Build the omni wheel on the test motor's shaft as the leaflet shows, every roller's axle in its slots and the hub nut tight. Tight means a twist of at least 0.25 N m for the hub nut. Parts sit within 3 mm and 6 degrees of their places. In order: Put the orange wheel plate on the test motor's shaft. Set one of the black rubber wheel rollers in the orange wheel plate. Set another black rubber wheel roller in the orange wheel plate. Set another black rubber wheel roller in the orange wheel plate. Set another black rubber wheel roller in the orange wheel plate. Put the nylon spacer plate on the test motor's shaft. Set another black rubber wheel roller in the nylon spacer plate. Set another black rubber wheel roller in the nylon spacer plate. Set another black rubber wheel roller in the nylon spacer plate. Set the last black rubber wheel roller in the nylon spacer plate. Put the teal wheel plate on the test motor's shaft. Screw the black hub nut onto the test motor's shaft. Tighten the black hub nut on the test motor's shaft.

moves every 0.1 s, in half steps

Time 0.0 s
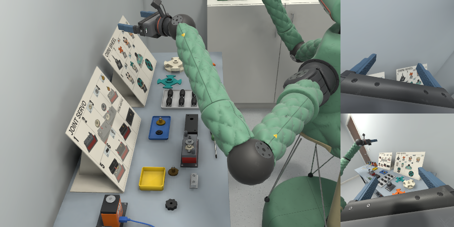C536 R567671736422507437437498578110e674773750 L460638574419507559559499581110e544678430

R503498500 L503496500
B499502500
B495507502
L504498498 B490513504
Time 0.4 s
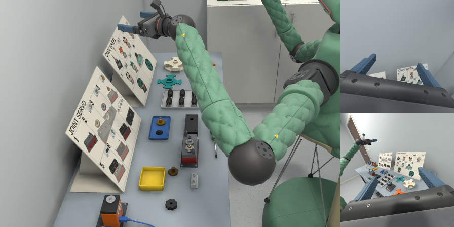C536 R566671734423507437437498577110e673772749 L460638571419507558559499581110e545678428

B485520505
R504494495 B480527507
B475532509
B471537510
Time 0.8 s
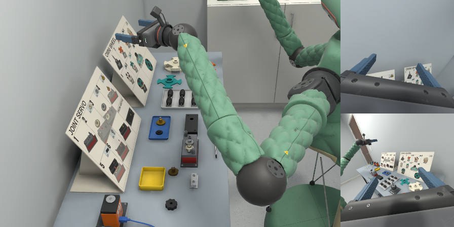C536 R563671718424507436435498576110e669772735 L460638554418507557557499582110e548677412

B467543511
B464548513
B461551514
B459553514
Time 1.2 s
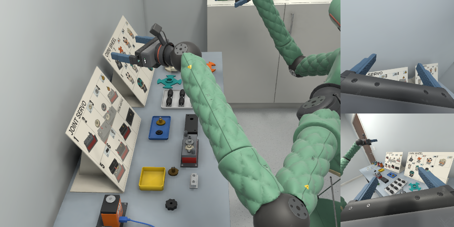C536 R557671689426507433432498574110e662772710 L460638521416507554554499584110e553678383

B457555515
B455557516
B456557516
B457556515
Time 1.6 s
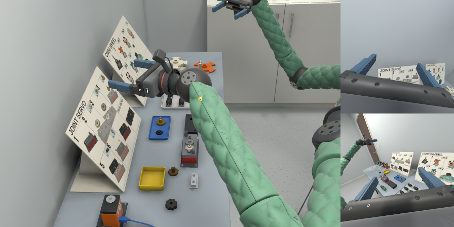C536 R550671649430507429429498570110e656772680 L462638477413507550550499587110e561678348

B457556515
B460552514
B461551514
B465546513
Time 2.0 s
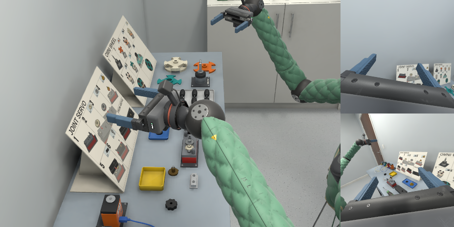C536 R546671617433507426426498567110e651773651 L466638441412507546546499589110e569678315

B467542512
B471537510
B477531508
B480526507
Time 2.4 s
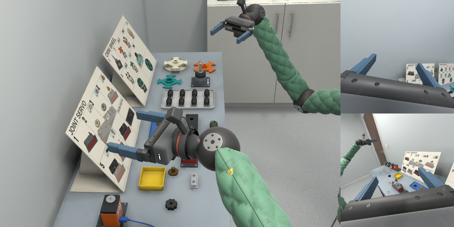C536 R545671595435507424424498565110e648773630 L469638416410507544544499590110e576678292

B485519505
B491512503
B496505502
hold
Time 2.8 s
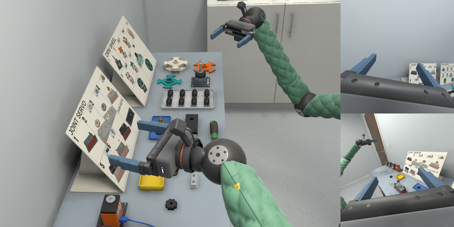C536 R544671588436507424424498564110e647773622 L470638409410507543543499590110e578678284

hold
hold
hold
hold
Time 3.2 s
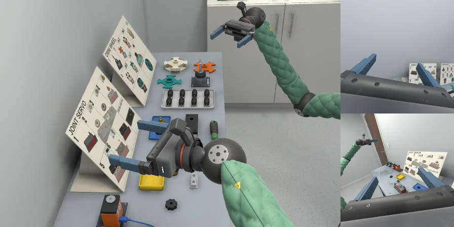C536 R544671588436507424424498564110e647773622 L470638409410507543543499590110e580678283

hold
hold
hold
R503498500
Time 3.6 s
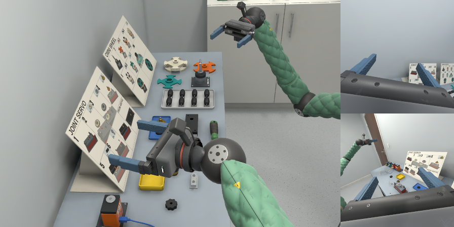C536 R544671588436507424424498564110e647773622 L470638409410507543543499590110e580678284

R500496497
R494496495501500498500
R489496494502500497500e496482509
R484496491504500495500e499478514
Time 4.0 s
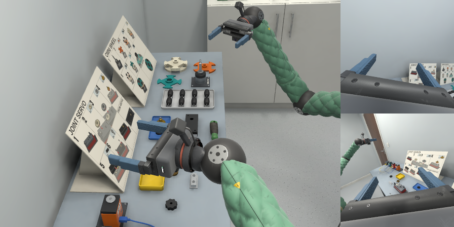C536 R542671587436509424423498564110e646771623 L470638409410507543543499590110e580678284

R480496490504500495500e495472516
R477496488505500494500e493468517
R472496487506500492500e493460520
R468500486506500492500e495456521
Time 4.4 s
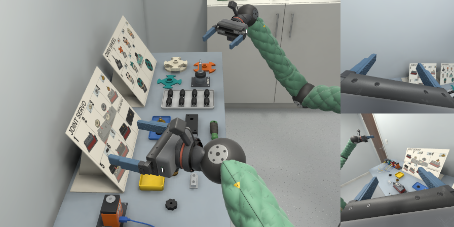C536 R536670584437515424423500564110e645763628 L470638409410507543543499590110e580678284

R464502488507502490500e496454522
R463504490508504489500e497448525
R463506493508504489500e497442525
R461510499508504489500e501442526
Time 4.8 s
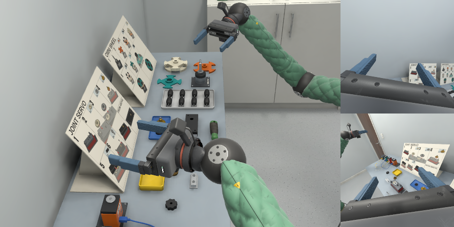C536 R528672582437524426424502565110e645752633 L470638409410507543543499590110e580678284

R459514502510506487500e504438525
R458518509511510486500e507436525
R461520516511510486500e511432526
R464526525511512486500e514430525
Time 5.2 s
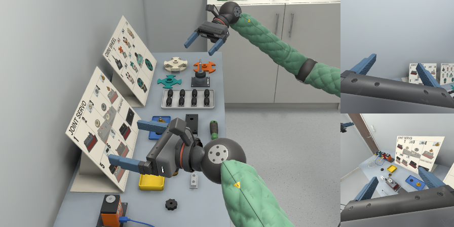C536 R517677584436537433429506570110e647738639 L470638409410507543543499590110e580678283

R464528535511514486500e515428523
R470528545511516486500e519430521
R473530557511518486500e525428521
R478532566511518486500e529432519
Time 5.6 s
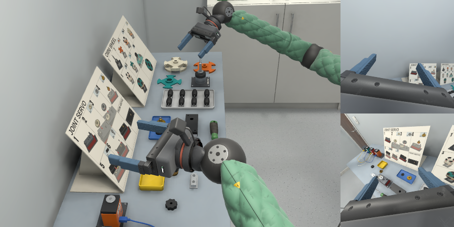C536 R510684594434549444439507579110e653722644 L470638409410507543543499590110e580678283

R485534578511520486500e528434516
R490534584510522487500e532438514
R496534596511524488500e533438512
R505532601510524490500e534442511
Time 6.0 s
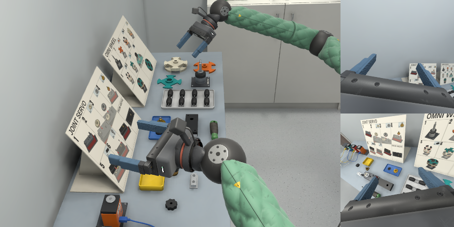C536 R508692613431560459453506588110e661708647 L470638409410507543543499590110e580678283

R512530606508524489500e540446510
R518528610507524490500e538450506
R526528613507524490500e536456505
R533528614506524492500e535462503
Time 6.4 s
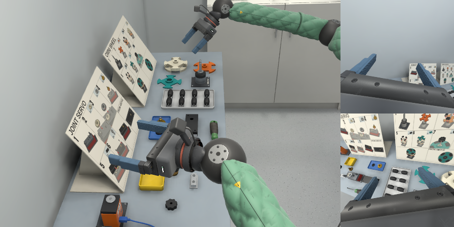C536 R512699637430566474469505595110e671697649 L470638409410507543543499590110e580677283

R537524612506524492500e536462502
R541522613506524492500e539466501
R545520608505522494500e536470502 Le488502503
R548520600504520495500e533476499
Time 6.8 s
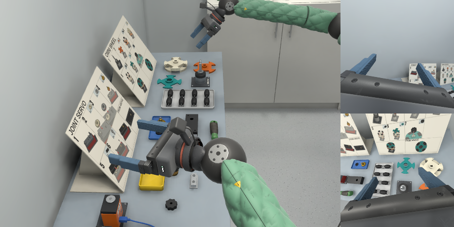C536 R520704660430570487485503599110e681690649 L470638409410507543543499590110e580677283

R550520597504520495500e530484500
R547514587505518496500e528482499
R546516576504516495500e524484498
R543512566502516497500e518488499
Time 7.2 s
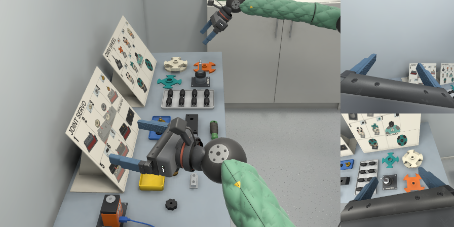C536 R530708678431573498498501600110e689686649 L470638409410507543543499590110e580678284

R539510559501514498500e516490499
R535510551501510498500e514490498
R527508540501508498500e506494499
R521502528501506498500e503500500
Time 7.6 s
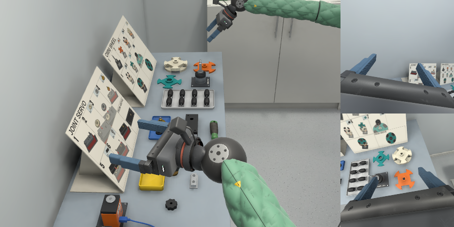C536 R537711688432573504506500600110e694684648 L470638409410507543543499590110e580678283

R516502519501504498500e501496498
R510502510e498498499
hold
hold
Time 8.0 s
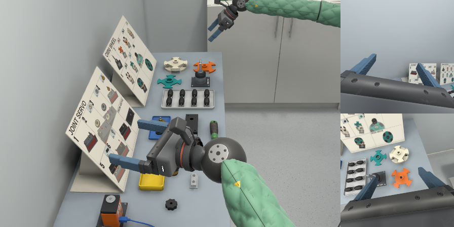C536 R539712690433574505507500600110e695684648 L470638409410507543543499590110e580678284

hold
R501496498500502500500
hold
R502500497
R504508498
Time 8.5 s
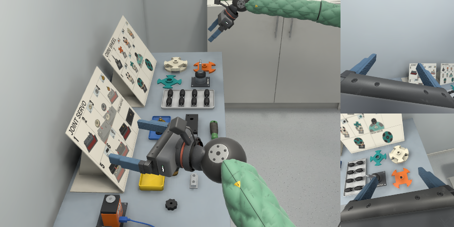C536 R538712690433574505508500600110e695684648 L470638409410507543543499590110e580678284

R506528499
R508550499
R511568498
R513580500500500500474
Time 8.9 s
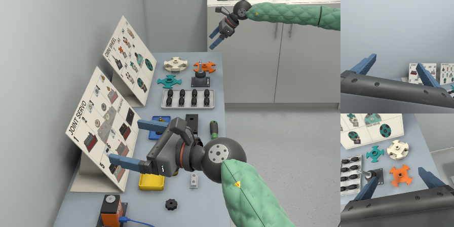C536 R540724690433574505508500600110e697687649 L470638409410507543543499590110e580678284

R511584498
R508578499e496518502
R504568498 L502498497
R498554499
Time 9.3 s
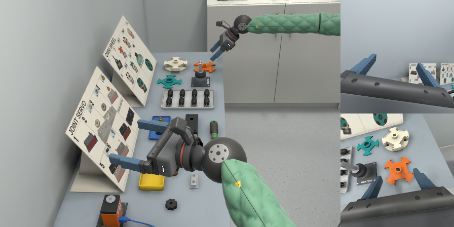C536 R541741690433574505508500600084e699692649 L470638409410507543543499590110e580678283

R496534499
R493518500
R496504499
hold
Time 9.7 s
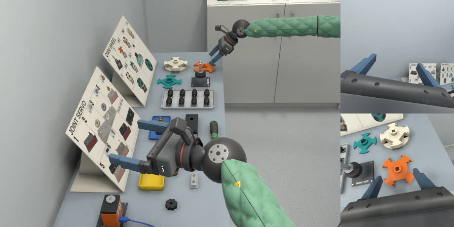C536 R540745690433574505508500600084e697693649 L470638409410507543543499590110e580678283

hold
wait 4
R502494497
hold
hold
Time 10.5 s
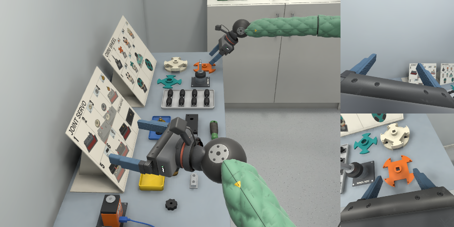C536 R540744690433574505508500600084e697693649 L470638409410507543543499590110e580678283

R501496498
hold
R498498499
R496504499
R488514499
R477526501
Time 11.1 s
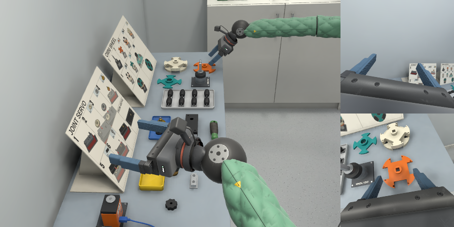C536 R539745690433574505508500600084e696694649 L470638409410507543543499590110e580678283

R467534501
R467536501
R474528501
R484516501
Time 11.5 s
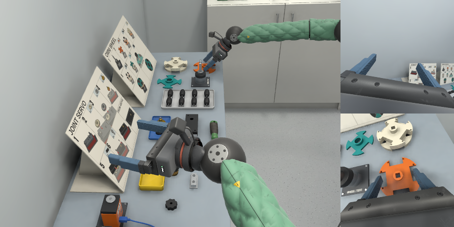C536 R532753691433574505508500600084e688696650 L470638409410507543543499590110e580678283

R494506501
hold
hold
R501496498500500500471
hold
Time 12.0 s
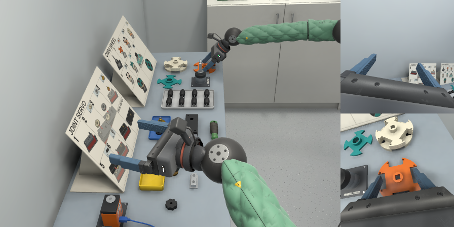C536 R531755691433574505508500600084e687696650 L470638409410507543543499590110e580678283

hold
hold
hold
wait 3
R500490503
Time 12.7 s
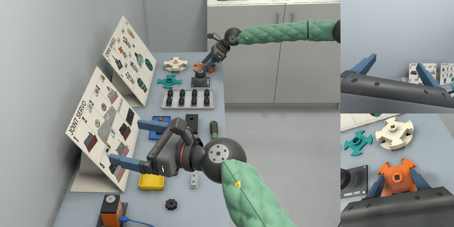C536 R531755691433574505508501600070e687696650 L470638409410507543543499590110e580678283

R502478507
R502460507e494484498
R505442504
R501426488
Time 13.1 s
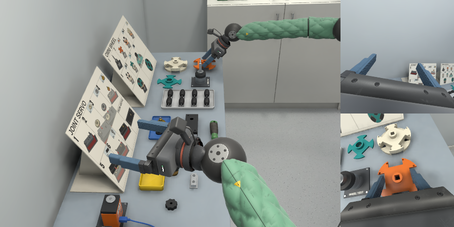C536 R531748692433574505508500600070e688693650 L470638409410507543543499590110e580678283

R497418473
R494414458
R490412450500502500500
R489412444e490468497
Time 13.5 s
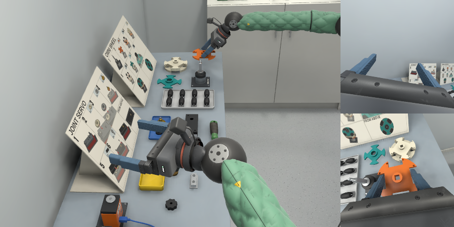C536 R529731684433574506508500600070e689688649 L470638409410507543543499590110e580678283

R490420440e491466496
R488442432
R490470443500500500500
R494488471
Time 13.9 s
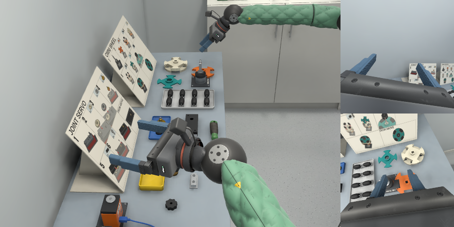C536 R527719673433574506509500600055e688682648 L470638409410507543543499590110e580678284

hold
hold
R508504503
R515514506499500502500
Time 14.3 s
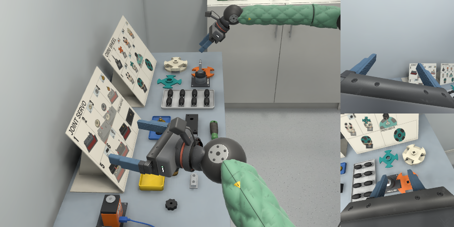C536 R526719671433574506509500600055e689683648 L470638409410507543543499590110e580678284

R528536513496502502500
R539558519493502502529
R547576524492502504500
R545580526492502504500
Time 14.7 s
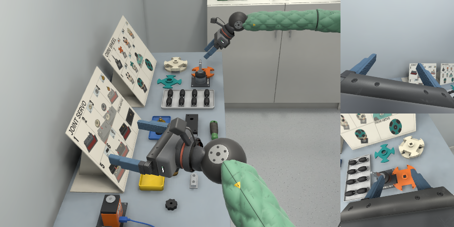C536 R533730675431573504510504599082e696688649 L470638409410507543543499590110e580678283

R533574522492502504500e519528501
R518556513e502516501
R505534506
R499516502
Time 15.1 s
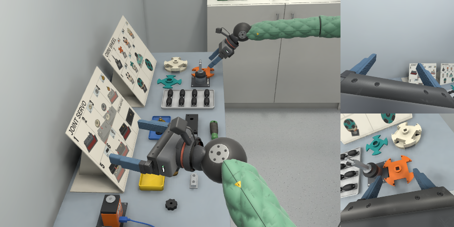C536 R538744678430572502511508599084e699693649 L470638409410507543543499590110e580678283

R496502499
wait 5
R503496500
hold
hold
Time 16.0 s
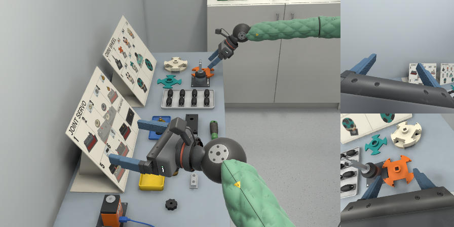C536 R538744678430572502511508599084e699693649 L470638409410507543543499590110e580678284

R503498500
hold
R500498500
R496502499
R488510499
R476524499500500503500
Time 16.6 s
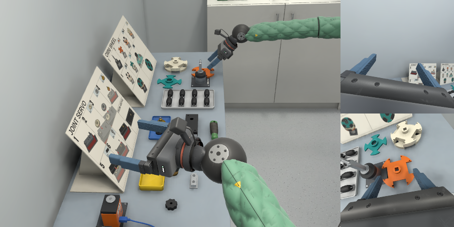C536 R536746679430572502511508599084e697693649 L470638409410507543543499590110e580678284

R468534499502498504500
R466534499503498502500
R471526499503500502500
R484514498
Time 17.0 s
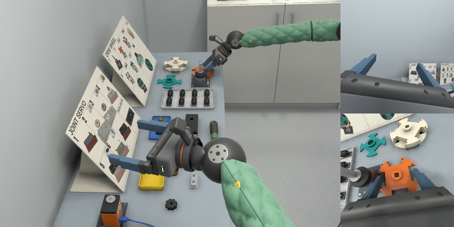C536 R530752679429571502510507599084e691695650 L470638409410507543543499590110e580678284

R493506500502500501500
R497500500
hold
hold
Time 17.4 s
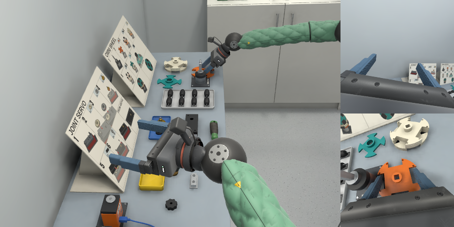C536 R528754679429570503510506599084e689696650 L470638409410507543543499590110e580678283

R503498500500500500471
hold
hold
hold
hold
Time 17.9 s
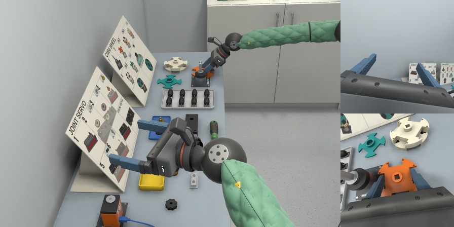C536 R528754679429570503510506599070e689696650 L470638409410507543543499590110e580678283

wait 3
R503488502
R502476507
R504454511
R505432514e496482499
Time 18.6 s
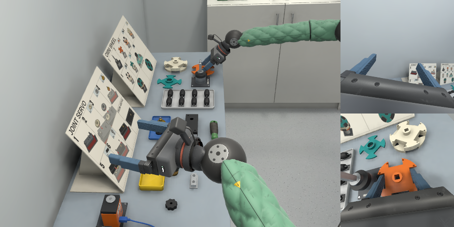C536 R528750680429570503510506599070e690695650 L470638409410507543543499590110e580678283

R504412511502500501500e497470498
R502398504
R501396496504500501500
R497404483
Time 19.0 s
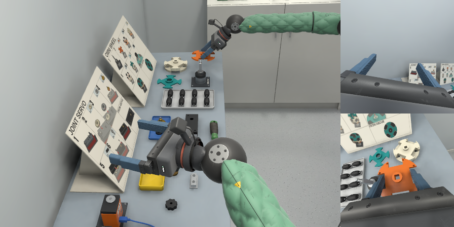C536 R529733682428570503510505599070e691689649 L470638409410507543543499590110e580679284

R493432455504498501500
R488454432
R486478415e488484499
R483494408502500501500e484480498
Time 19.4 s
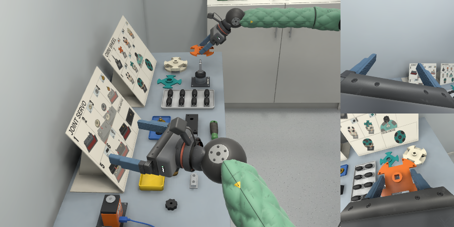C536 R526720669428570505509502600070e691685649 L470638409410507543543499590110e580678284

R487504423e486490499
R494510448503498500500e483498500
R498510476
R502506494
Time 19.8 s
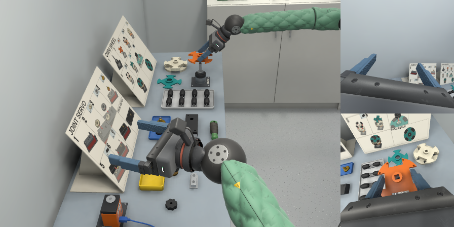C536 R524722657428569506509501600070e690683648 L470638409410507543543499590110e580678284

R503502500
hold
hold
hold
hold
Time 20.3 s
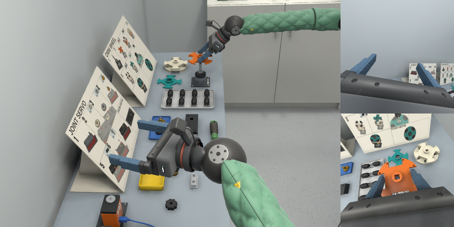C536 R524723657428569506508501600070e690683648 L470638409410507543543499590110e580678284

R503498500498502499500
R503500500
R501504498
R501508498
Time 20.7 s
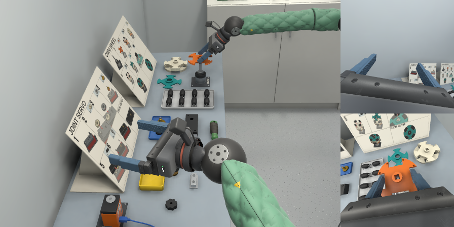C536 R523724657429570506509501600070e689683648 L470638409410507543543499590110e580678284

R503508500
R503508500
R503508500
R503508500
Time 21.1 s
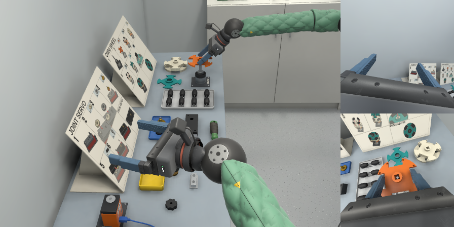C536 R524727657429570506509501600070e689684649 L470638409410507543543499590110e580678284

R503508500
R503508500
R503508500
R503506500
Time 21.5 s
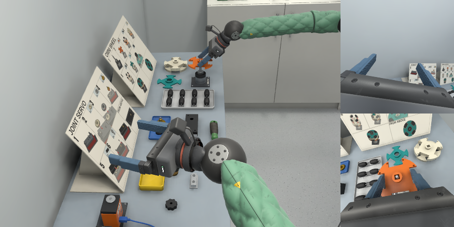C536 R524729657429570506509501600070e689685649 L470638409410507543543499590110e580678284

R503508500
R503508500
R503508500
R503508500
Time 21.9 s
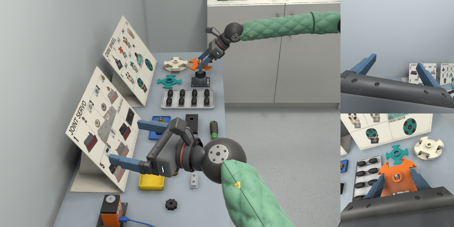C536 R524731657429570506509501600070e689686649 L470638409410507543543499590110e580678284

R503508500
R503508500
R503508500
R503508500
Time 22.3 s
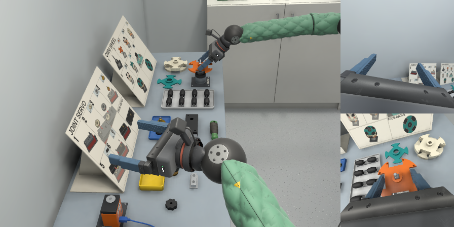C536 R524734657429570506509501600070e689687649 L470638409410507543543499590110e580678284

R501506498
R501508498
R503508500
R503508500
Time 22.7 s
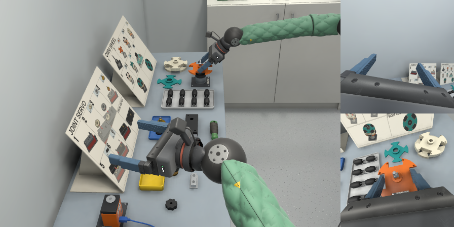C536 R524737657429570506509501600070e689688649 L470638409410507543543499590110e580678284

R503508500
R503508500
R503508500
R503506500
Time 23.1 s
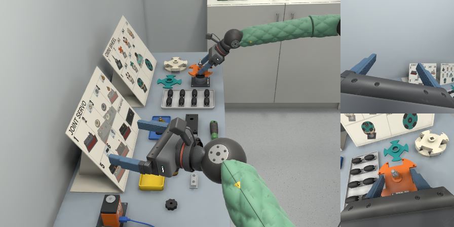C536 R524739657429570506509501600070e689689649 L470638409410507543543499590110e580678284

hold
hold
R503500500500500500512
hold
hold
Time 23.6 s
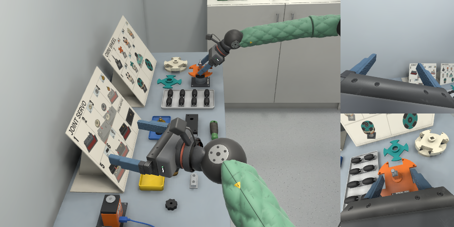C536 R524740657429570506509501600082e689689649 L470638409410507543543499590110e580678284

hold
R500496500
hold
hold
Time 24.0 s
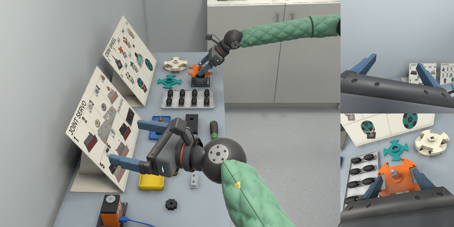C536 R523740657429570506509501600082e689689649 L470638409410507543543499590110e580678284

R503488500
R504480498e488488499
R508472493500506500500
R510470487500514500500
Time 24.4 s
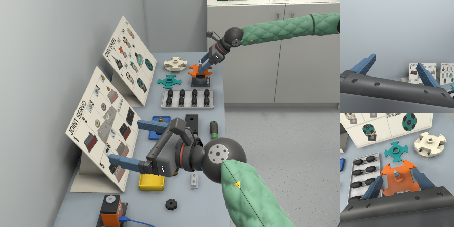C536 R524736656429570507511501599082e689687649 L470638409410507543543499590110e580678284

R514478478498522499500
R520488470498530499500
R522494467501534498500
R522496467501534498500
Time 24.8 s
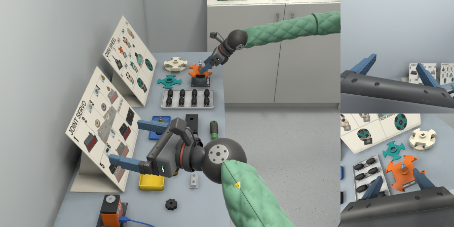C536 R528734650433571523533501594082e691685649 L470638409410507543543499590110e580678284

R523498465500536500500
R526498465500538500460e478490499
R525498463500536500460e476490499
R523498465498534499460e467488498
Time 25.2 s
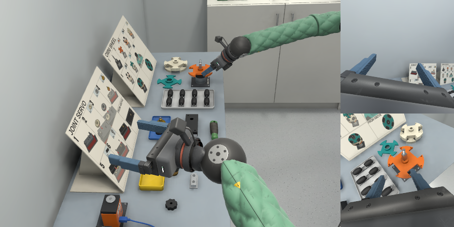C536 R533734642441571540557502582059e688683649 L470638409410507543543499590110e580678284

R517500467498536499466
R510500470500536500500
R497504470501536498500
R485506474501536498500
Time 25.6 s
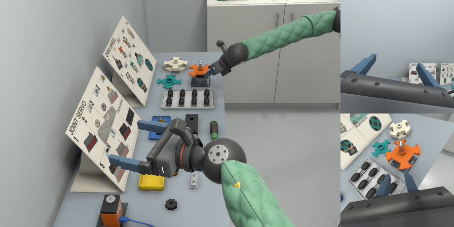C536 R533735636454571554577501564036e679681648 L470638409410507543543499590110e580678284

R475508474498536499500e405484487
R475510477498536499500e409484485
R476508475500534500500
R475510474501536498500
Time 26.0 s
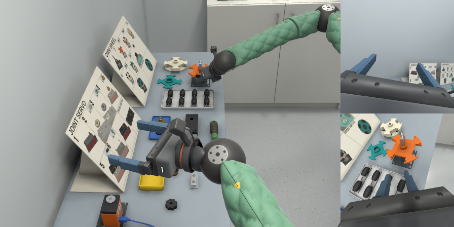C536 R527737630470571563591501541036e661678645 L470638409410507543543499590110e580678284

R475508474501536498500
R475508474498536499500
R476510475498536499500
R476508475500536500500e414500469
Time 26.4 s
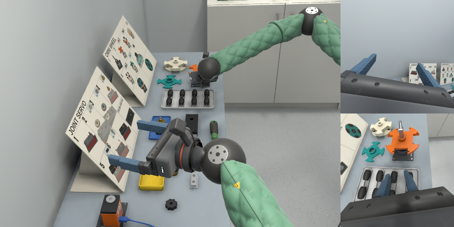C536 R521740625489572569599500516036e643678641 L470638409410507543543499590110e580678284

R476510475500534500500
R479510477500532500500
R485514487500526500500
R490514497500518500500
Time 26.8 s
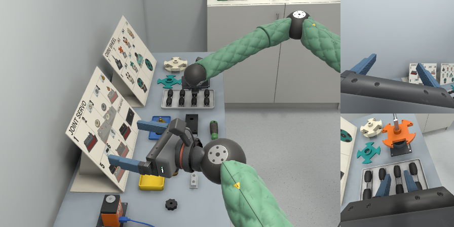C536 R517743621504572570600500494036e629679635 L470639409410507543543499590110e580678284

R495512506500510500500
R500508507
hold
R503498502500500500500
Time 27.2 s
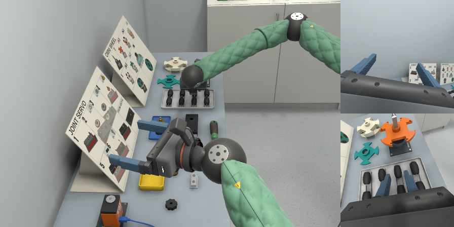C536 R516745622506572569600500491036e627681634 L470638409410507543543499590110e580678283

hold
hold
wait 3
R504498501
hold
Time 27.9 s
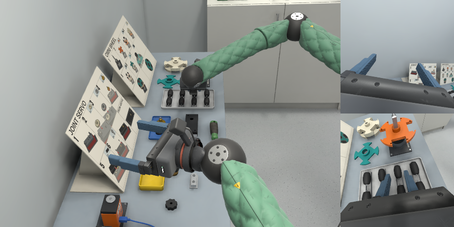C536 R516745622506572569600500491036e627681634 L470638409410507543543499590110e580678283

hold
hold
R502502507
R503508512
R503518520
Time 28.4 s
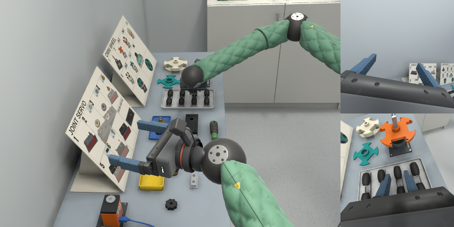C536 R516746623506572569600500491036e627681635 L470638409410507543543499590110e580678284

R504524525
R505524526
R505520524
R504512515
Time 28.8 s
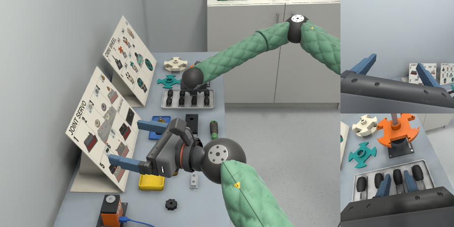C536 R517751628506572569600500491036e629684636 L470638409410507543543499590110e580678284

R502506507
R502500504
hold
hold
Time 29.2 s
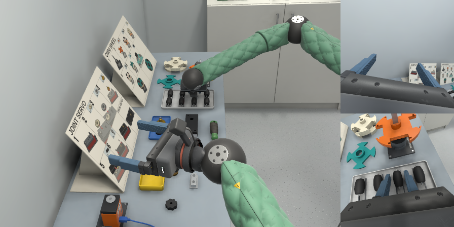C536 R517752629506572569600500491036e629685636 L470638409410507543543499590110e580678283

R503496500500500500474
hold
hold
hold
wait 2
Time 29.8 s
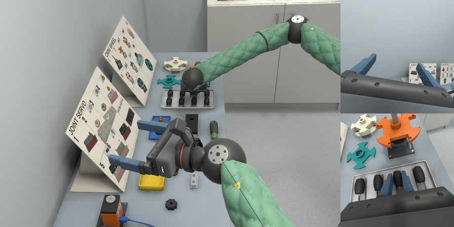C536 R517752629506572569600500491024e629685636 L470638409410507543543499590110e580678283

R502488501
R503476502
R508454509499500504500e509482502
R517434517500500510500e527470507
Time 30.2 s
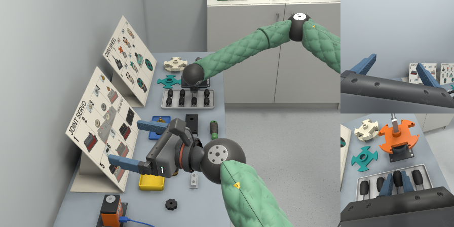C536 R518745631505572569600502491024e631682636 L470639409410507543543499590110e580678283

R523416529500500513500
R529414539501500516500
R536426549503500517500
R546444559501500518500
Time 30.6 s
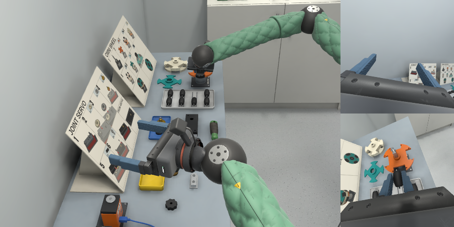C536 R524729639496571570599514491024e643676640 L470638409410507543543499590110e580678283

R554468572503500520500e583504526
R557494574501500518500e584514525
R552514568503502517500e572524521
R544528555502502514500e558526516
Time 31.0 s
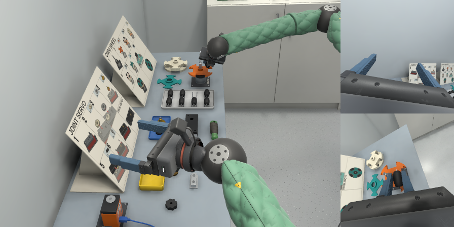C536 R534728653488569571596526491024e663679646 L470638409410507543543499590110e580678283

R530534537502500511500
R517534520
R507522508500500503500
R503510502
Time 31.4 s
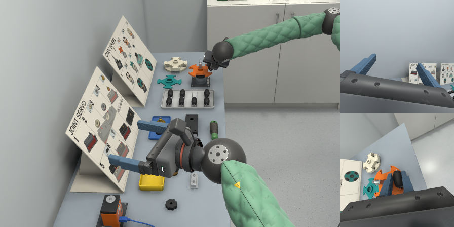C536 R538735658484568572595531491024e669683647 L470638409410507543543499590110e580678283

R503502500
hold
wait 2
R502500501
R501502498
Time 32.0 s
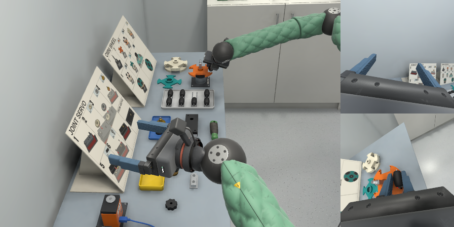C536 R538736658484568572595531491024e669683647 L470638409410507543543499590110e580678283

R501508498
R503512500
R503512502
R502508501
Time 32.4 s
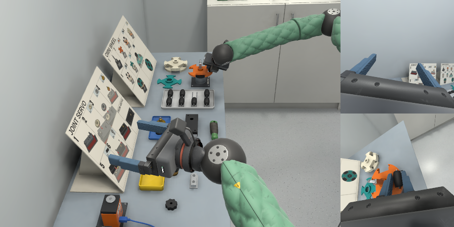C536 R538738658485568572595531491024e669684648 L470638409410507543543499590110e580678283

hold
R503498500
hold
hold
R502498501500500500512
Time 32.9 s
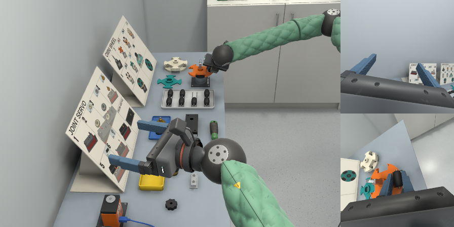C536 R538739658484568572595531491024e669685648 L470638409410507543543499590110e580678283

hold
hold
hold
hold
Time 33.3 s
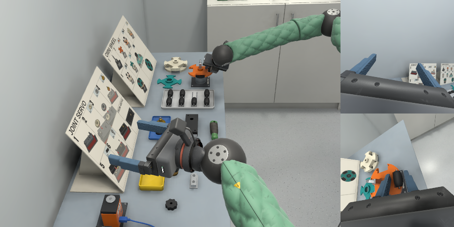C536 R538739658485568572595531491036e669685648 L470638409410507543543499590110e580678283

hold
hold
R503488500
R504476498
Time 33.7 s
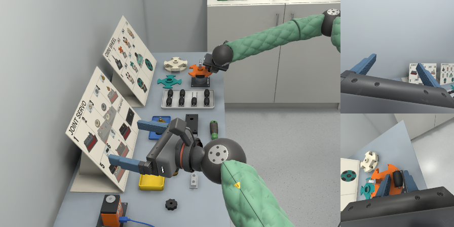C536 R538739658485568572595531491036e669684648 L470638409410507543543499590110e580678283

R500464487500500497500
R497460470499500492500
R490468443498500486500e450472488
R486482418497500480500e429474482
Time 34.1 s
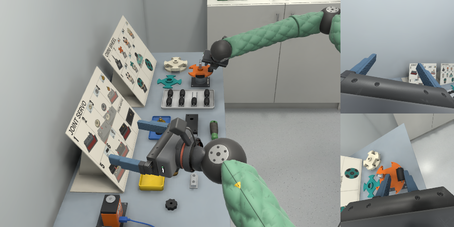C536 R537731651488570571596525491036e664680646 L470638409410507543543499590110e580678283

R483502405497500478500e418482479
R483522403497500478500e417492478
R483536405497500480500e413500476
R486544415497500480500
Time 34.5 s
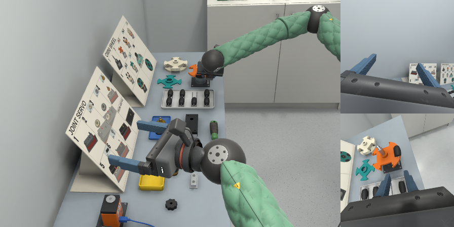C536 R532735630499572569599510491036e648677642 L470639409410507543543499590110e580678284

R489544437497500483500
R493538460498500489500
R499526484496500495500
R501512498
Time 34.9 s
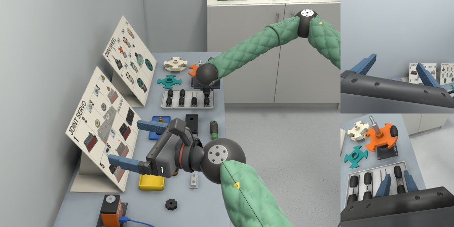C536 R530743621506573569600500491036e638680639 L470639409410507543543499590110e580678284

R504504505500500500500
hold
hold
hold
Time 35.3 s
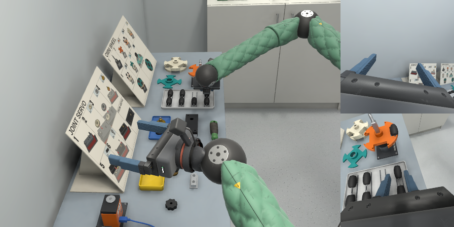C536 R530745621506573568600500491036e638681639 L470638409410507543543499590110e580678283

R502502504
R502510511
R505518521
R505524526
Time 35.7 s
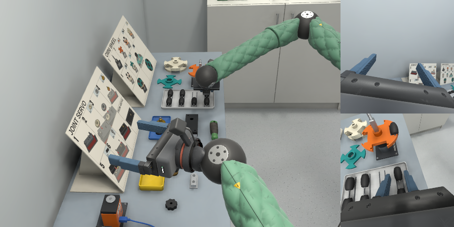C536 R530748624506573568600500491036e639682640 L470638409410507543543499590110e580678284

R505524524
R505520521500498500500
R503512512
R504504508e492500497
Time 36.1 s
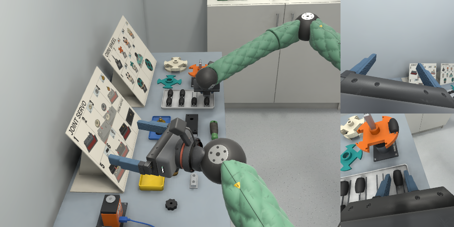C536 R531752628506573568600500492036e641684641 L470638409410507543543499590110e580678283

R502500504
hold
hold
R503498500500500500474
hold
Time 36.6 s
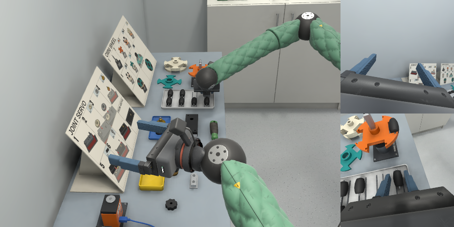C536 R531752628506573568600500492036e640684641 L470638409410507543543499590110e580678284

hold
hold
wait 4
R502488501
R502478504
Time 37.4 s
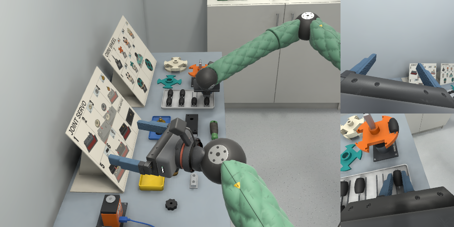C536 R531752628506573568600500492024e640683641 L470638409410507543543499590110e580678284

R498458509500500497500
R495438516499500494500
R488422526500502490500
R484420535500502487500e477458483
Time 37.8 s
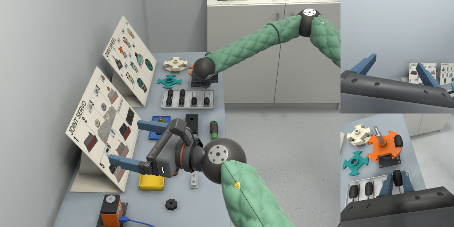C536 R529740631509573568600495492024e640679640 L470638409410507543543499590110e580678283

R478424543499500484500e469438475
R475438551499500484500e466442472
R465454564499500484500e457468474
R462478571499500484500e452496477
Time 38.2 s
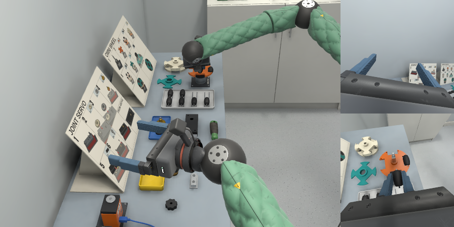C536 R523727642518572567598484491024e635668635 L470638409410507543543499590110e580678283

R460494577499500484500e443506476
R461506573500500487500
R470518557500500487500
R481530539501498488500
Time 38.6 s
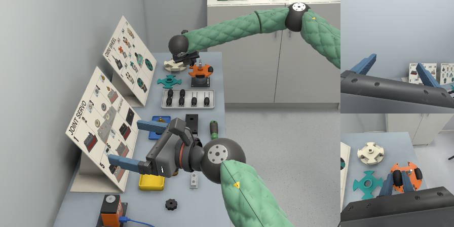C536 R515728657527570566596473491024e625669631 L470639409410507543543499590110e580678283

R492536521500498493500
R500532507500500497500
R503520502
R503510500
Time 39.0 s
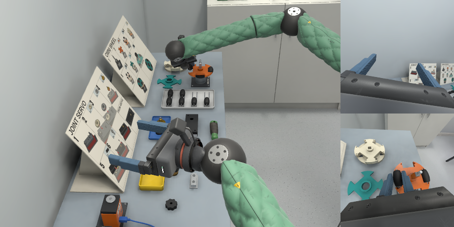C536 R513735660529569566595469491024e622673630 L470638409410507543543499590110e580678283

R503504500
hold
hold
hold
R502500501
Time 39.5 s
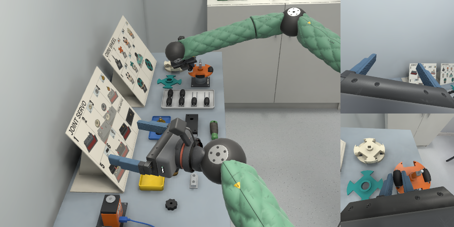C536 R513736660529569566595469491024e622673630 L470638409410507543543499590110e580678283

R502502501501498498500
R502508501
R503512500502500501500
R503512500
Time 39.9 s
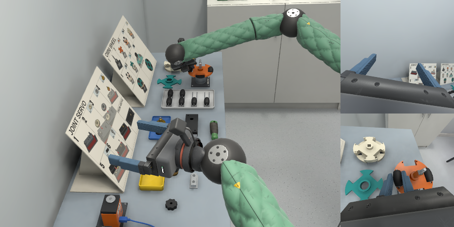C536 R513738660529569567595469491024e622674630 L470638409410507543543499590110e580678283

R502506501
R502502501
hold
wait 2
R504498501500500500512
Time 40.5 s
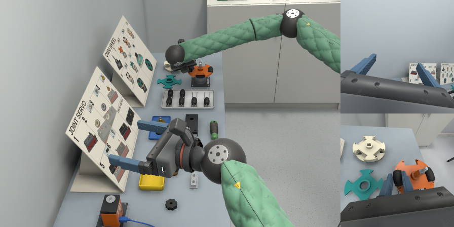C536 R513739660529569567595469491024e622675630 L470638409410507543543499590110e580678283

hold
hold
hold
hold
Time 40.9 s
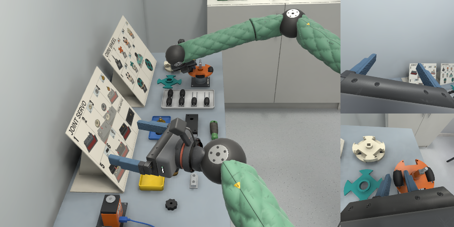C536 R513739660529569567595469491036e622675630 L470638409410507543543499590110e580678283

hold
R503488500
R501480496
R497472480499500504500
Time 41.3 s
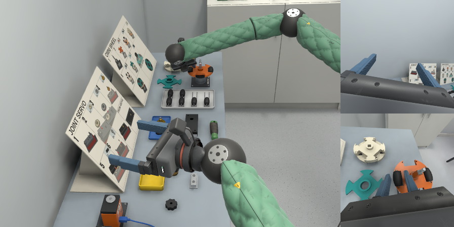C536 R513737659529569567595469491036e622674630 L470638409410507543543499590110e580678283

R493470462500500510500
R486478438502500514500
R479492417504500518500e476496485
R476508408505500521500
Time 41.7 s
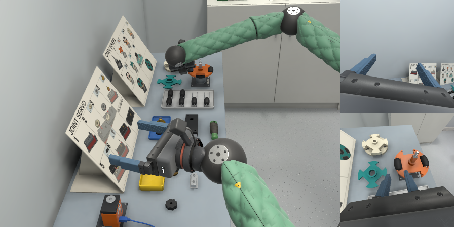C536 R509734644520570568598480491036e621671629 L470638409410507543543499590110e580678283

R476516405503500522500
R478528409502500521500
R479534420502498521500
R484536441503498517500
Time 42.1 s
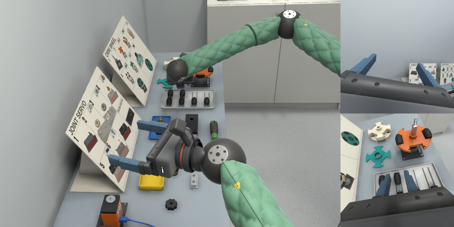C536 R504739627510571570599495491036e617674627 L470638409410507543543499590110e580678284

R491530466502500511500
R496520485
R502510501
R504502505499500502500e494500495
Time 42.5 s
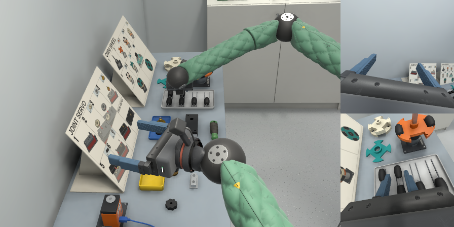C536 R502745623506570571600500491036e615677627 L470638409410507543543499590110e580678284

Re492498494
hold
hold
R502504507
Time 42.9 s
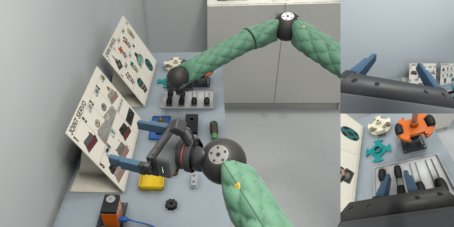C536 R502745623506571570600500491036e615676627 L470638409410507543543499590110e580678283

R503510512
R505518521
R504522525
R505524526
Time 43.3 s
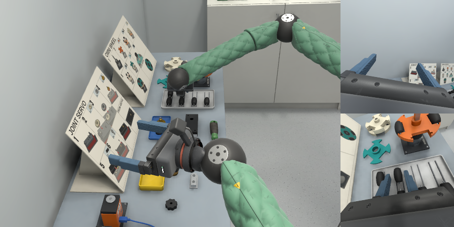C536 R502749628506571570600500491036e616678628 L470638409410507543543499590110e580678284

R505520521
R503512512
R502504507
hold
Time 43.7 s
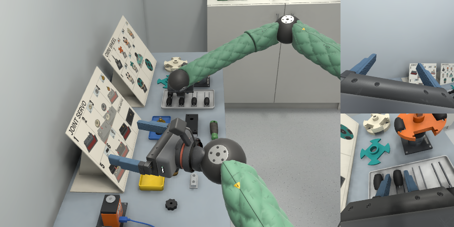C536 R503752630506571570600500491036e617680629 L470638409410507543543499590110e580678283

hold
R502496501500500500474
hold
hold
hold
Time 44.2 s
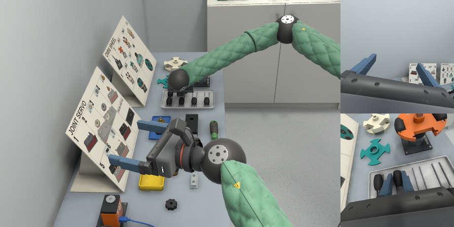C536 R503752630506571571600500491024e617680628 L470638409410507543543499590110e580678284

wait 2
R504488501
R503478502499498502500
R507464508499492502500
R511456516498484503500
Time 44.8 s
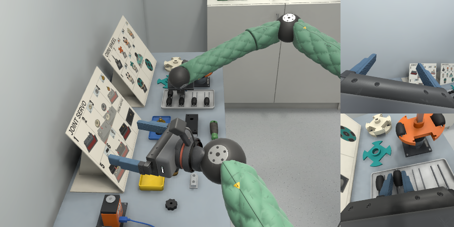C536 R503749631505571570600500493024e619678629 L470638409410507543543499590110e580678283

R514450525496476505500
R515450531495470506500
R515450533495464506500
R515452533495464506500e569488528
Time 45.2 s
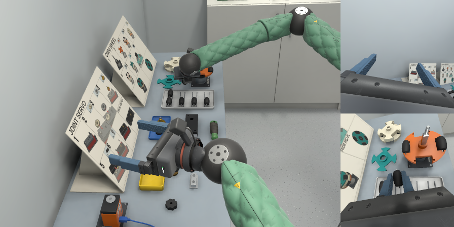C536 R506738637486573567599504515024e633674636 L470638409410507543543499590110e580678283

R515450533494464505500e568490526
R515450533494464505500e571496525
R516450532494464508500e569502524
R518452533494464508500e571504522
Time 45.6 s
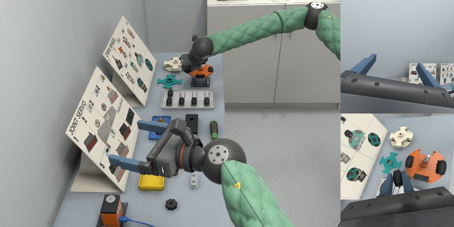C536 R508728644466574558591510540024e650672641 L470638409410507543543499590110e580678283

R519452531495464506500
R519454531495462506500
R519464534494464508500
R523472539494464508500
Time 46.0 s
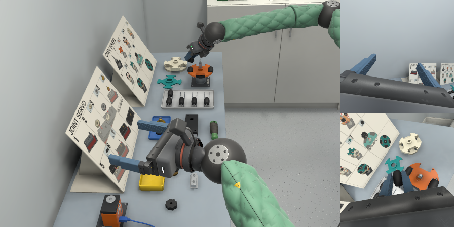C536 R512720650451574545578515561024e666674645 L470638409410507543543499590110e580678283

R526484542495464506500
R530492547495464506500
R530496547494464508500e548524508
R530500547494462508500
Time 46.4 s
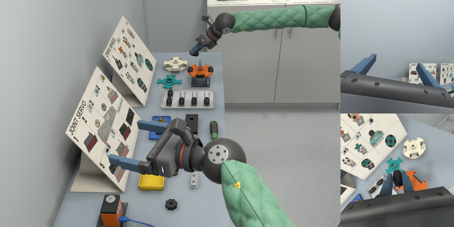C536 R517717659438573528559520578024e679679648 L470638409410507543543499590110e580678283

R527510540494462505500
R525522533494464505500
R519536524494464508500
R515546516494464508500
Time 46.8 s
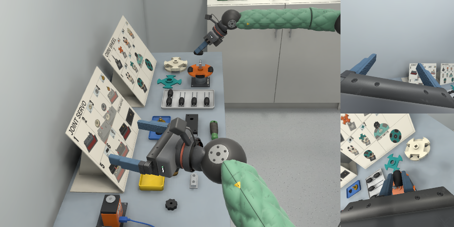C536 R522722667429570504531527591024e687687649 L470638409410507543543499590110e580678283

R513548512495466506500
R511546508498470506500
R508542506499480504500
R505532504499488502500
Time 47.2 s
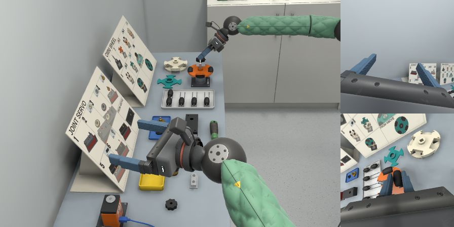C536 R524733670427567487511530595024e688695650 L470638409410507543543499590110e580678283

R504518501
R504510498e490500500
hold
hold
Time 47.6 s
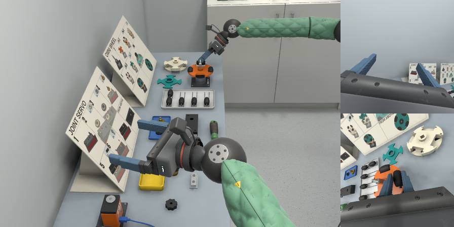C536 R525736670427567485508531595024e688695650 L470638409410507543543499590110e580678283

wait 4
R501496498
hold
hold
hold
R500498500
R498502499
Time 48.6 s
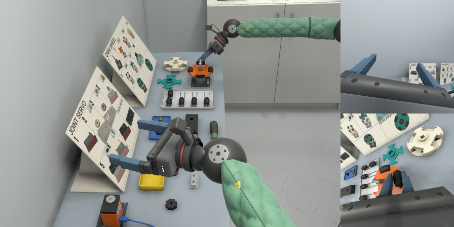C536 R525736669428567485508531595024e688695650 L470638409410507543543499590110e580678283

R500508497
R501512498
R503510500
R503506500
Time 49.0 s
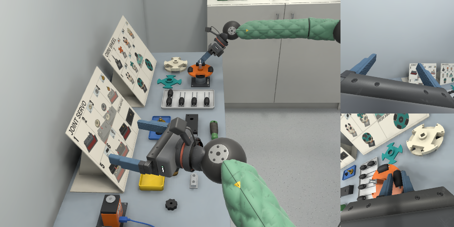C536 R524738669428567485508531595024e688696650 L470638409410507543543499590110e580678283

R503502500
hold
hold
hold
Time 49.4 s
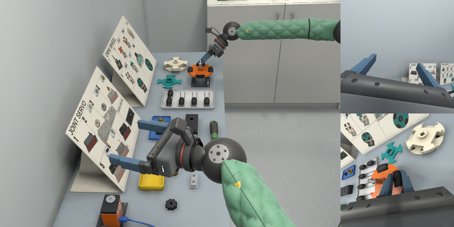C536 R524739669428567485508531595024e688697650 L470638409410507543543499590110e580678283

R501498498500500500512
hold
hold
hold
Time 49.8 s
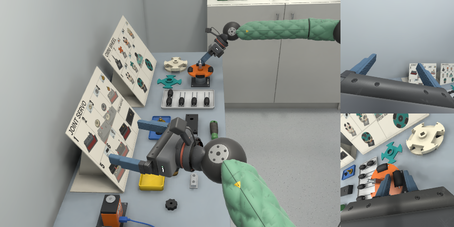C536 R524739669428567485508531595036e688697650 L470638409410507543543499590110e580678283

hold
hold
R503486500
R502476501500502500500
R502460501500506500500
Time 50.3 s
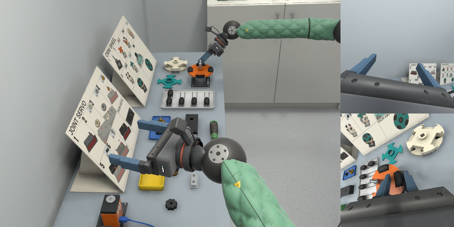C536 R524737670427567485509531595036e688696650 L470638409410507543543499590110e580678283

R500448500501512498500
R497444498504522495500
R493450492505530494500
R484464481506534495500e478460496
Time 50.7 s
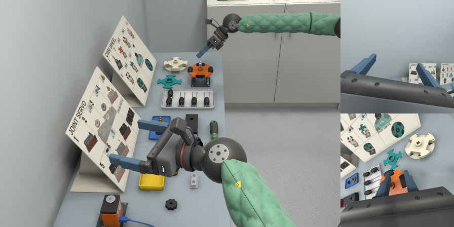C536 R523727669428569497524528593036e688690649 L470638409410507543543499590110e580678283

R474480468506534495500e464460495
R467490461506536495500e452464494
R465496457506536495500e443466493
R464496454506536495500
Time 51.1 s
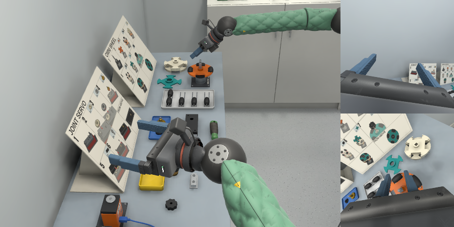C536 R516724661433572519548523584036e680682648 L470638409410507543543499590110e580678283

R466496455505536494500
R468498456505536494500
R469498455504536495500
R469502455505536496500e411474479
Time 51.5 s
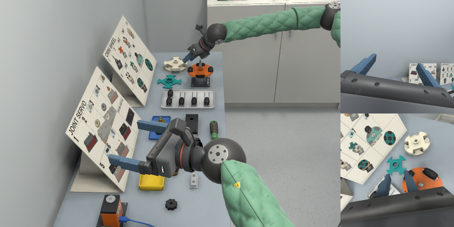C536 R510724653442573536567518572036e666676646 L470638409410507543543499590110e580678283

R470506456506536495500e409474475
R471512459506536492500e404480471
R473520460505536494500e399488468
R474526458505536494500
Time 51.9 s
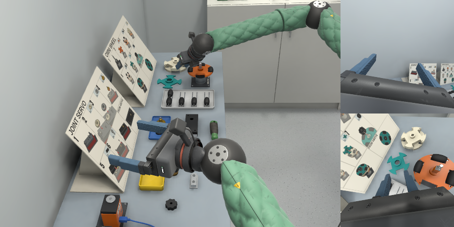C536 R502728643459574554586512549036e647671640 L470638409410507543543499590110e580678283

R474526458506534495500
R474526458506534495500
R475528457505536494500
R475528457505536494500
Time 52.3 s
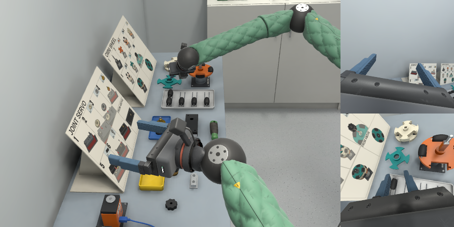C536 R496733635475573564596507529036e628671633 L470638409410507543543499590110e580678283

R475526457506536495500
R476526458506534495500e401514442
R479526465505532494500e408518442
R485522477504526495500e430520453
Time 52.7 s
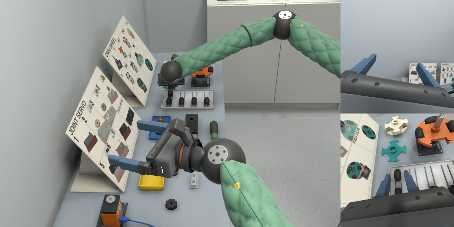C536 R490740625499570571600501500036e610673622 L470639409410507543543499590110e580678284

R490524487502518497500
R496516502501510498500
R501510506500504500500
R504502505
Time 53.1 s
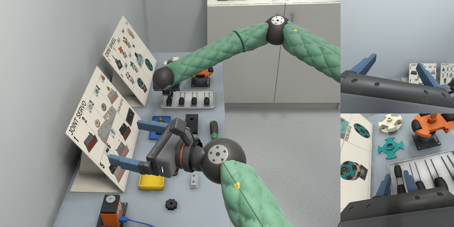C536 R488745624506570571600500491036e604676619 L470638409410507543543499590110e580678284

hold
hold
hold
hold
hold
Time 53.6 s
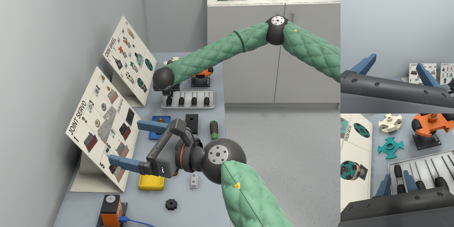C536 R488745624506570571600500491036e604676619 L470638409410507543543499590110e580678283

R503498502
R505498504
hold
hold
hold
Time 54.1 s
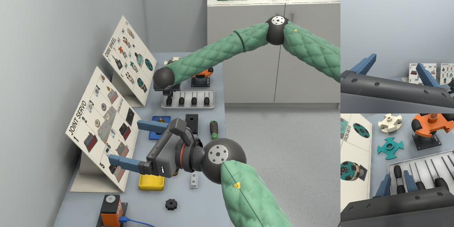C536 R488745624506570571600500491036e604676619 L470638409410507543543499590110e580678284

R504502505
R503508512
R503518522
R504524528
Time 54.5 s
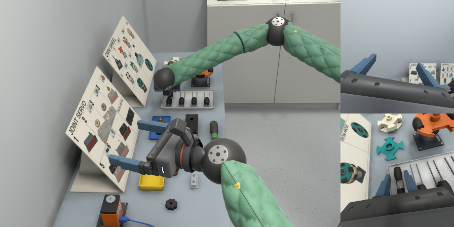C536 R488748628506570571600500491036e604677620 L470638409410507543543499590110e580678284

R505524526
R505518521
R503508512
R502504507
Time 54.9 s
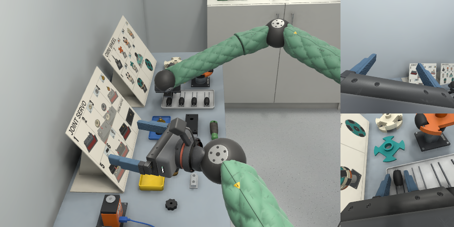C536 R489752631506570571600500491036e605680621 L470638409410507543543499590110e580678283

R502500504
hold
R502498501500500500474
R503498500
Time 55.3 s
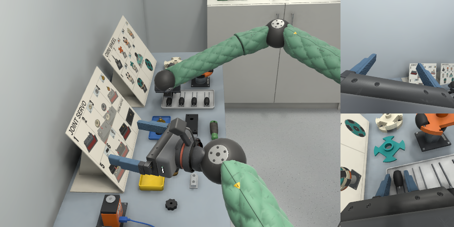C536 R489752632506570571600500491036e605680621 L470638409410507543543499590110e580678283

hold
hold
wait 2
R502488501
R504478501500498500500
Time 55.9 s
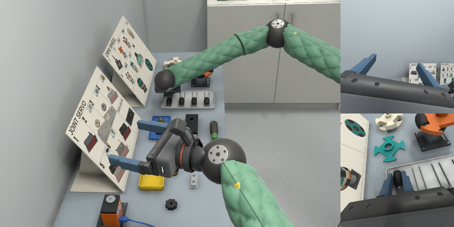C536 R489751632506570571600500491024e605680621 L470638409410507543543499590110e580678283

R509468504501492498500
R512464507504484498500
R517464510504476498500
R523470512504470495500
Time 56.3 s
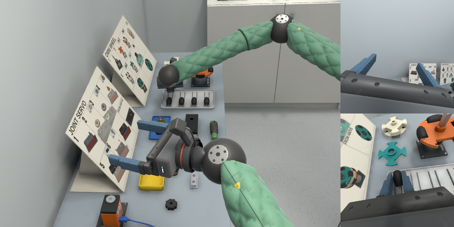C536 R491745633499568573600498502024e611676624 L470638409410507543543499590110e580678283

R525472513505466494500
R525474513505464494500e547480524
R525476513505464494500e549480524
R526476512505464494500e549486524
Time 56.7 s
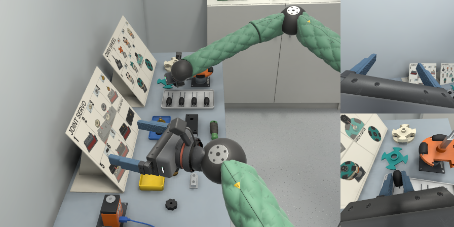C536 R496740635483566573596493528024e623670630 L470638409410507543543499590110e580678283

R526476512505464494500e554488525
R526476512505464494500e557490524
R526474512505462496500e557494524
R526476512504464495500e558496523
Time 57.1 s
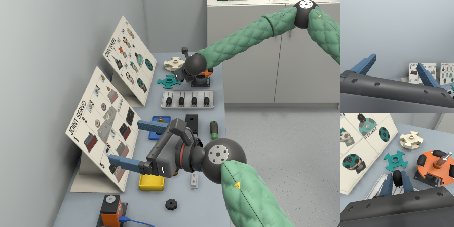C536 R501735638467564569584487553024e637667636 L470638409410507543543499590110e580678283

R527478510505464494500e555496520
R527482510505464494500e557498520
R529488511506462495500
R532492511505464494500
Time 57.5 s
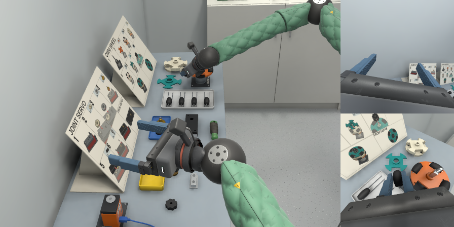C536 R506732640452563561566481573024e651666640 L470638409410507543543499590110e580678283

R533496512505464494500
R533498512504464495500
R533498512504464495500e559508514
R533496509505464494500e559504511
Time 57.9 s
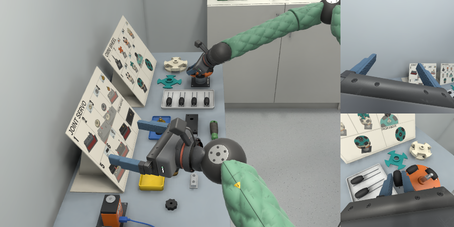C536 R513732642440564548544476586024e666668644 L470638409410507543543499590110e580678283

R534496511505462494500e556506509
R534500511505464494500e554508508
R532500511505466496500
R527506507504472495500e538522509
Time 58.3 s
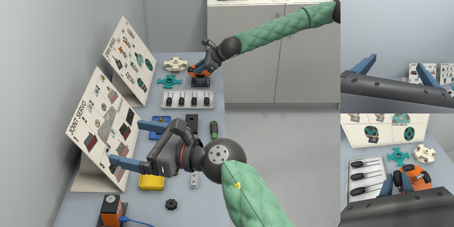C536 R520732644432565534518470594024e679670646 L470638409410507543543499590110e580678283

R521510505502480497500e524528508
R512514504501488498500e508526506
R508514503
R502508501500498500500
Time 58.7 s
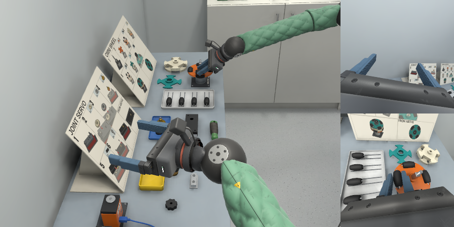C536 R522735645430566528508469595024e684675647 L470638409410507543543499590110e580678283

R503504500
hold
hold
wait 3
R501498498
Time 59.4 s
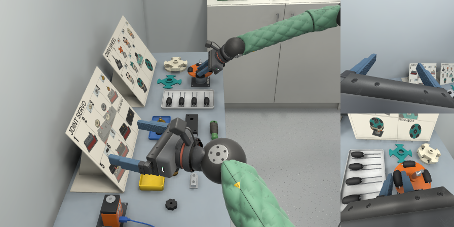C536 R522736645430566527508469595024e684675647 L470638409410507543543499590110e580678284

hold
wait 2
R502498501
R502502501500502500500
R502508501
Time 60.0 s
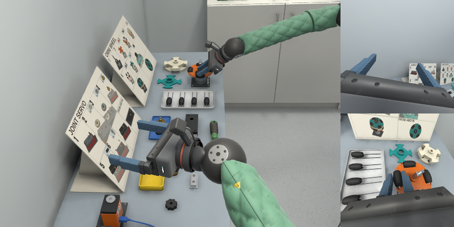C536 R522736645430566528508469595024e683675647 L470638409410507543543499590110e580678283

R503512500
R503510500
R502506501
R502502501
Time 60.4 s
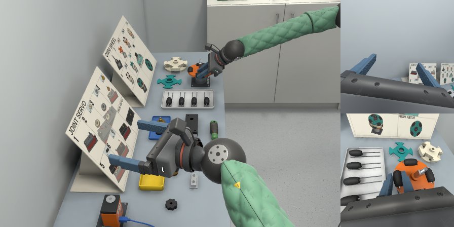C536 R522739645431566528509469595024e683676647 L470638409410507543543499590110e580678283

hold
hold
R503498500500500500512
hold
hold
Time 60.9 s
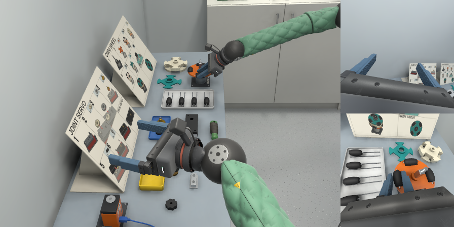C536 R522739645431566528509469595024e683676647 L470638409410507543543499590110e580678283

hold
hold
hold
hold
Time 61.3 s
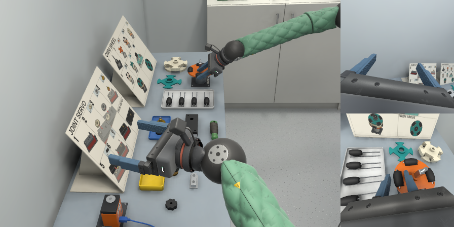C536 R522739645431566528509469595036e683676647 L470638409410507543543499590110e580678284

hold
R503488500
R507476500499502502500
R520456500499506502500
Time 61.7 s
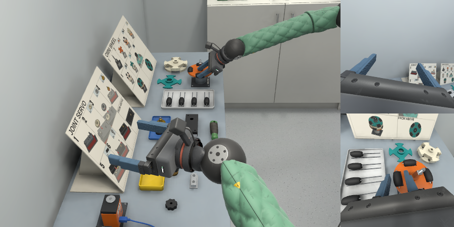C536 R523736645431566528510469595036e684676647 L470638409410507543543499590110e580678284

R536440499496510502500e527486497
R556428499494516505500e547486497
R566430504492520504540e554494498
R553440522491522506540e537498497
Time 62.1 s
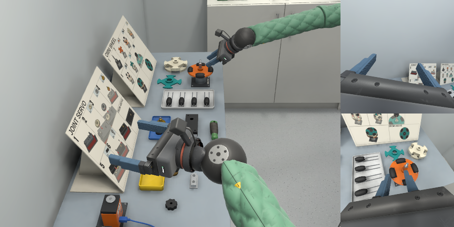C536 R534722645432566534522474594042e694674647 L470638409410507543543499590110e580678283

R528458543491524506540
R496476569489526504531
R472490589489526504500
R459496599491526506500e443488500
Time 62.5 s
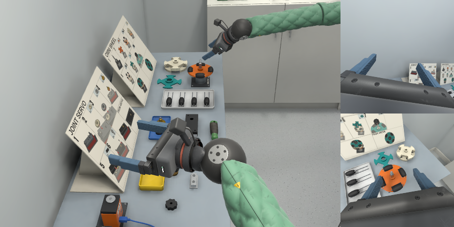C536 R532718661437566541541483590084e694674647 L470639409410507543543499590110e580678284

R457498602491526506500e437486498
R454502593491524506500e430492498
R451514583492524507500e422500497
R444532566492524507500e411506496
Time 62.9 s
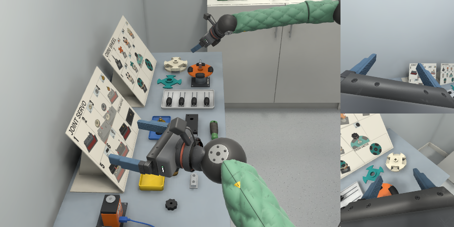C536 R521720680442567547557491582084e681672646 L470638409410507543543499590110e580678284

R436554550491526506500e400512494
R432566534491526506500e396518490
R434570528494524505500e398524487
R442566524495518504500e406526485
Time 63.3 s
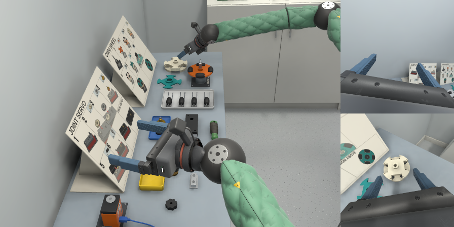C536 R508733687448568552569498572084e662675645 L470639409410507543543499590110e580678283

R457550521498512503500
R477530515498508503500
R488516509
R496504505
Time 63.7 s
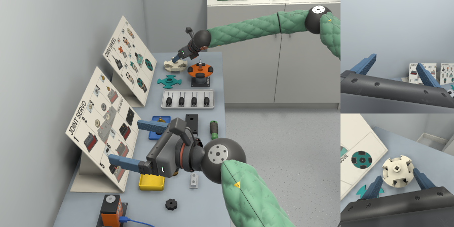C536 R502741691451568554574500567084e652678643 L470638409410507543543499590110e580678283

hold
hold
hold
R498504506
R493512512
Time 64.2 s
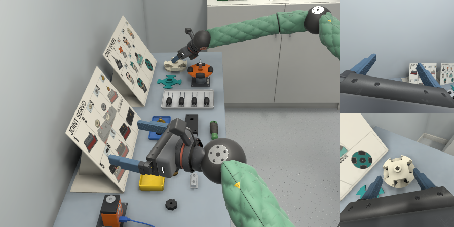C536 R501742691451568554574500567084e651679643 L470638409410507543543499590110e580678283

R486522519
R480528527
R480530527
R483526523
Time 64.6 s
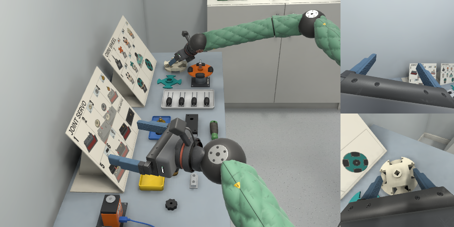C536 R497748696451568554574500567084e646683642 L470638409410507543543499590110e580678283

R489514514
R496506509
R500500503
hold
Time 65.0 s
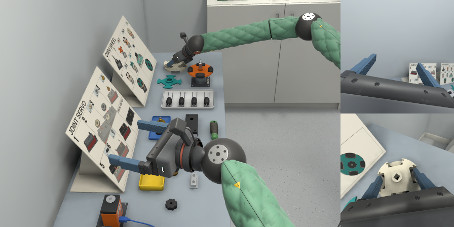C536 R495750698451568554574500567084e643684642 L470638409410507543543499590110e581678283

R503498500500500500471
hold
hold
hold
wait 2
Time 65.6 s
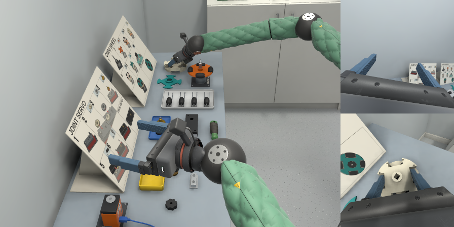C536 R495750698451568554574500567071e643684642 L470638409410507543543499590110e580678283

R503488500
R504476498
R511454488e504482498
R519438477e513470500
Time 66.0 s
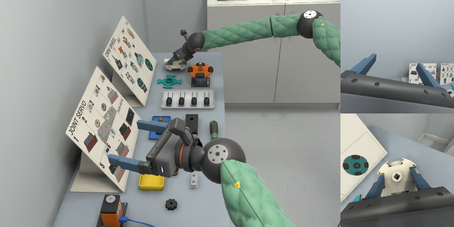C536 R495746698451568554574500567071e644682642 L470638409410507543543499590110e581678283

R530422463e528466503
R540416453500502500500e536464505
R541416448e535464503
R541420448500504500500e532466501
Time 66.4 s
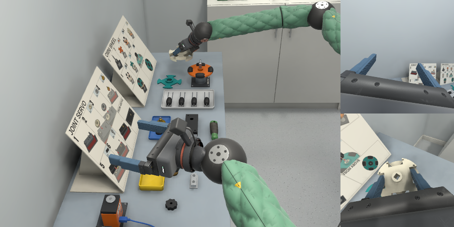C536 R503727687451568555575500567071e654673643 L470638409410507543543499590110e581677283

R544426443e536472502
R547436440e536476502
R552454434498502499500e538482503
R556474427498504499500e536490505
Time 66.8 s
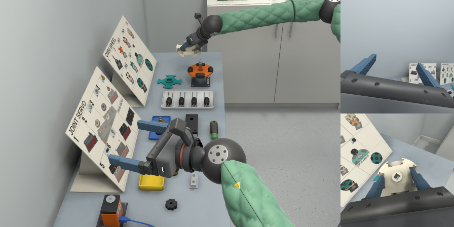C536 R513716673453568555576500565071e665667644 L470638409410507543543499590110e580678283

R557490426e536496505
R555500429500502500500e532500504
R542508446e518504503
R529512464e508506503
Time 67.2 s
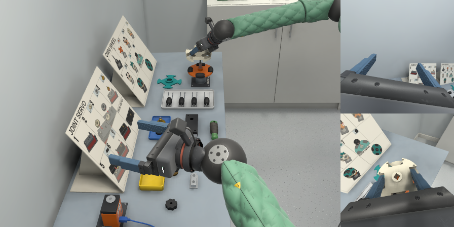C536 R523717659453568556577500564071e674667645 L470638409410507543543499590110e580678283

R515512483e499506502
R506508495e493504500
R503504500
hold
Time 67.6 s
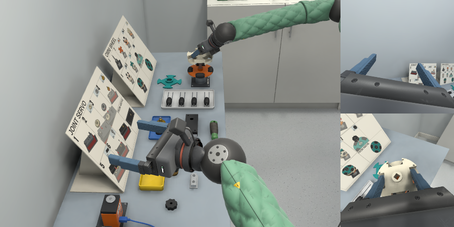C536 R524719658453568556577500564071e675668645 L470638409410507543543499590110e580678284

hold
hold
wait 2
R502500501
R503504500
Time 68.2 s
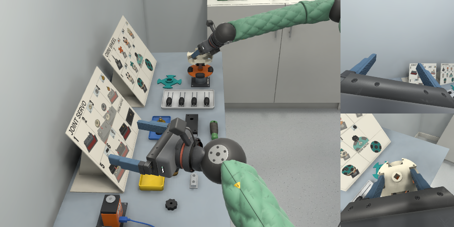C536 R524719658453568556577500564071e675668645 L470638409410507543543499590110e580678283

R503508500
R503510500
R503508500
R504508501
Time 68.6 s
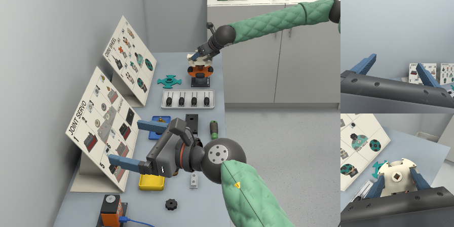C536 R524721658453568556577500564071e674669645 L470638409410507543543499590110e580678283

R504508501
R502508501
R502508501
R503508500
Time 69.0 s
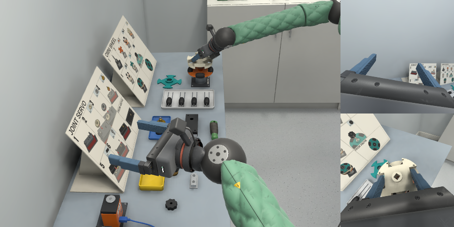C536 R524724658453568556577500564071e674670645 L470638409410507543543499590110e580678283

R503508500
R503506500
R503508500
R504508501
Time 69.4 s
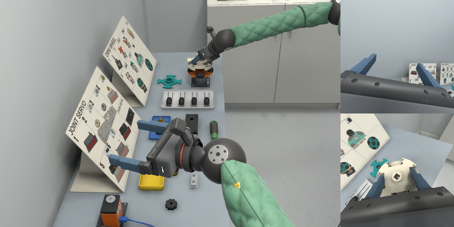C536 R524727658453568556577500564071e674671646 L470638409410507543543499590110e580678283

R504510501
R503508500
R502508501e488498499
R502508501
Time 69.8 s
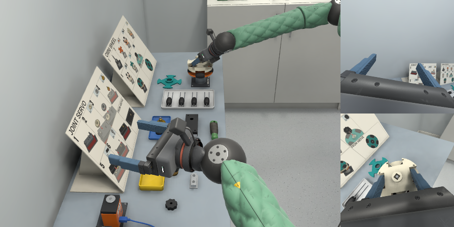C536 R524729658453568556577500564071e674671646 L470638409410507543543499590110e580678283

R503506500
R503508500
R503508500
R503508500
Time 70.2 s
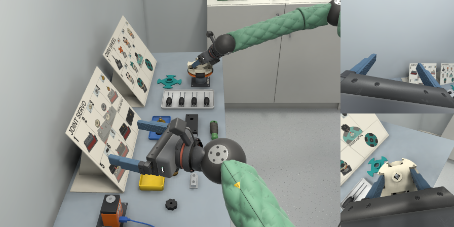C536 R524732658453568556577500564071e673672646 L470638409410507543543499590110e580678283

R503508500
R503508500
hold
hold
R502500501500500500511
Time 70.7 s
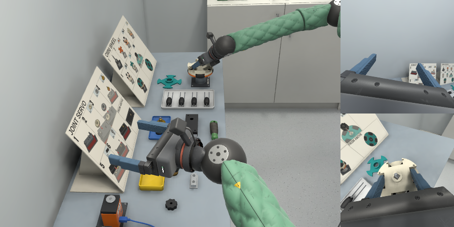C536 R524733658453568556577500564071e673673646 L470638409410507543543499590110e580678283

hold
hold
R502498501
hold
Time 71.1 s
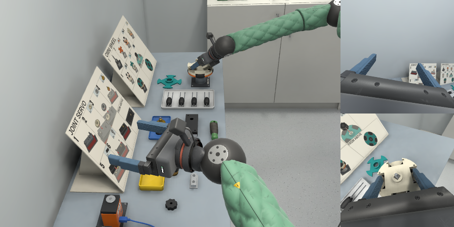C536 R524733658453568556577500564082e673673646 L470638409410507543543499590110e580678283

hold
hold
R503488500
R502480497500502500500
R500470483500508500500
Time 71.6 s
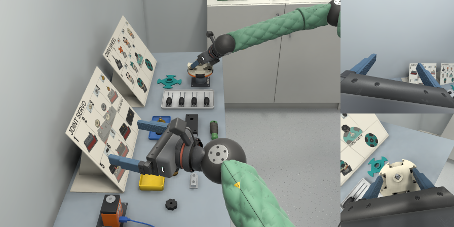C536 R524731657454568557578500563082e673672646 L470638409410507543543499590110e580678283

R496468465497514500500e463476490
R490472440497522500500e442470484
R487478420498530499460e421470479
R487488410498534499460e406472473
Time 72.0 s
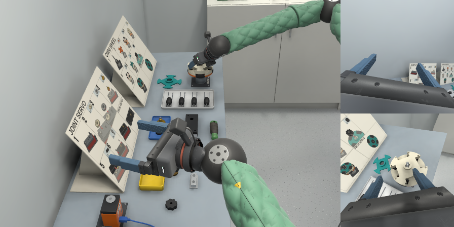C536 R521725644465569563588501548080e663667643 L470638409410507543543499590110e580678283

R487496410498536499460e399474468
R486508408497538498467e393484466
R487522413496536499500e395496464
R489536414497536500500e394504462
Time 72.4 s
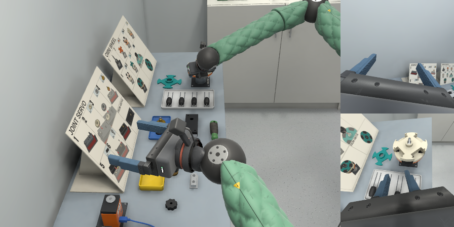C536 R518729625483571569597501523036e644662637 L470639409410507543543499590110e580678284

R491544418498536499500
R491550418497536498500
R490550426497534498500
R493544445498526499500
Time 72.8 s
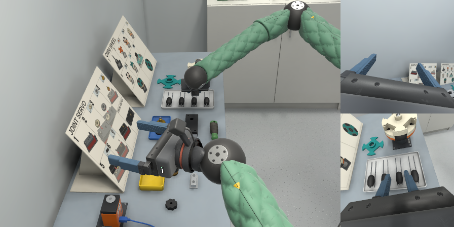C536 R515740608501572569600500498036e624666629 L470639409410507543543499590110e580678284

R497536468497518500500
R501522488499512502500
R503512502e483510493
R504504505500500500500e488504493
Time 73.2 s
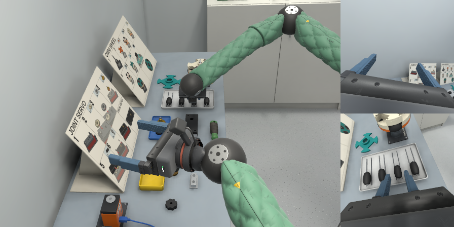C536 R515745606506572569600500491036e618669627 L470638409410507543543499590110e580678284

Re489504494
hold
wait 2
R502496501
hold
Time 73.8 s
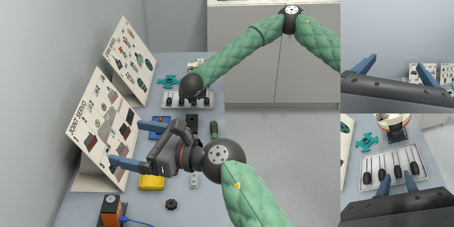C536 R515745606506572569600500491036e618669627 L470638409410507543543499590110e580678283

R503494502
R503496502
hold
hold
R502502504
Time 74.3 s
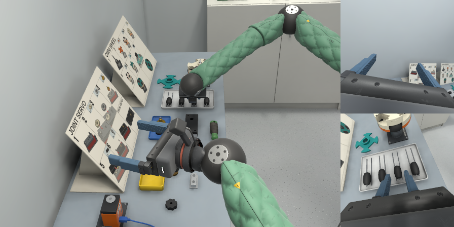C536 R515745606506572569600500491036e618669627 L470638409410507543543499590110e580678284

R502508511
R505518521
R505524526
R505524526
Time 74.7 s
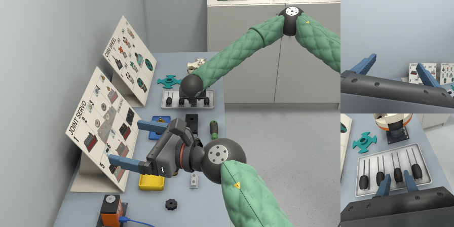C536 R515748610506572569600500491036e619671628 L470638409410507543543499590110e580678284

R505520521500498500500
R503512512
R502506507
hold
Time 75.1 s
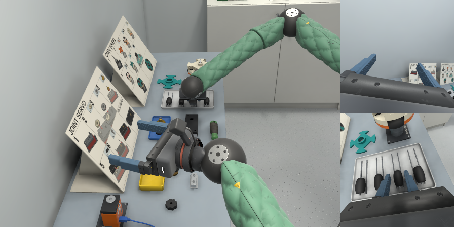C536 R515752613505572569600500492036e620673629 L470638409410507543543499590110e580678283

hold
R503498500500500500474
hold
hold
hold
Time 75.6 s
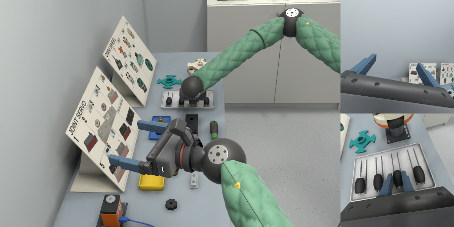C536 R515752613505572569600500492024e620673629 L470638409410507543543499590110e580678284

hold
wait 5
R504488501
R505476504499498502500
R508458516498494503500e516482505
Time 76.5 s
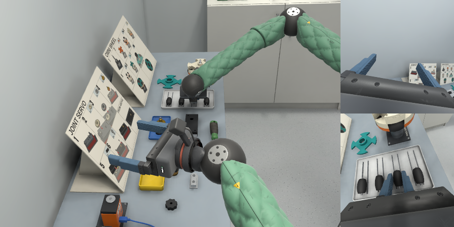C536 R515749613504573569600501493024e621672630 L470638409410507543543499590110e580678284

R512442531498486506500e539474514
R516428549498478509500e567474527
R520424560497472510500e587478534
R523420569496470512500
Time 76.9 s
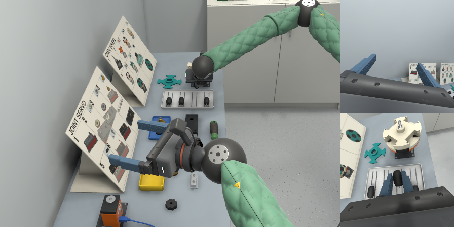C536 R519734624488574567599507510024e636666635 L470638409410507543543499590110e580678284

R523422569495470514500
R525424571495468514500
R525430571497468515500e603506529
R527448577497468515500e603516526
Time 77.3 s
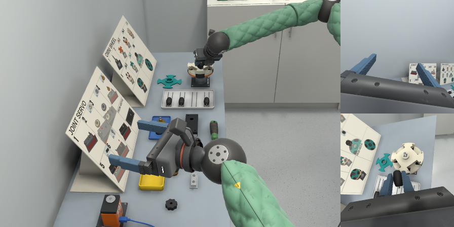C536 R524719639466573559593517532024e660666642 L470638409410507543543499590110e580678283

R531468583498468513500e599528524
R533498589496468512500e601542522
R533518587495468514500e591550518
R531532580496470512500e579552514
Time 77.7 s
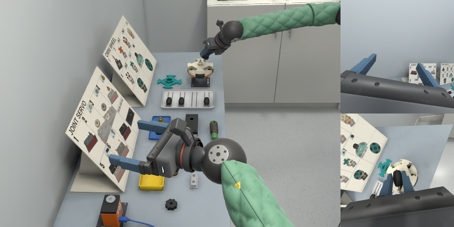C536 R530720657447571546581526552024e683673647 L470638409410507543543499590110e580678283

R529538569497474510500e563546509
R518536546498482509500
R513530527498490506500
R506520512
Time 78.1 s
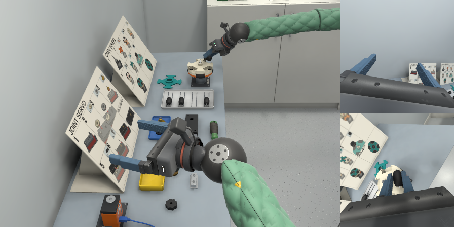C536 R534728666438569539573531561024e694681648 L470638409410507543543499590110e580678283

R503508502
R501502498
hold
R503498500
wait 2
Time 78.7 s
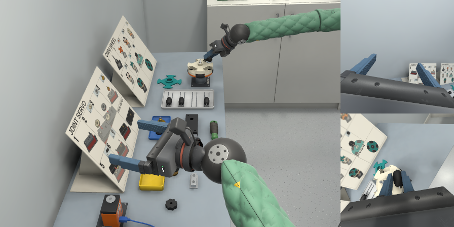C536 R534729666438569539573531561024e694682648 L470638409410507543543499590110e580678284

R503498500502498501500
R500502500
R502508501
R502512501
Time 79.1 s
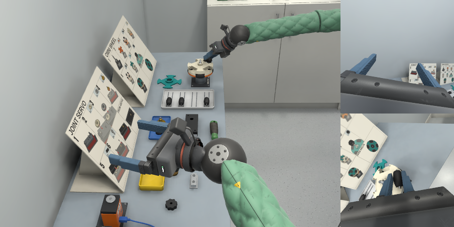C536 R534730667438568539572531562024e694682648 L470638409410507543543499590110e580678284

R503510500
R501506498
hold
R503498500
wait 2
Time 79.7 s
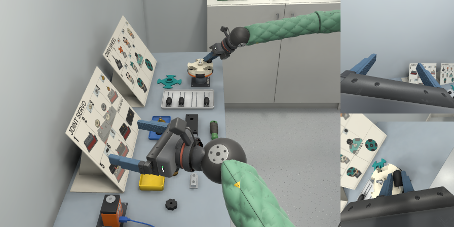C536 R534732666438568539572531562024e694683648 L470638409410507543543499590110e580678284

R503496500500500500512
hold
hold
R502498501
hold
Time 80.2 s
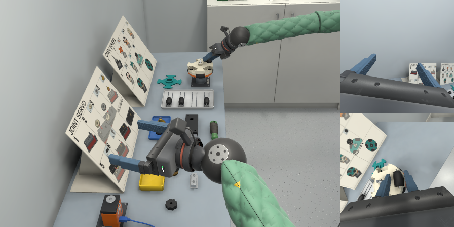C536 R534732666438568539572531562036e694683648 L470638409410507543543499590110e580678284

hold
hold
hold
R501488498
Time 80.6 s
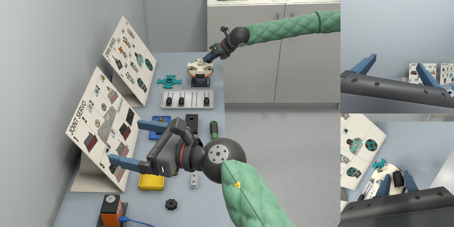C536 R534732667438568539572531562036e694683648 L470638409410507543543499590110e580678284

R503476500
R504456498501504498500e487480498
R504440495501510496500e478470496
R499438477500518493500e464466495
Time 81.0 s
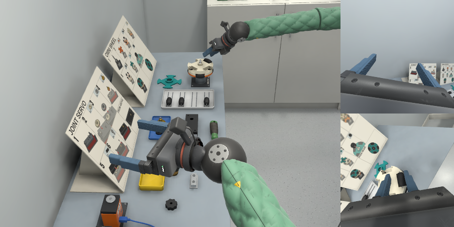C536 R534726666439569540574530560036e693680648 L470638409410507543543499590110e580678283

R499452457502522491500e452466494
R496470432503526490500e440462493
R494486414504528488500e427460491
R493496405504528488500e417462488
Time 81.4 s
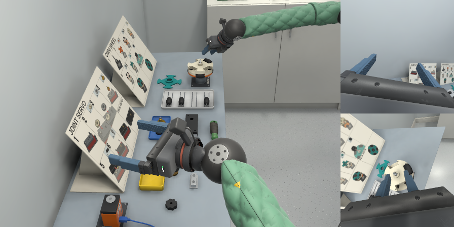C536 R533717653454572552586523545036e683672646 L470638409410507543543499590110e580678283

R493500402503528490500e412464485
R493512408503528490500e404470481
R495524409502528487500e399474478
R495540412502528487500e396482476
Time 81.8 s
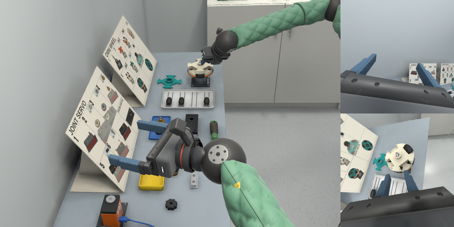C536 R531720633471574561595515527036e665665643 L470638409410507543543499590110e580678284

R496550418503528490500e397490474
R497556420503528490500
R498558422501526488500
R497556426501526488500
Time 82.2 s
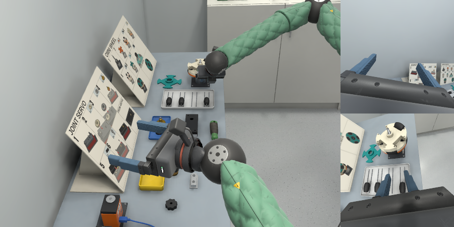C536 R529732616490574566600507507036e644664638 L470639409410507543543499590110e580678284

R498556432503524490500
R500548450502520491500e424516471
R501538471501514496500e448514479
R504522491500508497500
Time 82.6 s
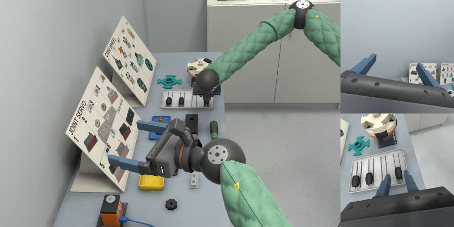C536 R528742605505573568600501492036e629667632 L470639409410507543543499590110e580678284

R504514501
hold
hold
hold
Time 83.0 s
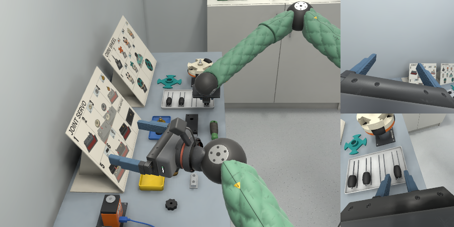C536 R529745605506573568600500491036e628668632 L470638409410507543543499590110e580678284

R502502507
R503510512
R503518520
R504524525
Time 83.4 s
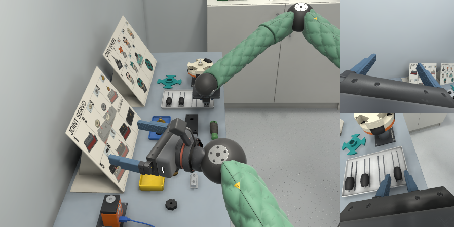C536 R529748608506573568600500491036e629669633 L470638409410507543543499590110e580678284

R504526525
R503520520
R502512514
R502504507
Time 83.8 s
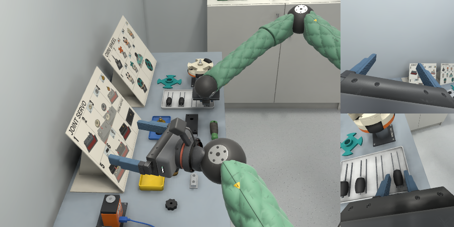C536 R529752611506574568600500491036e630672634 L470638409410507543543499590110e580678284

R503500502
hold
R503496502500498500474
hold
hold
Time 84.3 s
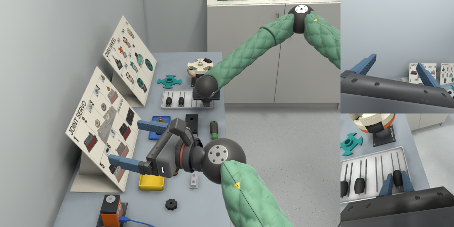C536 R529752612506573568600500492024e631672634 L470638409410507543543499590110e580678284

R503498500
hold
hold
R502490501
R500478503
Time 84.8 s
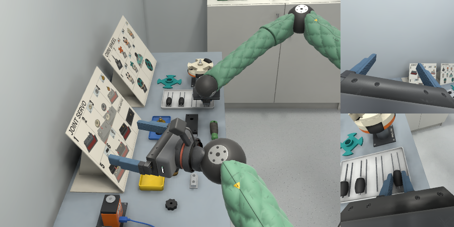C536 R529751612506573568600500492024e631672634 L470638409410507543543499590110e580678284

R499462512501494498500
R495450521502486497500e511472498
R491444533503478492500
R486442542504472488500
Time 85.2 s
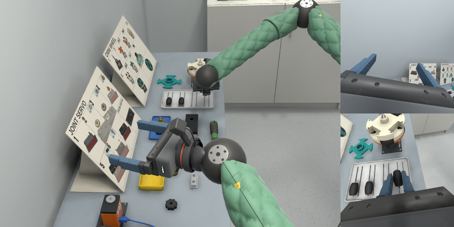C536 R527741617501572569600495504024e635667635 L470638409410507543543499590110e580678284

R486446547504468488500
R484444548504468488500
R484446548504468488500
R483448550506468489500e522478501
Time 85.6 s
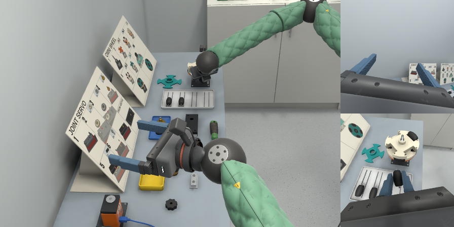C536 R524731626492571570596486525024e641662636 L470638409410507543543499590110e580678284

R482460554506468489500
R480470557505466486500
R478484563505466486500
R477492568506468489500
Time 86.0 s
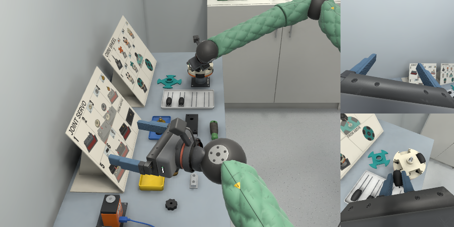C536 R518725640481570569584475548024e647660637 L470638409410507543543499590110e580678284

R481500563504472491500
R484502553503474492500e506508505
R488508536502482494500
R495512521502490497500
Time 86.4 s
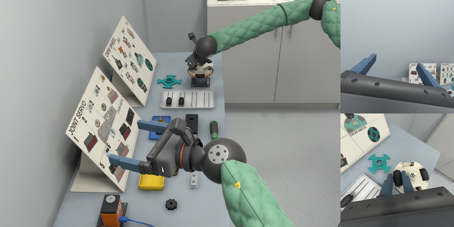C536 R515727650474569567573469560024e650661639 L470638409410507543543499590110e580678283

R498514509501496498500
R502508504
R504502501
hold
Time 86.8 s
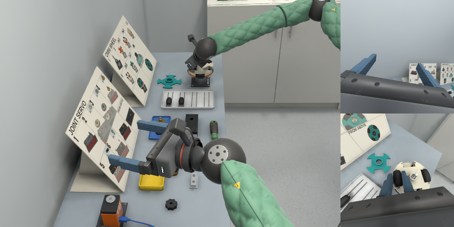C536 R515728650474569567573468561024e650662639 L470638409410507543543499590110e580678283

hold
hold
R502500501
R502502501
R502508501
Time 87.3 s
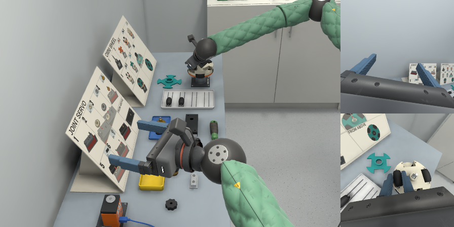C536 R514729650474569567573468561024e650662639 L470638409410507543543499590110e580678283

R503514500
R503512500
R503508500
hold
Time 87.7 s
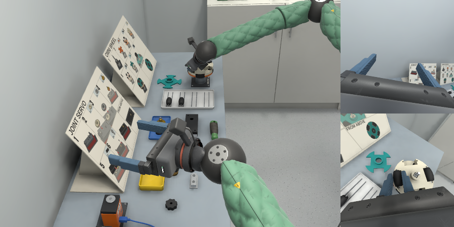C536 R514732650474569567573468561024e650664639 L470638409410507543543499590110e580678283

hold
hold
R503498502499498502512
hold
R503498502500500500500
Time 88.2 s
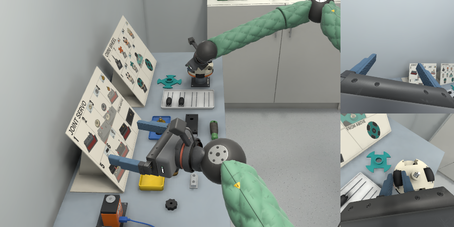C536 R515732650473569567572469562025e650664639 L470638409410507543543499590110e580678283

R503496500
hold
hold
R502498501
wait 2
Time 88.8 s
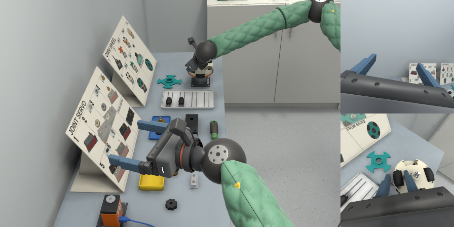C536 R514732650473569567572469562036e650664639 L470638409410507543543499590110e580678283

hold
R503490500
R502480497
R500472490500506503500
R495470476499512504500e471484486
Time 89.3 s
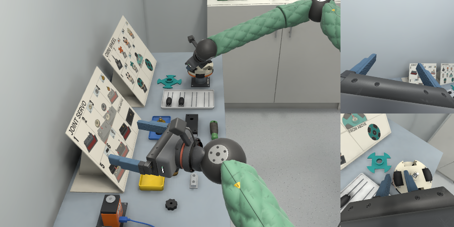C536 R514729649474569567574469560036e650663639 L470638409410507543543499590110e580678283

R489478457497520508500e453484480
R484486444497526510500e441492476
R482494437498528513500e433496473
R481498431498530513500
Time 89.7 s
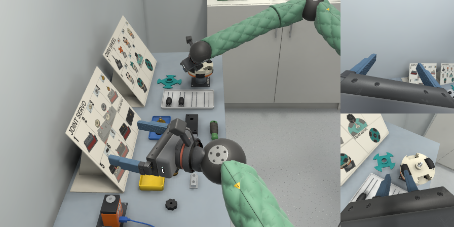C536 R511726638480569570585476547036e640660635 L470639409410507543543499590110e580678283

R481504431496532512500
R483512435496532512500
R484522438498532513500
R486532438498532513500
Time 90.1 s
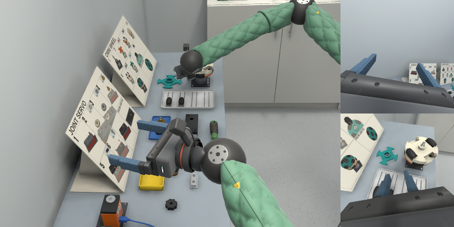C536 R506729624491569572595485526036e627661629 L470638409410507543543499590110e580678284

R485536439496530512500e428524467
R484538441496530512500e429524465
R486538445496530512500
R488538449496530512500
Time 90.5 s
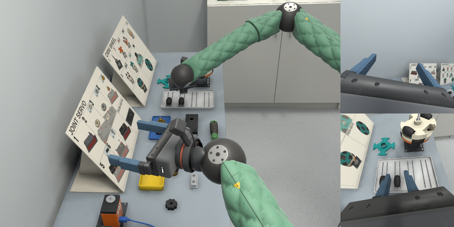C536 R503736613500570571600494507036e614666623 L470638409410507543543499590110e580678284

R491534466497522510500
R495528484500514507500
R500518497500508503500
R502510504
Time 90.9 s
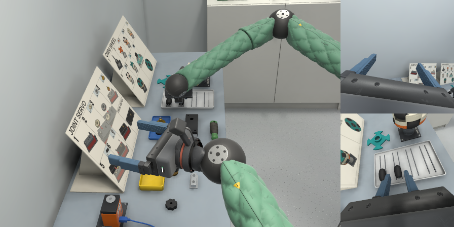C536 R500744606506571570600500492036e608670620 L470638409410507543543499590110e580678284

R504504505
hold
hold
R504502505
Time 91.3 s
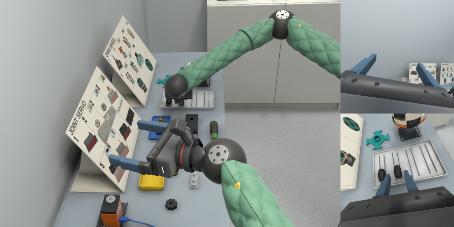C536 R501745607506571570600500491036e608671621 L470638409410507543543499590110e580678283

R503508512
R505518521
R504522525
R504522525499498502500
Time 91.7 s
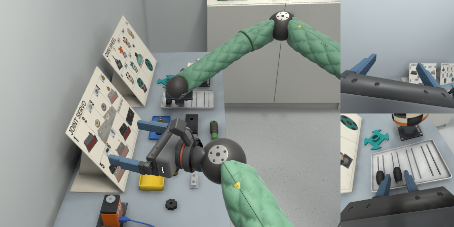C536 R501749611506571570600500491036e609673622 L470638409410507543543499590110e580678284

R503518522
R505512514
R502506507
R500500503500500500500
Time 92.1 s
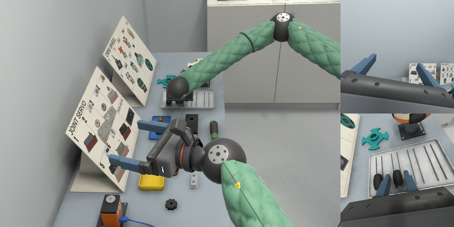C536 R501752614505571570600500492036e610675623 L470638409410507543543499590110e580678283

R502498501
hold
R503496500500500500474
hold
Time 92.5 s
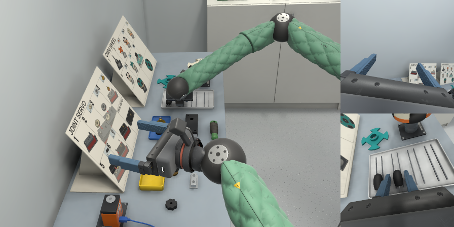C536 R501752614506571570600500492030e610675623 L470638409410507543543499590110e580678283

hold
hold
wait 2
R503490502
R503480502500498500500
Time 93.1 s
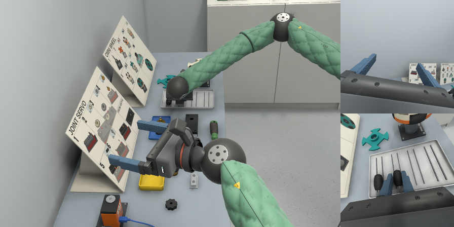C536 R501751614506571570600500492024e610675623 L470638409410507543543499590110e580678283

R506468505500492500500e506482499
R508462509503484500500
R511462516504474498500
R513470520505466496500
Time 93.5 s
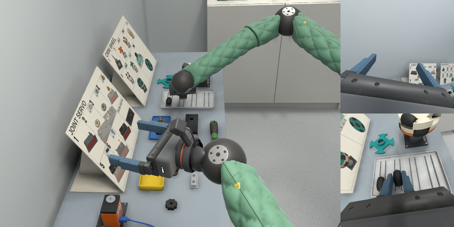C536 R503744616496570571600499507024e615670625 L470638409410507543543499590110e580678283

R513474522507462498500
R513474522506462499500
R515476521504464498500
R516474519505462496500e549486521
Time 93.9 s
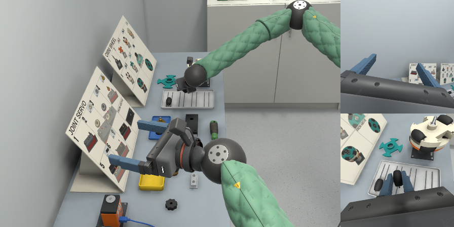C536 R505739621477567571594496534024e627666631 L470638409410507543543499590110e580678283

R514476518507462498500e552486521
R514474518506464499500
R514476518504462498500
R514476518505462496500
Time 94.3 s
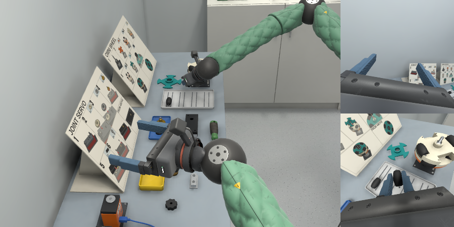C536 R508734624459565564580492559024e641664636 L470638409410507543543499590110e580678283

R514476518507462498500
R515476516506464499500e557496517
R515476516504464498500
R515474516505462496500
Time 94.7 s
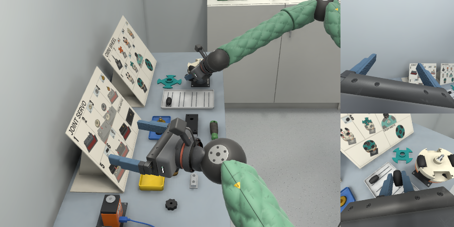C536 R510730628444563554561487578024e654663640 L470638409410507543543499590110e580678283

R517476517507460498500
R515476516506462499500
R517480517504462498500e554502510
R518482516504464498500
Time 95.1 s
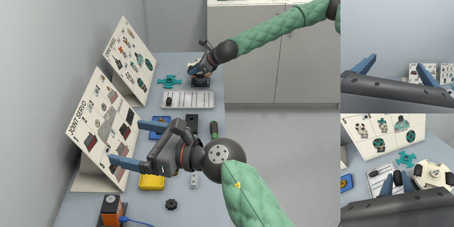C536 R513726631433563541539483590024e668664643 L470638409410507543543499590110e580678283

R520486517507462498500
R523494519507462498500
R525496521504462498500e544528510
R525496521504462498500e542534511
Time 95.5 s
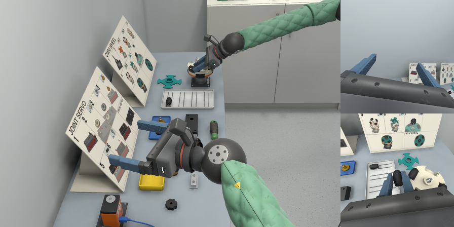C536 R518724635425563521510478597024e681667645 L470638409410507543543499590110e580678284

R525498521507462498500
R525498521507462498500
R524496518505462496500
R526498519505462496500
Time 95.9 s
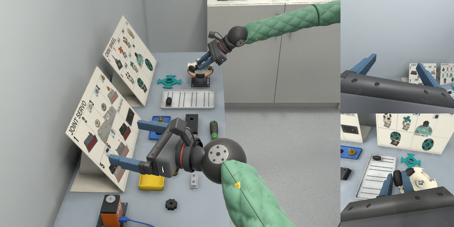C536 R523724639423564503482474595024e689671646 L470638409410507543543499590110e580678283

R526498519506462499500
R527500520507462498500
R526500519507460498500
R527498517505462496500
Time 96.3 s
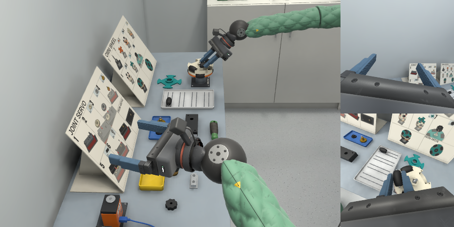C536 R528725643426566484456471585024e694678647 L470638409410507543543499590110e580678283

R525500516504466498500
R522502514506468499500
R517510510504476498500
R512514507501486498500e489508502
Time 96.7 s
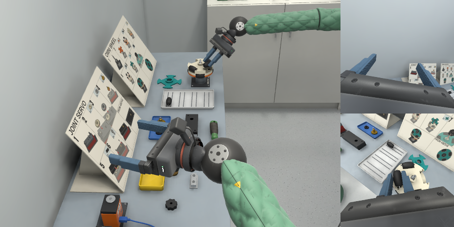C536 R532727646432567472439469573024e695683648 L470638409410507543543499590110e580678283

R505512504e490498500
R502508501e490498500
R503504500e492504501
hold
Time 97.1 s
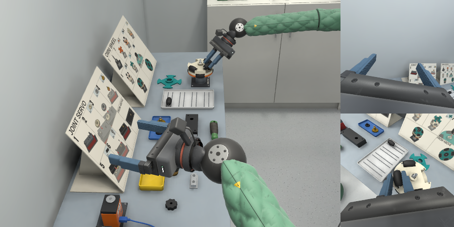C536 R532729646432567471438469572024e695684648 L470638409410507543543499590110e580678283

hold
hold
R501498498
R500498497502502501500
R500500497
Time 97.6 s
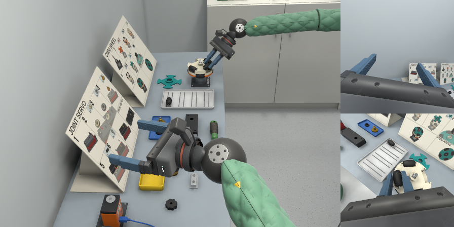C536 R532729646432567472439469573024e695684648 L470638409410507543543499590110e580678283

R501502498
R503506500
R503510500
R502508501
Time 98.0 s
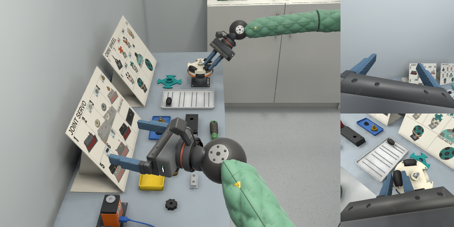C536 R532731646432567472439469573024e695684648 L470638409410507543543499590110e580678283

R502506501
hold
hold
hold
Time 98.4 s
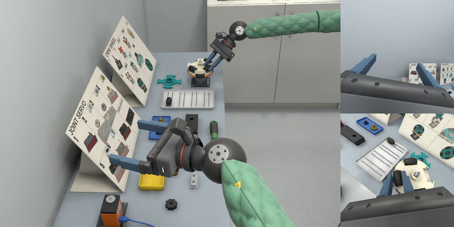C536 R532732646432567472439469573024e695685648 L470638409410507543543499590110e580678283

hold
R501496498500500500512
hold
hold
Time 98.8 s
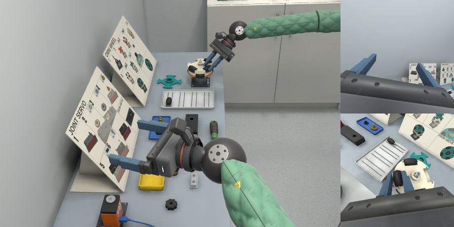C536 R532732646432567472439469573035e695685648 L470638409410507543543499590110e580678283

hold
R503498500
hold
hold
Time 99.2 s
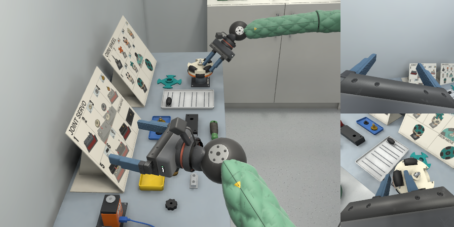C536 R532732646432567472439469573036e695685648 L470638409410507543543499590110e580678283

hold
R501488498
R501480496
R496472485500494497500
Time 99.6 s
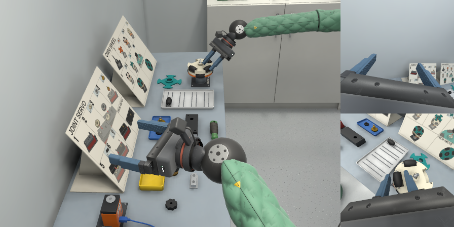C536 R532730646432567472439469573036e695684648 L470638409410507543543499590110e580678283

R487470470498488496500
R474478451496482492500
R463488435494474491500e422484497
R450494436494470491500
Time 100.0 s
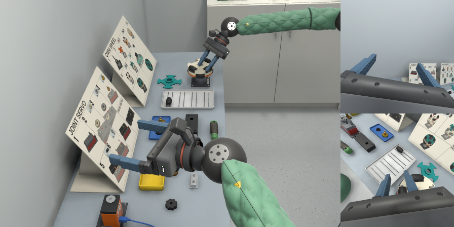C536 R525726635441570459426475563036e686682648 L470638409410507543543499590110e580678283

R440496440494468488500
R434498448494468488500
R429500455493468490500
R430504463493470490500e367506474
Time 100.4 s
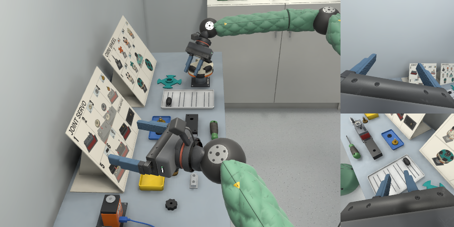C536 R512726626457572446413483547036e662681646 L470638409410507543543499590110e580678284

R433514470494470488500e371508467
R437526481496470489500
R440542490493468490500
R445552497493470490500
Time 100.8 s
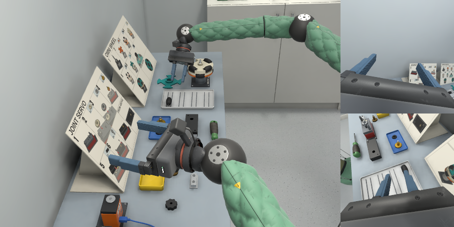C536 R496734621480571433403494523036e635685639 L470638409410507543543499590110e580678283

R450554498494472491500
R462546494498478493500
R476538489499486494500
R490522490500494497500
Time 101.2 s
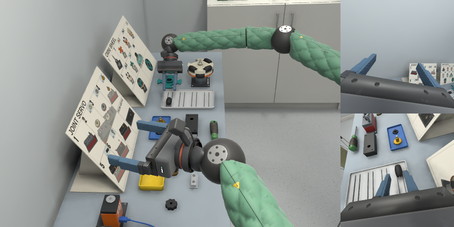C536 R488743620493570429400500510036e616692630 L470639409410507543543499590110e580678283

R499512492
hold
hold
hold
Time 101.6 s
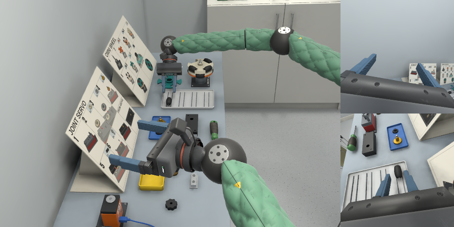C536 R487745619494570429400500509036e614693629 L470638409410507543543499590110e581678283

R501502496
R501508488
R501518478500498500500e481510489
R501522476
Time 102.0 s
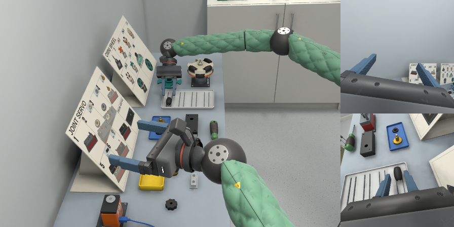C536 R487748615494570429400500508036e614694629 L470638409410507543543499590110e580678283

R499522474
R500518480
R502512487
R503504492
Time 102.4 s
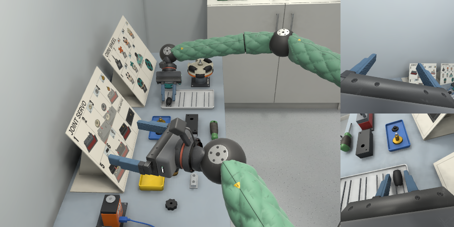C536 R487752612494570429400500508036e614695629 L470638409410507543543499590110e580678283

hold
R503498500
R502498501500500500474
hold
hold
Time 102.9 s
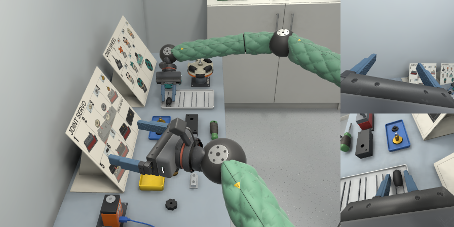C536 R486752612495570429400500508026e614695629 L470638409410507543543499590110e580678283

hold
hold
hold
R504488501
R506478505500502500500
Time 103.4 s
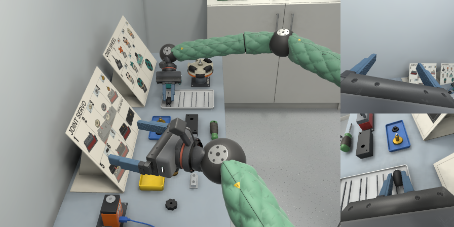C536 R487751612494570429400500508024e614695629 L470638409410507543543499590110e580678283

R511460516498508499500
R519446529496514495500
R529434549495522494500e524476515
R535432561494528491500e536474519
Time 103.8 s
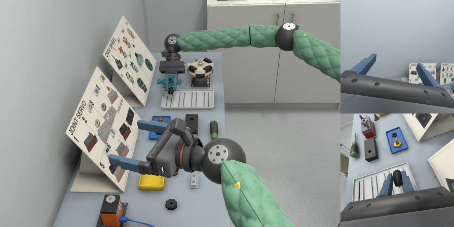C536 R490742617490569429402504518024e620691632 L470638409410507543543499590110e580678283

R539430569494530488500e541476518
R539434569494530488500e538478516
R541436573494532488500e540478517
R543444574494532488500e541480515
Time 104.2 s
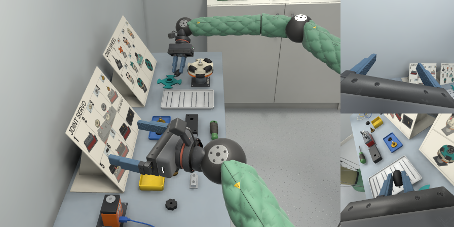C536 R499726634478567430411515543024e632684637 L470638409410507543543499590110e580678283

R543458579494534488500e541486515
R547476582494532488500e537496515
R550488587493532490500e538504516
R550500587494532488500e535506513
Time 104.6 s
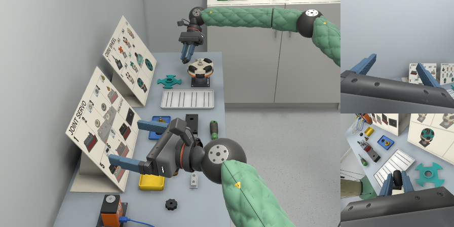C536 R509722652467566433425525562024e644681641 L470638409410507543543499590110e581678283

R543510579496530489500e527508510
R537516567496524492500
R527522547498518493500
R515522526498510496500
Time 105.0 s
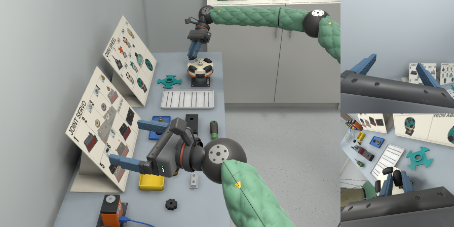C536 R515726665460567437438531572024e651683644 L470638409410507543543499590110e580678283

R508516509
R503510502
R503502500
hold
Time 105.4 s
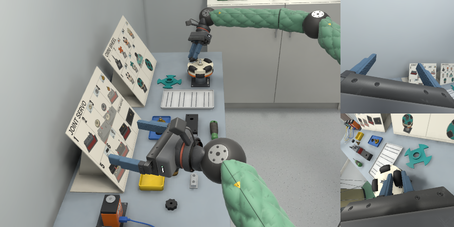C536 R516729666460567437438531572024e652684644 L470638409410507543543499590110e580678283

hold
hold
R501500498
R500502500
R500506500
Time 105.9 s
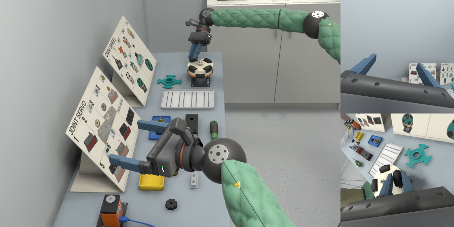C536 R516729666460567437438531572024e652684644 L470638409410507543543499590110e580678283

R503510500
R503510500
R503506500
R503502500
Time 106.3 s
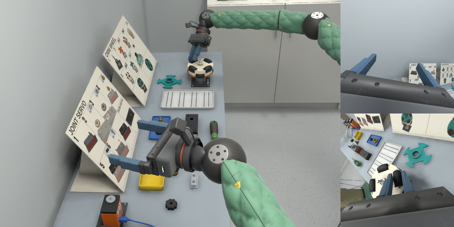C536 R516731666460567437438531572024e652686644 L470638409410507543543499590110e580678283

hold
R503498500
hold
R503498500500500500512
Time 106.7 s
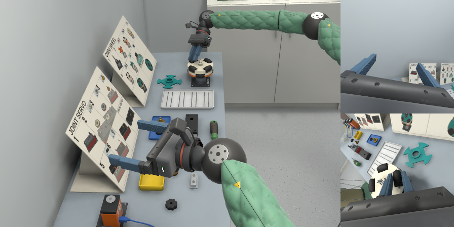C536 R516732666460567437438531572024e652686644 L470638409410507543543499590110e580678283

hold
hold
hold
hold
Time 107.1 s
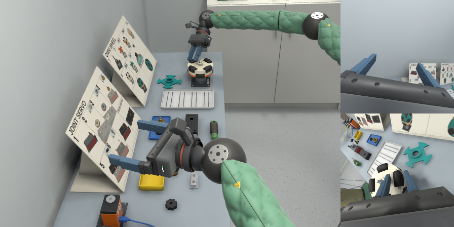C536 R516732666460567437438531572036e652686644 L470638409410507543543499590110e580678283

hold
hold
R503490500
R500480500
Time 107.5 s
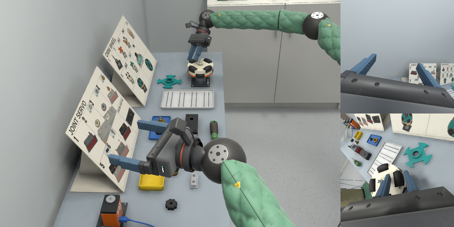C536 R516731666460567437438531572036e652686644 L470638409410507543543499590110e580678283

R486472502502498504500
R468470506505496506516
R443478510509492512500e416502473
R426488513512488514500e393510460
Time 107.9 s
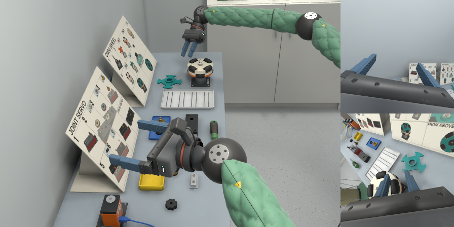C536 R507726667459567438433524571050e643684642 L470638409410507543543499590110e580678283

R424508511514486518500e389522458
R436526510516486519500
R460550507516488519500
R480564503513488517500
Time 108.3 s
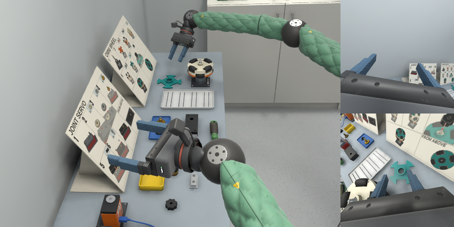C536 R495734670456568442425507565052e628689636 L470639409410507543543499590110e580677283

R491564498509490514500
R493554492507494510500
R496534492
R497514490502500501500
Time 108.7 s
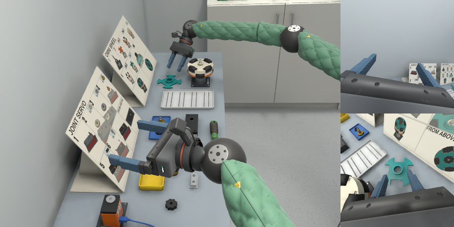C536 R492744668455568442422500562052e627695636 L470638409410507543543499590110e581677283

hold
hold
hold
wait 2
R499504494
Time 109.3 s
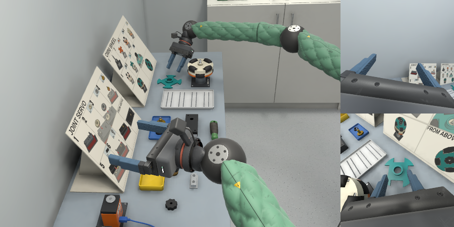C536 R492744668455568443422500562052e627695636 L470638409410507543543499590110e581677283

R494512488
R485524479
R480532473
R481532471
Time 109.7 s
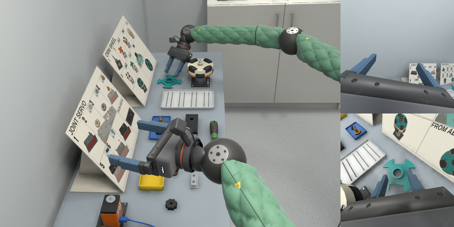C536 R489749664455568443422500562052e625698635 L470638409410507543543499590110e581677283

R486524475
R490516483e472510484
R496508492
R501500498
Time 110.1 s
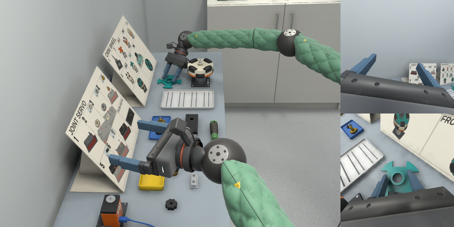C536 R486754660455568443422500562052e623699634 L470638409410507543543499590110e580678283

hold
R503498500500500500470
hold
R503496500
hold
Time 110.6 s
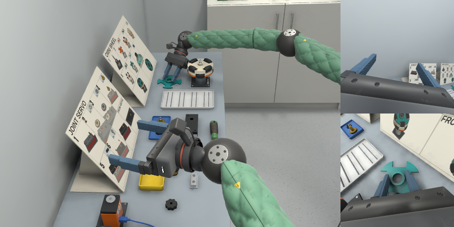C536 R486754660455568443422501562036e623699634 L470638409410507543543499590110e580678283

hold
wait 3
R503488500
R503474500
R503448500
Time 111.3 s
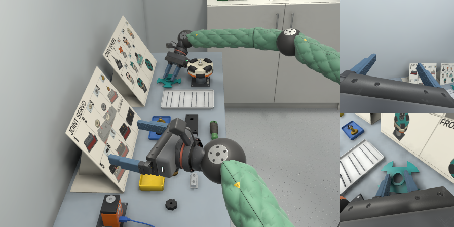C536 R486752660455568443422500562036e623698634 L470638409410507543543499590110e580678283

R504426501
R504408501
R503398500
R507400498500502500500
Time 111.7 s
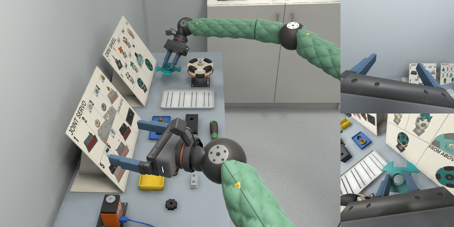C536 R486734660455568443422500562036e625690634 L470638409410507543543499590110e581678283

R514410498500506500500e508460499
R527436497499514502500e542462514
R538460496499524502500e570470527
R545482496500532500500
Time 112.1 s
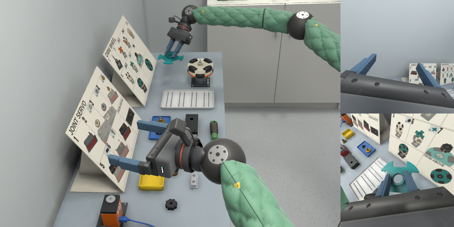C536 R491720659449568448429500570036e636680638 L470638409410507543543499590110e581677283

R545492496500534500500
R538496496499536502500
R531498498499538502500
R528498499500536500500
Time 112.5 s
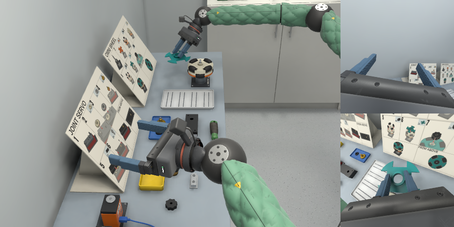C536 R498720658436568463450500587036e655676644 L470638409410507543543499590110e581678283

R528496499500536500500
R528496499500536500500
R529496501500536500500
R529496501500536500500
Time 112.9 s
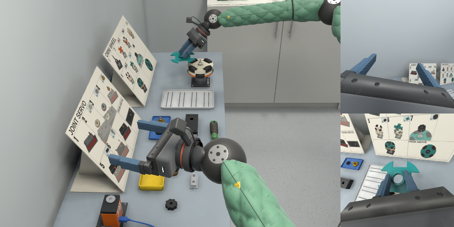C536 R504720658429568482475500597036e667669644 L470638409410507543543499590110e580678283

R530496500500536500500e526466495
R531496498500536500500e524472495
R532498501500536500500e519474494
R532498501500538500500e515474493
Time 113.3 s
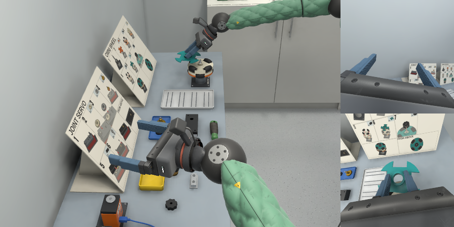C536 R510720658426568502502500600036e675661643 L470638409410507543543499590110e580678283

R530498500500538500500e511482496
R530498500500536500500e507490498
R532498501500536500500e507500500
R533498499498536499500e506514505
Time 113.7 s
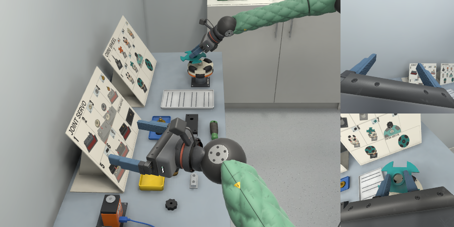C536 R516720658430568521529500596036e679658643 L470638409410507543543499590110e580678283

R532496501499538502500e504522508
R530498503499536502500e501526508
R529502501500530500500e496532509
R523510499500522500500e494530508
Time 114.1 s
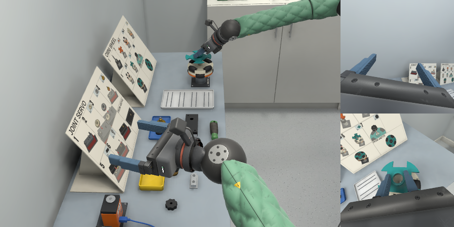C536 R522720658437568538552500586036e682664644 L470638409410507543543499590110e580678283

R514518501500514500500e490528507
R508522499500506500500e488526506
R504522498e491524506
R503516500e489520504
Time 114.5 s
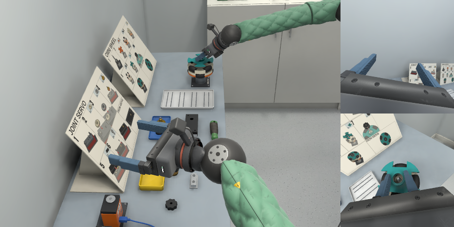C536 R524725658440568542557500582036e682669646 L470638409410507543543499590110e580678284

R502508501e489508502
hold
R503498500
hold
hold
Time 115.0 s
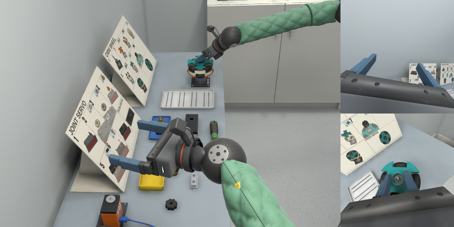C536 R524726658440568542557500582036e682670646 L470638409410507543543499590110e580678283

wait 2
R502498501502502501500
R502502501
R503508500
R503510500
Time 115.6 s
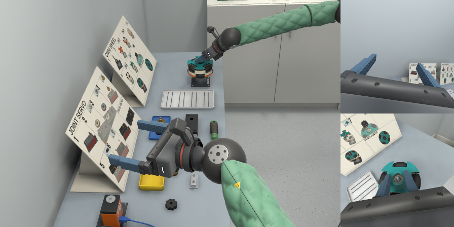C536 R524727658440567543558500582036e682671646 L470638409410507543543499590110e580678283

R504508501
R504508501
R503506500
hold
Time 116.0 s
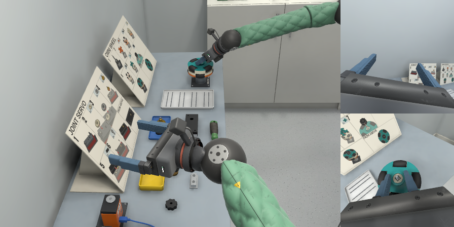C536 R524730658440567543558500582036e682672646 L470638409410507543543499590110e580678283

R502500501
hold
R502498501
hold
hold
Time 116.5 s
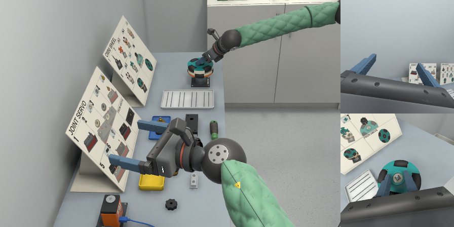C536 R524730658439567542557500582035e682672646 L470638409410507543543499590110e580678284

hold
hold
hold
R502498501499502502515
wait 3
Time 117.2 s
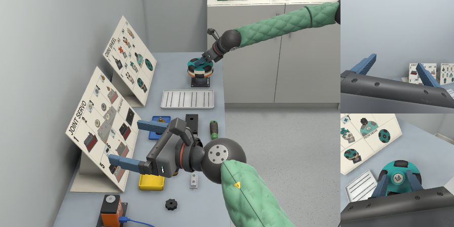C536 R524730658439567542557500582050e682672646 L470638409410507543543499590110e580678283

R503498502
hold
hold
hold
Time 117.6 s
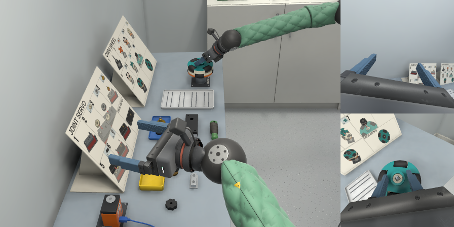C536 R524730658439567542558501582050e682672646 L470638409410507543543499590110e580678283

hold
hold
R503488500
R501476498501498498500
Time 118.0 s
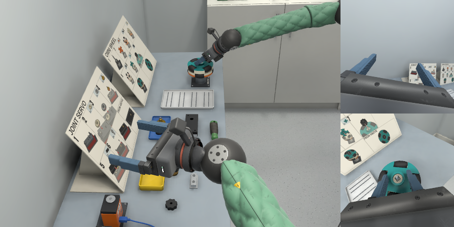C536 R524728658439567542557500582050e682672646 L470638409410507543543499590110e580678283

R502458491502494497500
R498446479502486494504
R493450452504478491500e486472492
R488466429507472488500e474470491
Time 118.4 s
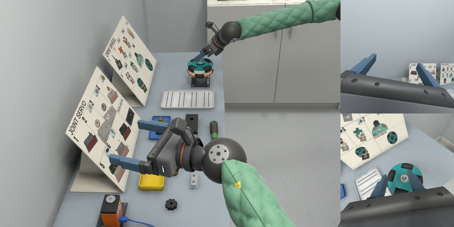C536 R522719651438570537547495588054e682668645 L470638409410507543543499590110e580678283

R483482408508468486500e469474492
R481494391508466486500e456474490
R482500387508466486500e456476490
R482498387507466488500e450476488
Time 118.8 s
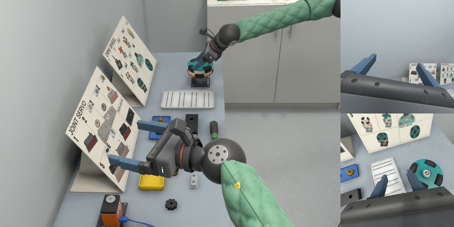C536 R518718628438574526523485596054e675662643 L470639409410507543543499590110e580678283

R482498387508466486500e442474484
R482500390508466486500e440474483
R482500390508466486500e437474481
R482500387508466486500e434474478
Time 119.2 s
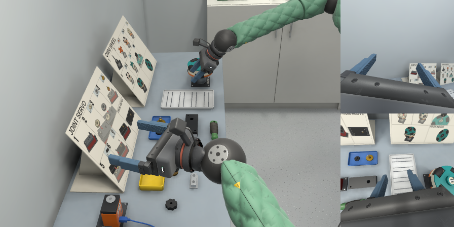C536 R513719604441579516496478598054e664656640 L470638409410507543543499590110e580678283

R484500391507466488500e432476474
R483500388508466486500e429476472
R483498388508466486500e425476470
R485498389508466486500e422480467
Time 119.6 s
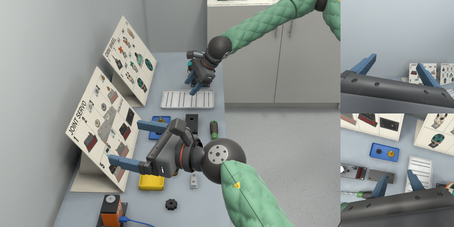C536 R509719580447584506470474592054e651650635 L470638409410507543543499590110e580678284

R486500388508466486500e420482463
R485500389508466486500e418482459
R484498391508466486500e416486458
R485498392506466485500e416490455
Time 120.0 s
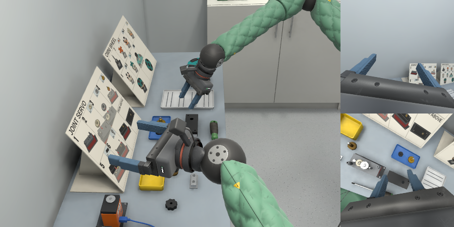C536 R505719556456590500445473579054e635645626 L470638409410507543543499590110e580678284

R486498390505466486500e415492450
R486500390507466488500e413494446
R485500389508466486500e410498441
R485504392508466486500e409502438
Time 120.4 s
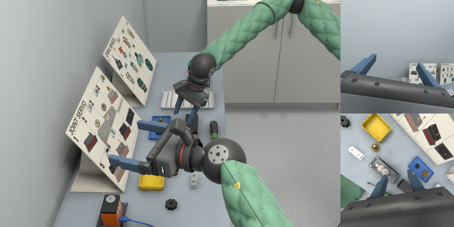C536 R501720533466594495425476561054e618642616 L470638409410507543543499590110e580678284

R485512392508466486500
R487520396508466486500
R488530402507468488500
R486534400508468489500e413524426
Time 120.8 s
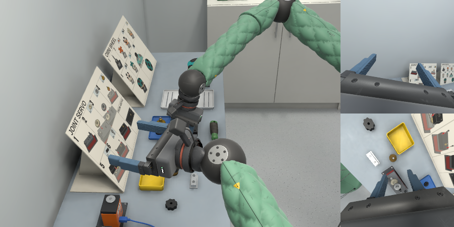C536 R497726511478597493410482540054e600645603 L470639409410507543543499590110e579678284

R488538402508466486500e413524419
R486538398508466486500
R486538400508466486500
R487538403507466488500
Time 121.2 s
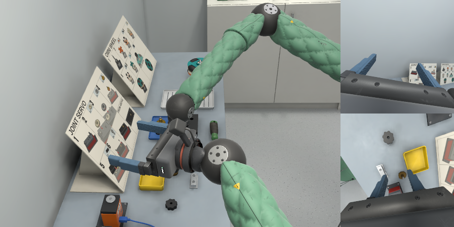C536 R493735489490599496401491514054e583649586 L470639409410507543543499590110e579678284

R489538404507468488500
R488538412508470489500
R492538427507474490500
R495534446505482494500e459534437
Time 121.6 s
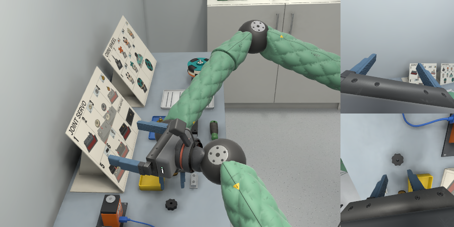C536 R491743473499600499400499495054e570657569 L470639409410507543543499590110e579678284

R499524474502490497500e476522462
R502514491
hold
hold
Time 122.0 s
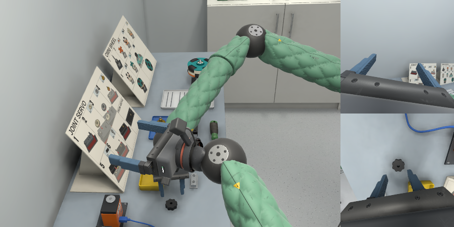C536 R490747469500600500400500490054e568659565 L470638409410507543543499590110e579678284

hold
R501498496
R500498493
R498498489
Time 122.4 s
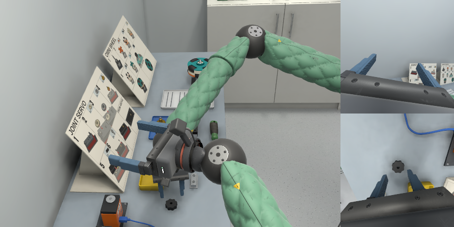C536 R490747468500600501400500490054e567660564 L470638409410507543543499590110e579678284

R495500486
R495514486
R497526490
R501534496
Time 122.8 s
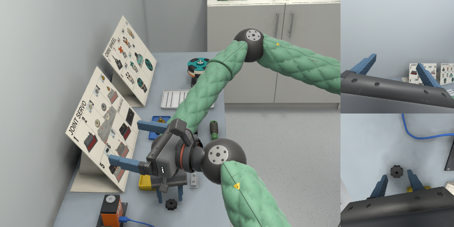C536 R488751465500600500400500491054e565662561 L470639409410507543543499590110e579678284

R503534500
R504524501
R503510500
hold
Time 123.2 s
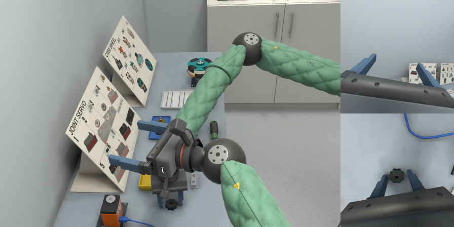C536 R488756465500600501400500490054e564665561 L470638409410507543543499590110e579678284

R502498501
R503498502499500502468
hold
hold
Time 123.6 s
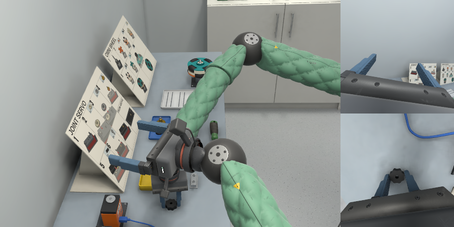C536 R489756465500600500400500490037e564665561 L470638409410507543543499590110e579678284

hold
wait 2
R502488501
R504476505
R506462522500498500500
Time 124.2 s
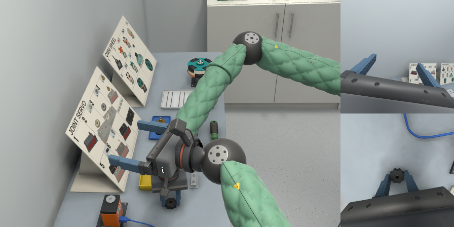C536 R489754466500600500400500490037e565664562 L470639409410507543543499590110e579678284

R509452542500494500500
R514446565500490500500e525480543
R518448583500488500500e532478554
R518448590500488500500
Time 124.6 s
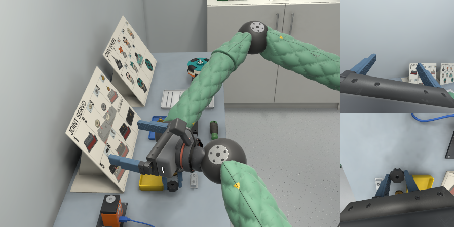C536 R491744478499600500401499484037e572658572 L470638409410507543543499590110e579678284

R520448594501488498500
R520448594501488498500
R519450591500486500500
R519448596500486500500
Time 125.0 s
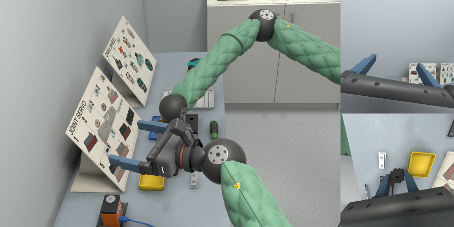C536 R495734498499600500403499475037e582655588 L470638409410507543543499590110e579678284

R520450594501488498500e544490552
R518452593501488498500e544488548
R520454594500486500500e545496550
R520464597500486500500e546504552
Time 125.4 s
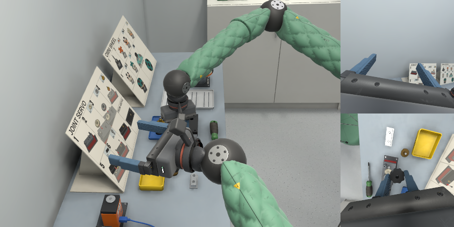C536 R499724518500600500406500465037e595652601 L470638409410507543543499590110e579678284

R521476600500488500500e543510549
R522486605501488498500e545516550
R522492605501486498500e545520550
R521498603500486500500e544518545
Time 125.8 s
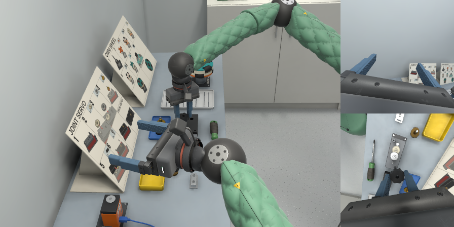C536 R503721540500600500410500456037e606654613 L470638409410507543543499590110e580678284

R521498603500488500500
R523496604500488500500
R522496605500486500500
R522498608500486500500e543522536
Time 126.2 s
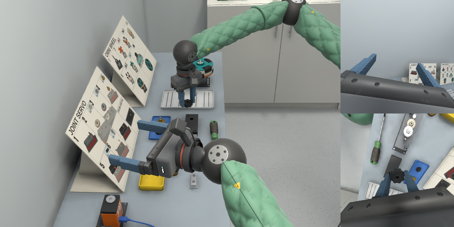C536 R507721560500600500414500449037e619658623 L470638409410507543543499590110e580678284

R521498603500488500500e540516530
R521496603502488501500e539518529
R522496605502486501500e539520529
R523498604500486500500e537518525
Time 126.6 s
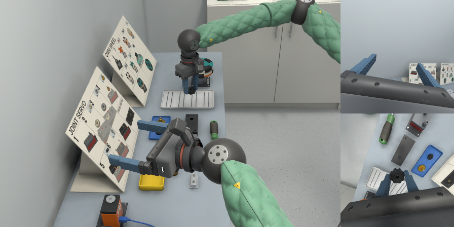C536 R511721585500600500421500439037e630661631 L470638409410507543543499590110e580678283

R523498607501488498500
R522498605500488500500
R520496604502488501500
R523498604502486501500e528514516
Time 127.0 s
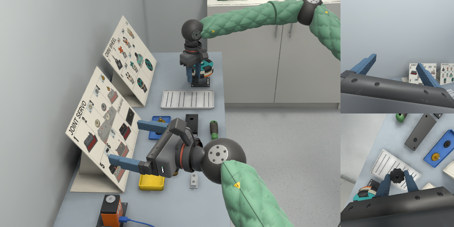C536 R516721607500600500427500432037e640665636 L470638409410507543543499590110e580678283

R522496605500486500500
R521496603500488500500
R522500605501488498500
R520498604502486501500e514512508
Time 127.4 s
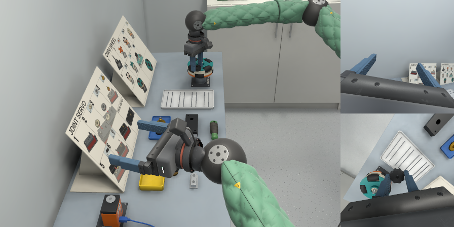C536 R520721627500600499433500426037e647668639 L470638409410507543543499590110e580678283

R521496603502486501500
R522496598502488501500
R519502591500490500500
R515508571500492500500
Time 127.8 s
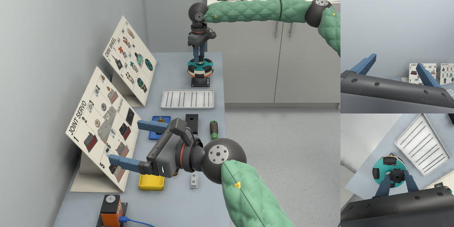C536 R524721649500600500440500420037e651670641 L470638409410507543543499590110e580678283

R510512544
R506510522503498500500
R505504506
R503502500500498500500
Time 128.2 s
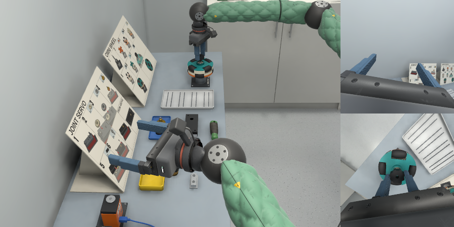C536 R525724657500600500443501418037e651672642 L470638409410507543543499590110e581678283

R503498500
R503498500
hold
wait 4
R502502501
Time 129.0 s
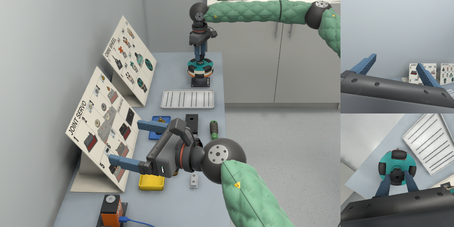C536 R525724657500600500443500418037e651672642 L470638409410507543543499590110e580678283

R502506501
R503508500e490502497
R504510501e490502497
R503510502
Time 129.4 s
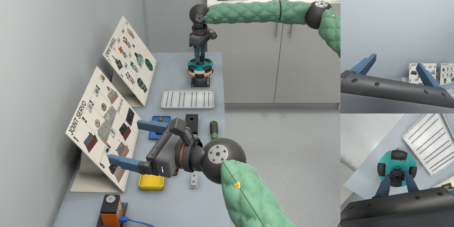C536 R525726657500600500443500418037e651672642 L470638409410507543543499590110e580677283

R502510501
hold
R502498501
hold
hold
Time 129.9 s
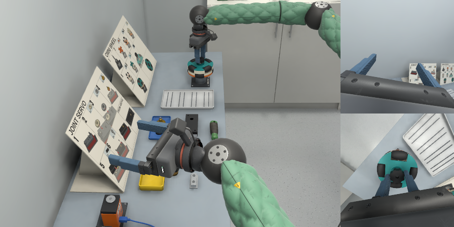C536 R525727657500600500443500418037e651673642 L470638409410507543543499590110e580678283

hold
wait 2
R502498501502544501500
R503498502502588501500
R503498502502606501500e491492496
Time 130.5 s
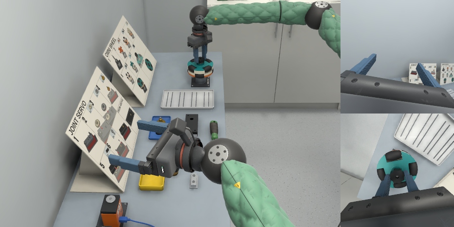C536 R525727657500600500415500447037e651673642 L470638409410507543543499590110e580678283

R503498502500604500500
R503498502500602500500
R503498502502604501500e489490494
R504498501500606500500
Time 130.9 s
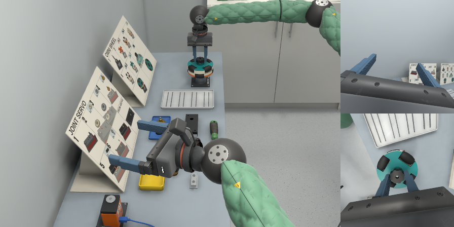C536 R525727657500600500402500521037e651670642 L470638409410507543543499590110e580678283

R504498501500604500500
R504498501500606500500e488488493
R504498501500606500500
R504498501500604500500
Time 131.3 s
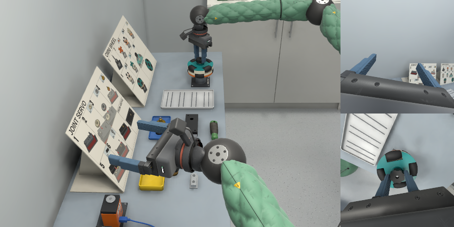C536 R525727657500600500446500584037e652667641 L470638409410507543543499590110e580678283

R504498501500604500500
R504498501500606500500e486486492
R504498501500604500500
R503498500500606500500
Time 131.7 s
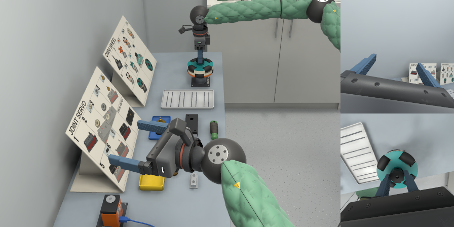C536 R525727657500600500520500598037e651665640 L470638409410507543543499590110e580678283

R503498500500606500500
R503498500500606500500e484486491
R503498500500602500500
R503498500500604500500
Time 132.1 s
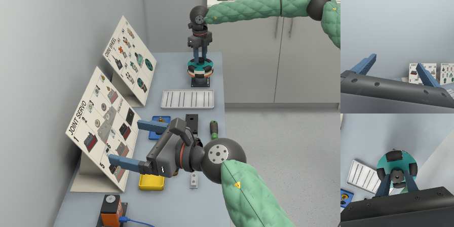C536 R525727657500600501583500556037e651661639 L470638409410507543543499590110e580678283

R503498500499604502500e486488492
R503498500499606502500
R503498500499604502500
R503498500499604502500e484488491
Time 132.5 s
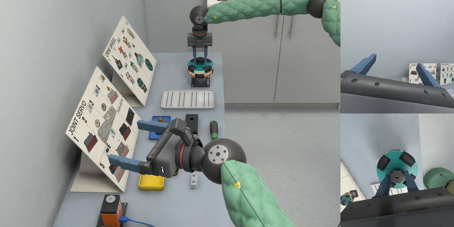C536 R525727657500600500600500490037e650658638 L470638409410507543543499590110e580678283

R503498500499604502500
R503498500500604500500
R503498500500604500500e482482487
R503498500499604502500
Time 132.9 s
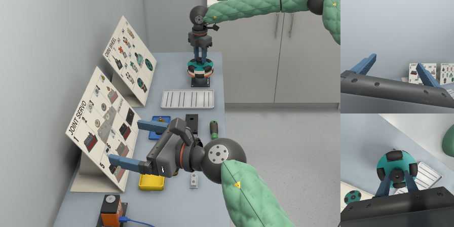C536 R525728657500600500565500424037e649654636 L470638409410507543543499590110e580678283

R503498500500598500500
R503498500500562500500
hold
hold
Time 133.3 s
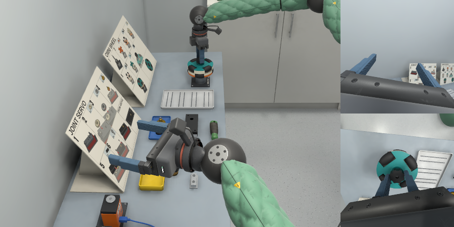C536 R525728657500600500523500403037e649651634 L470638409410507543543499590110e580678283

hold
R503498500500456500510e493536512
R503498500500414500508
R503498500500396500500
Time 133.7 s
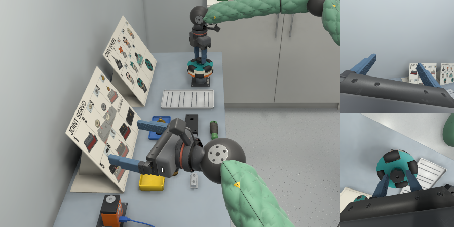C536 R525728657500600500552500414047e650656637 L470638409410507543543499590110e580678283

R503498500500394500500
R502498501499392502500
R503498502499396502500e492522504
R503498502500398500500
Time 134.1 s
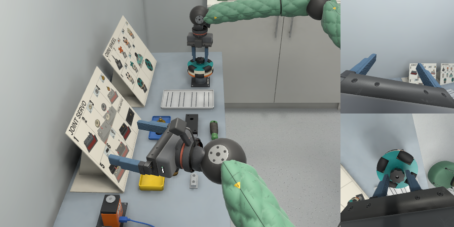C536 R525728657500600500597500476045e651660638 L470638409410507543543499590110e580678283

R503496500502396501500
R504496501502396501500
R504498501500394500500e489516502
R502498501500394500500
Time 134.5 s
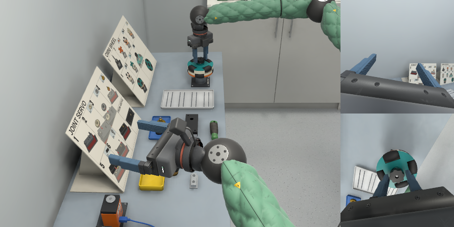C536 R525727657500600500581500559045e651664640 L470638409410507543543499590110e580678283

R502498501500394500500
R504498501500394500500
R503498500500396500500e487514500
R503496500500396500500
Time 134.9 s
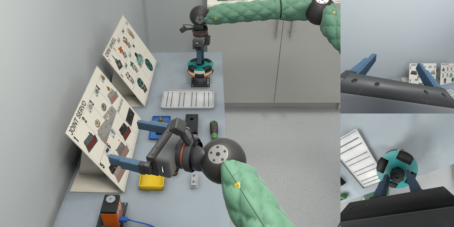C536 R525727657500600500516500599045e651667641 L470638409410507543543499590110e580678283

R502496501500394500500
R503498502500394500500e490514500
R503498502500394500500
R503498500500394500500
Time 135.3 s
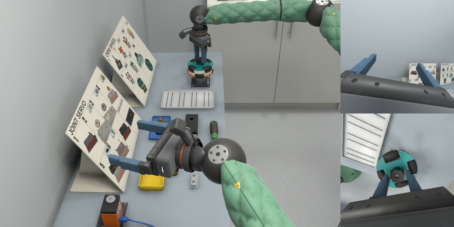C536 R525727657500600501442500581045e652669641 L470638409410507543543499590110e580678283

R503500500500396500500
R503498500500394500500e490514500
R503498502500392500500
R502496501500396500500
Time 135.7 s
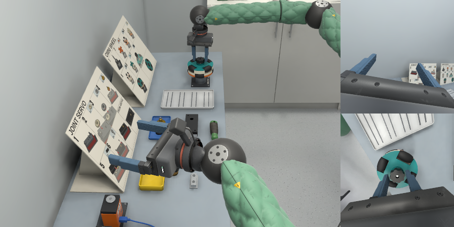C536 R525727657500600501401500515045e652672642 L470638409410507543543499590110e580678283

R503498500500398500500e488510499
R503498500500396500500
R503498500500392500500
R503498500500394500500e486512499
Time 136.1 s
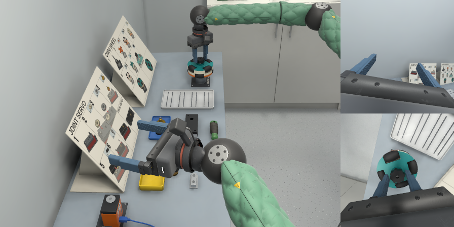C536 R525727657500600500414500450045e652674642 L470638409410507543543499590110e580678283

R502498501500410500481
R502496501500482500500
R504498501500562500500
R504498501500600500500e486492495
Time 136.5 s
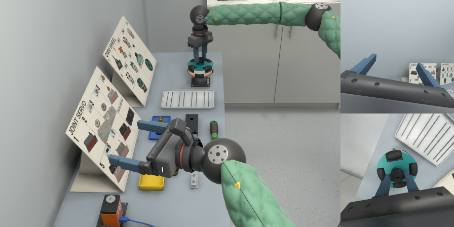C536 R525727657500600500423500436037e652675643 L470638409410507543543499590110e580677283

R504498501500608500500
R503498500500608500500
R503498500498606499500e488492493
R503498500500604500500
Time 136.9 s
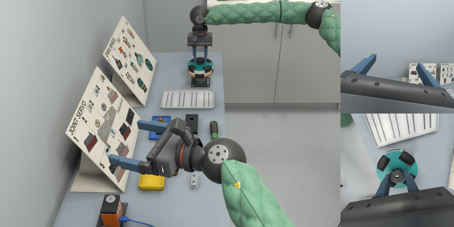C536 R525727657500600500402500520037e652672642 L470638409410507543543499590110e580678283

R503498500500606500500
R504498501499608502500e486490495
R504498501499606502500
R504498501500608500500
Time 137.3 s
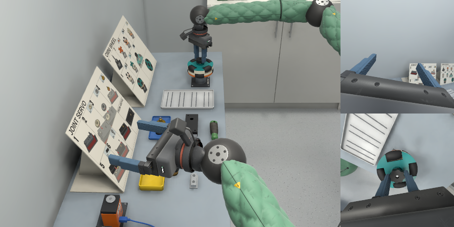C536 R525727657500600500437500578037e652670641 L470638409410507543543499590110e580678283

R503498500500608500500
R503498500500606500500e485492494
R503498500500608500500
R503498500499606502500e488488493
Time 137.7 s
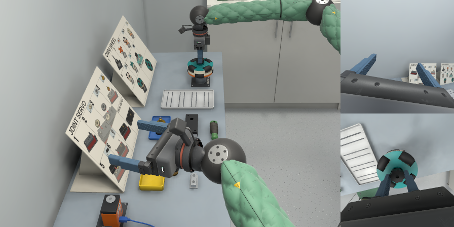C536 R525727657500600500522500598037e651667641 L470638409410507543543499590110e580678283

R503498500499604502500
R504498501500608500500
R503498500498608499500e483492493
R503498500499606502500
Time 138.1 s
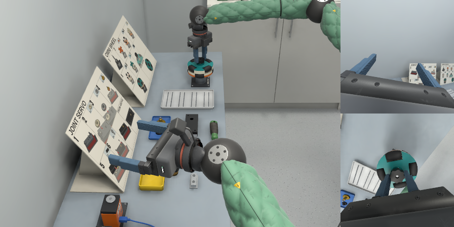C536 R525727657500600500579500561037e651664640 L470638409410507543543499590110e580678283

R503498500499608502500e486486492
R504498501500604500500
R503498500500608500500
R503498500499606502500
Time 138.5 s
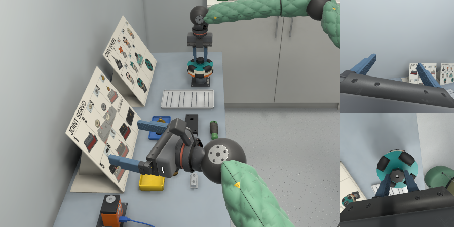C536 R525727657500600500599500486037e651661639 L470638409410507543543499590110e580678283

R503498500499606502500e484486491
R504498501500606500500
R503498500500606500500
R503498500500604500500
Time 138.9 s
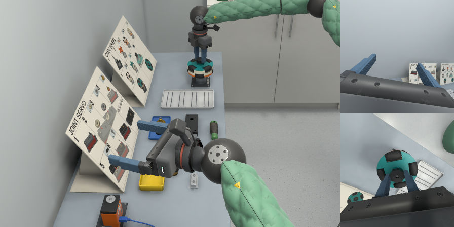C536 R525727657500600500560500420037e650657637 L470638409410507543543499590110e580678283

R503498500500600500500e481484489
R503498500500564500500
R503498500500522500500
hold
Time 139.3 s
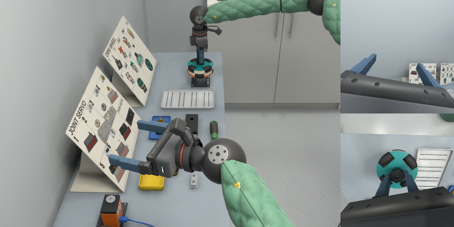C536 R525727657500600500517500401037e650654636 L470638409410507543543499590110e580678283

hold
R504498501500456500510
R504498501500412500508
R504498501500394500500
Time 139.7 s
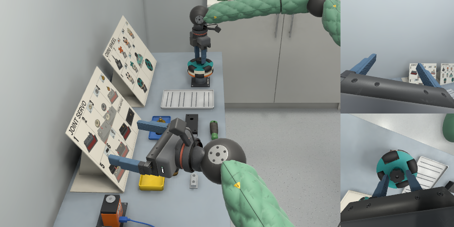C536 R525727657500600500555500416045e650657637 L470638409410507543543499590110e580678283

R502498501500390500500e489522504
R502498501500394500500
R503496500500392500500
R504500501500394500500e490520503
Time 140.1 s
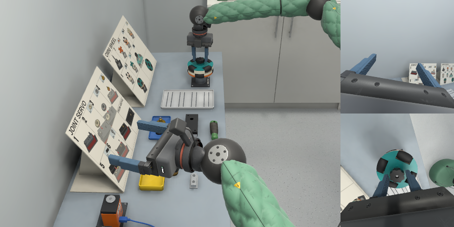C536 R525727657500600500596500472045e651661639 L470638409410507543543499590110e580677283

R503498502499396502500
R502496501499394502500
R503498500502396501500
R503500500502392501500e489516502
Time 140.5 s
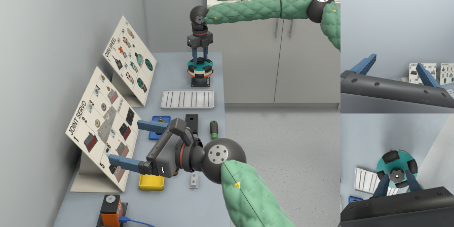C536 R525728657500600500583500556045e651664640 L470638409410507543543499590110e580678283

R502498501500392500500
R502496501500394500500
R503498500500394500500e489518502
R504498501500394500500
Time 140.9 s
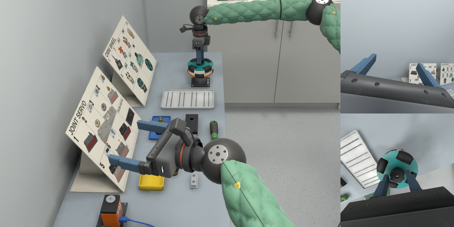C536 R525727657500600500518500598045e651667641 L470638409410507543543499590110e580678283

R504496501500394500500
R502498501500394500500e488514499
R502500501500392500500
R503498500500392500500
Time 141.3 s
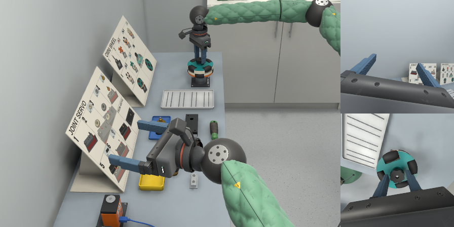C536 R525728657500600500443500582045e651670641 L470638409410507543543499590110e580678283

R504498501500392500500e492516501
R503498502500394500500
R502498501500394500500e488512499
R503498500500392500500
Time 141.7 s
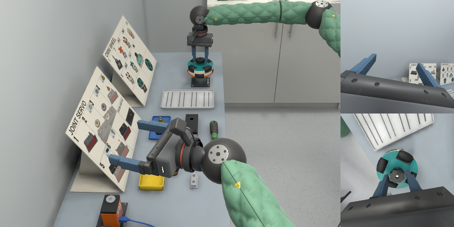C536 R525728657500600501401500516045e652672642 L470638409410507543543499590110e580678283

R503496500500392500500
R503498500500396500500e488510499
R502498501500394500500
R503498500500394500500
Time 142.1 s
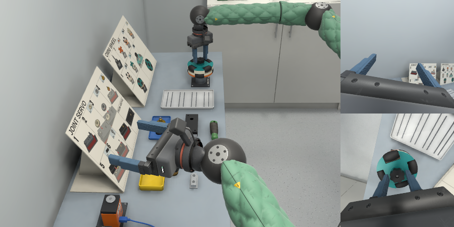C536 R525727657500600500414500450045e652674642 L470638409410507543543499590110e580678283

R504500501500408500481
R502498501500482500500e485502497
R502496501500560500500
R503496500500600500500
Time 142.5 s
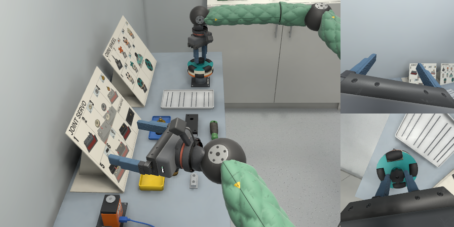C536 R525728657500600500417500444037e652675643 L470638409410507543543499590110e580678283

R504496501500608500500e486492495
R503496500500608500500
R503496500500606500500
R503496500500606500500e488490493
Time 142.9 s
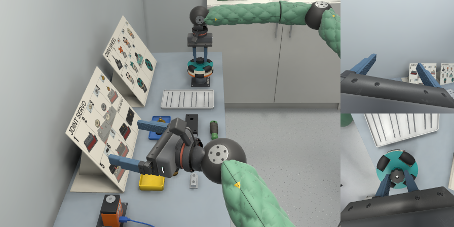C536 R525728657500600500402500519037e652673642 L470638409410507543543499590110e580678283

R503496500499604502500
R503496500500606500500
R504496501500606500500e486492495
R503496500499606502500
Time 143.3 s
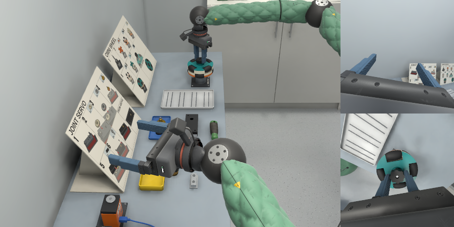C536 R525728657500600500445500584037e652670641 L470638409410507543543499590110e580678283

R503496500500606500500
R503496500500606500500e488492493
R503496500499606502500
R503496500500606500500e486488492
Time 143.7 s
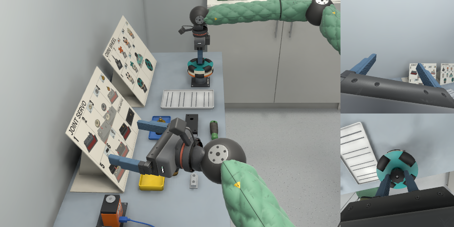C536 R525728657500600500520500598037e651668641 L470638409410507543543499590110e580678283

R504496501500606500500
R503496500499608502500
R503496500500608500500e486488492
R503496500500606500500
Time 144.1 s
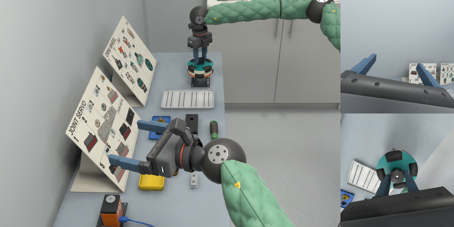C536 R525728657500600500578500562037e651665640 L470638409410507543543499590110e580678283

R503496500500606500500
R503496500500608500500e486488492
R503496500500606500500
R504496501500604500500
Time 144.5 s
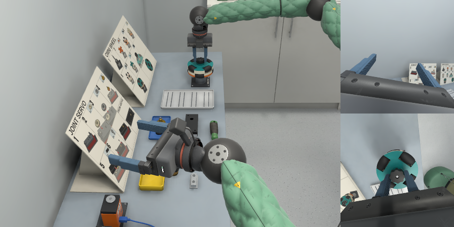C536 R525728657500600500598500478037e651662639 L470638409410507543543499590110e581677283

R504496501500606500500e486484489
R504496501500606500500
R503496500500608500500
R503496500500608500500
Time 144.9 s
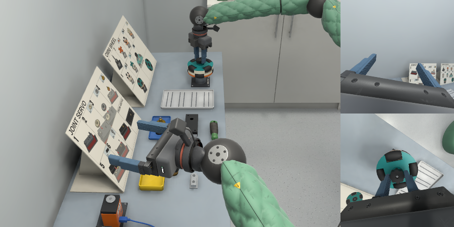C536 R525728657500600500553500415037e650658637 L470638409410507543543499590110e580678283

R503496500500598500500
R503496500500562500500
R503496500500524500500
hold
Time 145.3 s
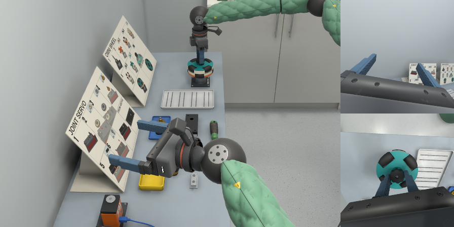C536 R525728657500600500518500402037e650656637 L470638409410507543543499590110e580678283

hold
R504496501500456500510e487506498
R504496501500412500508
R504496501502396501500
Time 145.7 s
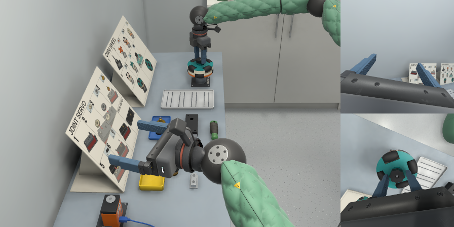C536 R525728657500600500556500417045e650657637 L470638409410507543543499590110e580678283

R503498502502392501500
R502500501500392500500e488520503
R502498501500394500500
R503498500500394500500
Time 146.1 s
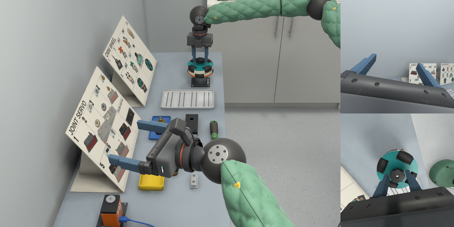C536 R525728657500600500596500473045e651661639 L470638409410507543543499590110e580678283

R504498501500396500500
R502496501500394500500e489518502
R502498501500392500500
R503498500500394500500
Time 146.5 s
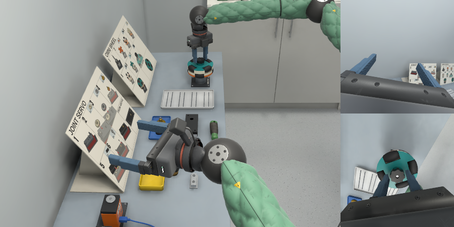C536 R525728657500600500587500549045e651664640 L470638409410507543543499590110e580678283

R504498501500394500500e492516501
R503498500500394500500
R503498500500394500500
R502498501499394502500e487514500
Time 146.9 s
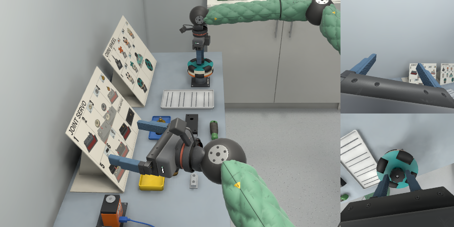C536 R525728657500600500527500596045e651667641 L470638409410507543543499590110e580678283

R502498501499392502500
R503498500500392500500
R504498501500392500500
R503498502500392500500e490514500
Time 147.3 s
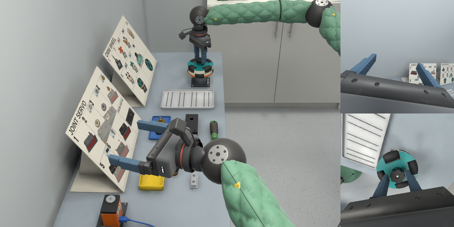C536 R525728657500600500442500581045e651670641 L470638409410507543543499590110e580678283

R503498502500394500500
R503498500500394500500
R503498500500396500500e488512499
R502498501500396500500
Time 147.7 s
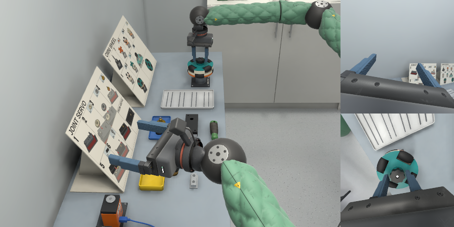C536 R525728657500600500401500516045e652672642 L470638409410507543543499590110e580678283

R502496501500394500500
R504498501500392500500
R504498501500394500500e488510499
R503498500500396500500
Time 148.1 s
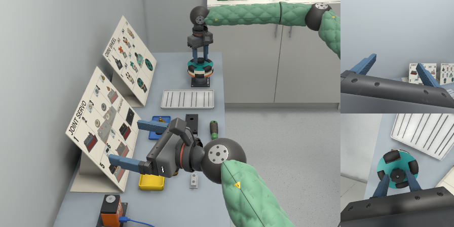C536 R525728657500600500419500441045e652674643 L470638409410507543543499590110e580678283

R501496498500408500481
R502498501500482500500
R502498501499560502500e488496496
R502498501499600502500
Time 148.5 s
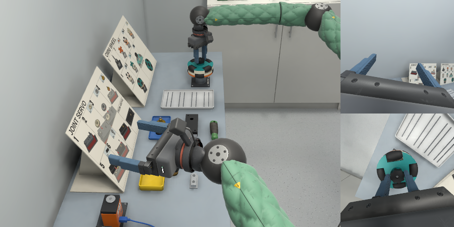C536 R525728657500600500424500436037e652675643 L470638409410507543543499590110e580678283

R502498501500608500500
R503498502499610502500e488494496
R503498502499608502500
R503498502499608502500
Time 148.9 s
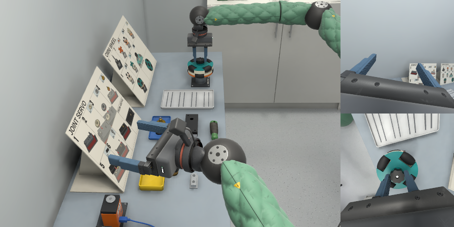C536 R525728657500600500402500519037e651673642 L470638409410507543543499590110e580678283

R503498502499606502500e489490494
R503498502500606500500
R503498502500606500500
R504498501500604500500
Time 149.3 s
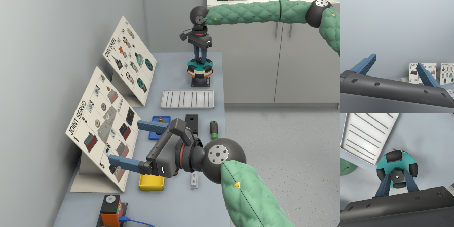C536 R525728657500600500445500583037e651671641 L470638409410507543543499590110e580678283

R504498501500606500500e489490494
R504498501500608500500
R504498501500608500500
R504498501500608500500e488488493
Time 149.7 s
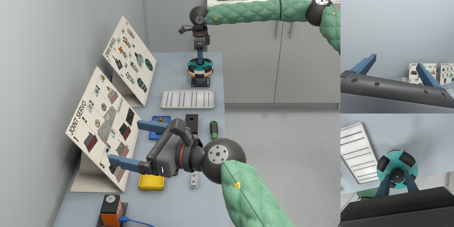C536 R525728657500600500511500599037e651668641 L470638409410507543543499590110e580678283

R504498501500604500500
R504498501500606500500
R504498501500608500500
R504498501500608500500e486488492
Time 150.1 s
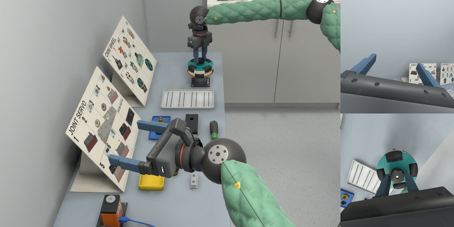C536 R525728657500600500578500563037e651666640 L470638409410507543543499590110e580678283

R503498500500608500500
R503498500500606500500
R503498500500608500500e484486491
R503498500500604500500
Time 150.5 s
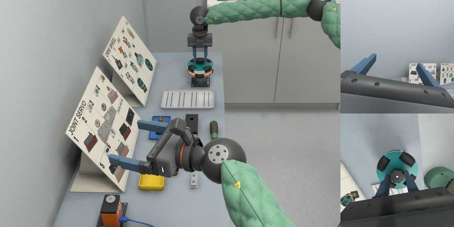C536 R525728657500600500598500479037e651662639 L470638409410507543543499590110e580678283

R503498500500606500500
R503498500500606500500e486484489
R503498500500606500500
R503498500500608500500
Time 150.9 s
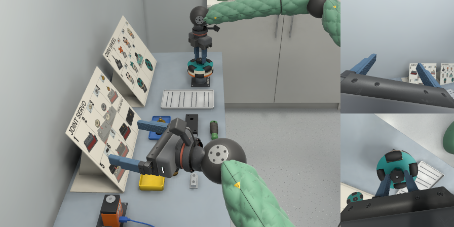C536 R525728657500600500553500415037e650658637 L470638409410507543543499590110e580678283

R503498500499598502500
R503498500499562502500e486490492
hold
hold
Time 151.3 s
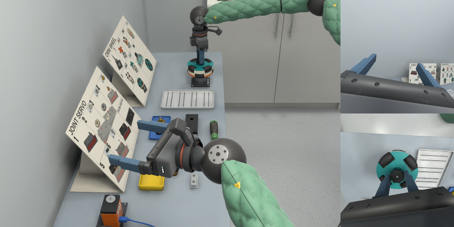C536 R525728657500600500519500402037e650655636 L470638409410507543543499590110e580678283

R502498501500500500500
R502498501500492500510
R502498501500456500508
R503498500500416500500
R504498501500396500500
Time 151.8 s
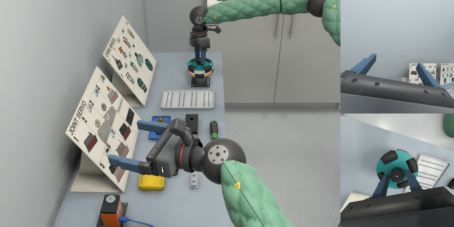C536 R525728657500600500540500408047e650657637 L470638409410507543543499590110e580678283

R504498501500394500500
R503496500500392500500e488518503
R502498501500396500500
R502498501500392500500
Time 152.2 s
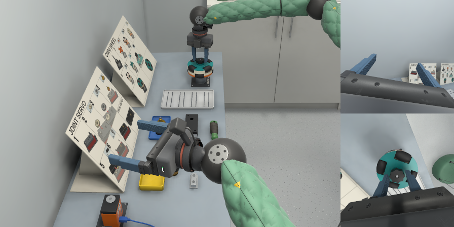C536 R525728657500600500593500463045e651661639 L470638409410507543543499590110e581677283

R503500502500394500500
R504498501500394500500e489516502
R503498500500392500500
R501496498499394502500
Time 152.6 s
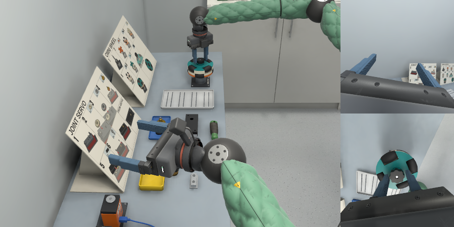C536 R525728657500600500591500541045e651664640 L470638409410507543543499590110e580678283

R503498500500396500500
R503498502500394500500e487516500
R502498501500396500500
R503496500500394500500
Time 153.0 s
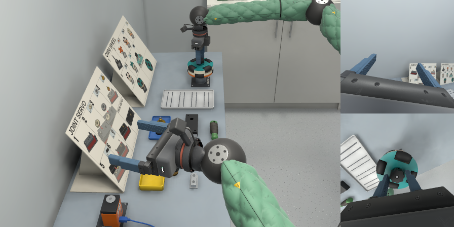C536 R525728657500600500536500593045e651668641 L470638409410507543543499590110e580678283

R503498500500394500500e490514500
R503498502499394502500
R503498502499394502500
R504498501500392500500e490514500
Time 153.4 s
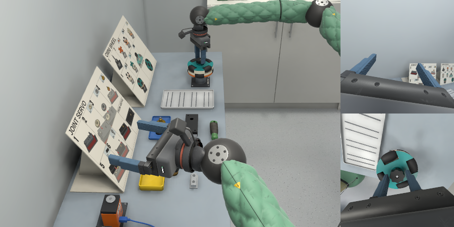C536 R525728657500600500450500587045e652671642 L470638409410507543543499590110e580678283

R503498500500394500500
R503498500500392500500
R502498501500394500500e488512499
R502498501500394500500
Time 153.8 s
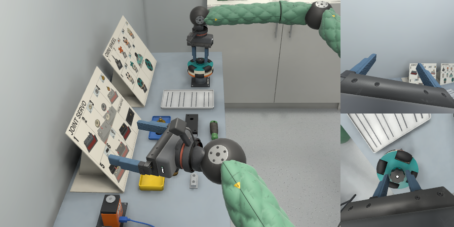C536 R525728657500600500403500526045e652673642 L470638409410507543543499590110e580678283

R503496500500394500500
R504498501500392500500e488514499
R504498501500392500500
R502498501500392500500
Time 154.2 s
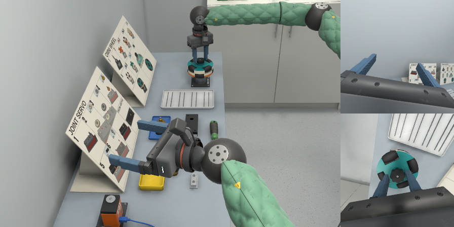C536 R525728657500600500414500449045e652675642 L470638409410507543543499590110e580678283

R502498501500410500481e487506498
R503498500500484500500
R503496500500562500500
R503496500500602500500
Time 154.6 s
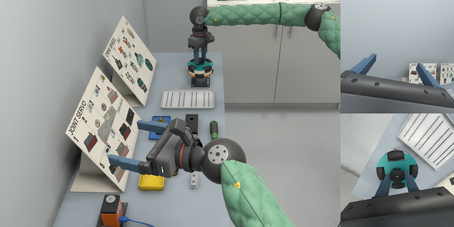C536 R525728657500600500423500437038e652675643 L470638409410507543543499590110e580678283

R503496500500608500500e489492494
R503496500500610500500
R503496500500610500500
R504496501500610500500e489492494
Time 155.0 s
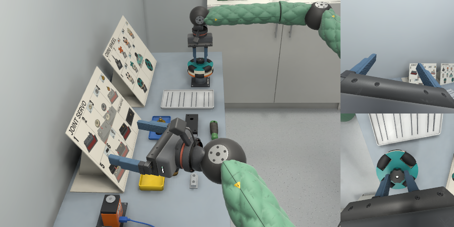C536 R525728657500600500400500503038e652673642 L470638409410507543543499590110e580678283

R504496501500606500500
R503496500500608500500
R503496500500610500500e486494495
R503496500500610500500
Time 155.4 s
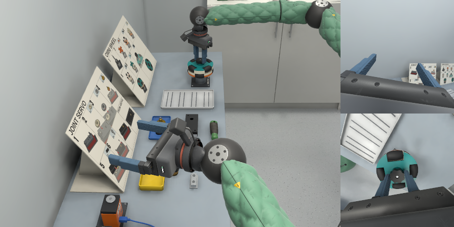C536 R525728657500600500440500580038e652671642 L470638409410507543543499590110e580678283

R503496500500610500500e488488493
R503496500500608500500
R503496500500610500500
R503496500500608500500e486488492
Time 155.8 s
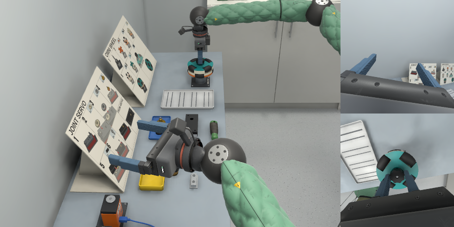C536 R525728657500600500517500598038e652668641 L470638409410507543543499590110e581678283

R503496500500608500500
R503496500500610500500
R503496500500604500500e485492494
R503496500500594500500
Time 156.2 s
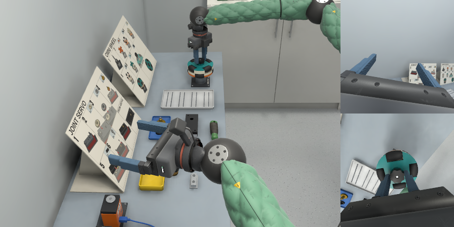C536 R525728657500600500577500564038e651665640 L470638409410507543543499590110e580678283

R503496500500580500500
R503496500500574500500e486490492
R503496500500572500500
R503496500500572500500
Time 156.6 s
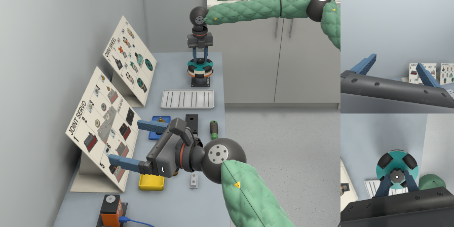C536 R525728657500600500600500510038e651663639 L470638409410507543543499590110e580678283

R504496501500570500500
R504496501500554500500
R503498500500484500500
hold
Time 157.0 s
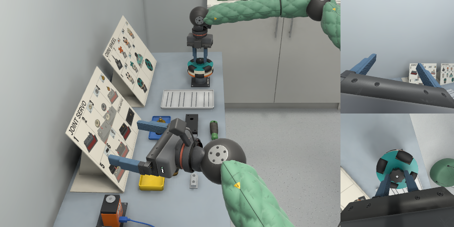C536 R525728657500600500597500477037e651662639 L470638409410507543543499590110e580678283

hold
hold
hold
R503498502500514500500
R503498502500528500500
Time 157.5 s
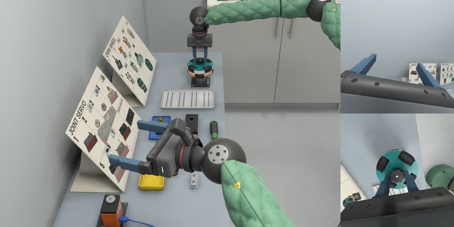C536 R525728657500600500598500480037e651663639 L470638409410507543543499590110e580678283

R503498502500524500500
hold
hold
hold
hold
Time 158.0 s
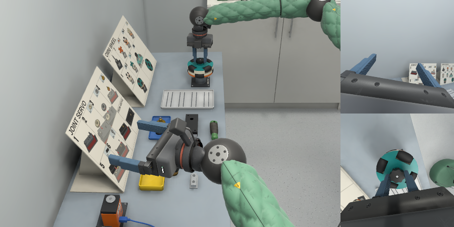C536 R525728657500600500596500471037e651662639 L470638409410507543543499590110e580678283

R503498500500514500500e486498495
R503498500500524500500
R504498501500520500500
hold
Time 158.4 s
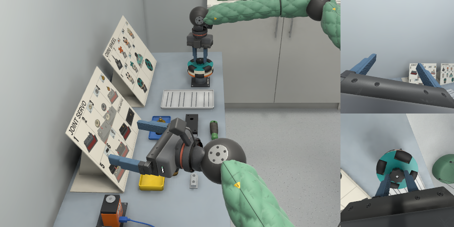C536 R525728657500600500593500462037e651662639 L470638409410507543543499590110e580678283

hold
R504498501500504500515
hold
hold
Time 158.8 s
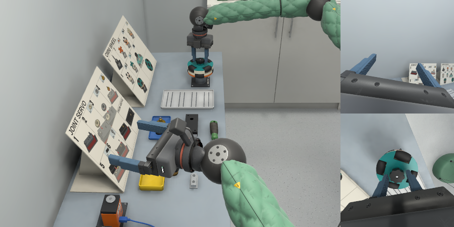C536 R525728657500600500592500461052e651662639 L470638409410507543543499590110e580678283

R502496501
hold
hold
hold
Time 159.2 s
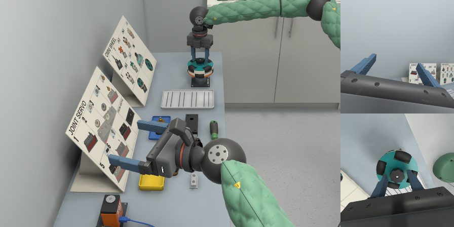C536 R525728657500600500592500460052e651661639 L470638409410507543543499590110e580678283

hold
R503490500
R503482500
R507468498502500504500
R512458494507500508500
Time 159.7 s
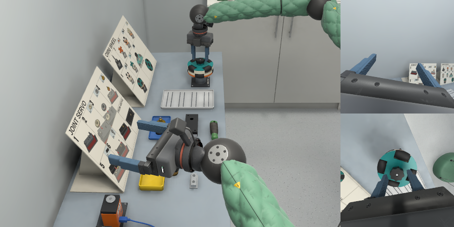C536 R525725657499600501592501460052e652660639 L470639409410507543543499590110e580678283

R520454487510500513500
R524454481516498519500
R529456477521498523500e562480506
R532458474522500524500e564482505
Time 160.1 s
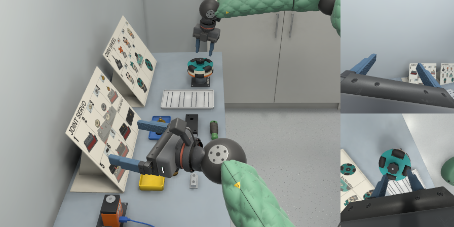C536 R529717653489599510591514462052e664656640 L470638409410507543543499590110e580678283

R533462472523500527500e565490506
R533464472523500527500
R533460472523500527500
R532460474522500524500
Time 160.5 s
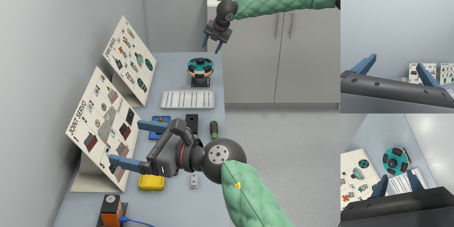C536 R536708646468590529585541467052e680654641 L470638409410507543543499590110e580678283

R531464475521500523500
R527468477517500520500
R521478485512500514500
R513486492508500509500
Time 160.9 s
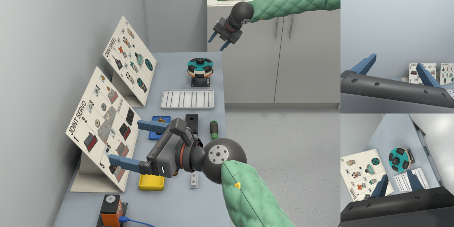C536 R542701642456580541578556474052e690656642 L470638409410507543543499590110e580678284

R507494498
hold
hold
hold
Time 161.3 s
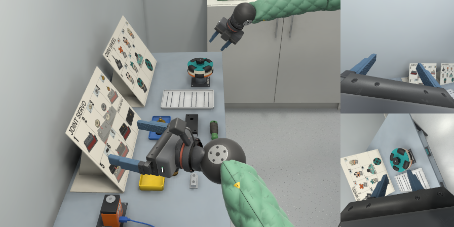C536 R542701641455579542577558474052e691656642 L470638409410507543543499590110e580678284

hold
hold
hold
hold
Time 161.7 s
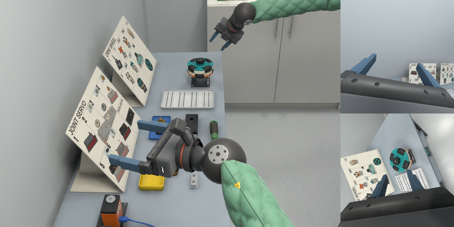C536 R542701641455579542577558474052e691656642 L470638409410507543543499590110e580678284

hold
hold
hold
hold
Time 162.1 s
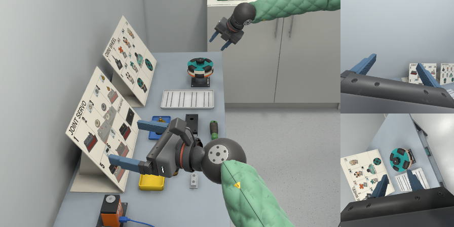C536 R542701641455579542577558474052e691656642 L470638409410507543543499590110e580678284

done
